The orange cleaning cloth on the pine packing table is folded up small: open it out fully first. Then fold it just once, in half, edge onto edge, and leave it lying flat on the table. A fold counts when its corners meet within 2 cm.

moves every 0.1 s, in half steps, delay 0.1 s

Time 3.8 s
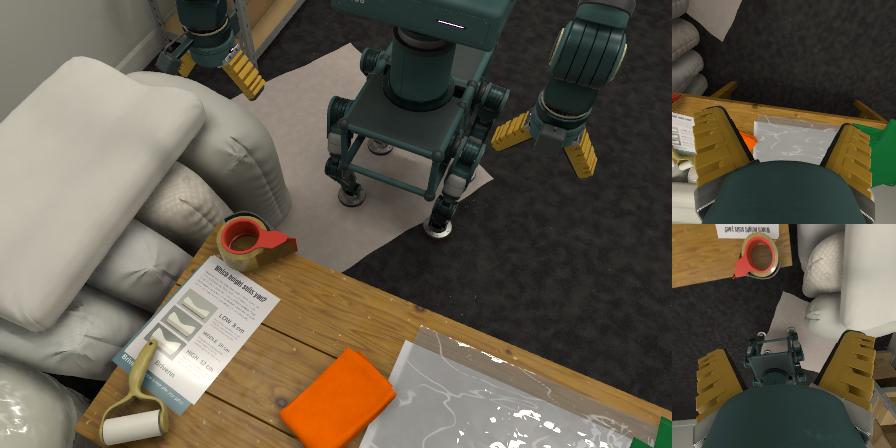C557 R447657416500600500410500544087e465570490 L569663380500600500590500456087e595565444

hold
R500506500 L500506500
R500520500e500518500 L500520500e500518500
R500536500e500536500 L500536500e500536500
R500544500e502546501 L500542500e502544501
R500534500e500538503 L500534500e500538503
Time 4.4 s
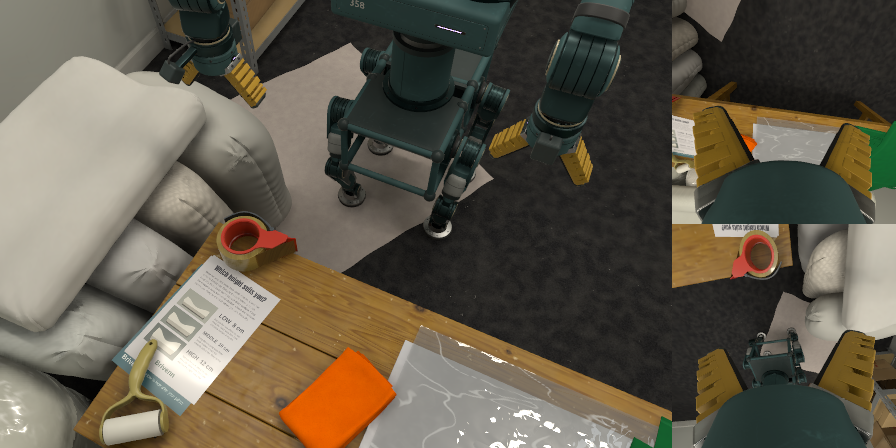C557 R447663416500600500410500544087e465576490 L569669380500600500590500456087e595572444

R500518500e500522503 L500520500e500522503
hold
hold
hold
hold
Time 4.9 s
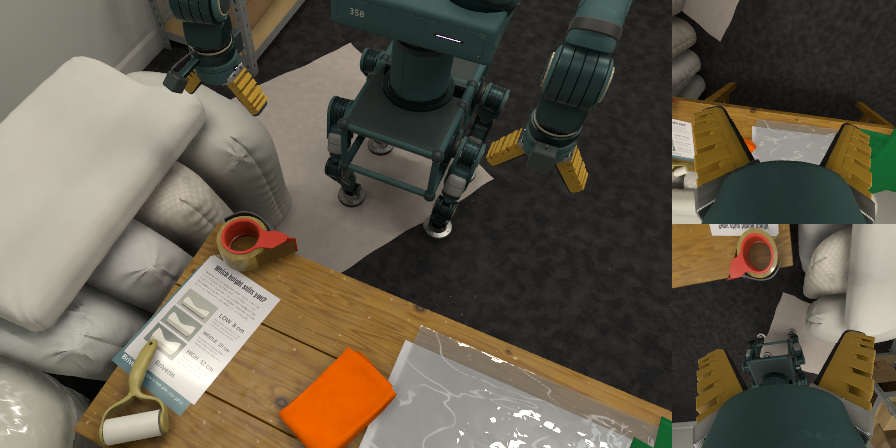C557 R447665416500600500410500544087e465579490 L569671380500600500590500456087e595574444

L495504496499496502488
L466520479496480507500
L434536457493464515476
L416546447492454519500
L415548446490448521464
L416546447489448522500
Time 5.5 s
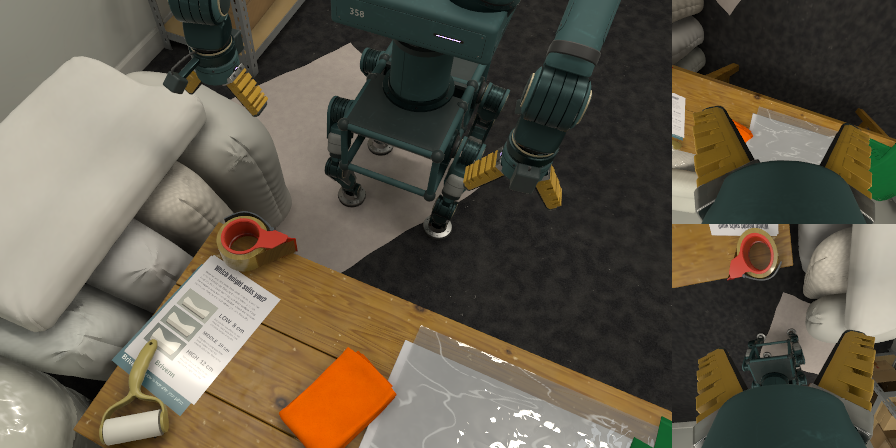C557 R447666416500600500410500544087e465579490 L556679371490599494598508481087e587582436

L415546446489446522460
L416546444489446522460
L416546444489446522460
L415546446488446524463
L415546446488446524471
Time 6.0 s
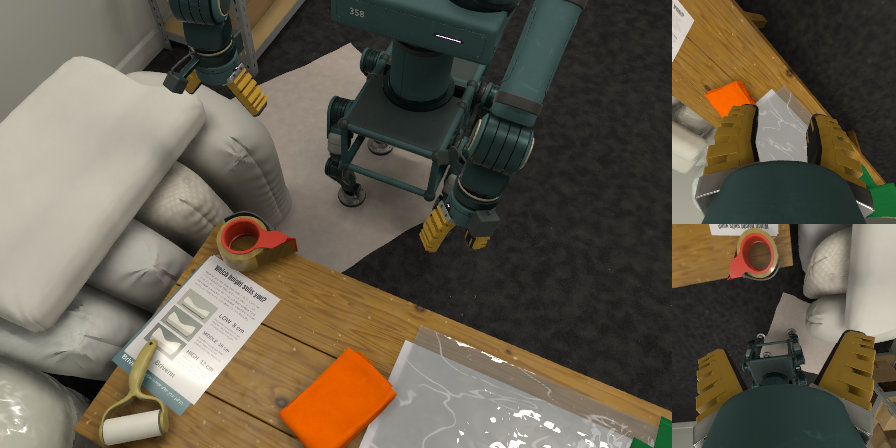C557 R447666416500600500410500544087e465579490 L534691357478595478592527526041e572595428

L415546446489446522500
L416546444489448522490
L419548444489450522500
L423552445486454522492
L428560443484458525500
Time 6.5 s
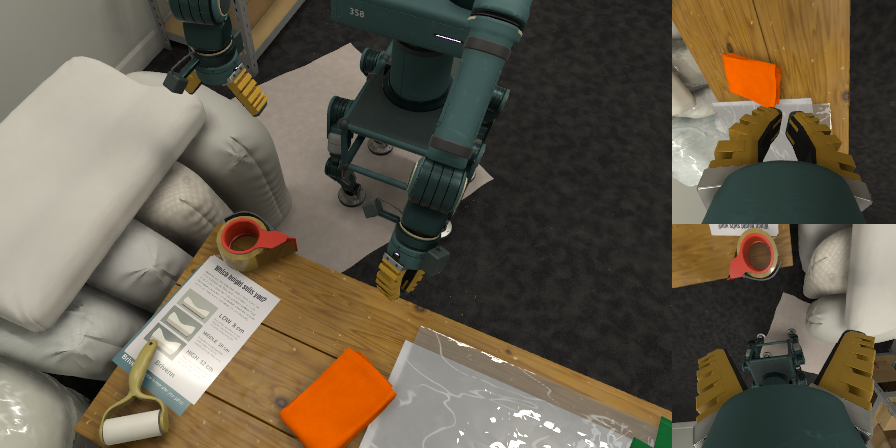C557 R447666416500600500410500544087e465579490 L514702345475588461568545558008e556609426

L439566442482464527500
L449574443478470529500
L462572449477478527500
L478548468484486518500
L490522484492494509500
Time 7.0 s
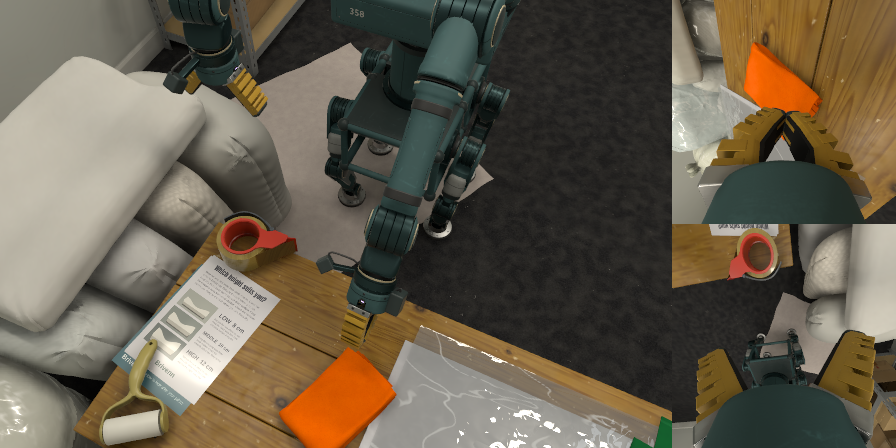C557 R447666416500600500410500544087e465579490 L498721330470573439533569565000e543642425

hold
hold
hold
L500502500
L500504497
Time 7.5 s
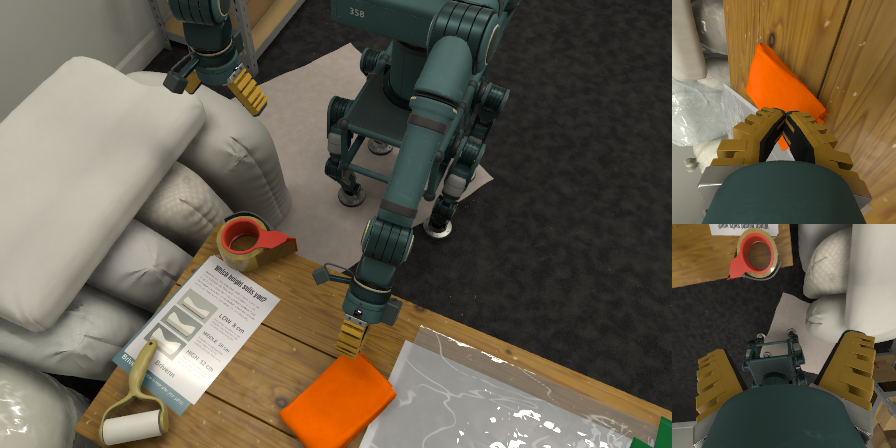C557 R447666416500600500410500544087e465579490 L497722329469571437531571564000e543643425

L495520490495500503500
L493536484488500505500
L495548485488500505500
L497542492
L502526513508500497500
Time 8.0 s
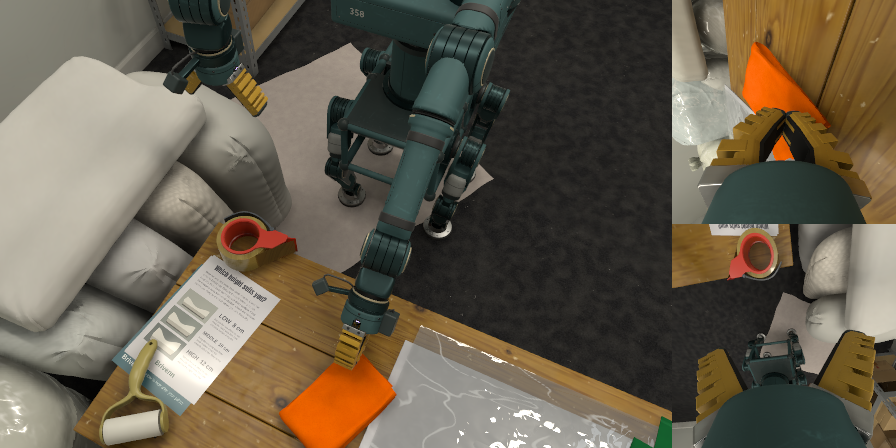C557 R447666416500600500410500544087e465579490 L496730326467566432529575559000e544655426

L507510532522500490500
L510504543531500485500
L513508546534500485500
L512508547534500485500
L515506547534498485500
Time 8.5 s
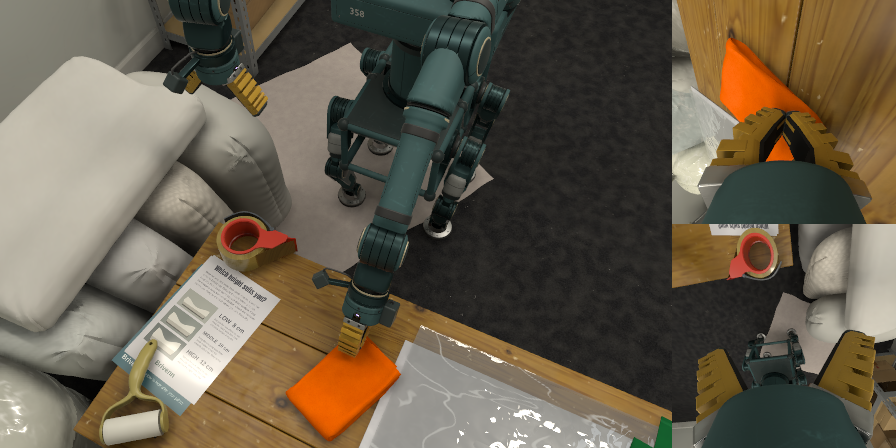C557 R447666416500600500410500544087e465579490 L499732336476583451537555575000e541649426

L514506549534500485500
L515508547533500483500
L514508549534500485500
L511506549534500485500
L512504547534500485500
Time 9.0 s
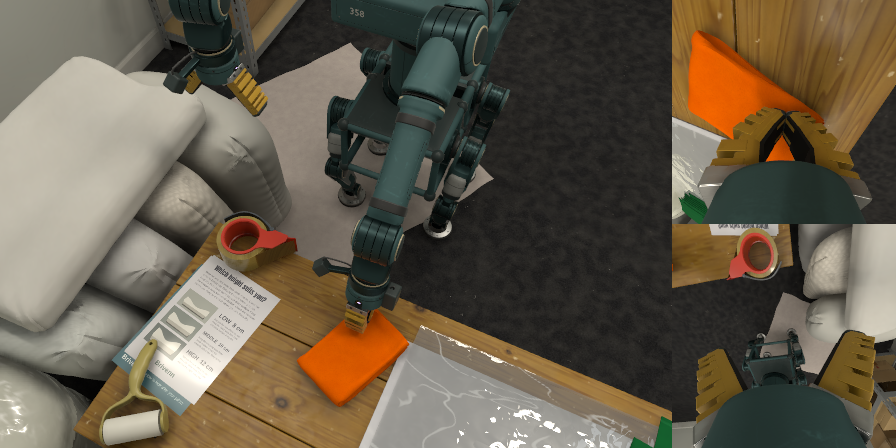C557 R447666416500600500410500544087e465579490 L503733348489597477542525587000e540647427

L512500547533502483510
L512476532525510487508
L514452515516520490524
L524444502511528493500
L534456500507530495536
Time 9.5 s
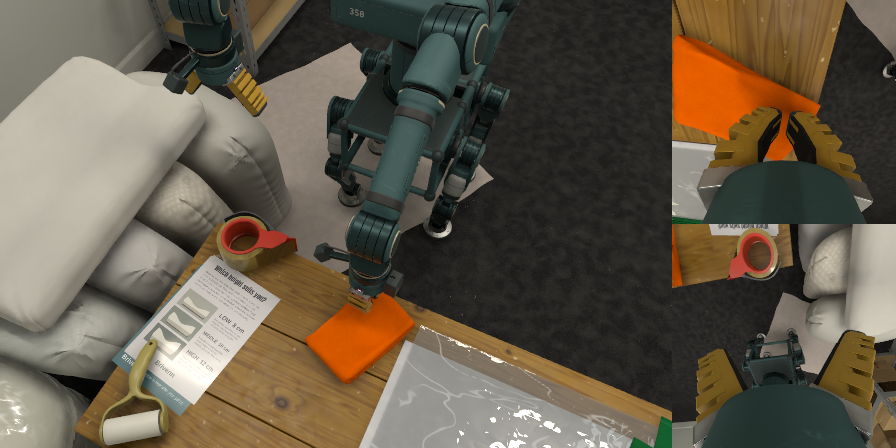C557 R447666416500600500410500544087e465579490 L506727355498600496552504585008e540646427

L538464498504530498500
L534470500504526498500
L524480500504516498500
L511490499501508498500
L503498500
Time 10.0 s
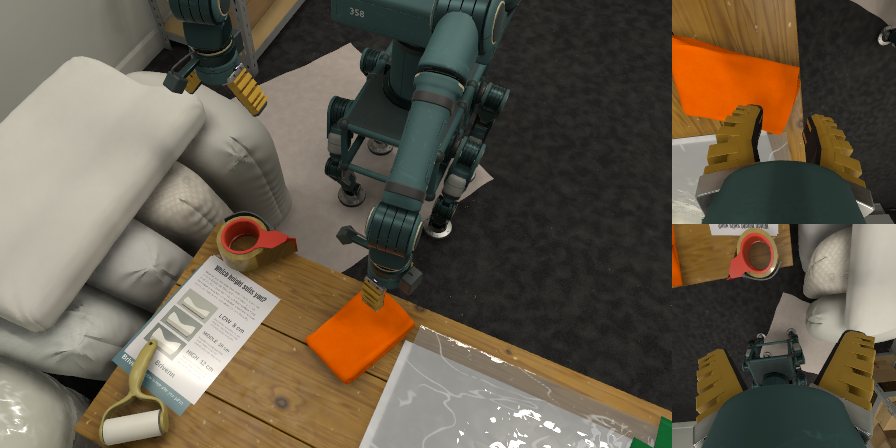C557 R447666416500600500410500544087e465579490 L514720355500600500569500572046e543634425

hold
hold
hold
L501534493500506500500
L503566487500514500500
L506576490500512500500
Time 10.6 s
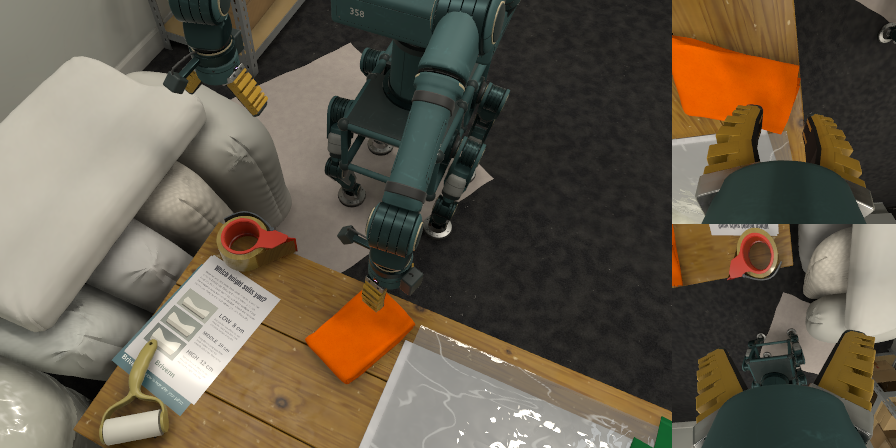C557 R447665417500600500410500544087e465579490 L514724354500600500571500570046e544642424

L502558494
L500530500
L500512500
hold
L500500500500500500460
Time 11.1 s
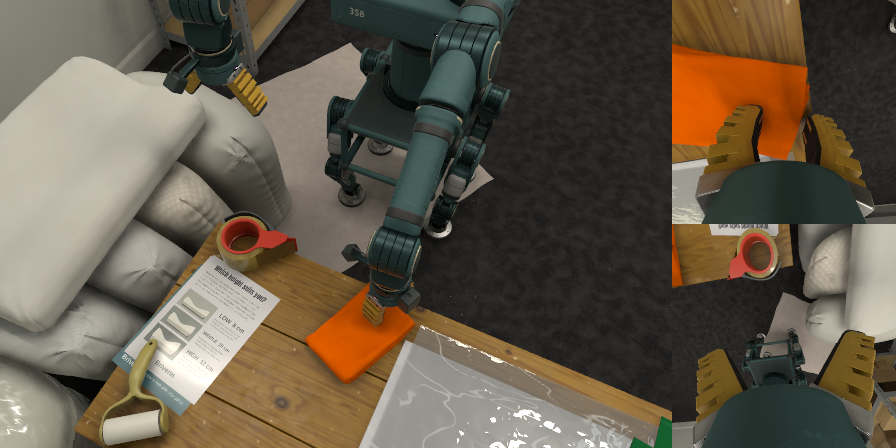C557 R447666416500600500410500544087e465579490 L515734353500600500574500567046e546652424

L500500500500502500460
L500500500500502500460
L500500500500500500460
L500498500500500500490
L500498500500500500495
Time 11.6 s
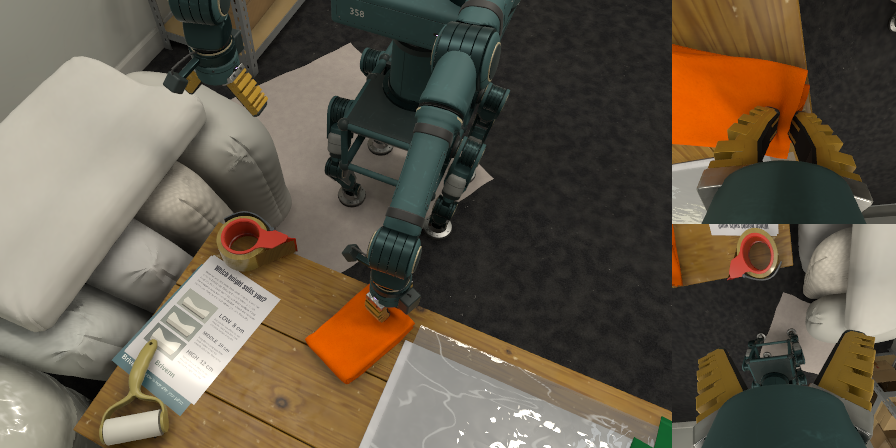C557 R447666416500600500410500544087e465579490 L515734353500600500574500567004e546652424

L500500500
hold
hold
hold
hold
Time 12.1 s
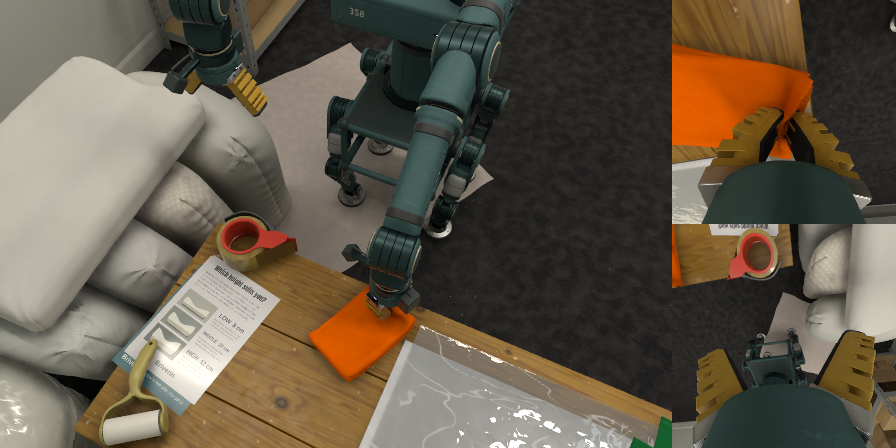C557 R447666416500600500410500544087e465579490 L515734353500600500574500567002e546652424

hold
L495464496
L492426493
L489406491
L494420495
L497448495
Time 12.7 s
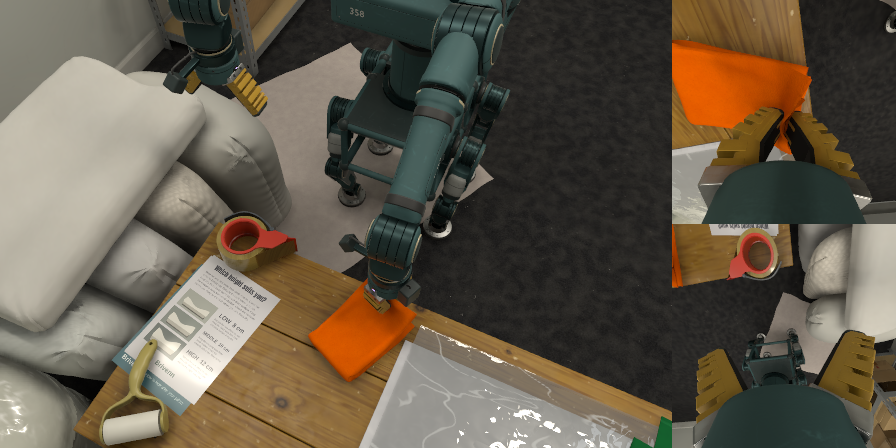C557 R447665417500600500410500544087e465579490 L513720351500600500575500567002e544639424

L497474497
hold
L501498498
hold
hold
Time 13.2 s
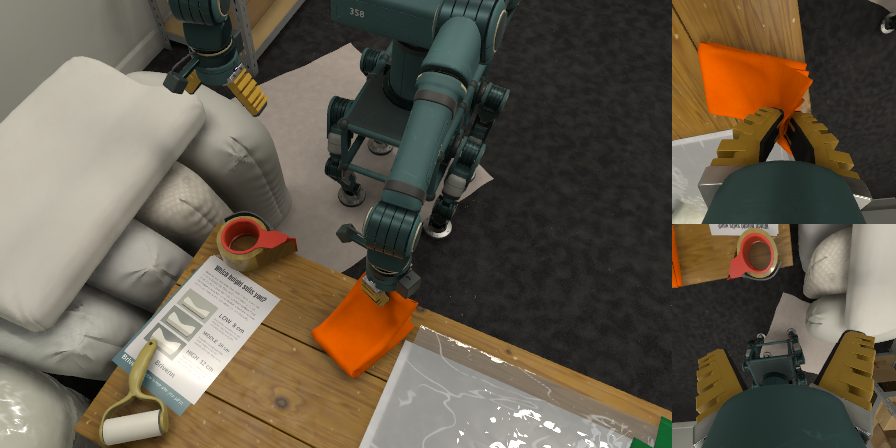C557 R447666416500600500410500544087e465579490 L513714351500600500574500567002e544637424

hold
R500502500500498500500 L500494500
R497508495500484500500 L499456502500510500500
R493514489500470500496 L500414503500520500500
R492518485500462500500 L499390504499526502500
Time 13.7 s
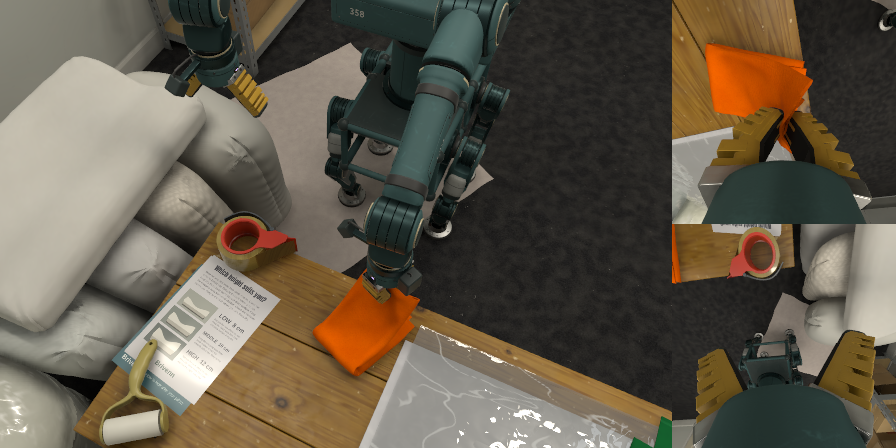C557 R447667415500600500407500537087e464580490 L513709351500600500578500563002e544634424

R493516486500460500494 L499394504499526504500
R492516485500460500500 L497392503496528507500
R493516486500462500497 L495394506495526509500
R493516486500460500500 L493390508492528512500
R493516486500462500500 L493394508492528512500
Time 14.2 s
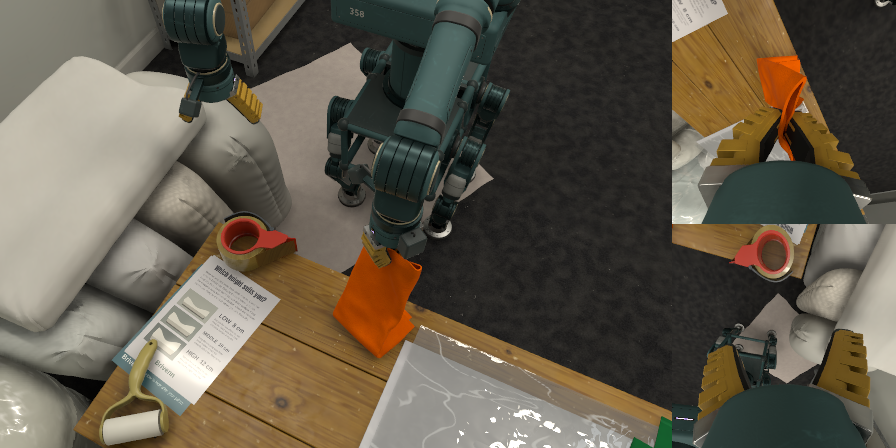C557 R445671412500600501400500502079e461585486 L512680352494600497590507543002e548611428

R492516485500460500500 L492392506493528515500
R493516486500462500496 L488398508493528515500
R493516486498462499500 L478410510494530516500
R493516486497460500497 L466424515496532517500
R493518486499460502500 L456448520500532518500
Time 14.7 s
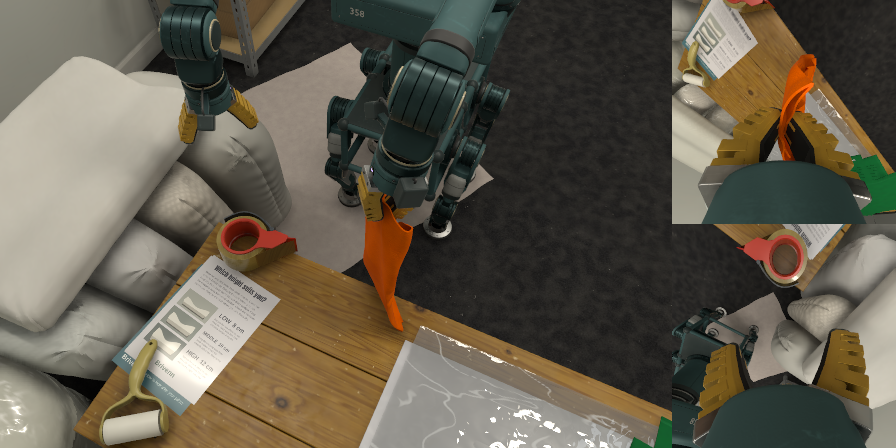C557 R442675408500600500407500464074e457592483 L507653355477597494596523515002e555594433

R493516486500460500497 L448464524502534520500
R493514486500462500500 L442480524503532521500
R493516486500462500497 L437492525504530520500
R493516486500462500500 L435500526504532520500
R493518486500462500497 L433506529504532520500
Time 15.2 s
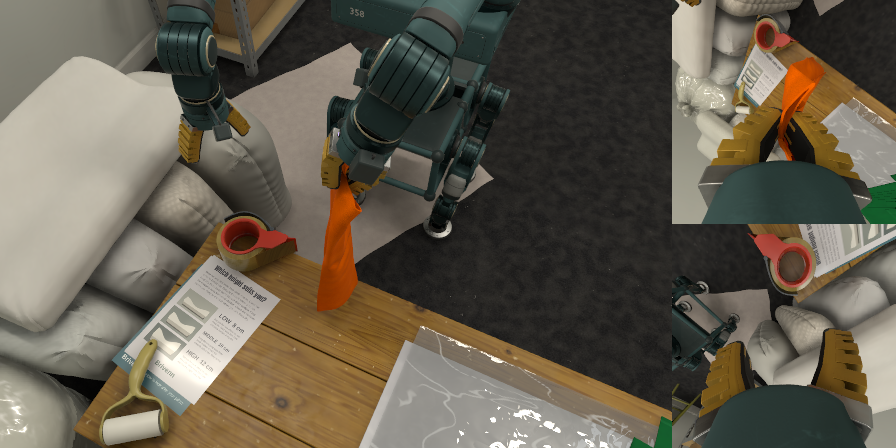C557 R441679405500600500423500436070e456597481 L494648361462592504592538490002e555596432

R493516486500462500500 L431506528504532520500
R493518486500460500496 L430506530507532519500
R492518485500460500500 L434506528507530519500
R492518485500464500500 L439506525506528518500
R497510492500478500500 L460502516502518513500
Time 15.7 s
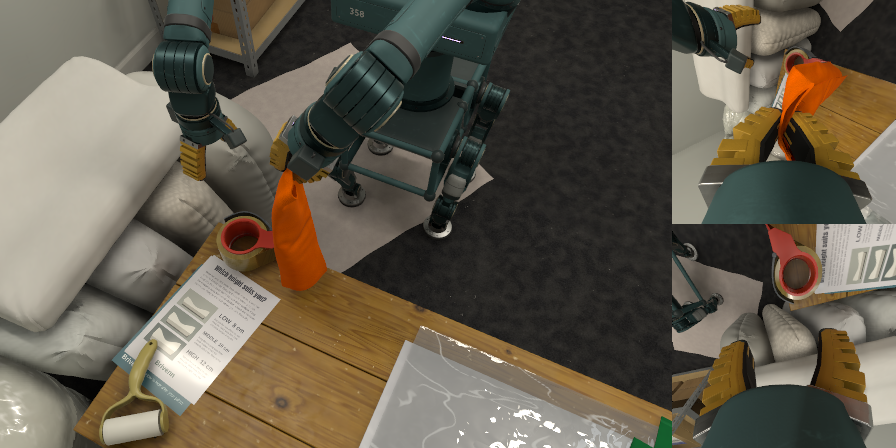C557 R439684401500600501453501412065e453605478 L475649369450583523576555467002e546611429

L482502508500508506500
R500498500
R500498500499500502500
hold
hold
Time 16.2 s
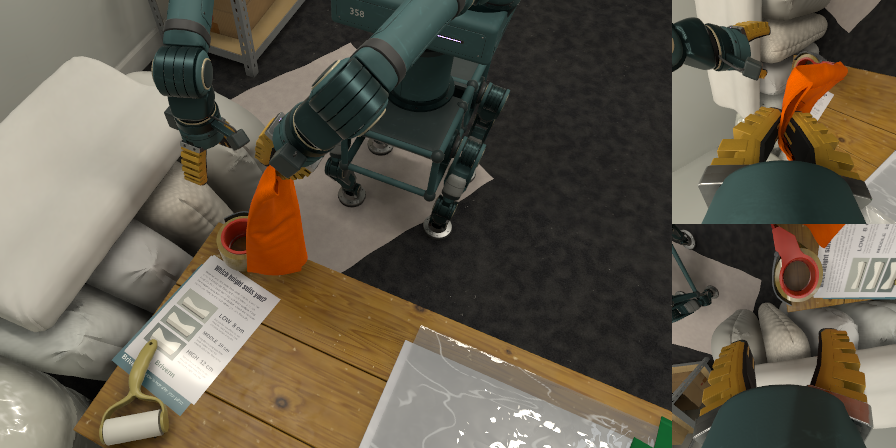C557 R439685400500600500457500410065e453606478 L472649371449582525574557464002e544613429

hold
hold
hold
hold
hold
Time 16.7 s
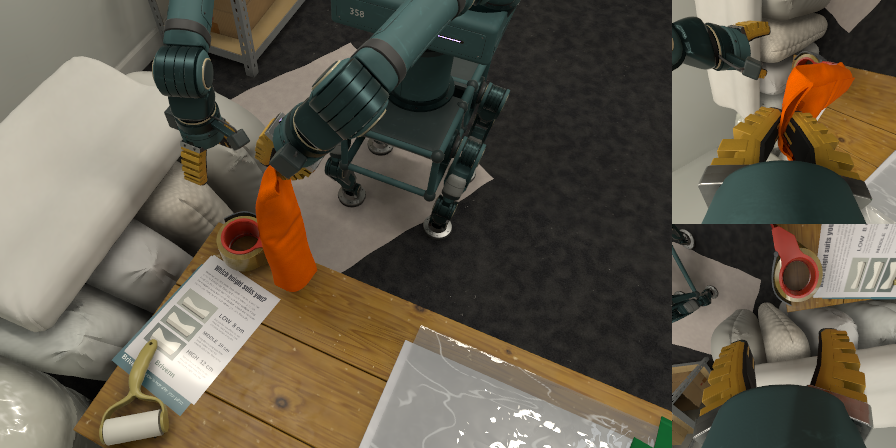C557 R439685400500600500456500410065e453605478 L473649371448582525574557464002e544613429

hold
hold
hold
hold
hold
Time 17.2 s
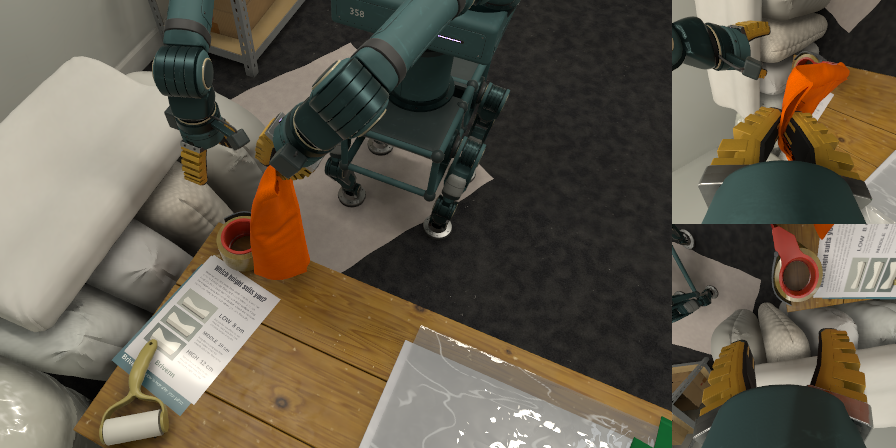C557 R439685400500600500456500410065e453605478 L473649371448582525574557464002e544613429

hold
hold
hold
hold
hold
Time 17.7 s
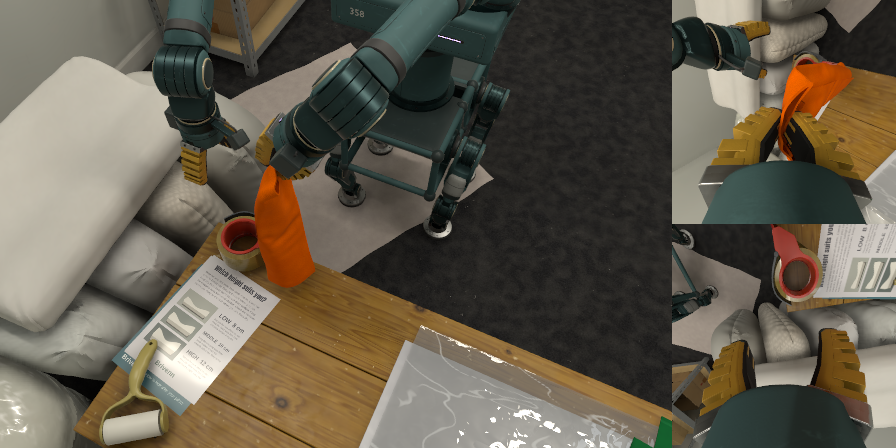C557 R439685400500600500456500410065e453605478 L473649371448582525574557464002e544613429

hold
hold
hold
hold
hold
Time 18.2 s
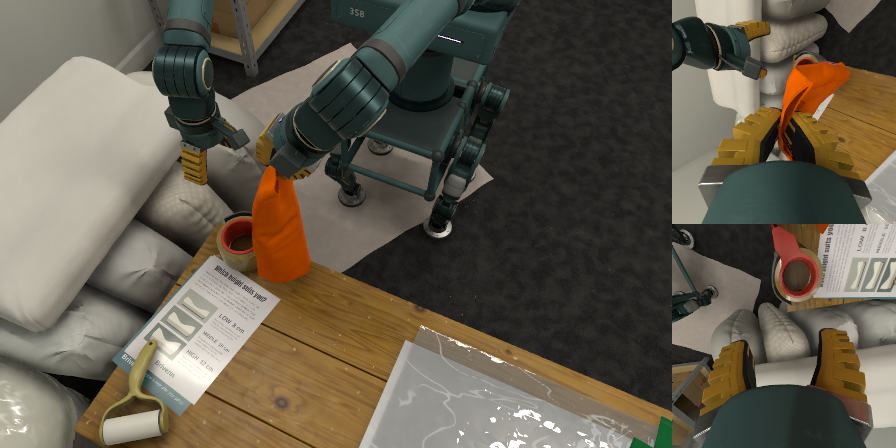C557 R439685400500600500456500410065e453605478 L473649371448582525574557464002e544613429

hold
hold
hold
hold
hold
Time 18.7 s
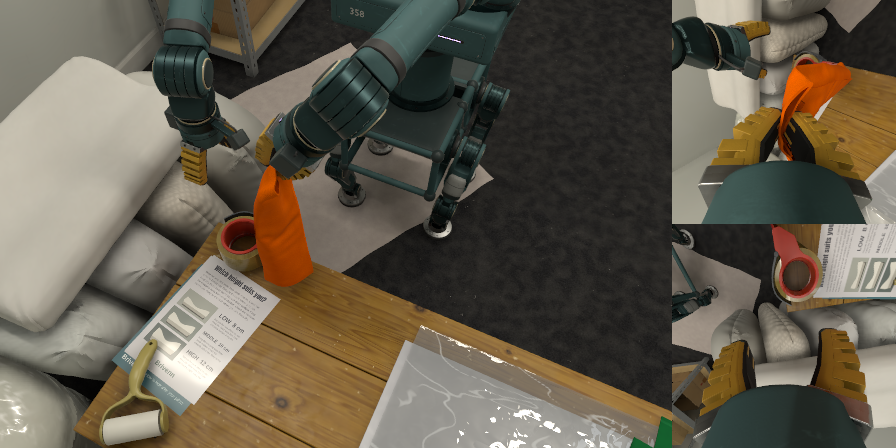C557 R439685400500600500456500410065e453605478 L473649371448582525574557464002e544613429

hold
L533524483495500490500
L565550467490500478500
L583566458488500474500
L577568463490500478500
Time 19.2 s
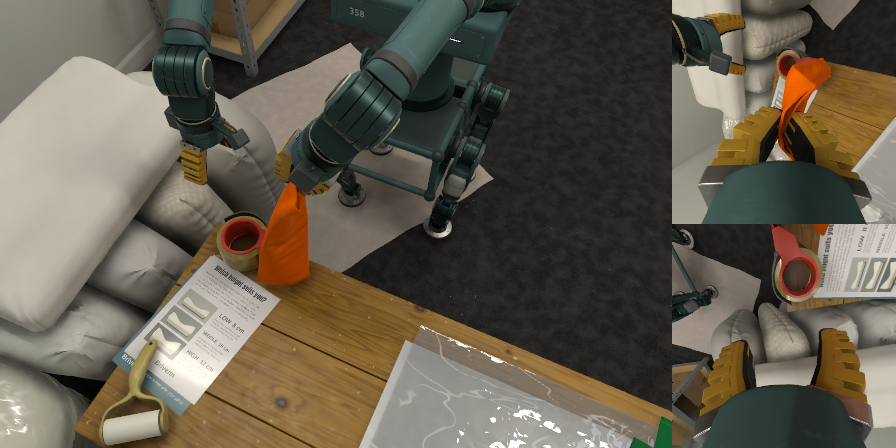C557 R439685400500600500456500410065e453605478 L483658365458589520580546461002e547613427

L572574465489500482500
L570576468489500485500
L569580469490500487500
L564578471493498489500
L564582471492498491500
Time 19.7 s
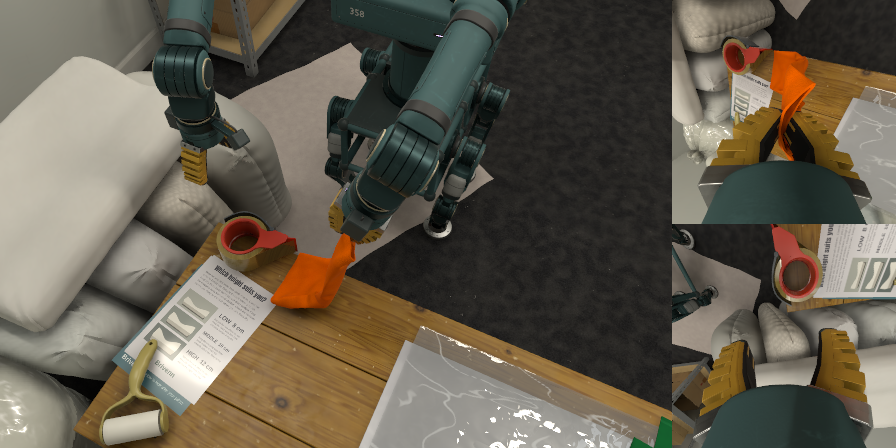C557 R439685400500600500456500410065e453605478 L501678356470595512585532459002e554615424

L564582471492498493500
L564582471491498498500
L564584471493498502500
L564582471492498506500
L563584472493496508500
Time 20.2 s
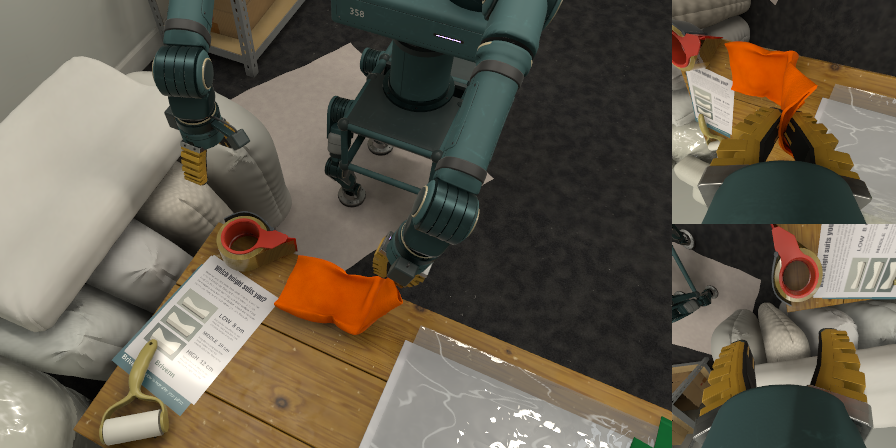C557 R439685400500600500456500410065e453605478 L516697349471596506586529458002e560621420

L565584474492496509500
L563582472492496509500
L560576473492498509500
L559570474492498509500
L558564476491496508500
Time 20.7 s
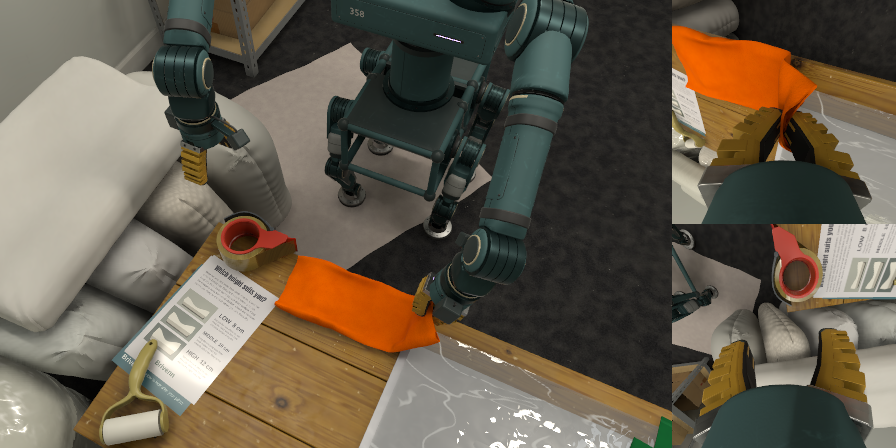C557 R439685400500600500456500410065e453605478 L534720341463593499585533459002e573639415

L554554477492496506500
L549544479490496505500
L544534482492496503500
L530522486
L511510493
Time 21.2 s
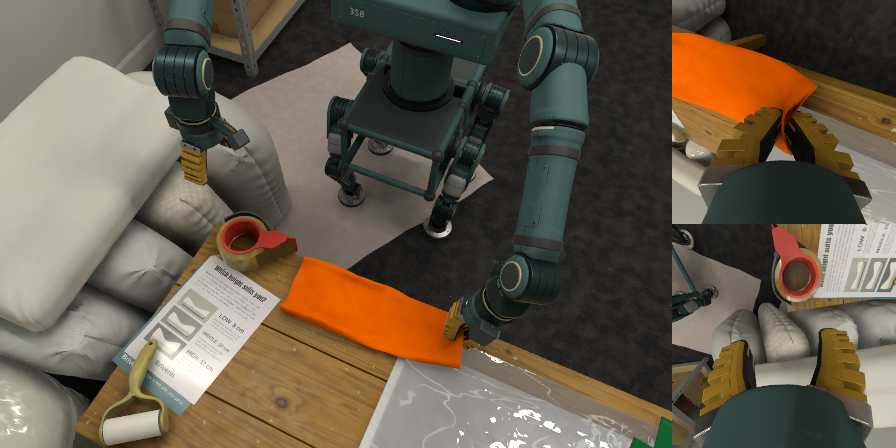C557 R439685400500600500456500410065e453605478 L546731336459591492585534459002e579650415

hold
hold
L503498500
hold
L500500500
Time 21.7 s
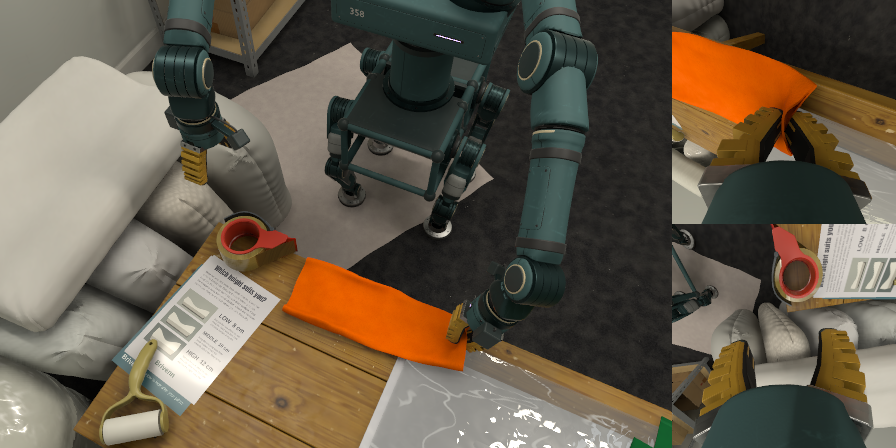C557 R439685400500600500456500410065e453605478 L547731336459591491585534459002e580651415

hold
hold
hold
L500500500500500500522
hold
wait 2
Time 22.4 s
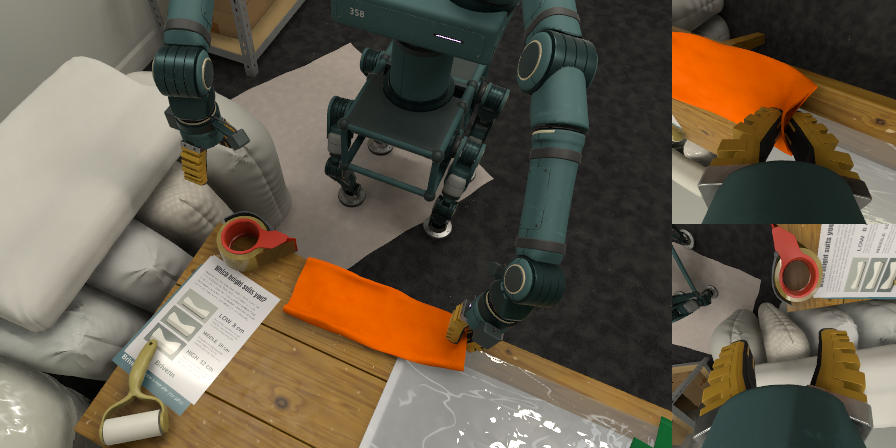C557 R439685400500600500456500410065e453605478 L546731336459591491585534459010e579651415

hold
hold
R521506494495500496494 L511492496496504502500
R560518485485500493500 L532478490489508501500
R591528480479500490488 L545464491480520499500
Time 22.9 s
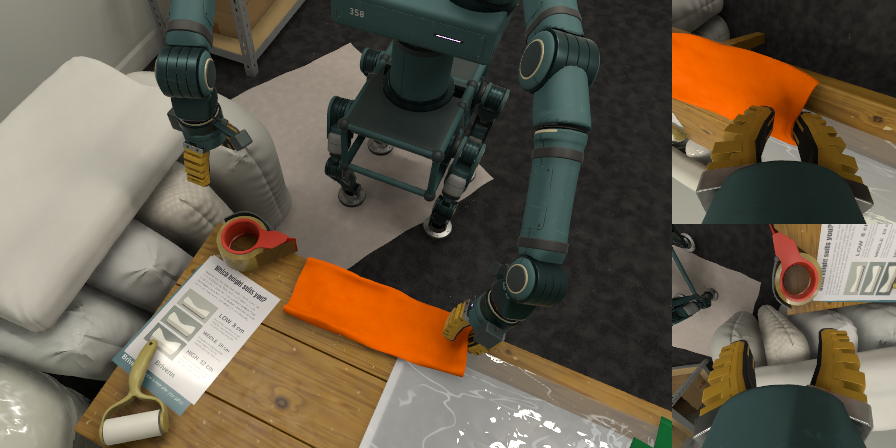C557 R444686399502600496456497410065e454604478 L549730335459590489583533456024e582648415

R600530478475500489500 L540454503474538494503
R598532478476500488493 L523458517469552487504
R598532478476500488500 L506472524467554480500
R598532478477500490493 L498490530467552477506
R598532478477500490500 L493498533467552474500
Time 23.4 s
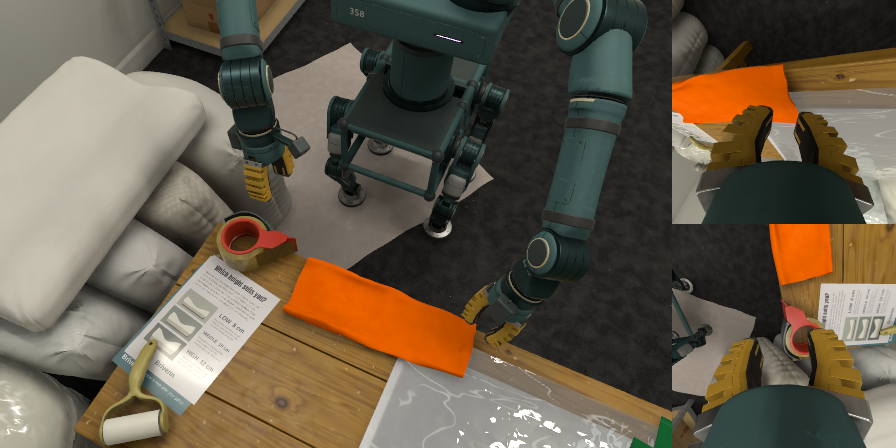C557 R467694394511597477455484412046e457602477 L554722338463591482563510423031e590632415

R595536478477500493494 L490500533468552473500
R590544477477502499500 L490500533468550473500
R582556475478504510497 L492502530468550473500
R568570476482506524500e640510444 L492500530468550473500
R549578476486508538500e683522443 L491500532470548474503
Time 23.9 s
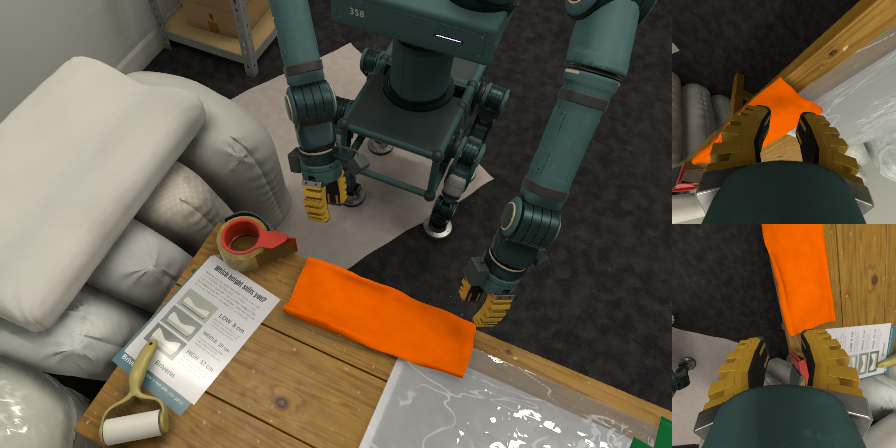C557 R490706387509590458455466418038e471603469 L552722347473591469519474405031e589619417

R531578479489510546500e715546452 L490500531471548475500
R518564479491510545500e708562473 L492502530471548475505
R507536485494508529500e633552490 L492504530471546475500
R499514492497504513500e558526500 L491500529474540478500
Re520508501 L492498519483526486500
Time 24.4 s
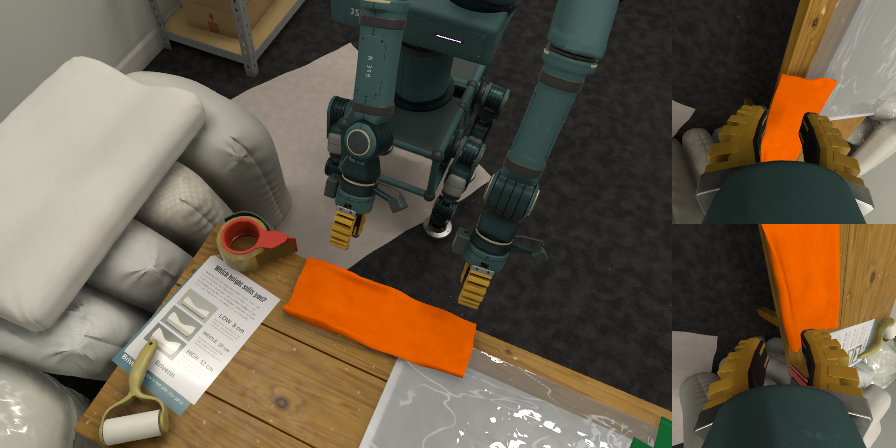C557 R496722383478585452462448424038e516615459 L550722356477586454468449420038e579609421

R500502500500500503500 L499500507492510493500
hold
hold
R500500500
hold
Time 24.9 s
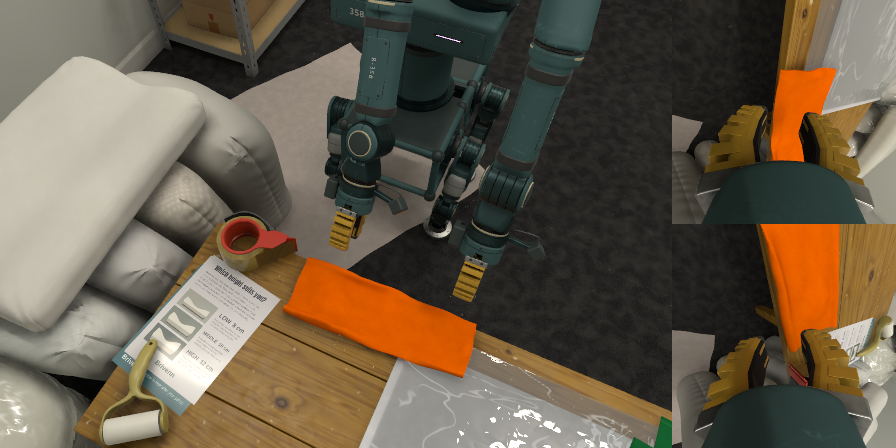C557 R496722383477585453463447423038e517615459 L550722357477585452463447424038e576608421

R498510496496500502500 L497506500497500500500
R493534484486500507500 L490522499489500507500
R489556470477500512500 L484540497481500510504
R490566462473500513500 L481548494478500510500
R492560464474500512500 L481542494479500509506e478548489
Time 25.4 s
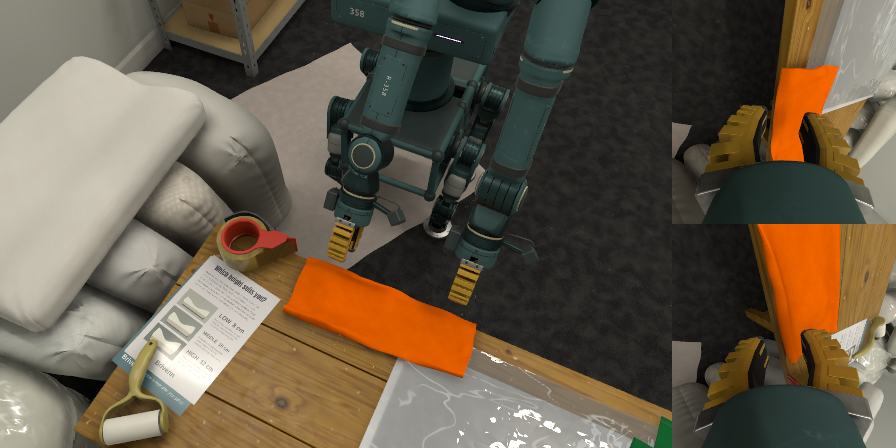C557 R494732378472577442467436431038e533634459 L547729356472578444466437430038e571615420

R494552474484500507500 L487536494482500508500
R497538485 L497532492488500505500
R502522501497500500500 L493524489
R504506511497500500503e527516515 L490518487497500500497
R503490508e522502511 L492516485499500502500
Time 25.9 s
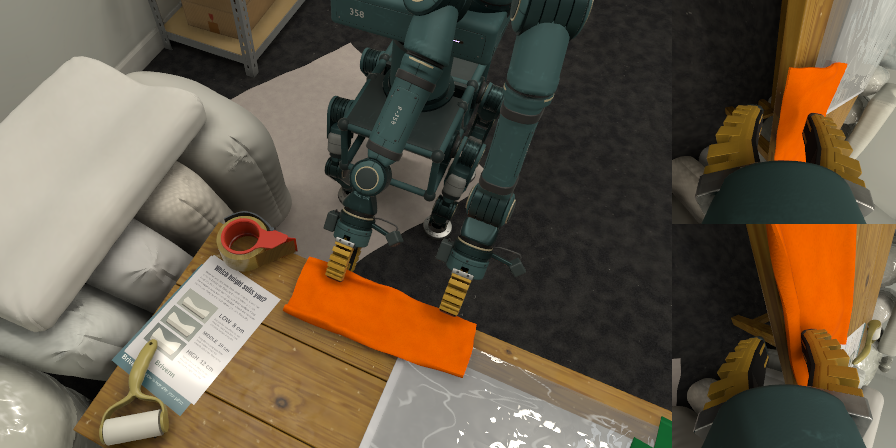C557 R494740375470571437469430436038e538649461 L545736354469571437469430436045e570623418

R499488502 L493516484
R498492499
hold
R500500500502500501497 L500500500
R500500500500500500460 L498500499500500500460
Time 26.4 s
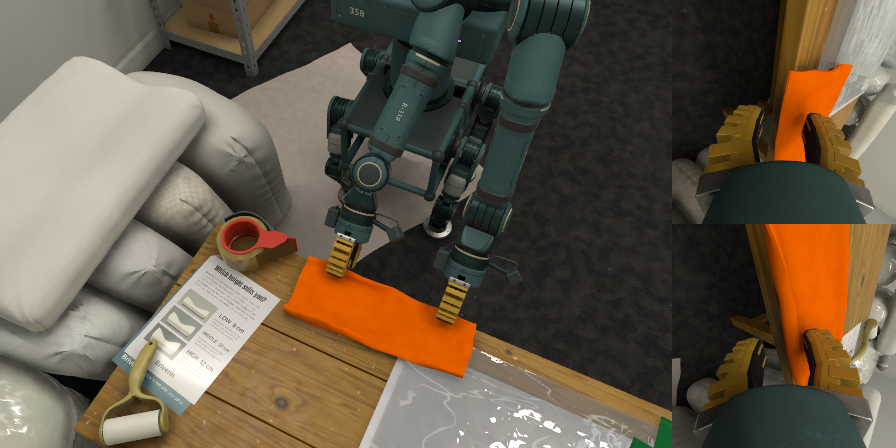C557 R494738375469571436469429436043e540648462 L544738351469571436469429436044e569627417

R500500500500500500460 L500500500500500500460
R500500500500500500460 L500500500500500500470
R500500500500500500469
hold
R500500500
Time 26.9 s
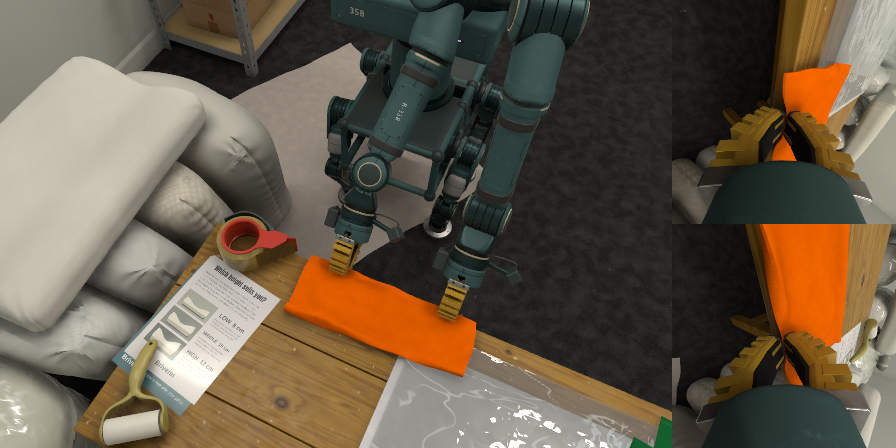C557 R494738375469571436469429436002e540648462 L543738351469571436469429436001e569627417

hold
hold
hold
hold
R495468490507500498500 L495468490505500497500
R492436482512500495500 L492434482512500495500
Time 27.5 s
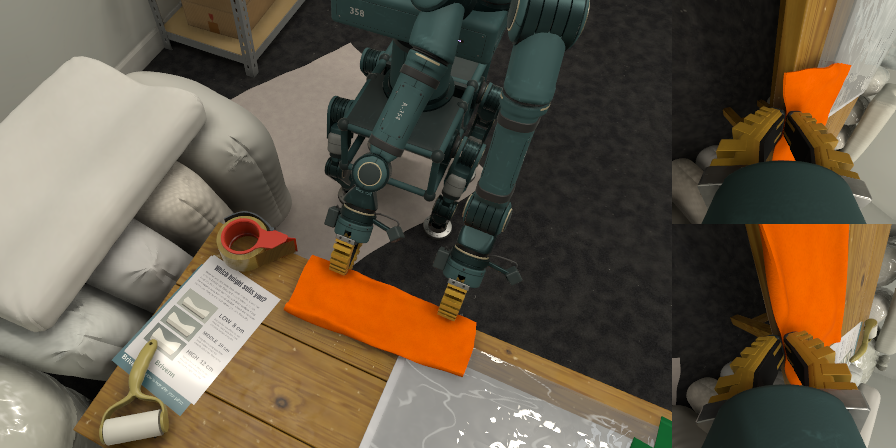C557 R494737375469572438469431435001e538645461 L543736351470572437469430435001e569625417

R491414477515500492500 L487414478515500492500
R493426481514500493500 L489426482515500492500
R494444482510500495500 L492450485
R498474493 L498478493504500498500
hold
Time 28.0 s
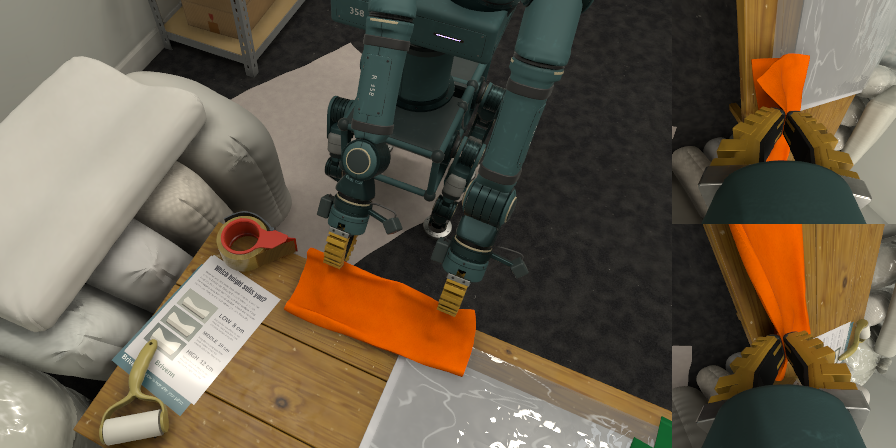C557 R492721371473579445465438429001e516623457 L541721347473579444465438429001e571613420

R500500500
hold
hold
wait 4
R487468473492500503500 L487468473490500505500
R473440443482500508500 L474438444482500508500
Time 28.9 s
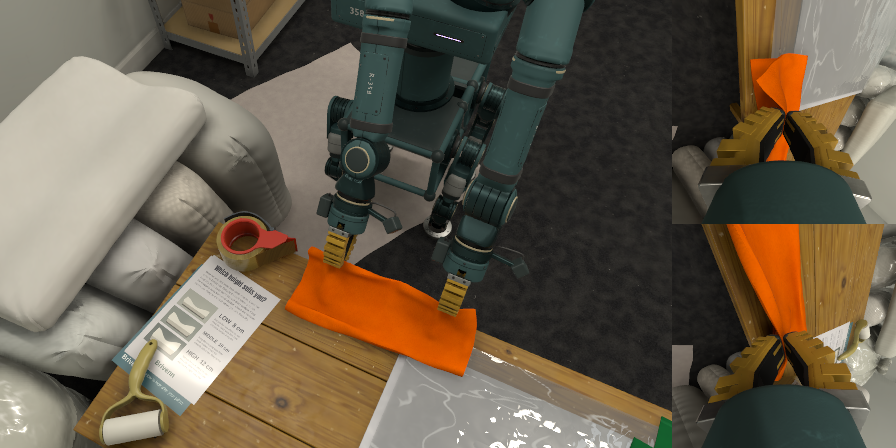C557 R492720370473579445465438429001e516622457 L541720347473579444465438429001e571613420

R463442421474500512500 L463440421475500513500
R456468413471500515500 L458466411473500513500
R458498411471500515500 L459500410471500512500
R461518417471500512500 L460520418473500513500
R475542439479498509500 L471542441478500510500
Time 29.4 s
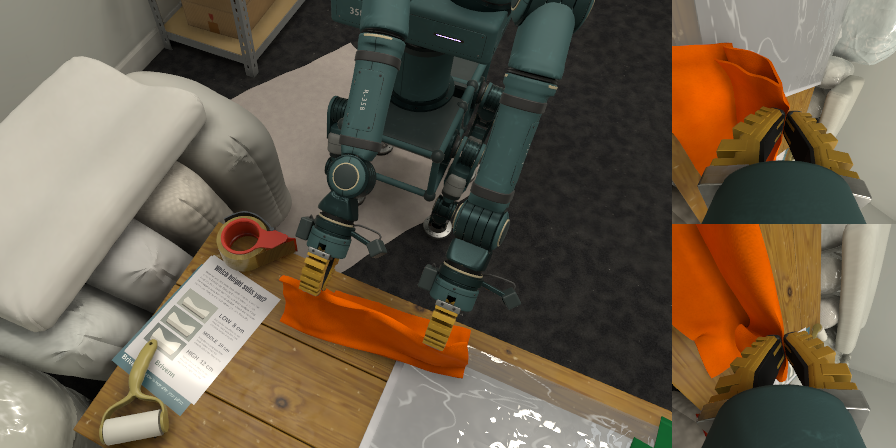C557 R480712348464559427474419447001e513640454 L529712324464559427474419447001e569626417

R490566465488498505500 L486564467488500505500
R498576493496500502500 L495576496497500500500
R507574514504500498500 L508572515504500498500
R508550518505500497500 L510550519507500498500
R505526512504500498500 L505526512
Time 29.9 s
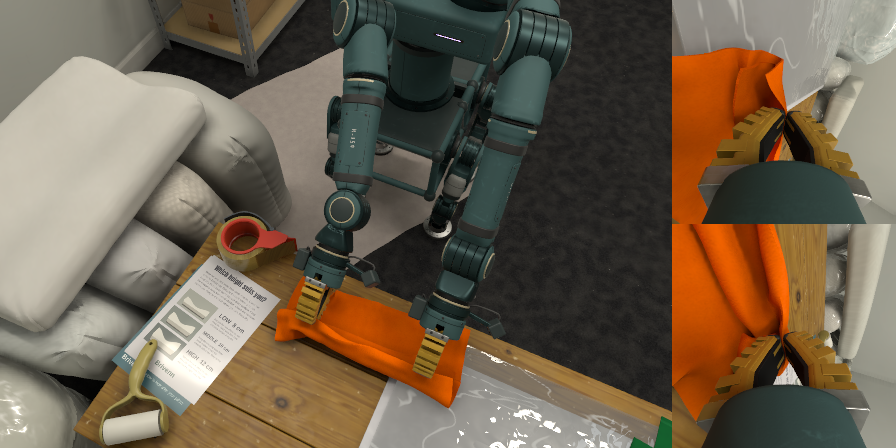C557 R480728346464557426475418449001e506661456 L529728322464557426475418449001e568643416

R503510505
hold
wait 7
R500500500500500500518 L500502500500500500518
hold
hold
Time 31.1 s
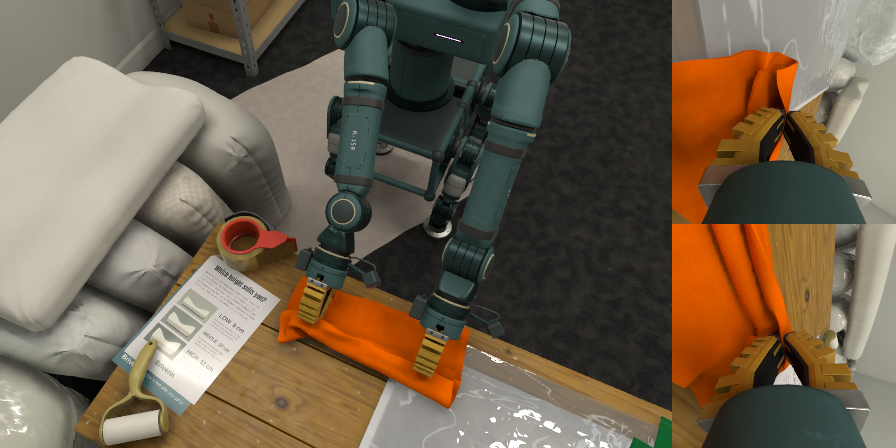C557 R480729346464557426475418448001e506662456 L529729322464557426475418448001e568643416

hold
hold
hold
R503492508503500497503 L506490508503500497500
R509478523508500497500 L515476523508500497500
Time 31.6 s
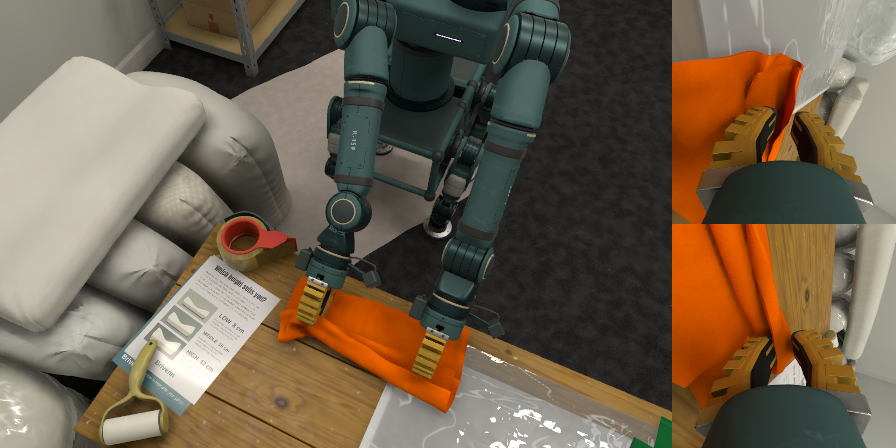C557 R480729346464558426475418448024e507660456 L529729323464558427475418448020e568642416

R513462540512500495520 L523462538512500495508
R514458567521500491500 L537458555521500491500
R511464589530500486524 L551464570527500487503
R519482601533500483500 L562480582531500485500
R522504603533500483524 L565498590531500485500
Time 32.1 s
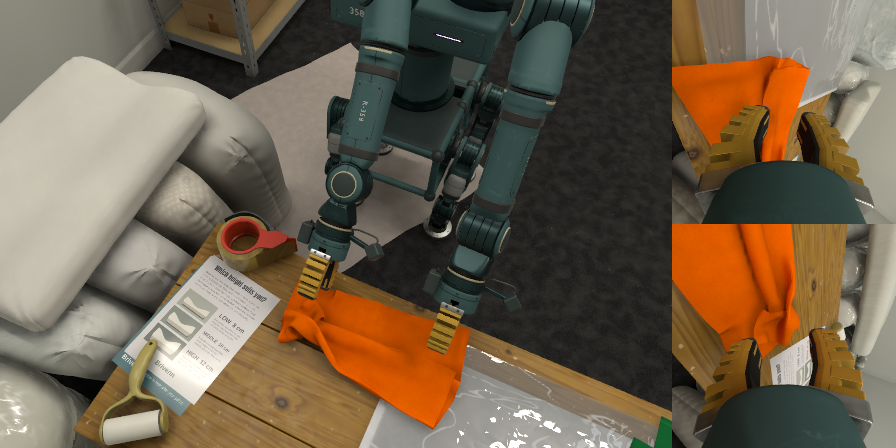C557 R483721362470572437469430435068e514628455 L539720336470571437469430436034e573619418

R525524597533500486500 L562516587527500487500
R518528587529500488500 L556522579525500490500
R513520556518500492500 L535516551515500495500
R505510528 L519508524507500498503
R502504507504500498500
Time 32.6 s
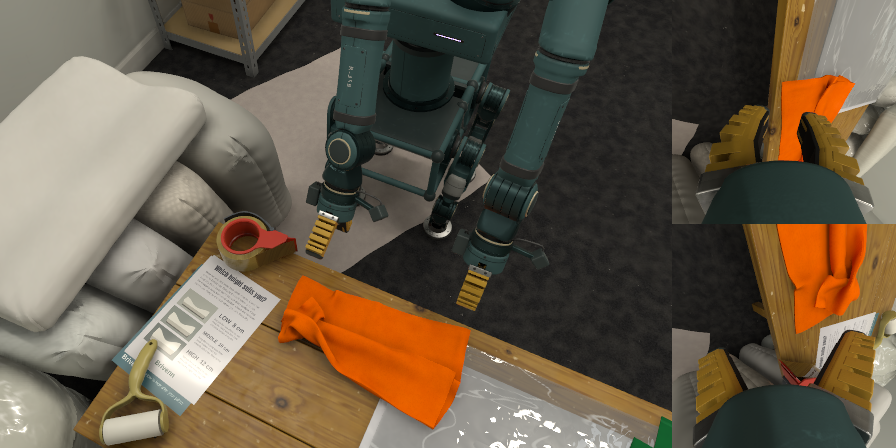C557 R488725382478586454462449423087e508617457 L552723354476584452464446424034e579611420

hold
hold
L500502500
hold
R499500502
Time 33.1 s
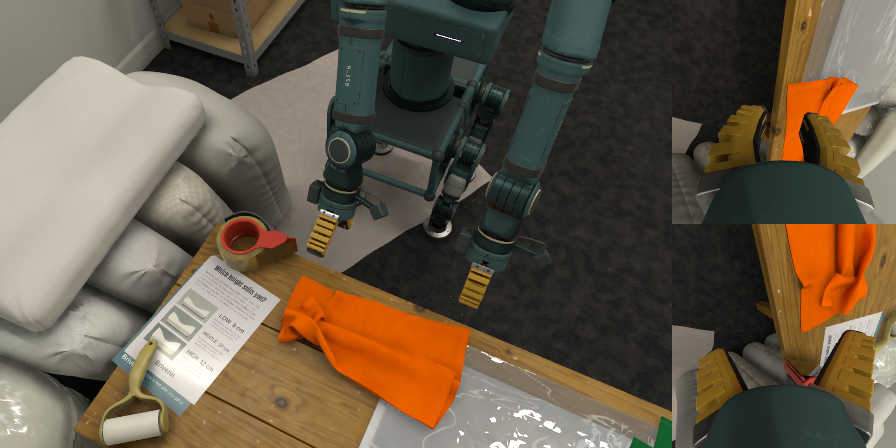C557 R488725383478587455462450422087e506617457 L552724354477585452463447424039e579611420

L500500500500500500497
hold
hold
R492534491 L493526484488500505500e494530492
R484568481 L488552468475500510500e486564483
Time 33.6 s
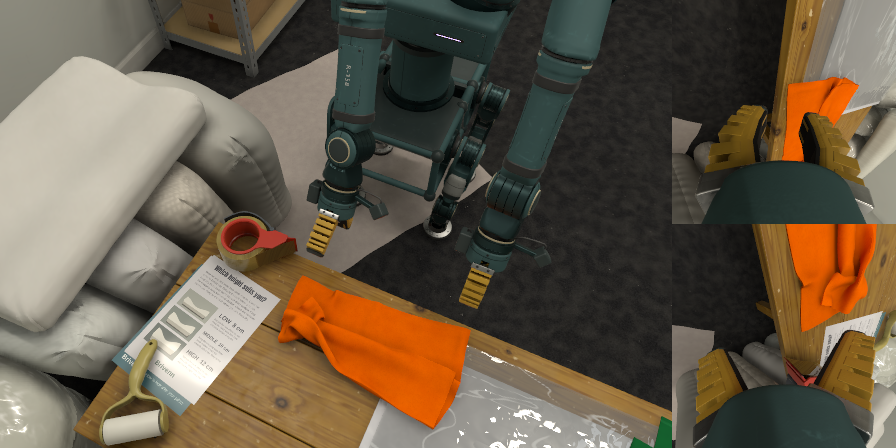C557 R488725383478587455462450422087e506617457 L552724354477585452463447424037e579611420

R480590477 L486568461471500512500
R481578479 L487560463475500510500
R488566487 L492550475484500507500
R495556493 L495542485
R508534515 L500526503
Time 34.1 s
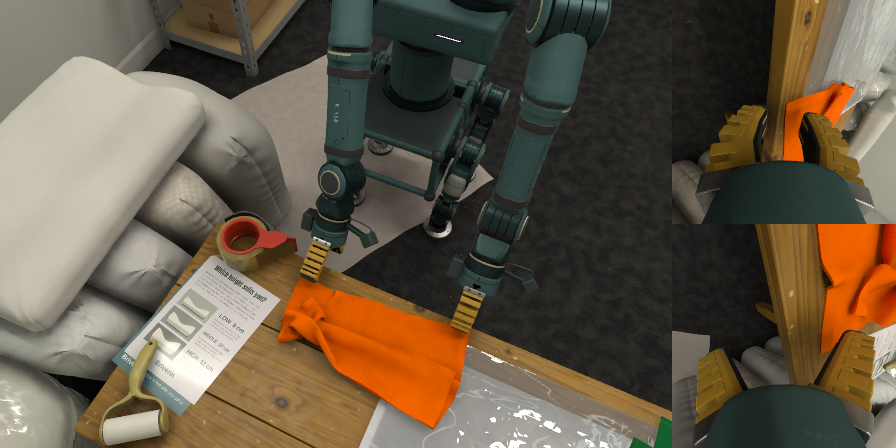C557 R484744378478587455462450422087e501637454 L549738346470572437469430436037e576629416

R520512541 L508510518
R530506557 L513500525
R524502555500500500484 L512498523
R506478521489500507500 L504492511
R487452484477500512460 L497486497
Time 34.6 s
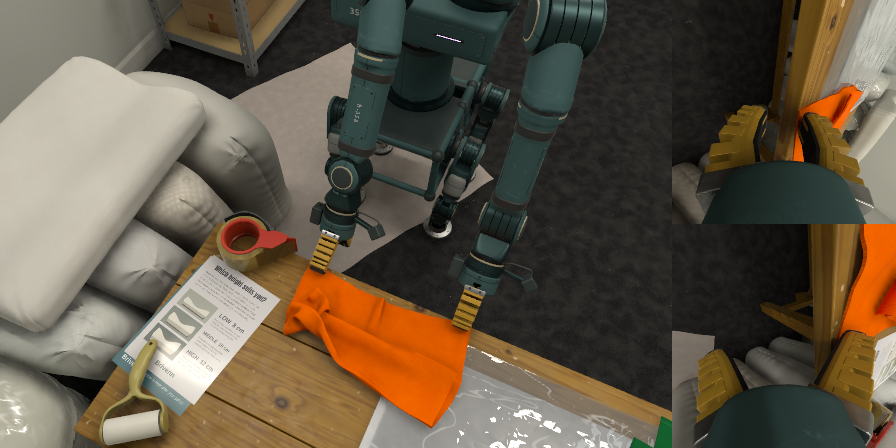C557 R489747387478586453463448423087e523637456 L551741350470571437469430436037e576629416

R480448456470500514460 L493486484
R476466451470500514460 L491490479
R487486466481500510482 L493496486
R497494485490500505500
hold
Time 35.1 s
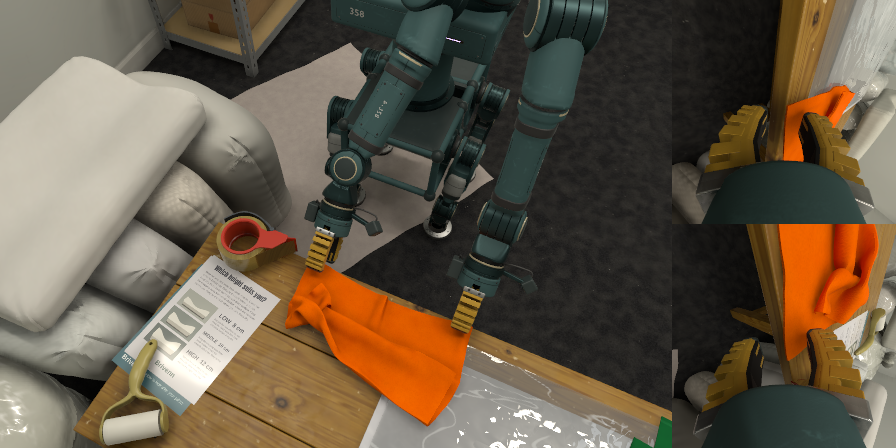C557 R484739378470571437469430436048e537648460 L550738347469571437469430436037e576629416

R499500502
hold
hold
R500512497 L497512495
R498522496 L497522492
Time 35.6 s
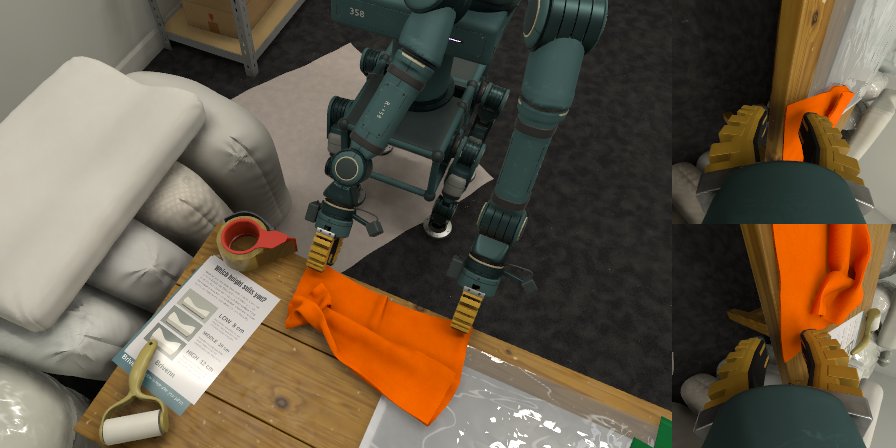C557 R484739378469571436469429436038e537649461 L549739346469571436469429436037e575630416

R500518500 L500520500
R502506507 L505506510
R507500514 L510498519
R505498515 L512498520
R505488510 L508488515
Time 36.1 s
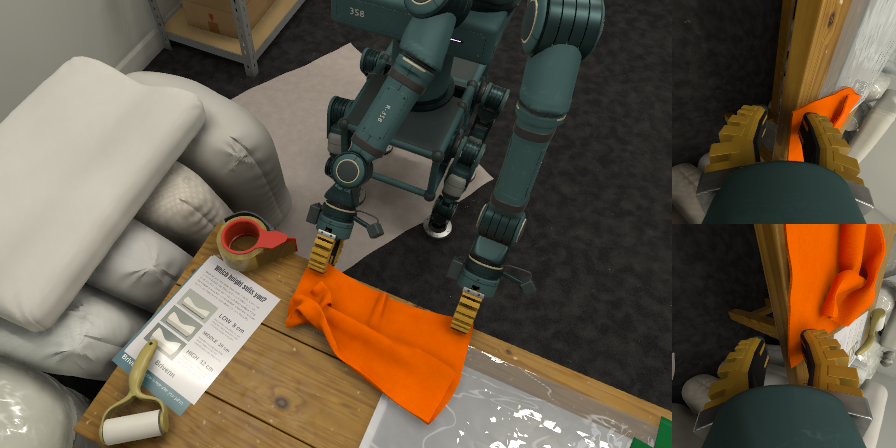C557 R485741380469571436469429436038e538651461 L550741349470571437469430436037e575631416

R502478504 L500478506
R497484492 L493482489
R493494484 L488496480
R493502486 L492504482
hold
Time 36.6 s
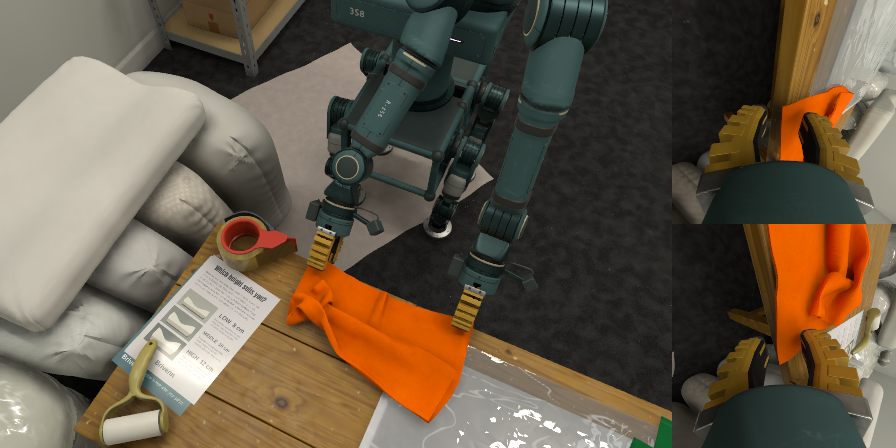C557 R484739378469571436469429436038e538648461 L549739347469571437469430436037e575629416

hold
R500500500500500500462 L500498500499500502463
L500500500
L500500500500500500500
L500500500
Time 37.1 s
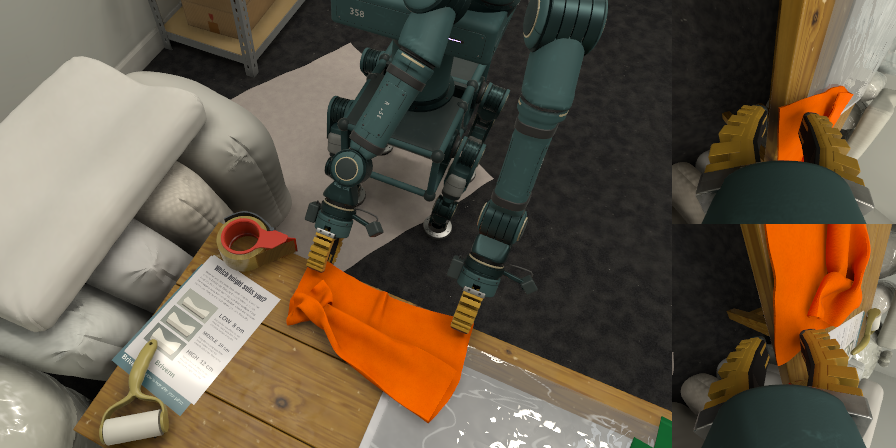C557 R484738379469571436469429436029e537648461 L549738347469571436469429436034e576629416

hold
hold
hold
hold
R497460492e501468498 L499460492
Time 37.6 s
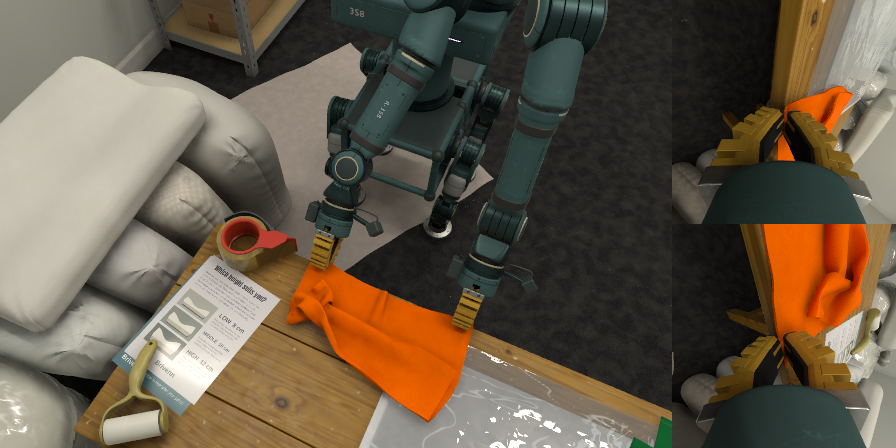C557 R484738379469571436469429436000e537648461 L549738347469571436469429436001e576629416

R493418486 L499420483
R493394484 L498394480
R492394485 L500394482
R493398486500500500500 L500398484
R495400490499500502500 L498400490499500502500
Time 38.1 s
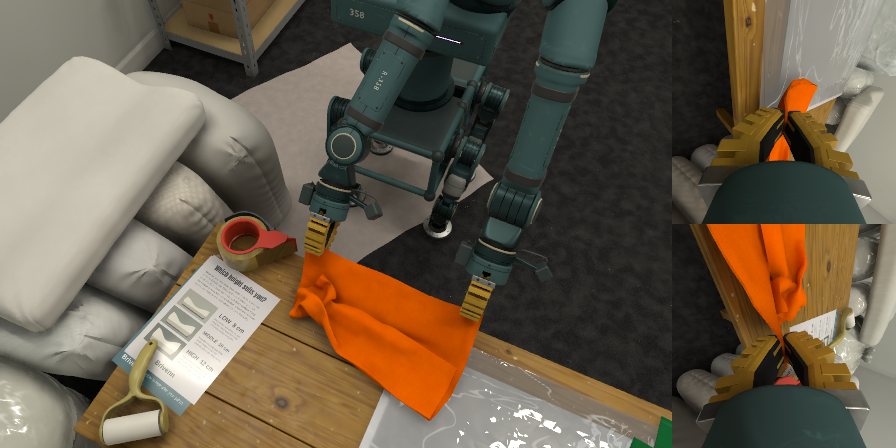C557 R483717375469571436469429437000e535630460 L549717343469571436469429436000e579614419

R497398495 L500398494
R500396497497500500500 L500396497496500502500
R498398499496500502500 L500398497
R500400500 L498400499
R499398502496500502500 L500398500496500502500
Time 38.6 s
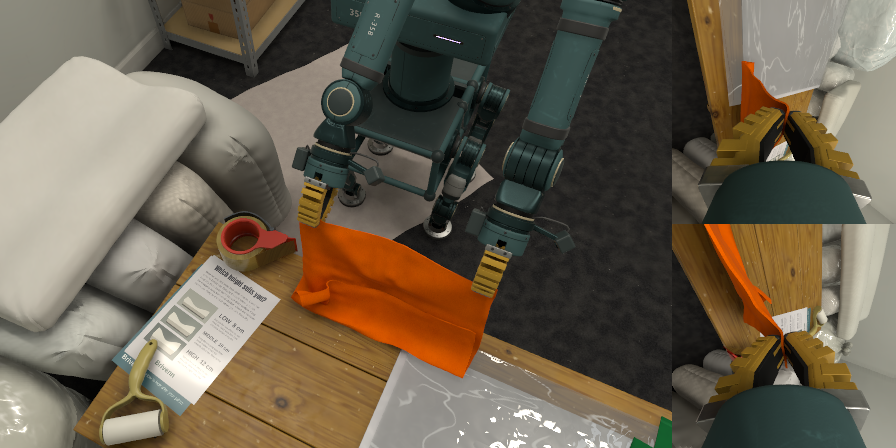C557 R482690374468568434470427438000e528606465 L549690342469569435470427438000e583596427

R499396504 L502396504
R505398510496500502500 L505398510496500502500
R505398512 L508400512496500502500
R510402519496500502500 L508402518495500503500
R510408522496500502500 L512410523
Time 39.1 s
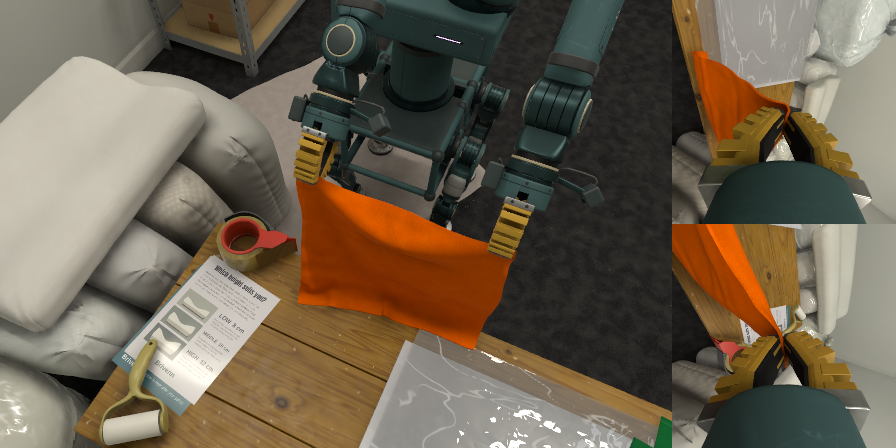C557 R483663376468566432471425441000e519585475 L550663344468566432471425441000e590581438

R510444516 L507442516499502502500
R503480505 L503478505
L500502497500500500500
hold
hold
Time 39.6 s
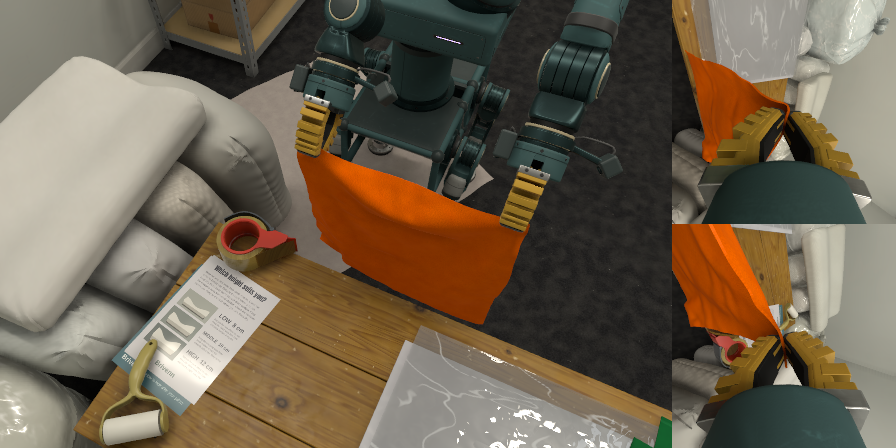C557 R485653379467565431472424442000e516576482 L552653347467565431472424442000e595574445

hold
hold
L500500497
R498500499499500502500 L500500497
hold
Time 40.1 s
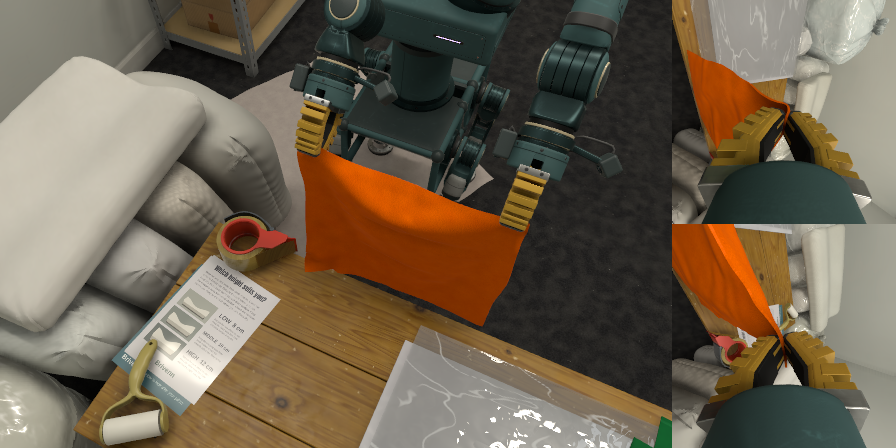C557 R484653379467564431472424442000e516576482 L552653346467565431472424442000e595575445

hold
hold
hold
hold
hold
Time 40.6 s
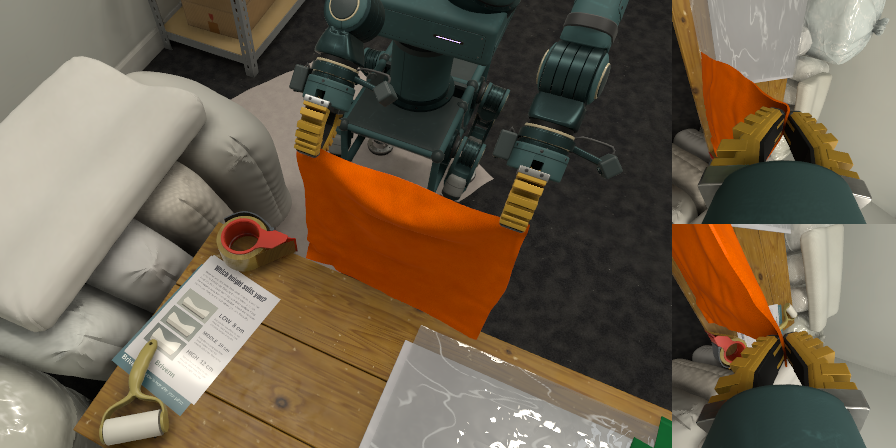C557 R484653379467564431472423442000e517577482 L552653346467565431472424442000e595575445

hold
hold
hold
hold
hold
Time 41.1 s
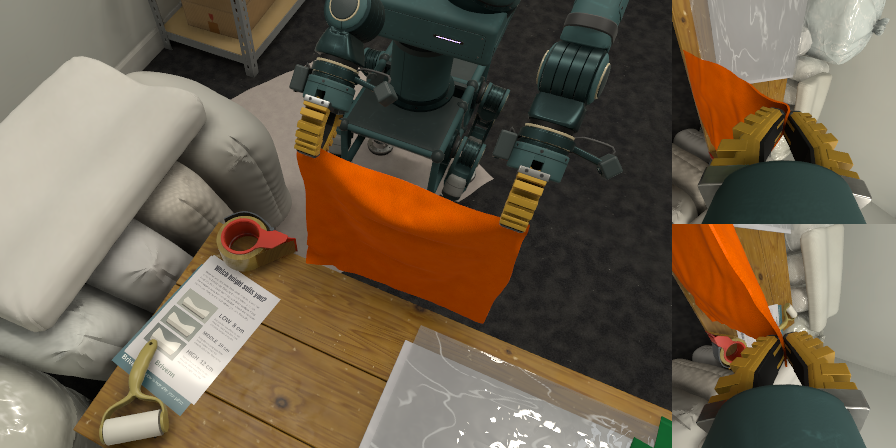C557 R484653379467564431472423442000e517577482 L552653346467565431472424442000e595575445

hold
hold
hold
hold
hold
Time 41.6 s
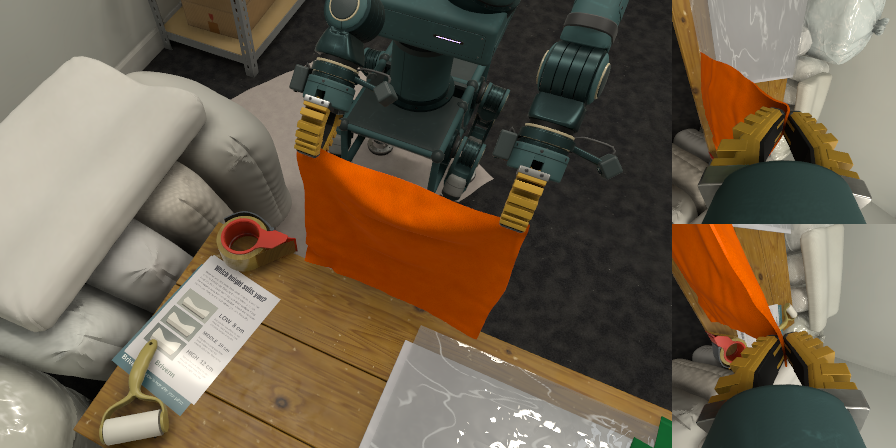C557 R484653379467564431472423442000e517577482 L552653346467565431472424442000e595575445

hold
hold
hold
hold
hold
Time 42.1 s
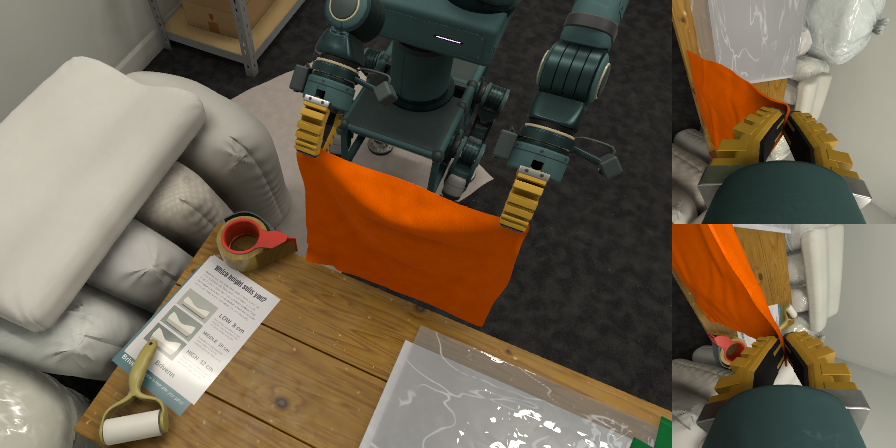C557 R484653379467564431472423442000e517577482 L552653346467565431472424442000e595575445

hold
hold
hold
hold
hold
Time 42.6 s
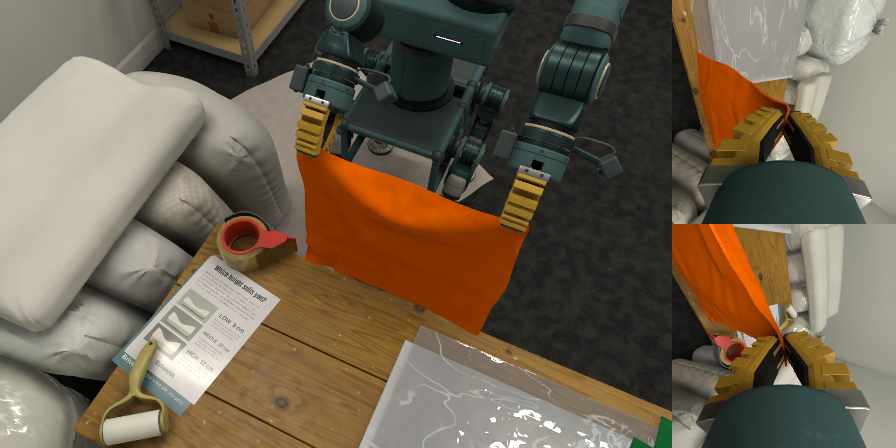C557 R484653379467564431472423442000e517577482 L552653346467565431472424442000e595575445

hold
hold
hold
hold
hold
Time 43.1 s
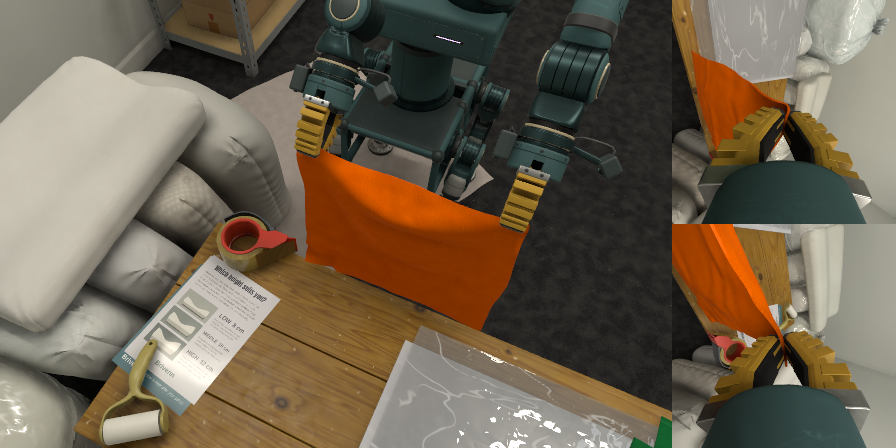C557 R484653379467564431472423442000e517577482 L552653346467565431472424442000e595575445

hold
hold
hold
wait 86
R462488428484500507500 L465488428482500508500
R425476360467500514500 L432476358467500517500
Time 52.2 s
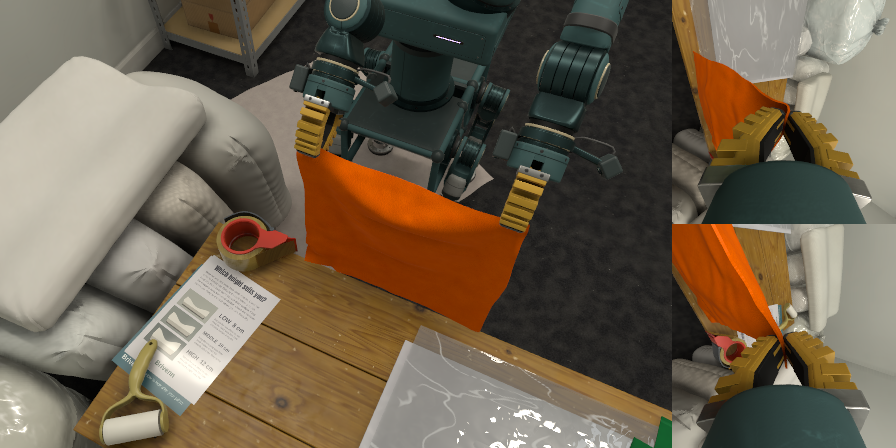C557 R484653379467564431472423442000e517577482 L552653346467565431472424442000e595575445

R423486353469500515500 L426486350469500515500
R447492396477500512500 L449494393478500510500
R463484429479500509500 L463484429479500509500
R463490429484500507500 L466490429482500508500
R460500421485500508500 L459500422484500507500
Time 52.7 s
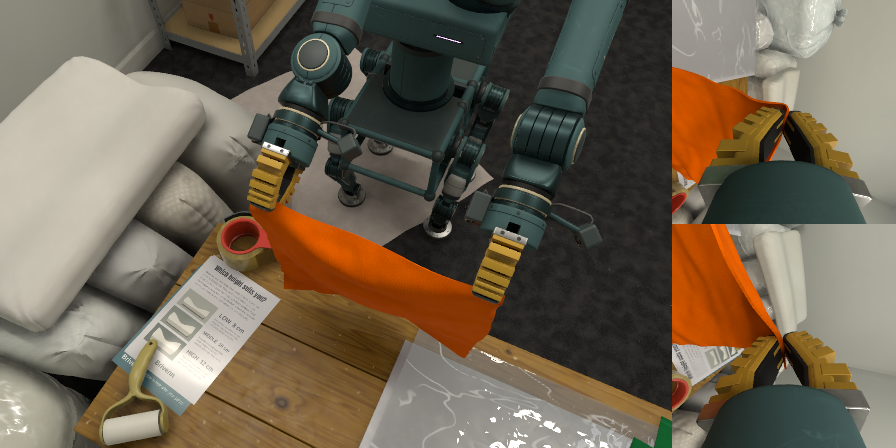C557 R468649349461542418482409462000e511602463 L536648316460542418482409462000e584598426

R463496423484500507500 L463496426484500507500
R467494435482500508500 L468492436482500508500
R470502456484500507500 L483504452485498508500
R487528475488500505500 L491528474488500505500
R504572495 L500570497493500502500
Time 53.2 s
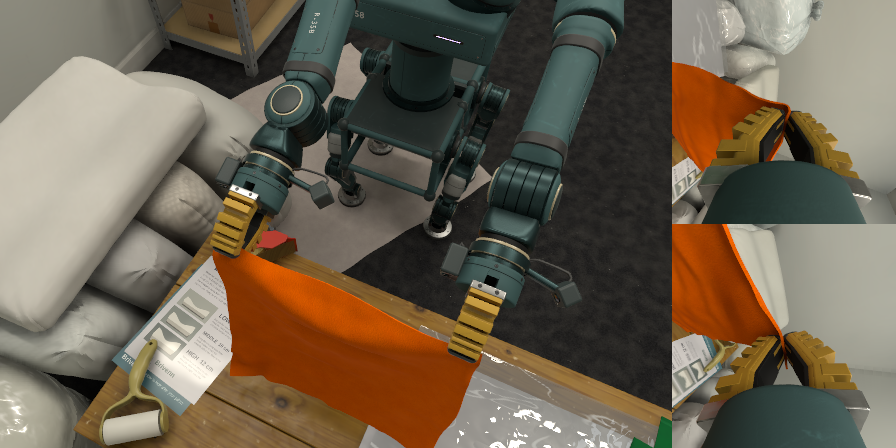C557 R460649333458530414487405473000e500620457 L528649300458530414488404473000e580616419

R509616505 L509616508e499546489
R506636508501500498500 L508638509503500500500e500558487
R516656521507500498500 L516658521507500498500e503566487
R528686545515500495500 L525686545514500493500e507564492
R539692568522500490500e578600519 L539694568523500488500e512542495
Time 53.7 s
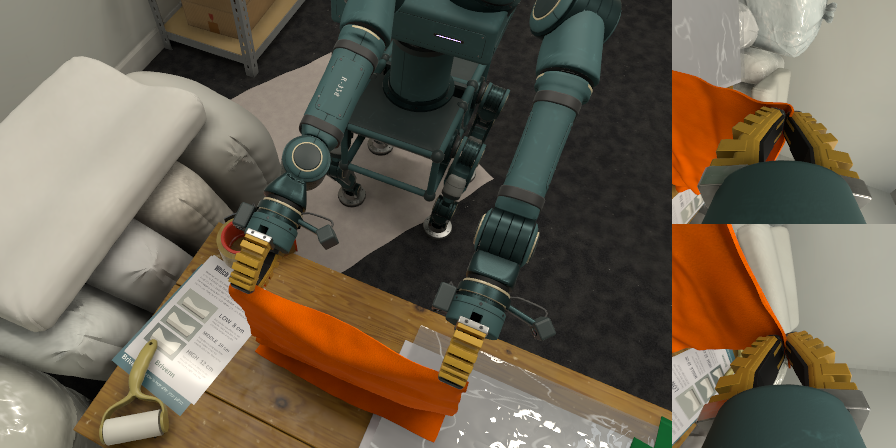C557 R462678335458529414487404474000e510643454 L530677302458529414488404474000e579629416

R549654587527500487500e598558526 L549658587529500485500e517498499
R552610600530500486500 L553608598530500486500
R549596605531502485500e583480523 L553594604530500486500
R545598602530502486500e561468518 L549596600530500486500
R546596597529500488500e546472513 L544594596527500487500
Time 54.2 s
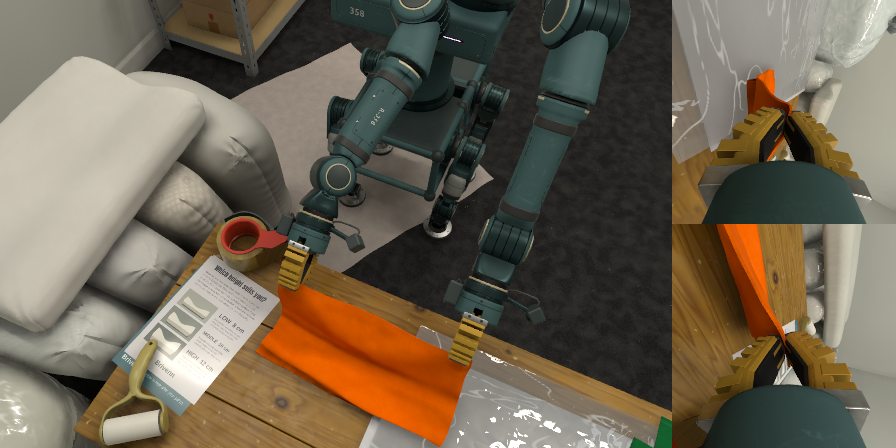C557 R474715357463552423477415453000e533656460 L542715324463552423477415453000e583629415

R545584589525500490500e536478513 L539578586523500488500
R538568572521500491500e522482505 L531566571518500492500
R527550552514500493500e511484502 L522550551515500495500
R518534534510498495500e506488502 L515532534511500496500
R510516519505500497500e501496498 L508514518
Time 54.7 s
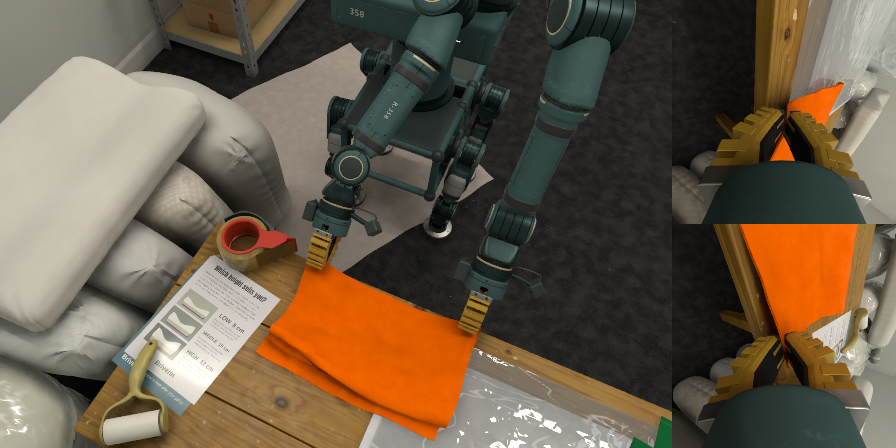C557 R484736378468569435470428438000e542652463 L552736345468570435470428437000e585629415

R503508508504500498500e502494501 L502506507501500498500
L502504501501500498500
R501498498
hold
hold
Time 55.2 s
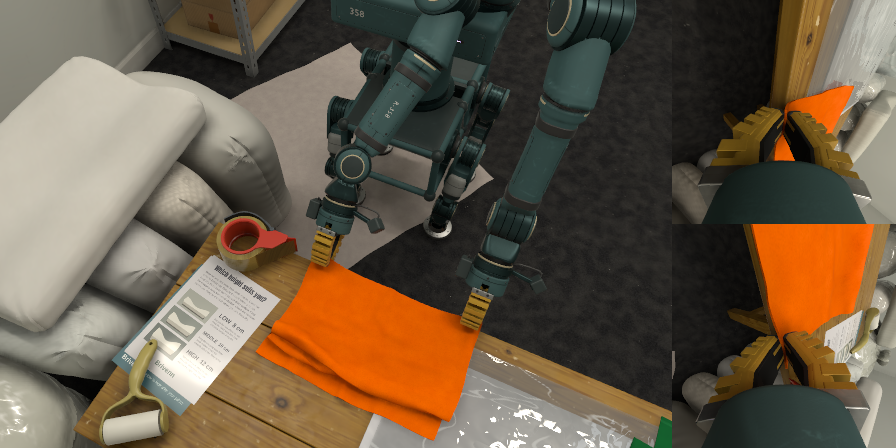C557 R485737380469571436469429436000e542652463 L553737347469571436469429436000e585629415

hold
L499498502
hold
hold
hold
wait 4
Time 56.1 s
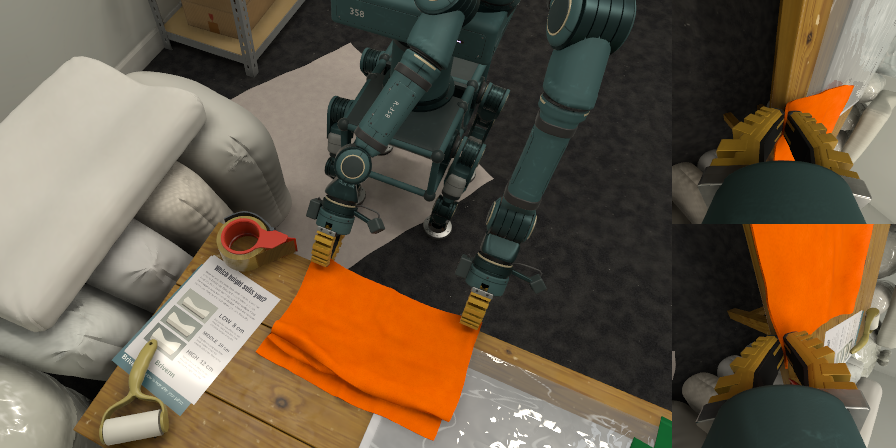C557 R485737380469571436469429436000e542652463 L553737347469571436469429436000e584629416

hold
hold
hold
hold
hold
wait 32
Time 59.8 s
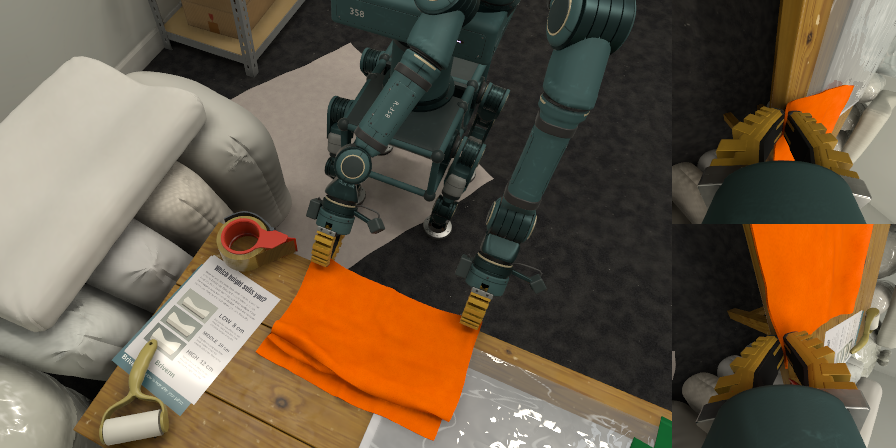C557 R485737380469571436469429436000e542652463 L553737347469571436469429436000e584629416

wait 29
R515498534504500498500 L517500533504500498500
R531498566508500497500 L531498566508500497500
R540496582510500495500 L539496581510500495500
R536498578510500495500 L536498575510500495500
R533502573511500496500e545476528 L532502570511500496500
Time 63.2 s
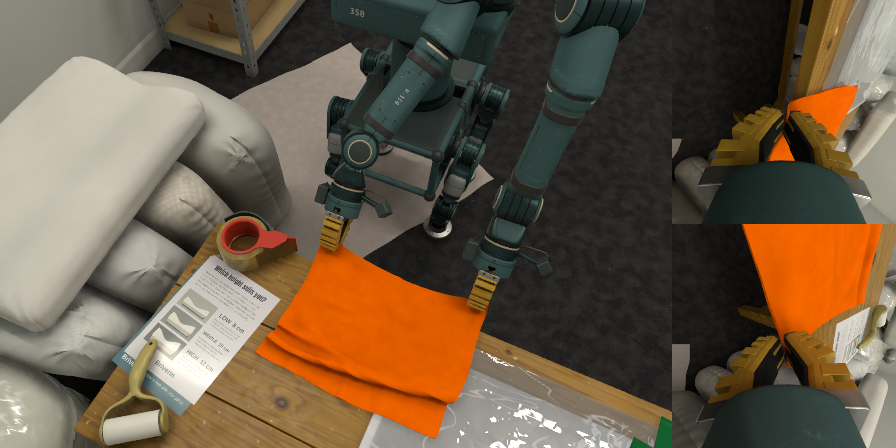C557 R491737392471575440467434433000e553647469 L559737359471575440467434433000e586621417

R532500564511500496500e537480524 L529498564510500495500
R520500541e521486515 L520498541505500497500
R509502521504500498500e511494509 L507500519
Re500492500
L500506503
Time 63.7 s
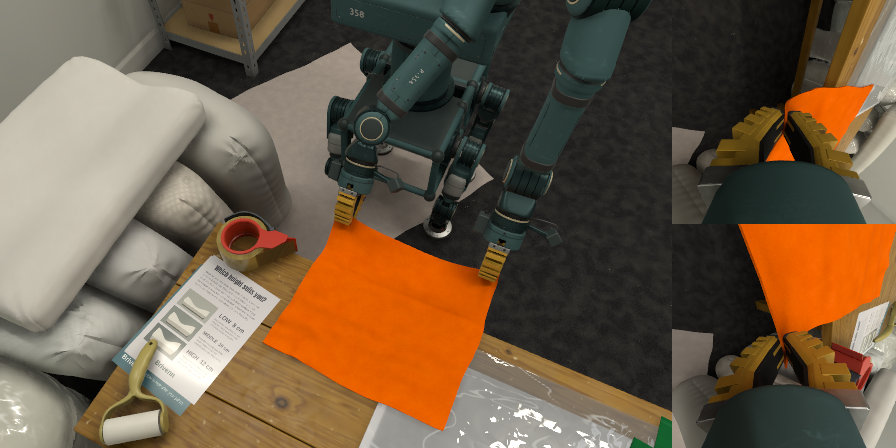C557 R496736403473579444466438429000e559644473 L565736370473578444466438430000e588616418

hold
hold
hold
hold
R500500500
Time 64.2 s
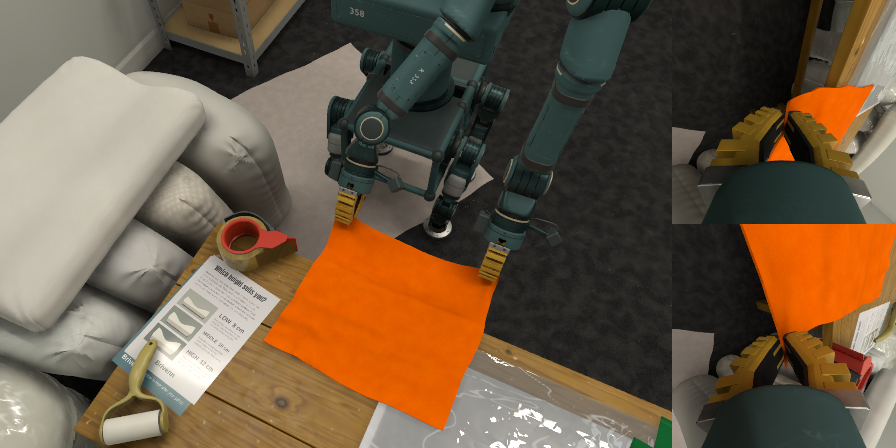C557 R496737404473579445466438429000e559644473 L565736371473579444466438429000e588617418

hold
hold
hold
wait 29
R502504507 L506504505
R502508513 L513508509
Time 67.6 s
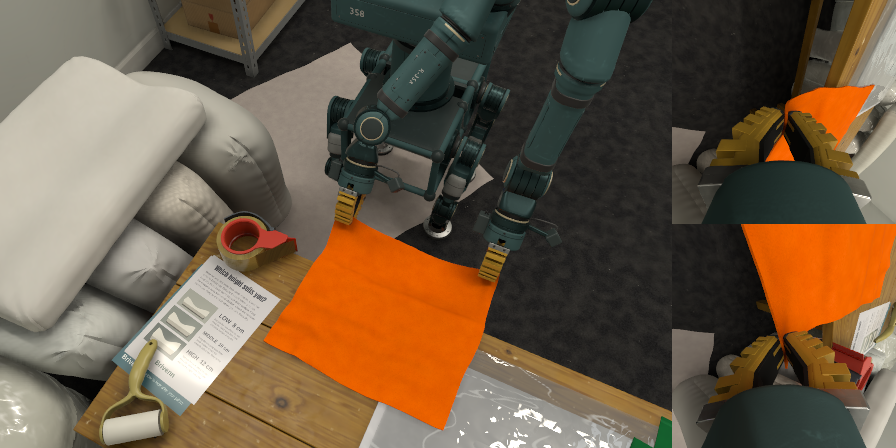C557 R497737404473579445466438429000e559644473 L565737371473579444466438429000e588617418

R502508510 L512508508
R499504504
hold
hold
hold
hold
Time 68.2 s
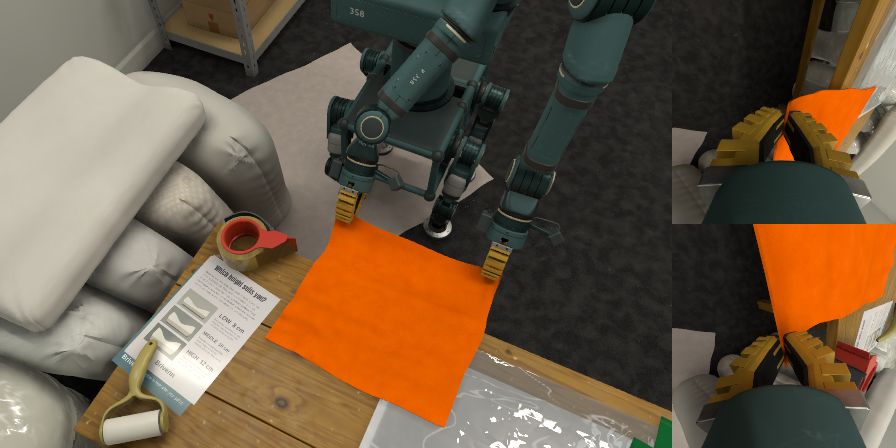C557 R497738405473579445466438429000e560645474 L566738372473579444466438429000e589618418

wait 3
R495462485 L493462484
R488422468 L485422469
R483400462e464400480 L480400462
R483404464e462404486 L482404466
R485404466499500502500e464410493 L485406466
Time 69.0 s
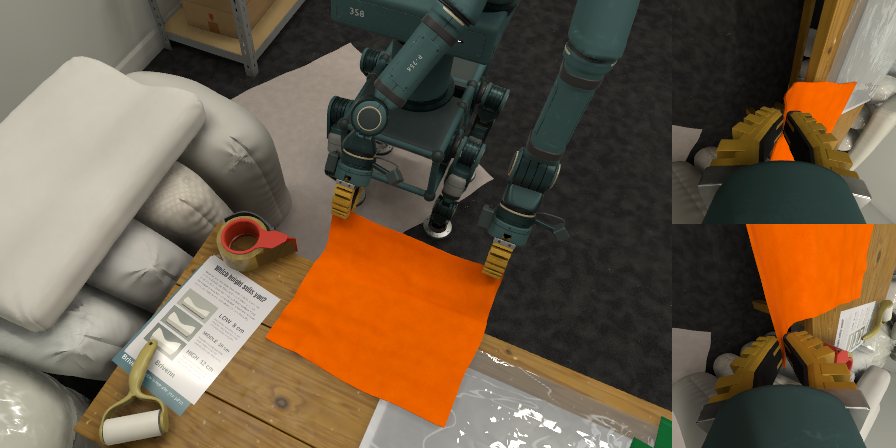C557 R494723400473579445466438429000e554627470 L563722366473578444466438429000e589604423

R486402467497500500500 L485402466499500502500
R488404471496500502500 L487402473496500502500
R488400471495500503500 L488400474495500503500
R490400475493500502500 L488400477495500503500
R490400478493500502500e456416520 L491400477492500503500
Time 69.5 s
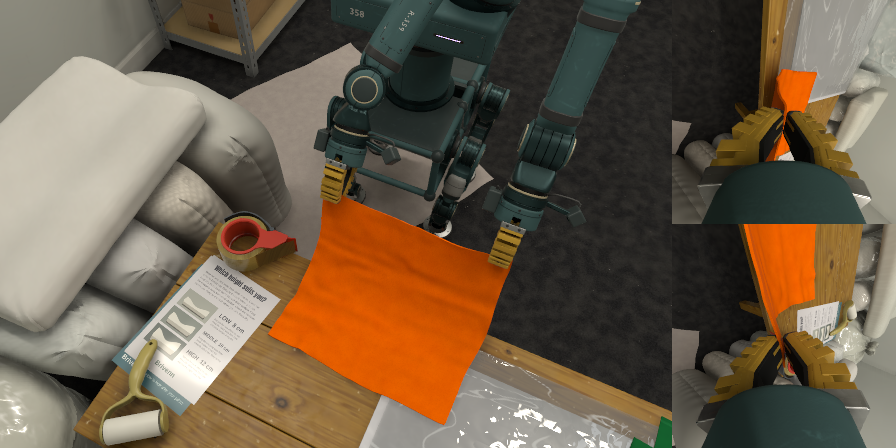C557 R491699392472577442467436431000e545607471 L560699359472577442467436431000e591591430

R488404480493500502500e446418523 L490402478492500503500
R490410481495500503500e410408523 L491408479495500503500
R491414479495500503500e363402525 L491412479495500503500
R491416479492500503500e363420528 L492420482493500502500
R490422484495500503500 L490424484493500502500
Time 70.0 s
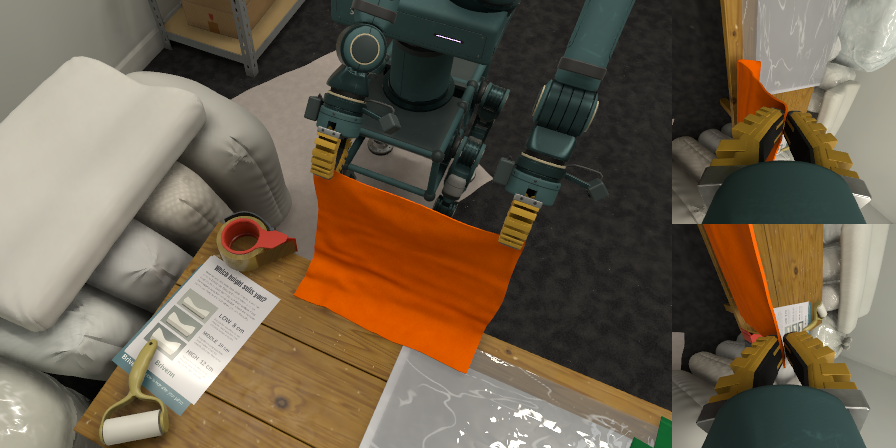C557 R488673386470572438468431435000e517580479 L557672353470572438469431435000e595578441

R493416481495500503500 L492418482493500505500
R493420484495500503500 L493420481495500503500
R493444489 L495446488496500502500
R497478495 L497476495
R498494496 L500496497
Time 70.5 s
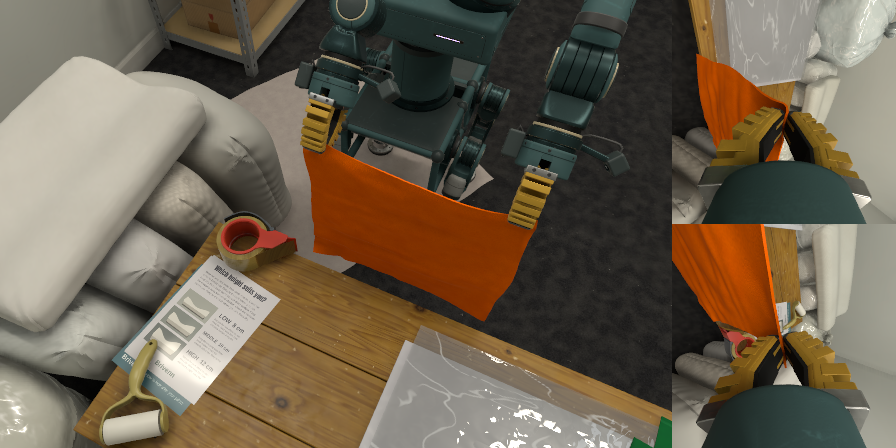C557 R486655383468569435470427438000e504573484 L555655349468568434470427438000e598574446

hold
R502500501498500499500
hold
hold
hold
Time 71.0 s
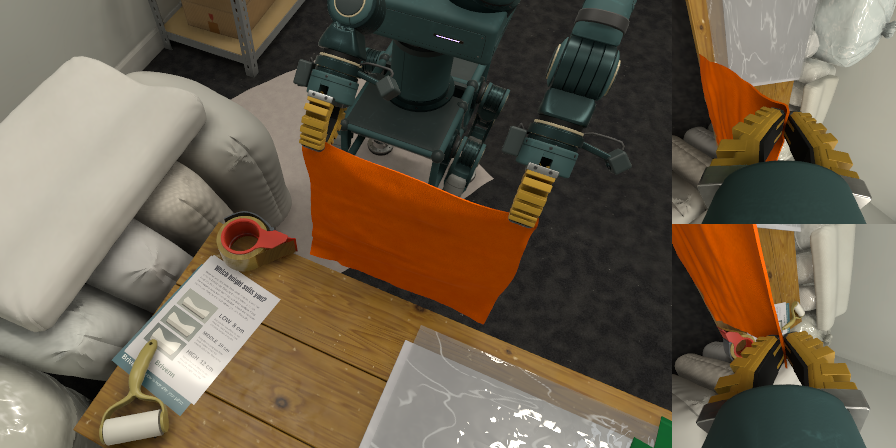C557 R486654382468568434470427439000e504573484 L555654349468568434470427439000e598574446

hold
hold
hold
hold
hold
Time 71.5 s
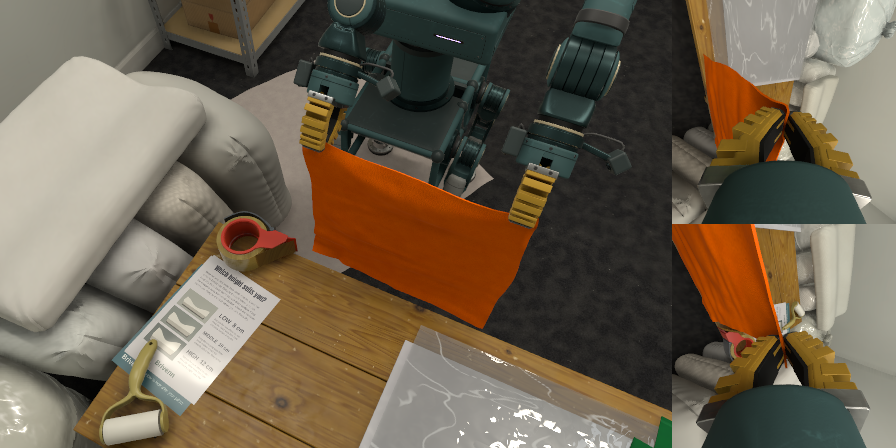C557 R486654382468568434470427439000e505573484 L555654349468568434470427438000e598574446

hold
hold
hold
hold
hold
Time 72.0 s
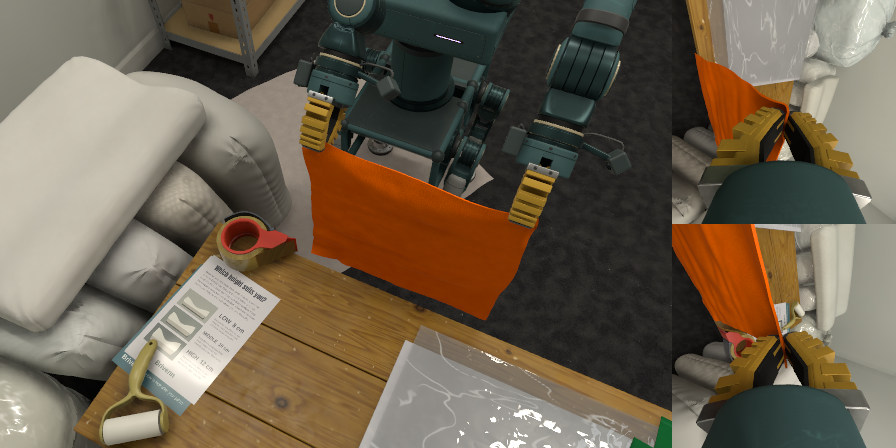C557 R486654382468568434470427439000e505573484 L555654349468568434470427438000e598574446

hold
hold
hold
hold
hold
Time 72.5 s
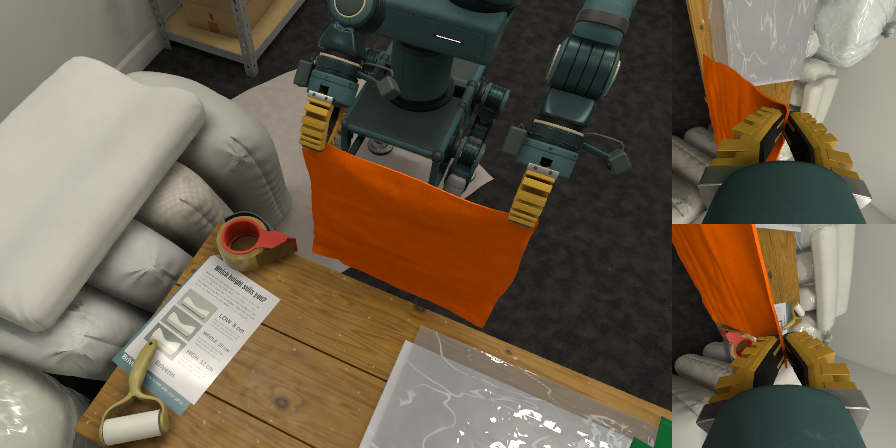C557 R486654382468568434470427439000e505573484 L555654349468568434470427438000e598574446

hold
hold
hold
hold
hold
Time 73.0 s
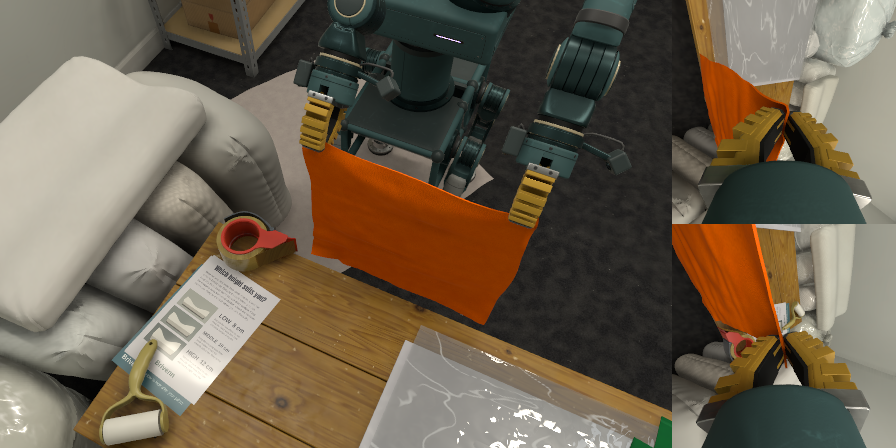C557 R486654382468568434470427439000e505573484 L555654349468568434470427438000e598574446

hold
hold
hold
hold
hold
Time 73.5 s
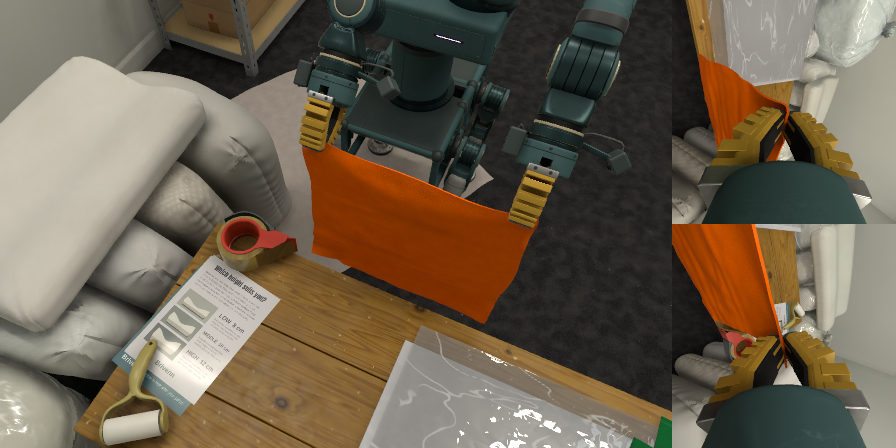C557 R486654382468568434470427439000e505573484 L555654349468568434470427438000e598574446

hold
hold
hold
hold
hold
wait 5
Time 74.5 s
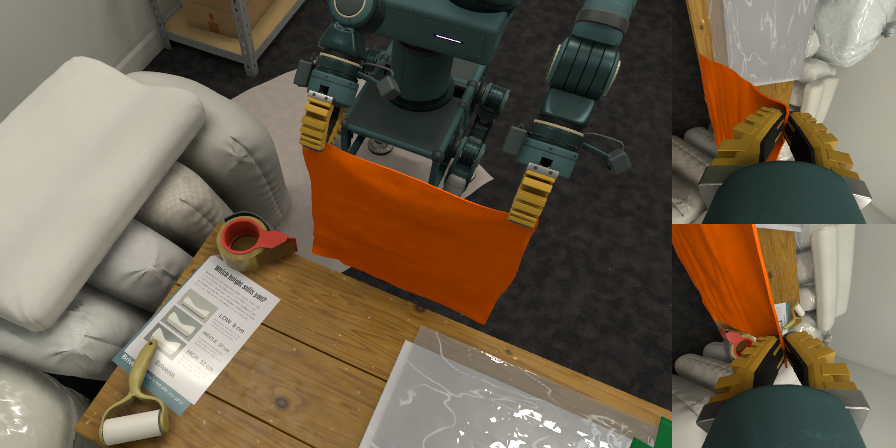C557 R486654382468568434470427439000e505573484 L555654349468568434470427439000e598574446

hold
hold
hold
hold
R488524471496500502500 L487524473496500502500
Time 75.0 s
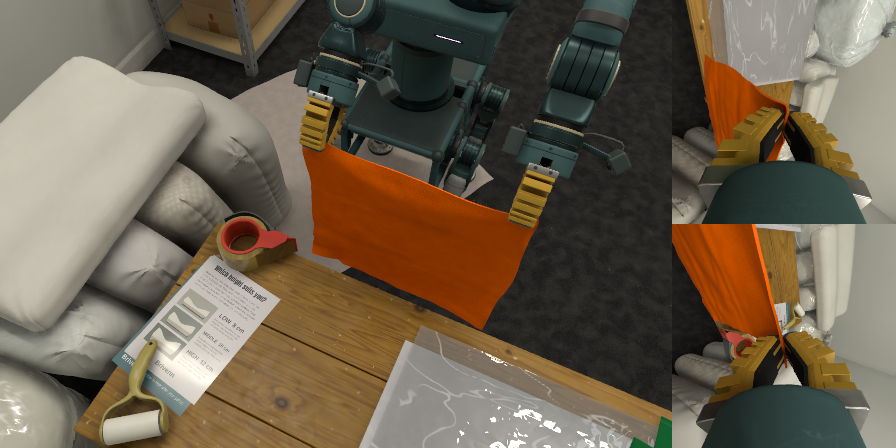C557 R486654382468568434470427439000e505573484 L555654349468568434470427438000e598574446

R474548444493500505500 L474548444493500502500
R467568427495500503500 L467566427495500503500
R468564430495500503500 L468564430495500503500
R468562436492500503500 L470562437492500503500
R469568434492500503500 L469568434492500503500
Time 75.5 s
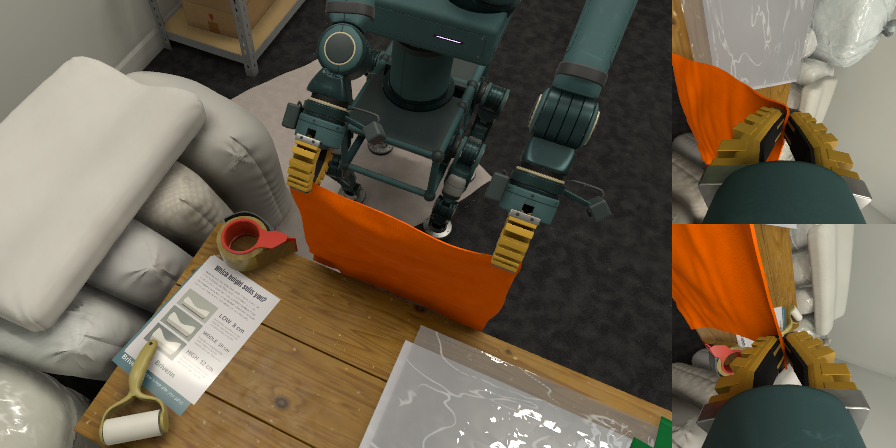C557 R479667368467564431472423442000e508591469 L548667335466564431472424442000e591590431

R469574431493500502500 L472574431492500503500
R468574433493500502500 L471574433493500502500
R469574434492500503500 L470572437492500503500
R471574436490500505500 L471574438492500503500
R474574438490500505500 L473574440490500505500
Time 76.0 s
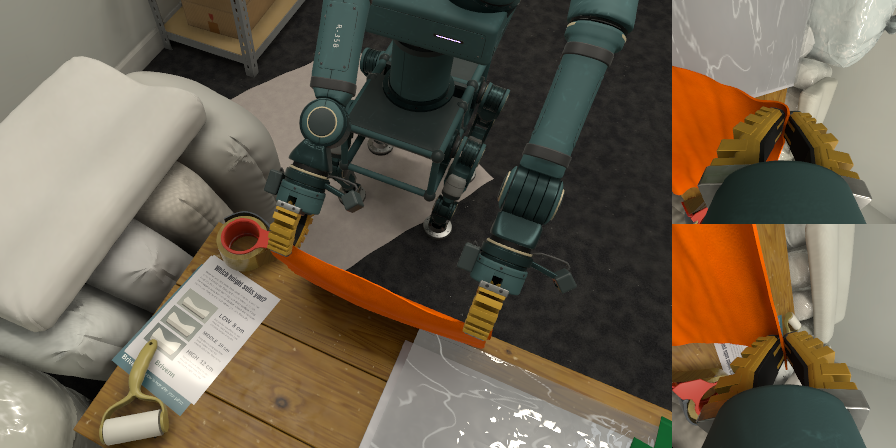C557 R472684353465560428474420446000e504611459 L541684319465560428474420446000e586610420

R474572444492498503500 L474572444490500505500
R480566456492498503500 L483566459492498503500
R488560477496500502500 L493560478
R505560512508500497500 L505558512507500495500
R518560544522500490500 L523560544522500490500
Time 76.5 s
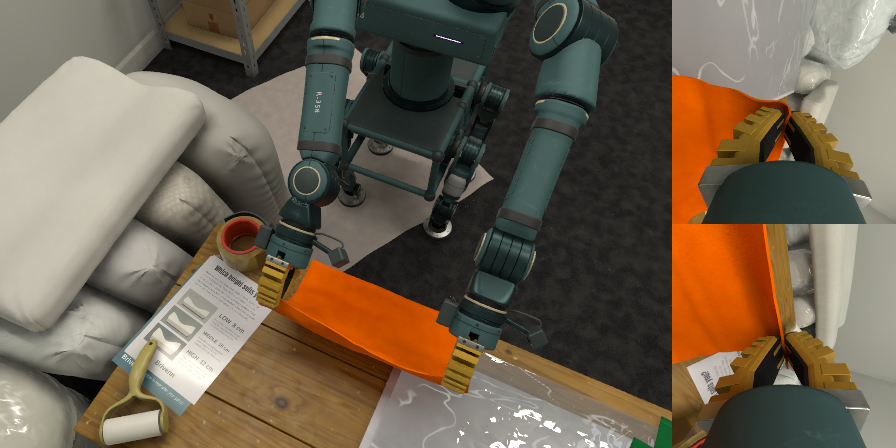C557 R467703341464554424477416451000e495641454 L535702308463554424477416451000e581638415

R530556563527500487500 L532558564529500488500
R532556567529500485500 L534554568529500485500
R525542553523500488500 L525542553523500488500
R514524533516500493500 L514524530516500493500
R508510515510500495500 L507510514510500495500
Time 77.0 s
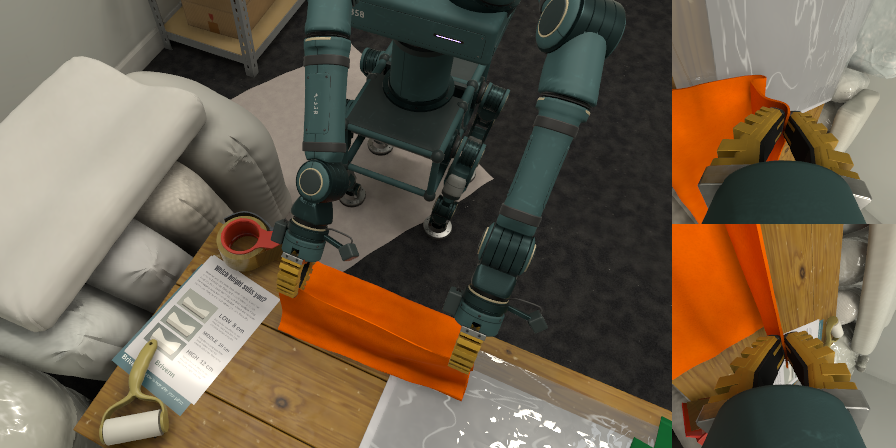C557 R473717355470572438468431435000e492634455 L542717321470572438468431435000e582632415

R502504504 L502502504
hold
hold
hold
hold
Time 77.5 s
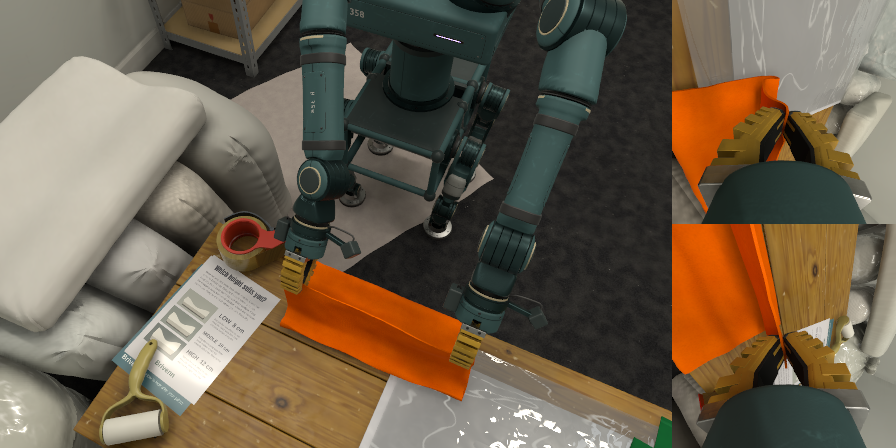C557 R474718357472576441467435432000e490634455 L543718323472575441467434432000e582631415

hold
hold
hold
hold
hold
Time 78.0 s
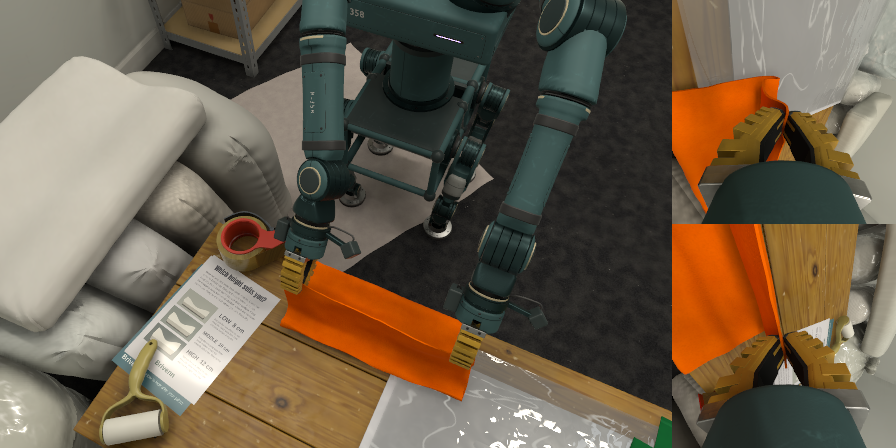C557 R474718357472576441467435432000e490634455 L543718323472575441467434432000e582631415

hold
hold
hold
R503454505499500502500 L503456505499500502500
R505408512 L505410512
R513380525496500502500 L512382523496500502500
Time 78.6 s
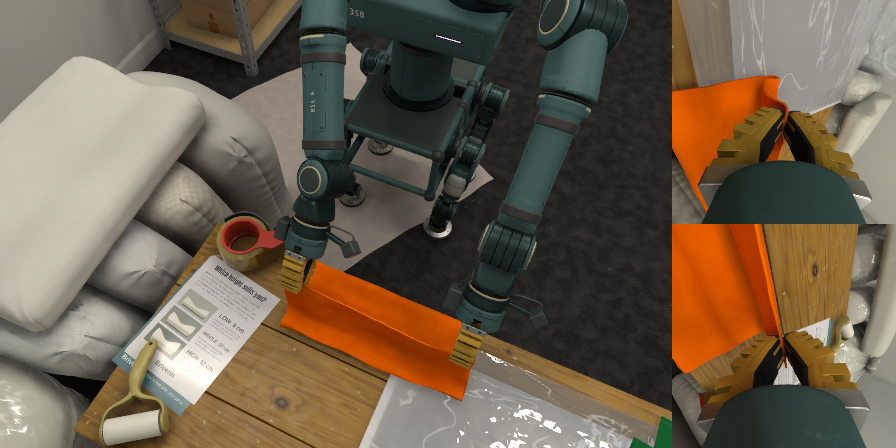C557 R474713357471575440467434432000e491624456 L543713323471575440467434432000e583623417

R514392536496500502500 L515390534496500502500
R520398541497500503500 L520398541496500502500
R524398549497500503500e530390544 L522398548497500503500
R524400552496500502500e531400547 L522400551497500503500
R522404548496500502500e524408552 L522402548496500502500
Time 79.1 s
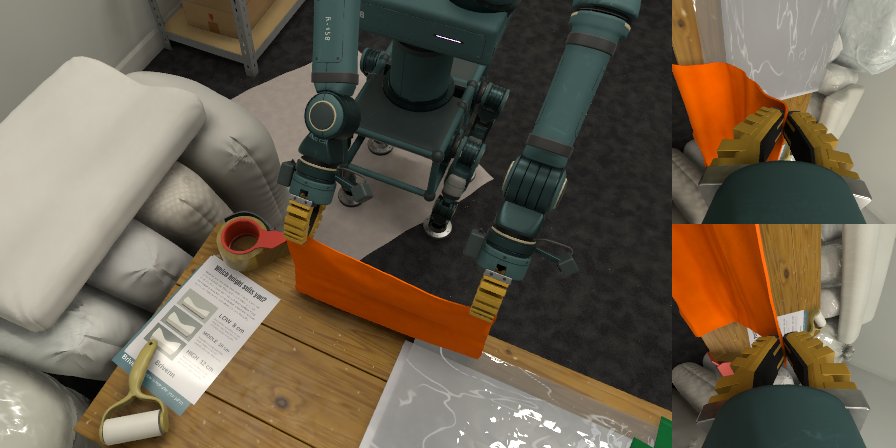C557 R479684367470572438469431435000e500595466 L548684334470572438469431435000e589595427

R520404541496500502500 L519404543496500502500
R515406534496502502500 L515406534496500502500
R512410526496502502500 L510410525496502502500
R508422518497500503500 L507420516496502502500
R504448511 L505448510
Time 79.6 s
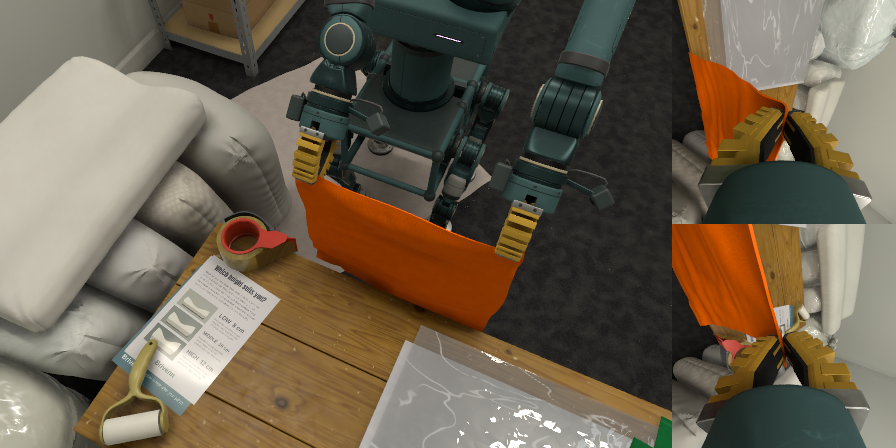C557 R483660377469569435470428438000e501578479 L552660343468569435470428438000e596578440

R502476504499500502500 L502476504
hold
hold
hold
hold
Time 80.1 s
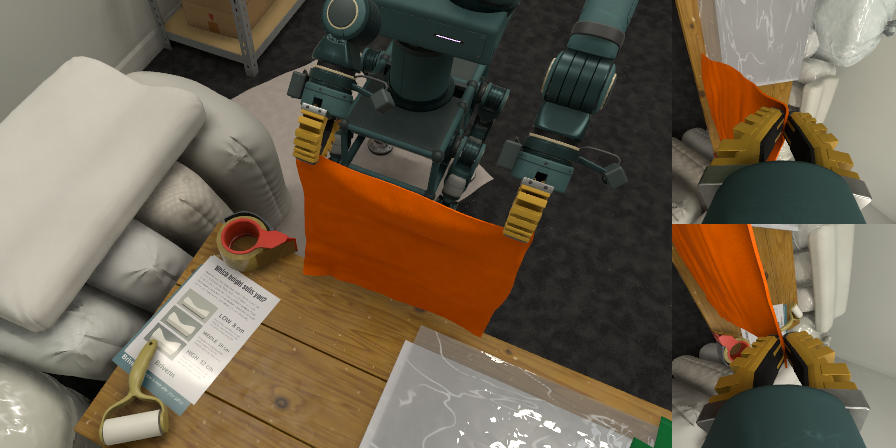C557 R484655377468568434470427439000e500576481 L553655344468569435470427438000e597577442

L500500500
R500500500
hold
hold
hold
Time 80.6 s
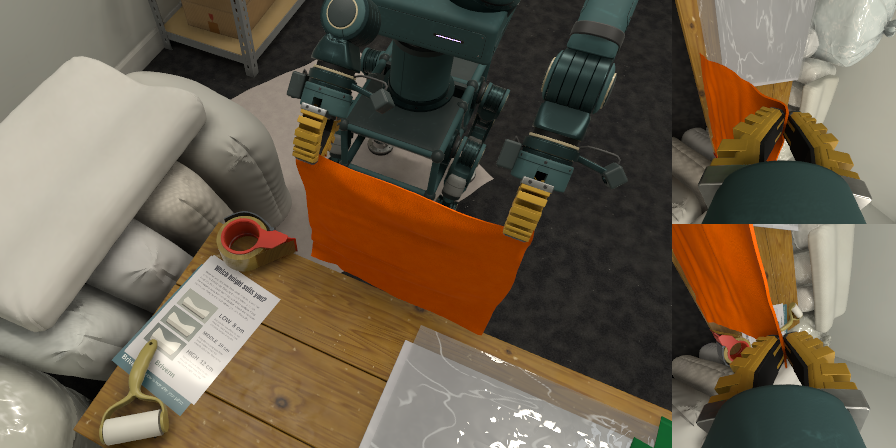C557 R484655377468568434470427439000e500576481 L553655344468569435470427438000e597577442

hold
hold
hold
hold
hold
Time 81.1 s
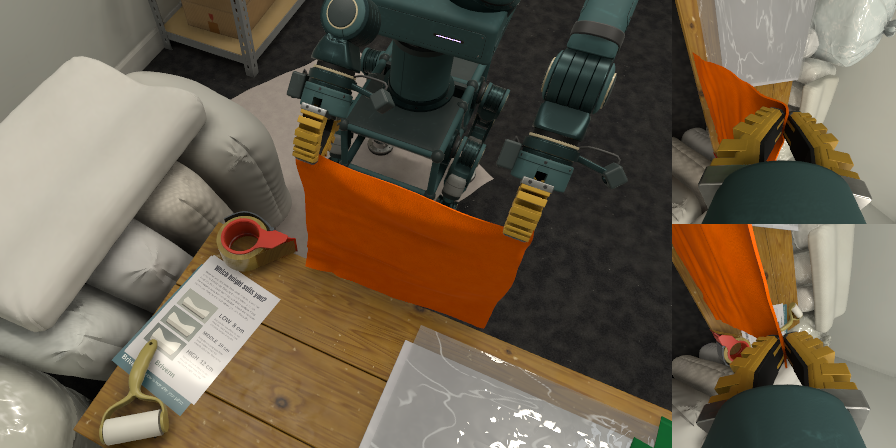C557 R484655377468568434470427439000e500576481 L553655344468569435470427438000e597577442

hold
hold
hold
hold
hold
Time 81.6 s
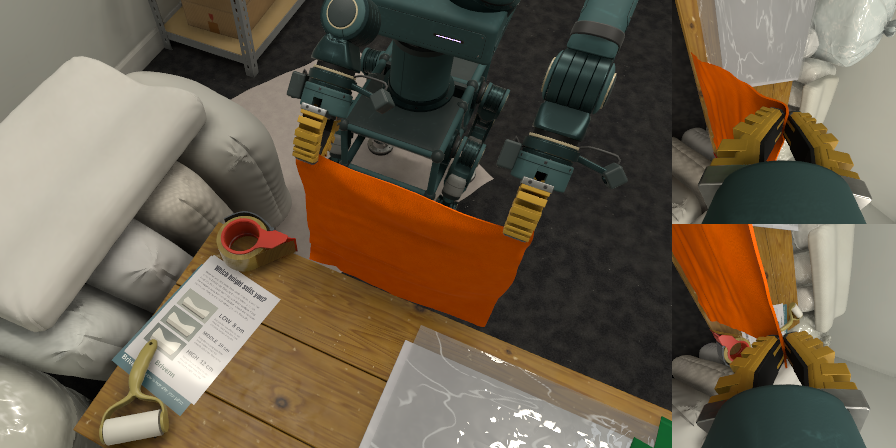C557 R484655377468568434470427439000e500576481 L553655344468569435470427438000e597577442

hold
hold
hold
hold
hold
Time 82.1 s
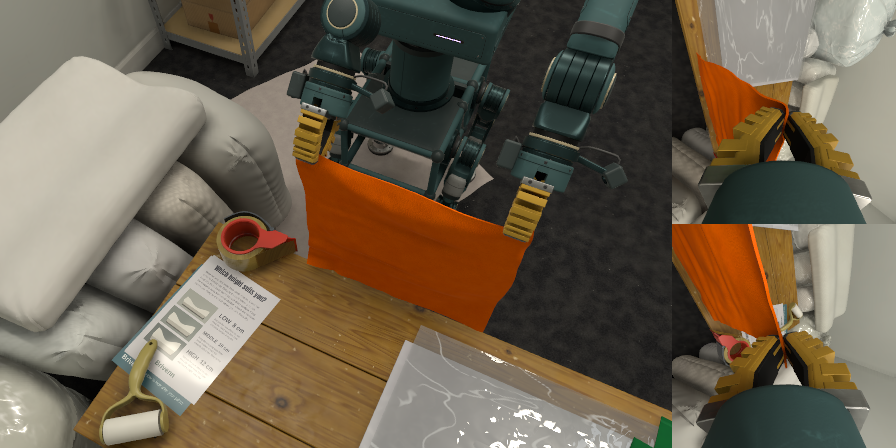C557 R484655377468568434470427439000e500576481 L553655344468569435470427438000e597577442

hold
hold
hold
hold
hold
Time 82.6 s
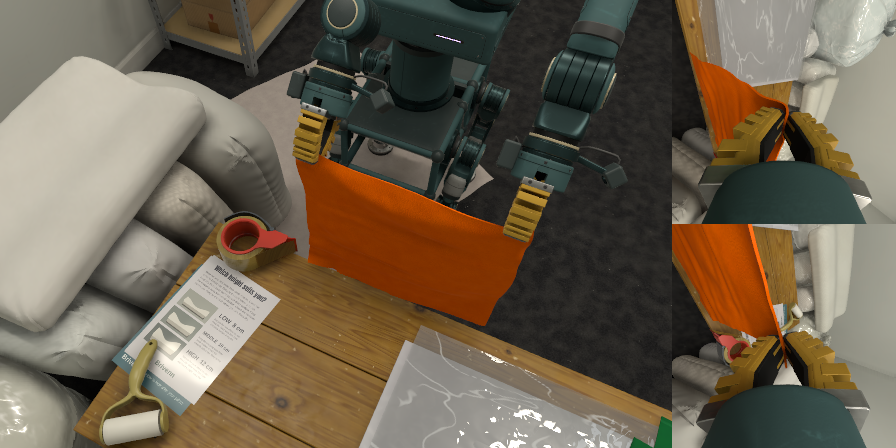C557 R484655377468568434470427439000e500576481 L553655344468569435470427438000e597577442

hold
hold
hold
hold
hold
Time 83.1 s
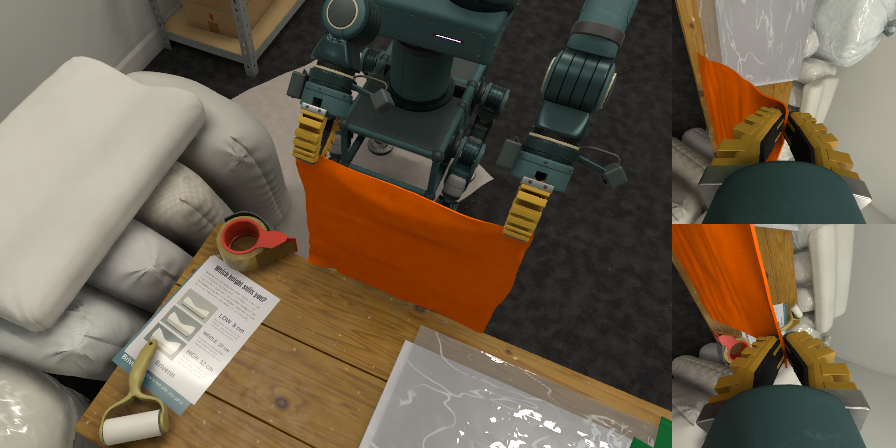C557 R484655377468568434470427439000e500576481 L553655344468569435470427438000e597577442

hold
hold
hold
hold
hold
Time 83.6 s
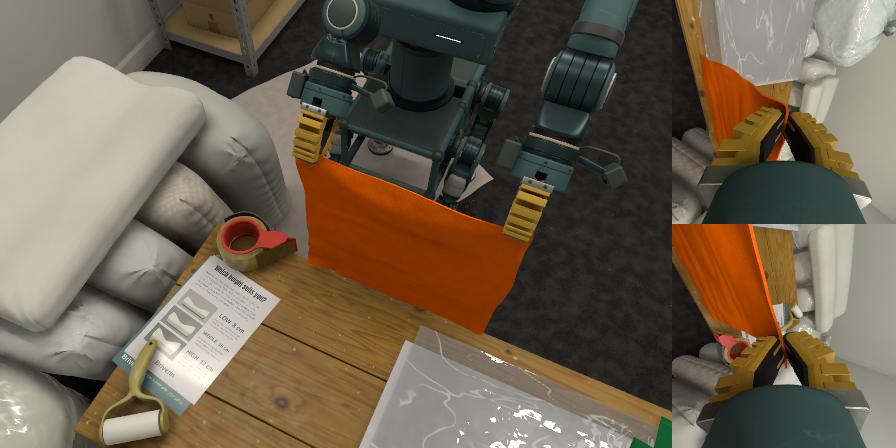C557 R484655377468568434470427439000e500576481 L553655344468569435470427438000e597577442

hold
hold
hold
hold
hold
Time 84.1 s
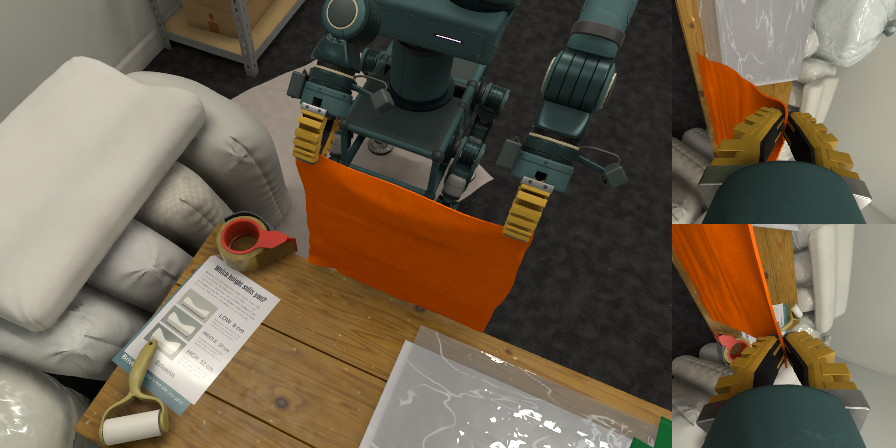C557 R484655377468568434470427439000e500576481 L553655344468569435470427438000e597577442

hold
hold
hold
hold
hold
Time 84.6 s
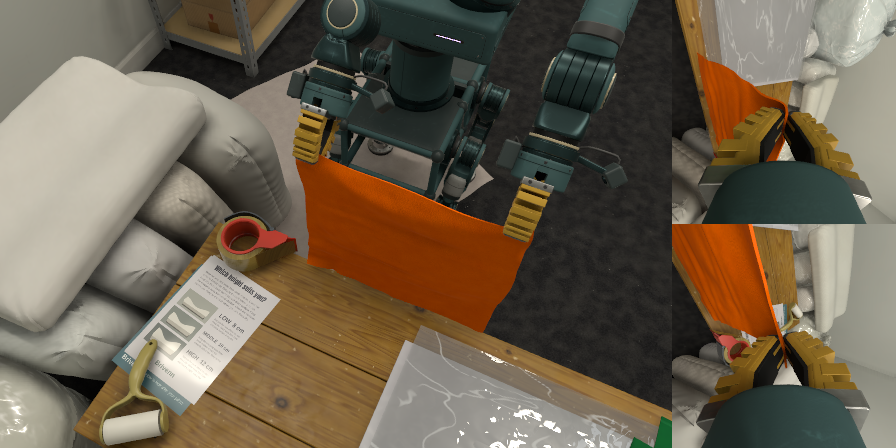C557 R484655377468568434470427439000e500576481 L553655344468569435470427438000e597577442

hold
hold
hold
hold
hold
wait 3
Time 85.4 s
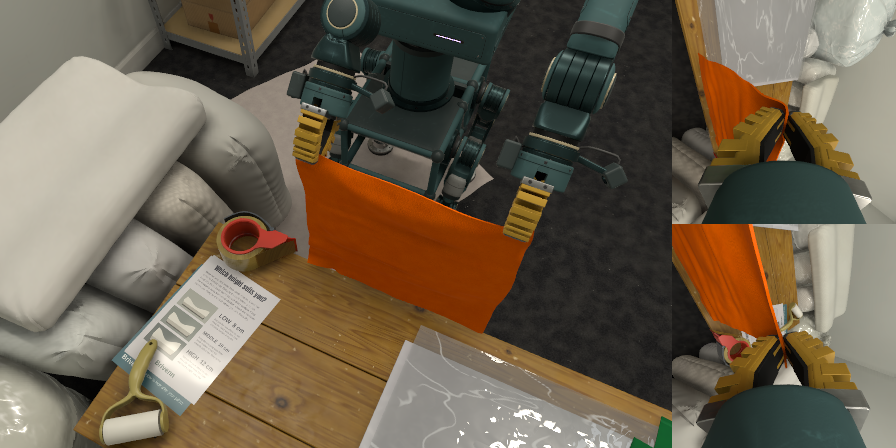C557 R484655377468568434470427439000e500576481 L553655344468569435470427438000e597577442

hold
hold
hold
hold
hold
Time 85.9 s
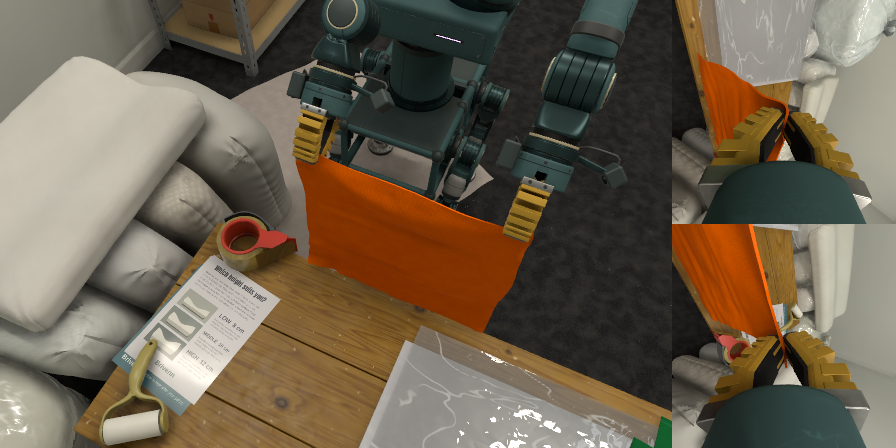C557 R484655377468568434470427439000e500576481 L553655344468569435470427438000e597577442

hold
hold
hold
hold
hold
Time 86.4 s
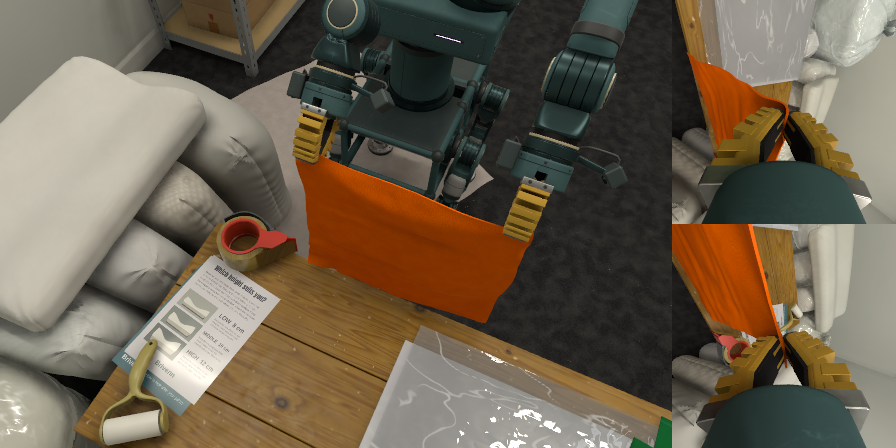C557 R484655377468568434470427439000e500576481 L553655344468569435470427438000e597577442

hold
hold
hold
hold
hold
R487522473496500502500 L488522471496500502500
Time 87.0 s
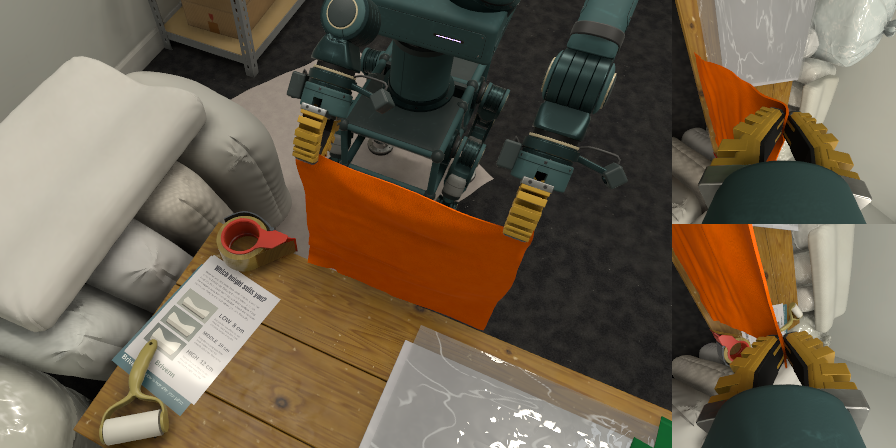C557 R484655377468568434470427439000e500576481 L553655344468569435470427438000e597577442

R474544444493500502500 L474544444492500503500
R467562427495500503500 L467564427495500503500
R466562429495500503500 L466562429495500503500
R469560434492500503500 L471562436492498503500
R469566434492500503500 L470568437490498505500
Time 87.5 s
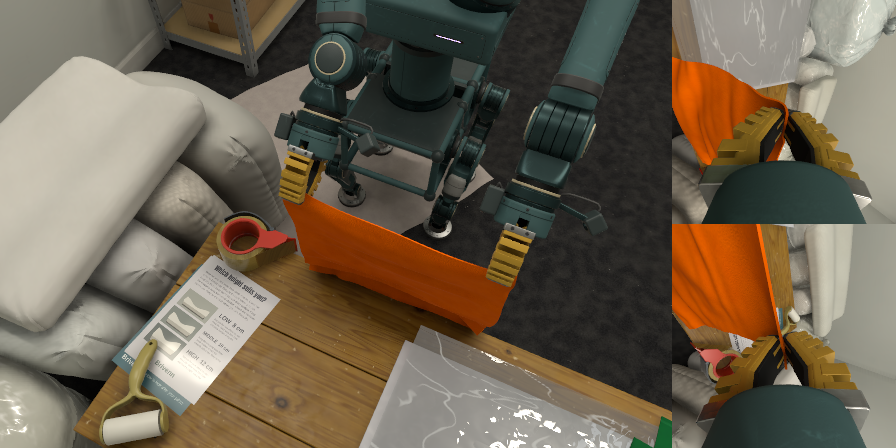C557 R478666365467565432472424441000e500590470 L547666331466565432471424441000e592590431

R471574436492500503500 L470574437490500505500
R471576436489500504500 L470576437492500503500
R473574440489498504500 L473576440492500503500
R473576443490498505500 L473576443489500504500
R476574448490500505500 L478574449489500504500
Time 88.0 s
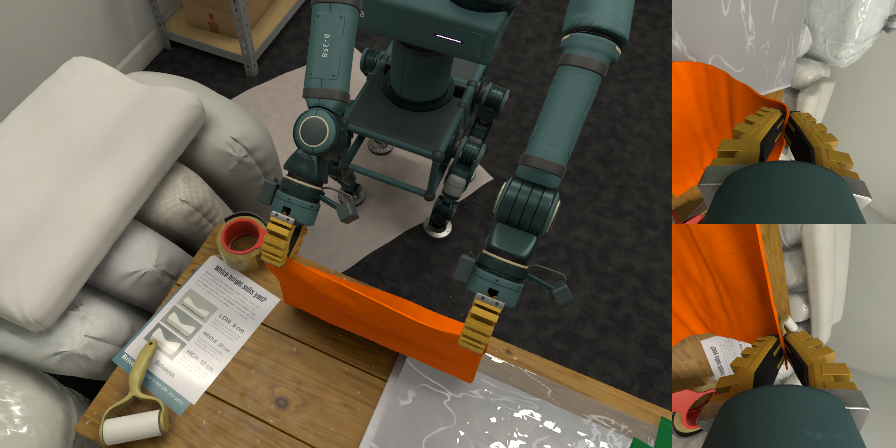C557 R469687347465558427475418448000e496622456 L538687313464558427475419448000e583621417

R482570456489500504500 L478568458490500505500
R486560470489500504500 L488562471490500505500
R493556486 L498558487
R508558515508500497500 L510558516508498497500
R520562544525500490500 L520560544523500488500
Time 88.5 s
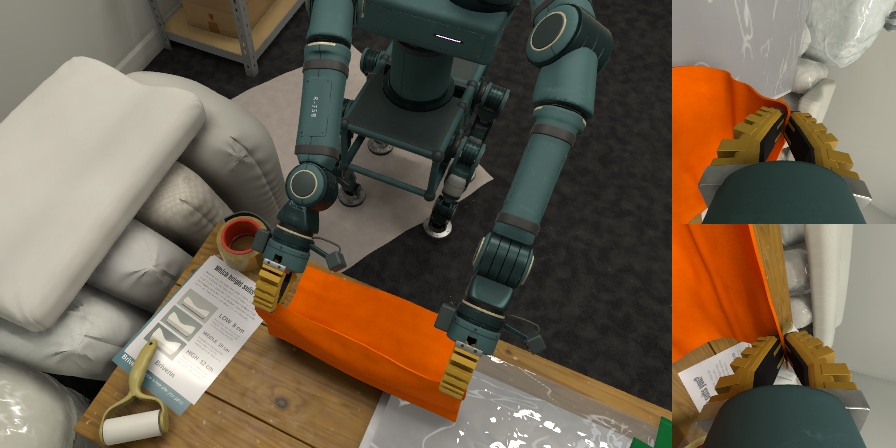C557 R465704340463553423477415453000e493646455 L535704306463552424477415453000e581642415

R530560563530500486500 L530558563530500486500
R534558568530500486500 L534560568530500486500
R530546554526500488500 L527546555526500488500
R515528534519500490500 L515528534519500490500
R506514518514500493500 L507514516514500493500
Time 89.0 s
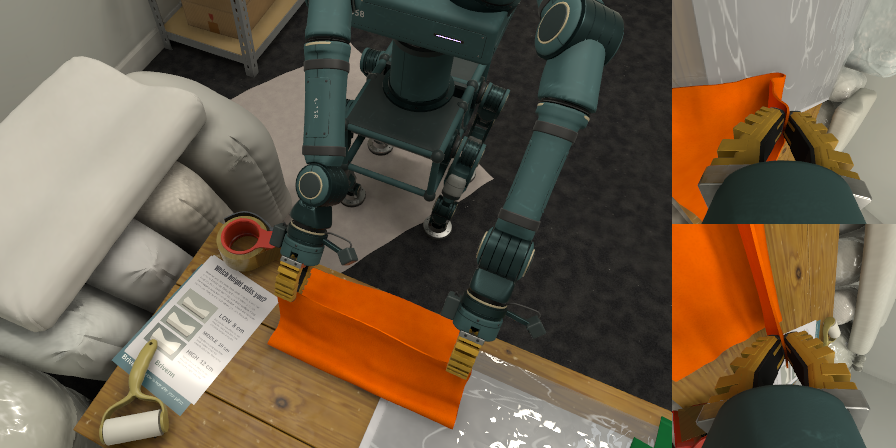C557 R472717353469571437469430436000e492637455 L541717319469571437469430436000e583635415

R503504505505500497500
hold
L500500500
hold
hold
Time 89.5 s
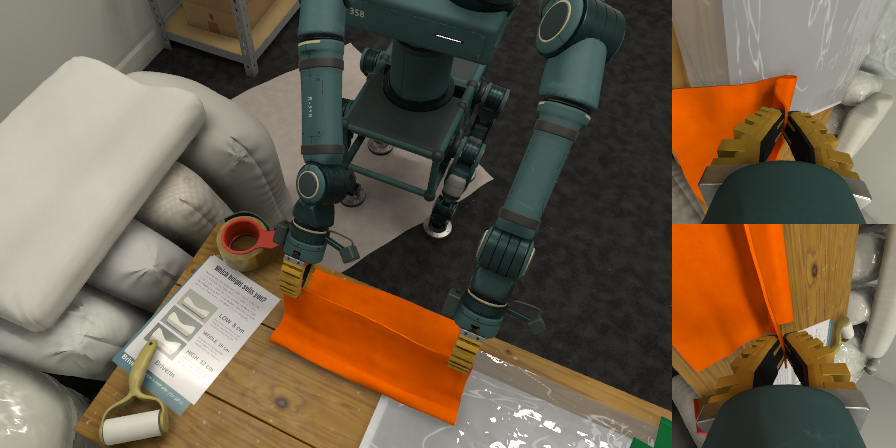C557 R473719355471576441467435432000e490637455 L542719321471576441467435432000e583635415

hold
hold
hold
hold
hold
hold
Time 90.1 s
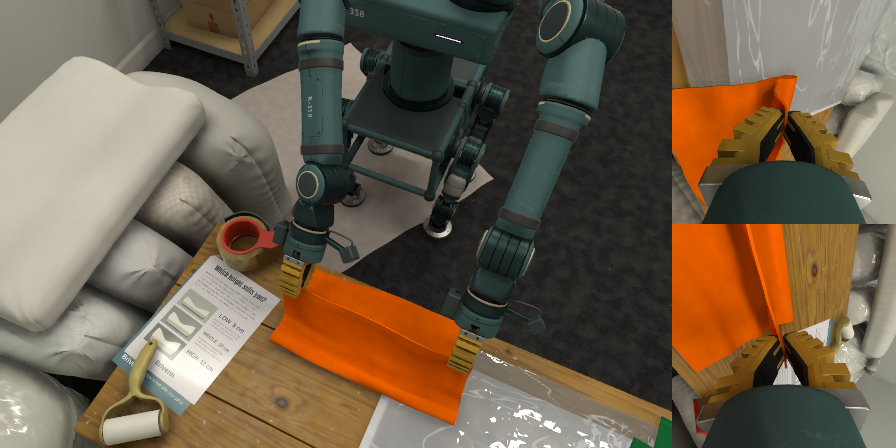C557 R473719355471576441467435432000e490637455 L542719322471576441467435432000e583635415

hold
hold
hold
hold
hold
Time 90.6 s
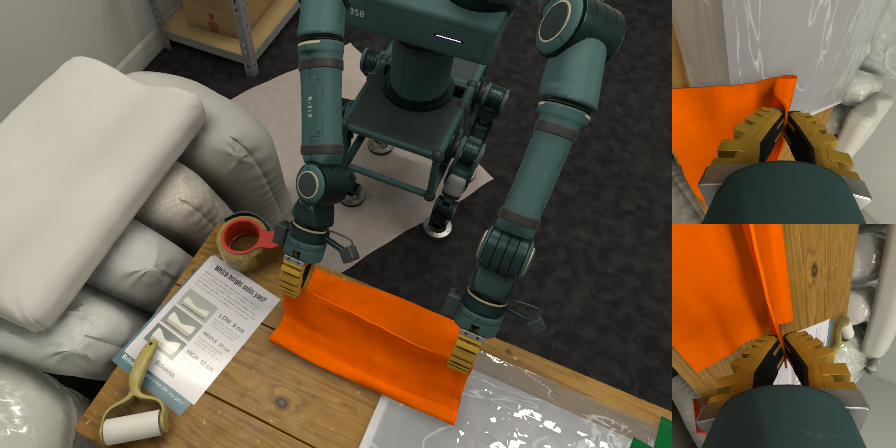C557 R473719355471576441467435432000e490637455 L542719322471576441467435432000e583635415

hold
hold
hold
hold
hold
hold
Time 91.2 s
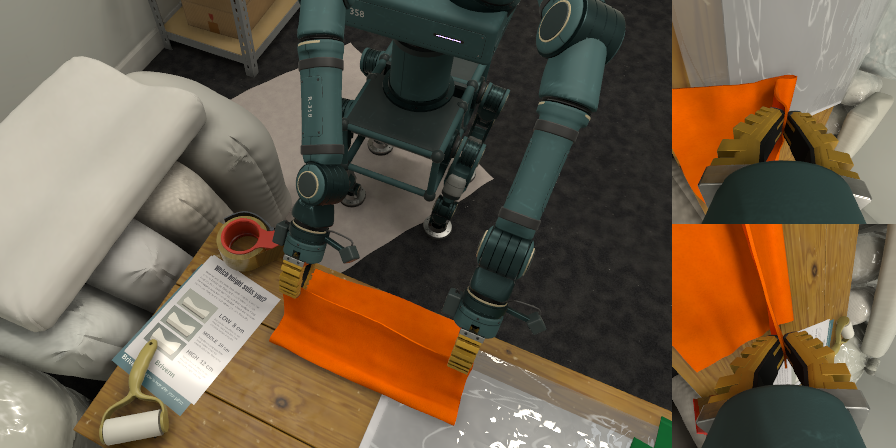C557 R473719355471576441467435432000e490637455 L542719322471576441467435432000e583635415

hold
hold
hold
hold
hold
hold
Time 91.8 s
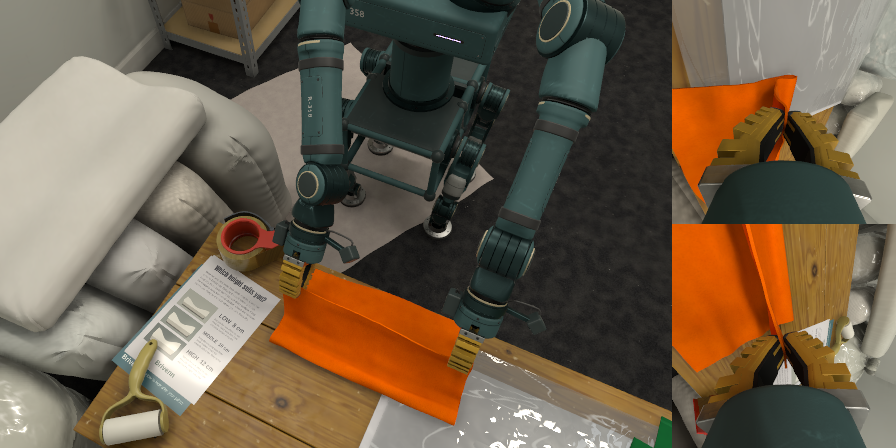C557 R473719355471576441467435432000e490637455 L542719322471576441467435432000e583635415

hold
hold
hold
hold
hold
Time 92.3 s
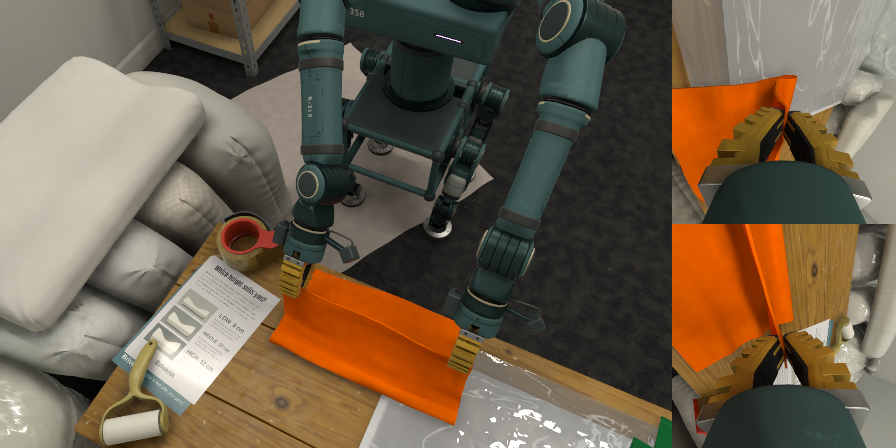C557 R473719355471576441467435432000e490637455 L542719322471576441467435432000e583635415

hold
hold
hold
hold
hold
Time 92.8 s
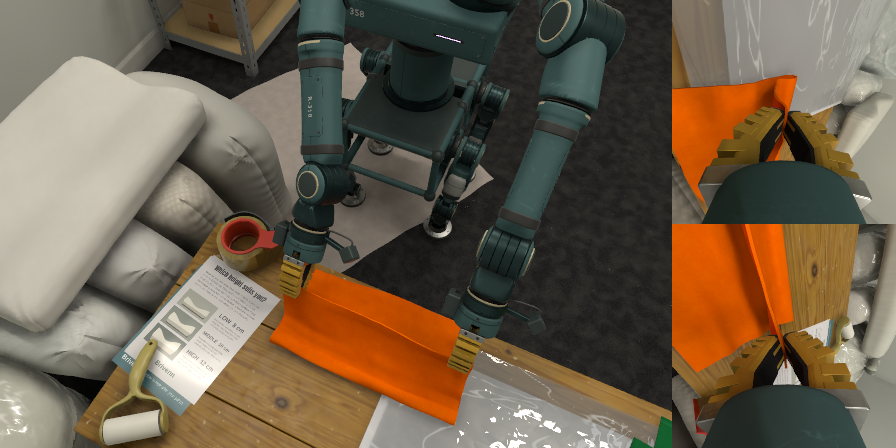C557 R473719355471576441467435432000e490637455 L542719322471576441467435432000e583635415

hold
hold
hold
hold
hold
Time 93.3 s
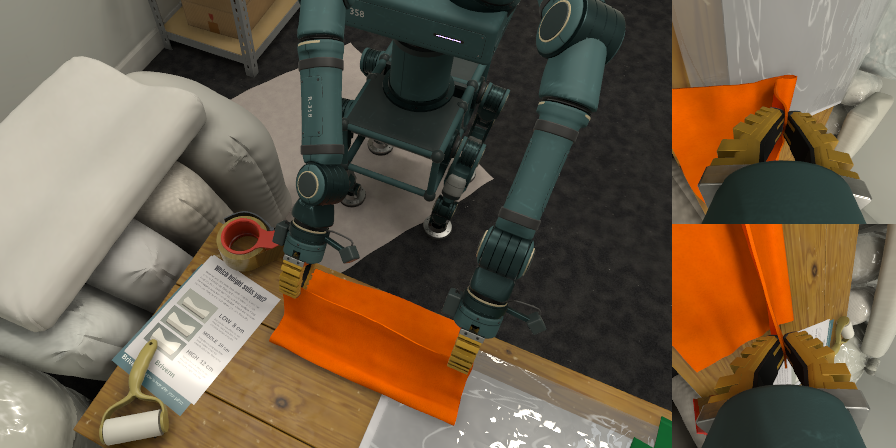C557 R473719355471576441467435432000e490637455 L542719322471576441467435432000e583635415

hold
hold
hold
hold
hold
hold
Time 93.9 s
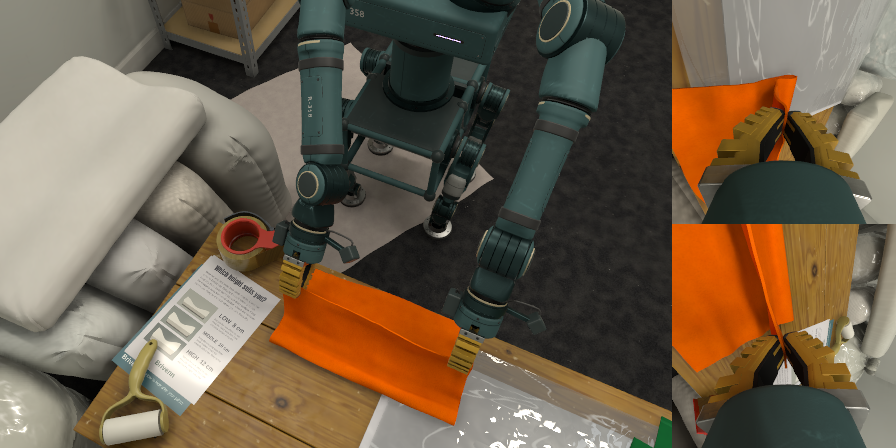C557 R473719355471576441467435432000e490637455 L542719322471576441467435432000e583635415

hold
hold
hold
hold
hold
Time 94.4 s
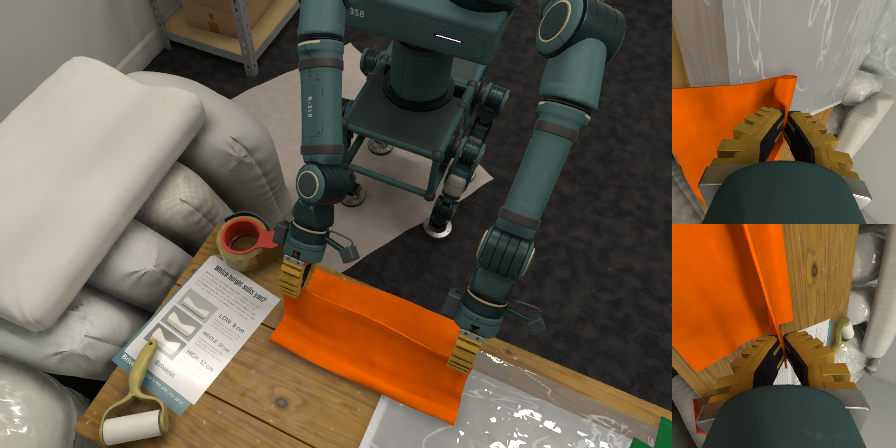C557 R473719355471576441467435432000e490637455 L542719322471576441467435432000e583635415

hold
hold
hold
hold
hold
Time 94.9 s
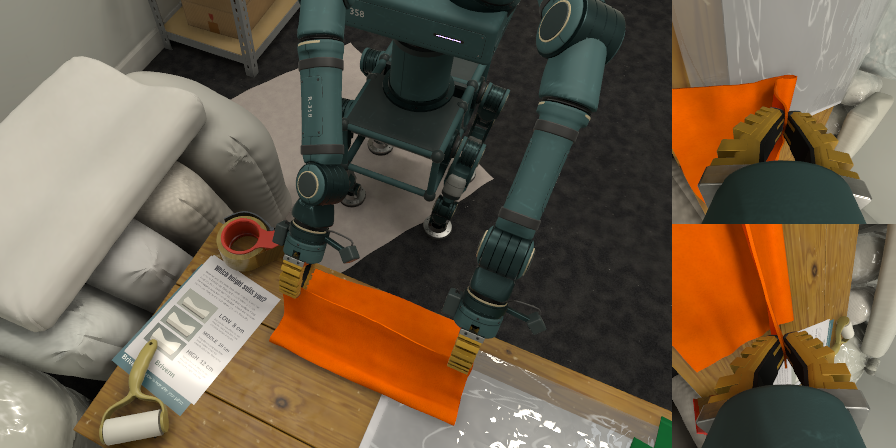C557 R473719355471576441467435432000e490637455 L542719322471576441467435432000e583635415

hold
hold
hold
hold
hold
hold
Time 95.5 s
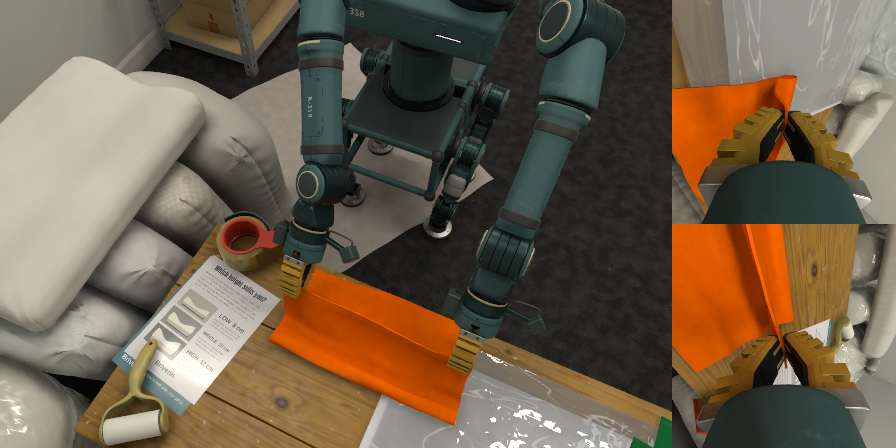C557 R473719355471576441467435432000e490637455 L542719322471576441467435432000e583635415

hold
hold
hold
hold
hold
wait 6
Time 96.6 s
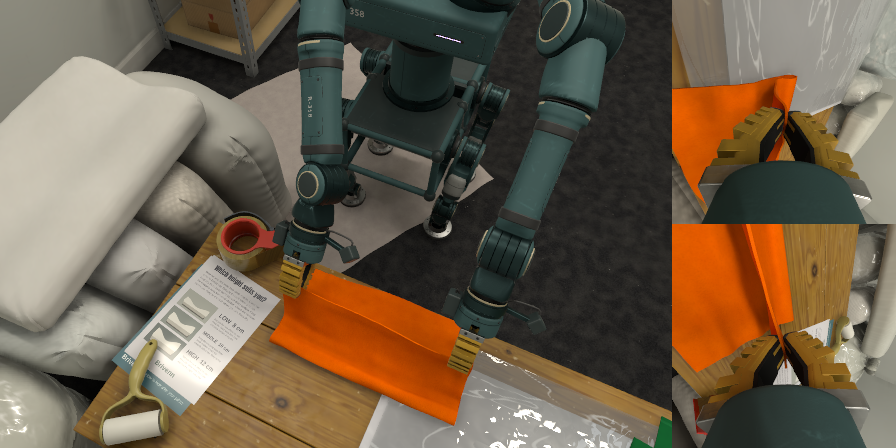C557 R473719355471576441467435432000e490637455 L542719322471576441467435432000e583635415

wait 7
R508506515499500502500 L510506522499500502500
R515512529 L519512543
R520516538496498502500 L524518552496500502500
R516522537496500502500 L521522547496500502500
R514528533 L517526538496500502500
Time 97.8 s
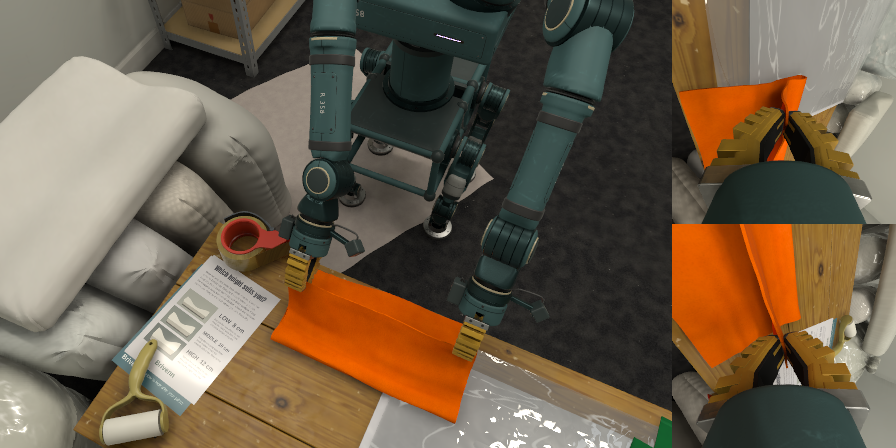C557 R476721360471574440468433433000e497632455 L545721328471574440468433433000e583628416

R514532530499500502500 L515528529496500502500
R511530528496500502500 L510528525
R512526523 L510530525497500500500
R510522519496502502500 L512528523
R504524520496502502500 L509528521497500500500e503514497
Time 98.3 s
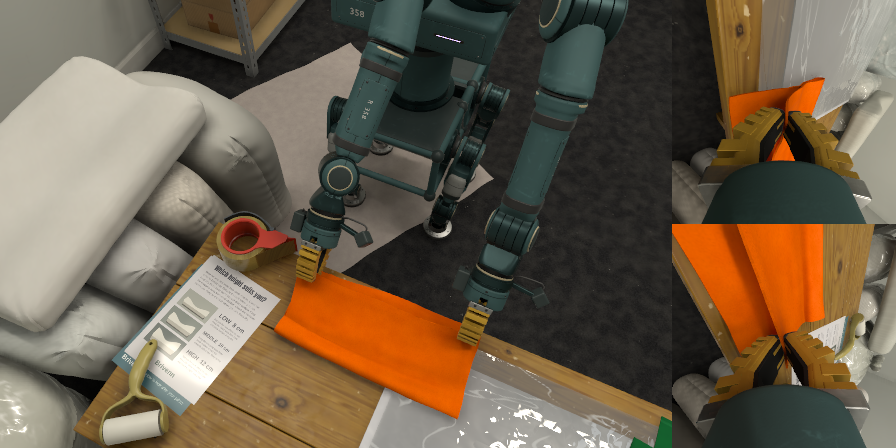C557 R479729368470572438469431435000e526642457 L550729337470572437469430435000e580626416

R507522516 L507522516e504510498
R506512508 L505514510499500502500e501508498
R499504504
hold
hold
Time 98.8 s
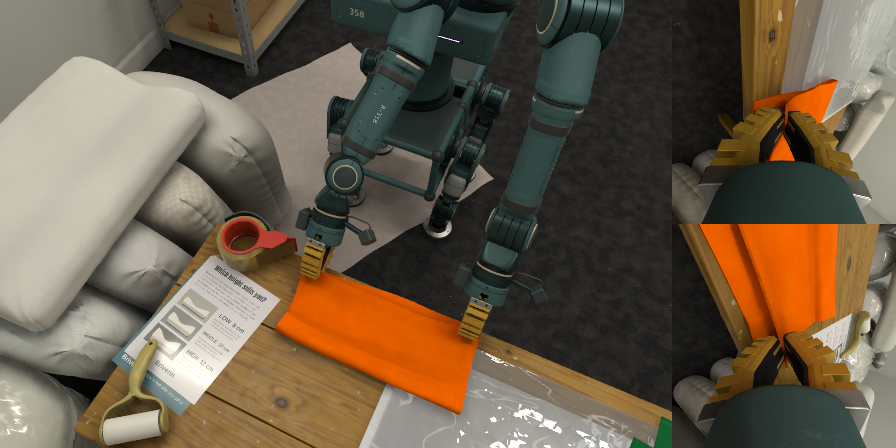C557 R480733371469571437469430436000e532647458 L551733340469571437469429436000e580628416

L500500500
R500500500
hold
hold
hold
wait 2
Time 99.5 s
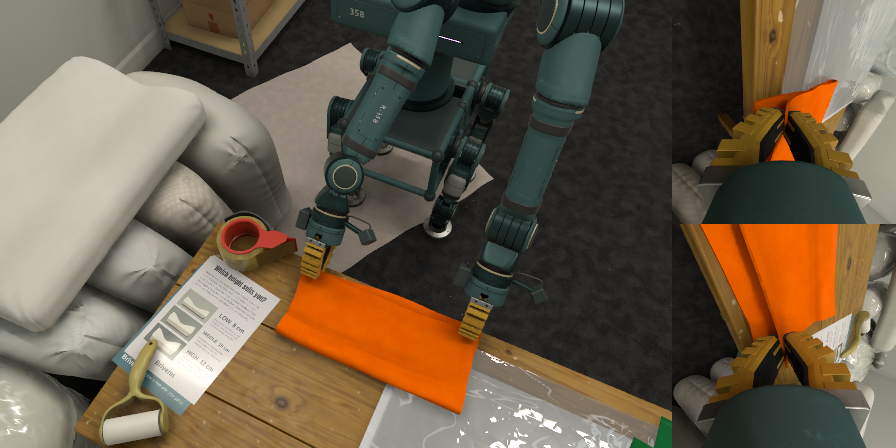C557 R481733371469571437469430436000e532647458 L551733340469571437469429436000e581628416

hold
hold
hold
hold
R500500500500500500516 L500500500500500500516
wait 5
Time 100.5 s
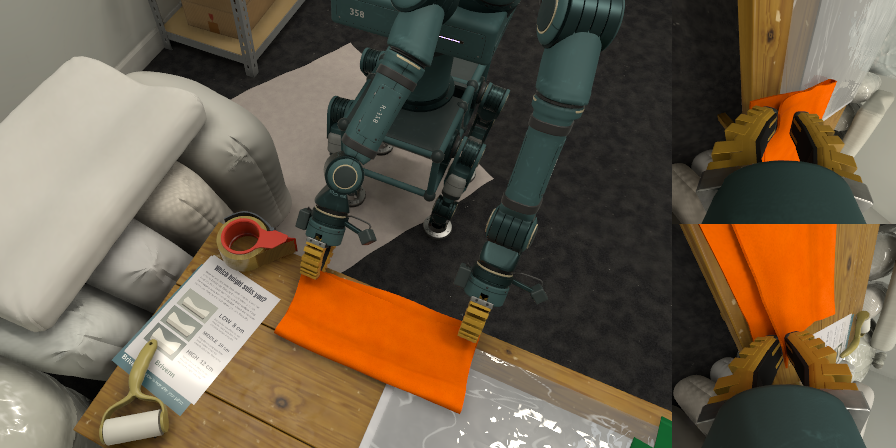C557 R480732371469571437469429436018e532647458 L551732340469571436469429436017e580628416

R505500507 L503500508
R510496519 L509494521
R515484531503500500504 L515484531503500500504
R516470540505500497500 L520470538505500497500
R517452538510500495512 L518452537511500493517
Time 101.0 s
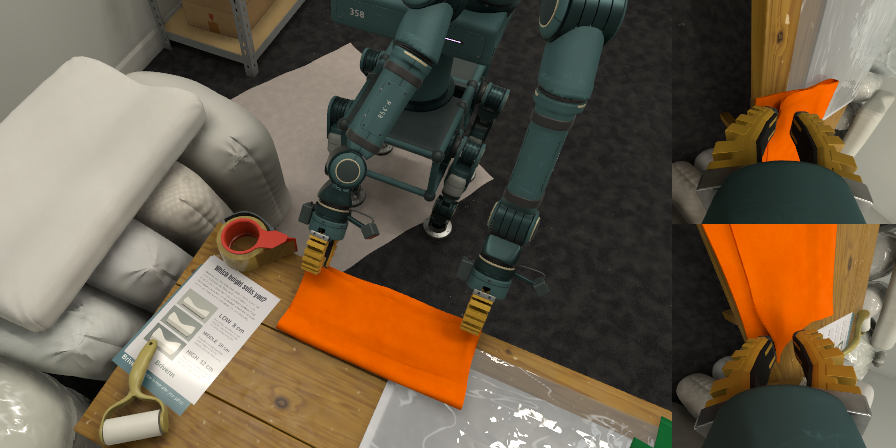C557 R482731374469572437469430436023e537646460 L552731344469571437469430436018e581624416

R515436534516500493500e477378499 L515434534518500492500
R512434526521500491516e440364493 L512430523518500492516
R507444514518500492500e427386496 L507444514516500493500
R502454504514500493500e452428501 L502458507516500493500
R500460503512500495500e489464507 L503464505514500493500
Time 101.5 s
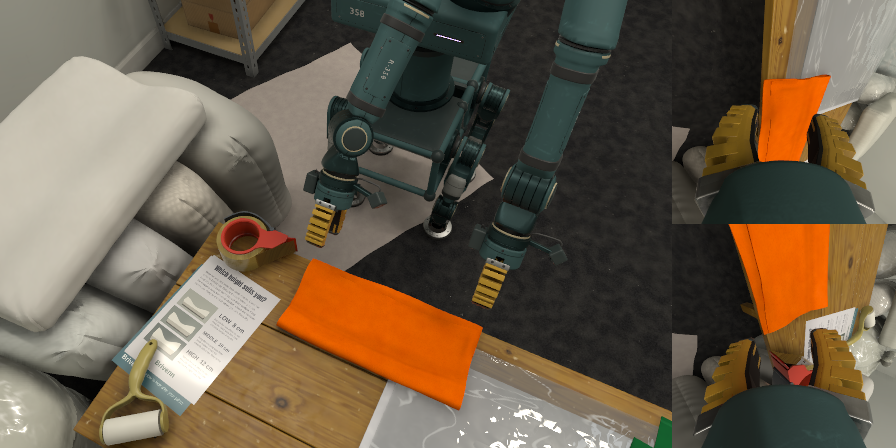C557 R486716382475581448464442427054e529617461 L556715351475581448465442427054e585605422

R500460506514500493516 L502458504514500493516
R500448506519500490500 L503448505518500492500
R502438504525500490500 L503438503525500490500
R500448503519500493500 L502450501518500492500
R502474501 L500474500510500495500
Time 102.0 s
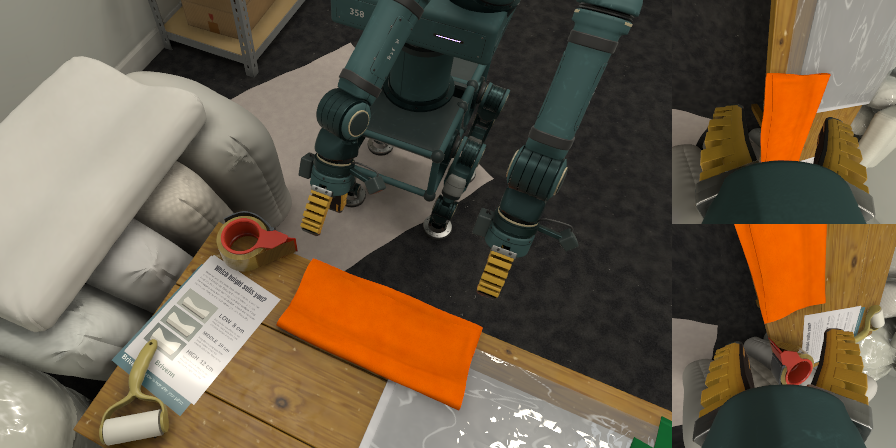C557 R487704383481589460461455420071e533614463 L557704352481589460461455419071e590599425

R498494499504500498500
R501500498501500498500
R500500500
hold
R500502497499500502460 L496502499499500502460
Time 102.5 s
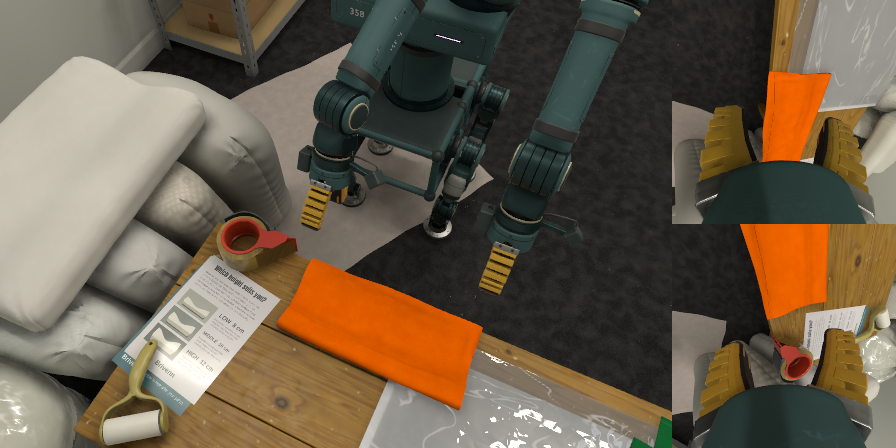C557 R487701383483591463460460418071e534614463 L557701352483591464460460418071e590597426

R502520483495500503460 L469520490495500503460
R503542463488500505460 L436540479489500507460
R502556452485500505500 L413556473485500508500
R503554450484500507500 L414554471484500507500
R506552453482500508460 L414552471484500507460
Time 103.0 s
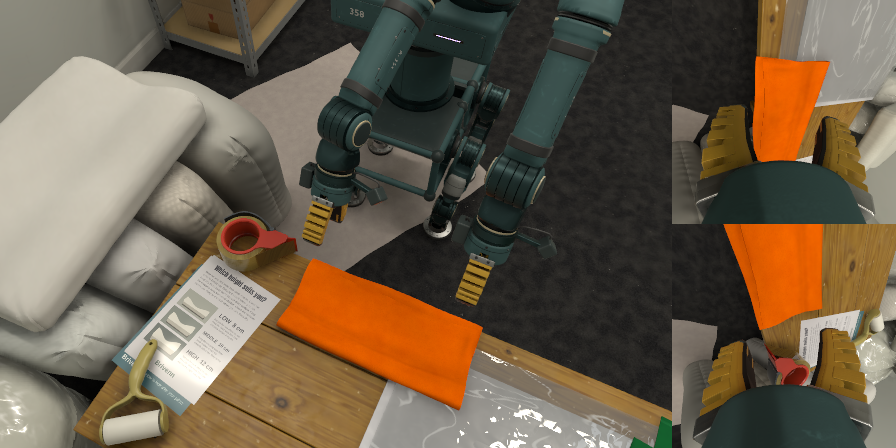C557 R487708377480588458461453421057e533621461 L546708349479588458462453420058e582604423

R505556451482500508467 L413554470482500508466
R502556449484500507500 L415556470484500507500
R502556449485500508500 L420556471484500507500
R498564451486500507500 L429564469485500505500
R495574454490500505500 L445572466489500504500
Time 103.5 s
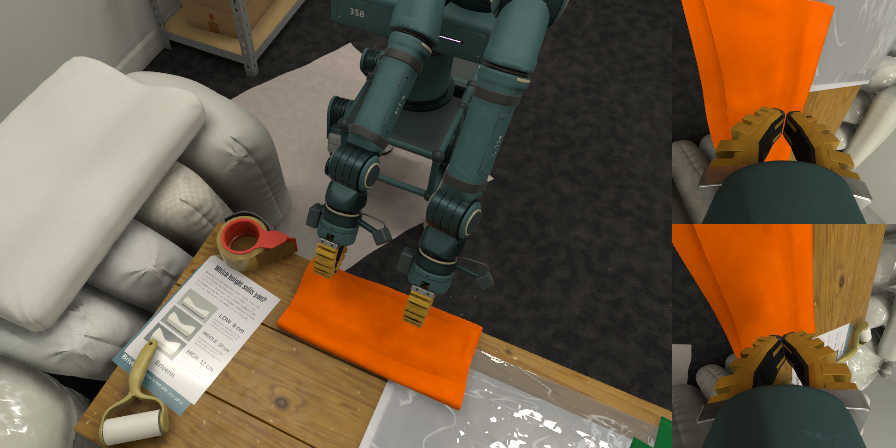C557 R488722364473580446465440428000e530641458 L524722342473580446465440428000e561621420

R493560468 L465560473
R496540483497498500500 L485538484
R493510484 L493512486
R490504478 L491504479
R487506473 L489506472
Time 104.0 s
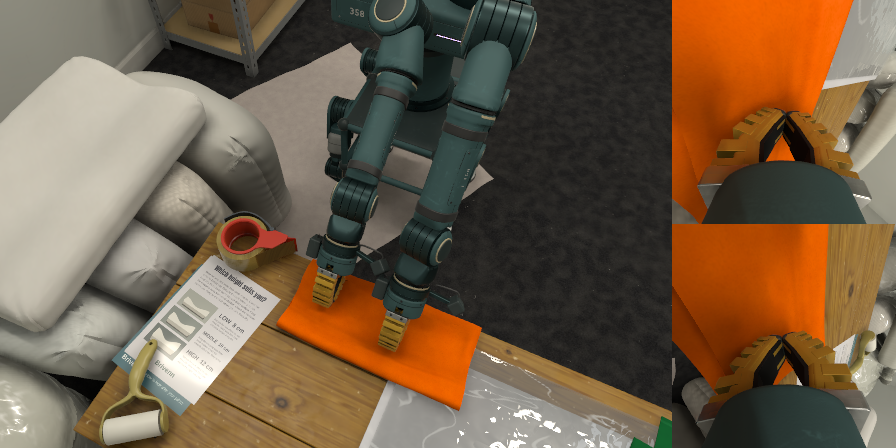C557 R486734356472577442467436431000e519662458 L515734335472577442466436431000e555640420

R488504477 L492504475
R493506486 L495504485
R497506495 L498504490
R498504499
hold
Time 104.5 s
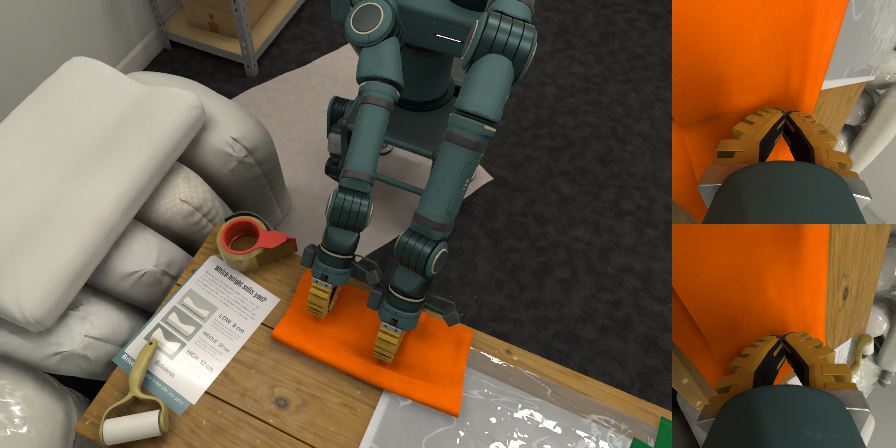C557 R484734352472577442467436431000e511666458 L513734331472577442466436431000e556645419

hold
hold
R499476502500500500510 L503476503500500500510
R499446507503500500518 L509448508503500500518
R503422518504500498500 L522422514504500498500
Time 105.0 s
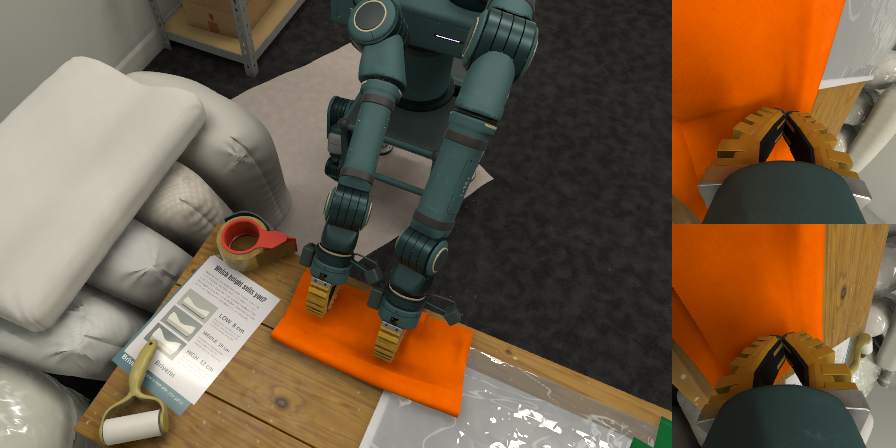C557 R484731352472577442466436431000e513665457 L513731331472577442466436431000e557643419

R503420534508500497537 L536420523508500497538
R503422539512500495500 L545422528512500495500
R503424545515500495516 L552424531514500493540
R501430554516500493500 L565430537516500493519
R499444562518502492512e522410514 L573444541518500492517
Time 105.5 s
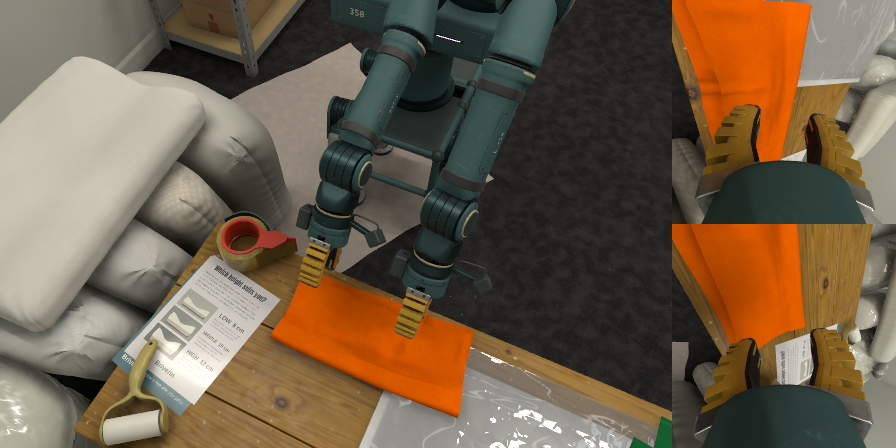C557 R485709363476584450464445425055e529635458 L526709339476583450464445425054e567614421

R497454566518502492500e518420516 L581454541519500490500
R498458567519500493513e517430517 L581460541518500492513
R498460567519500493500e514438517 L581462541519500493500e561448518
R499464560518500492500e510448516 L574466537518500492500
R497478540512500495500e507470511 L547478525512502495500
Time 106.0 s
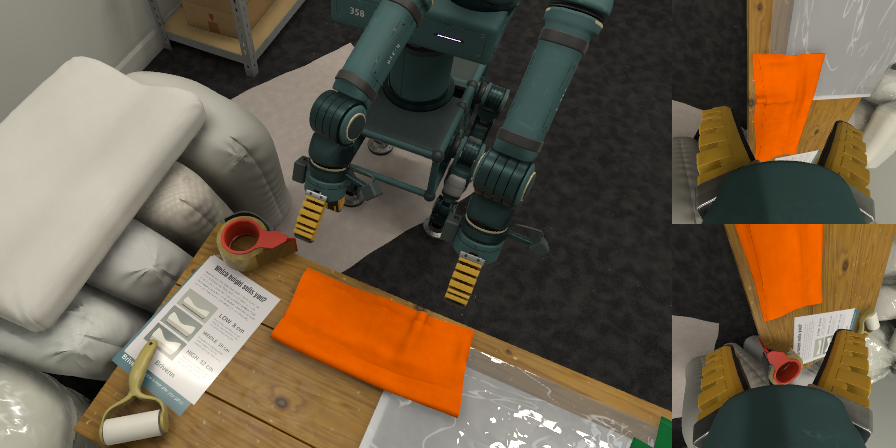C557 R485699380483592464460460417081e533617462 L546698349483592464460460418081e582599425

R496488520 L525490511
L507498504503500500500
hold
hold
hold
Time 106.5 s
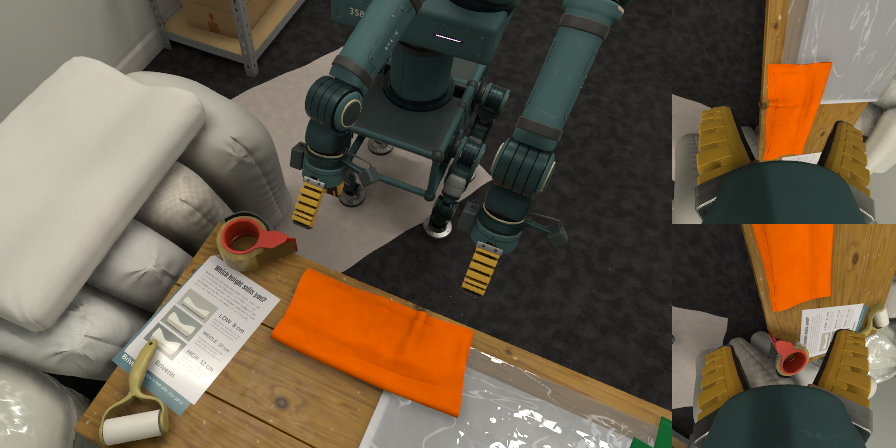C557 R484697382484593466460462416081e534615463 L550697351483593467460463416081e585597426

R500500500
hold
hold
hold
hold
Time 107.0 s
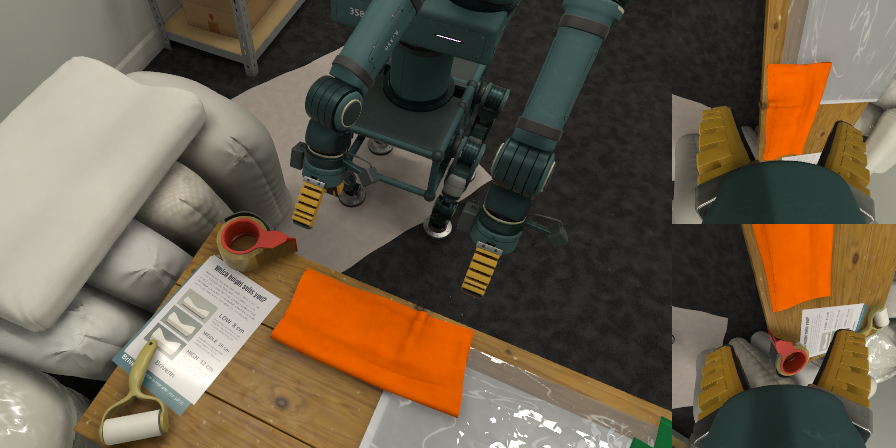C557 R484697382483593466460462416081e534615463 L550697351483593467460463416081e585597426

hold
hold
hold
hold
hold
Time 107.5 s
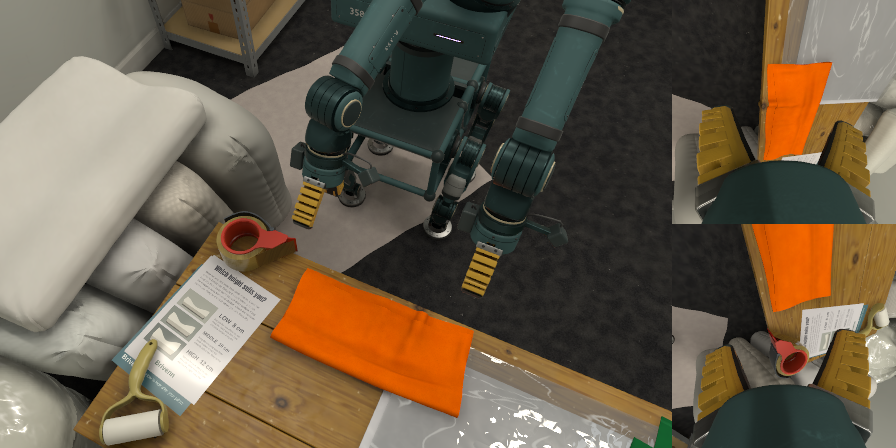C557 R484697382483593466460462416081e534615463 L550697351483593467460463416081e585597426

done
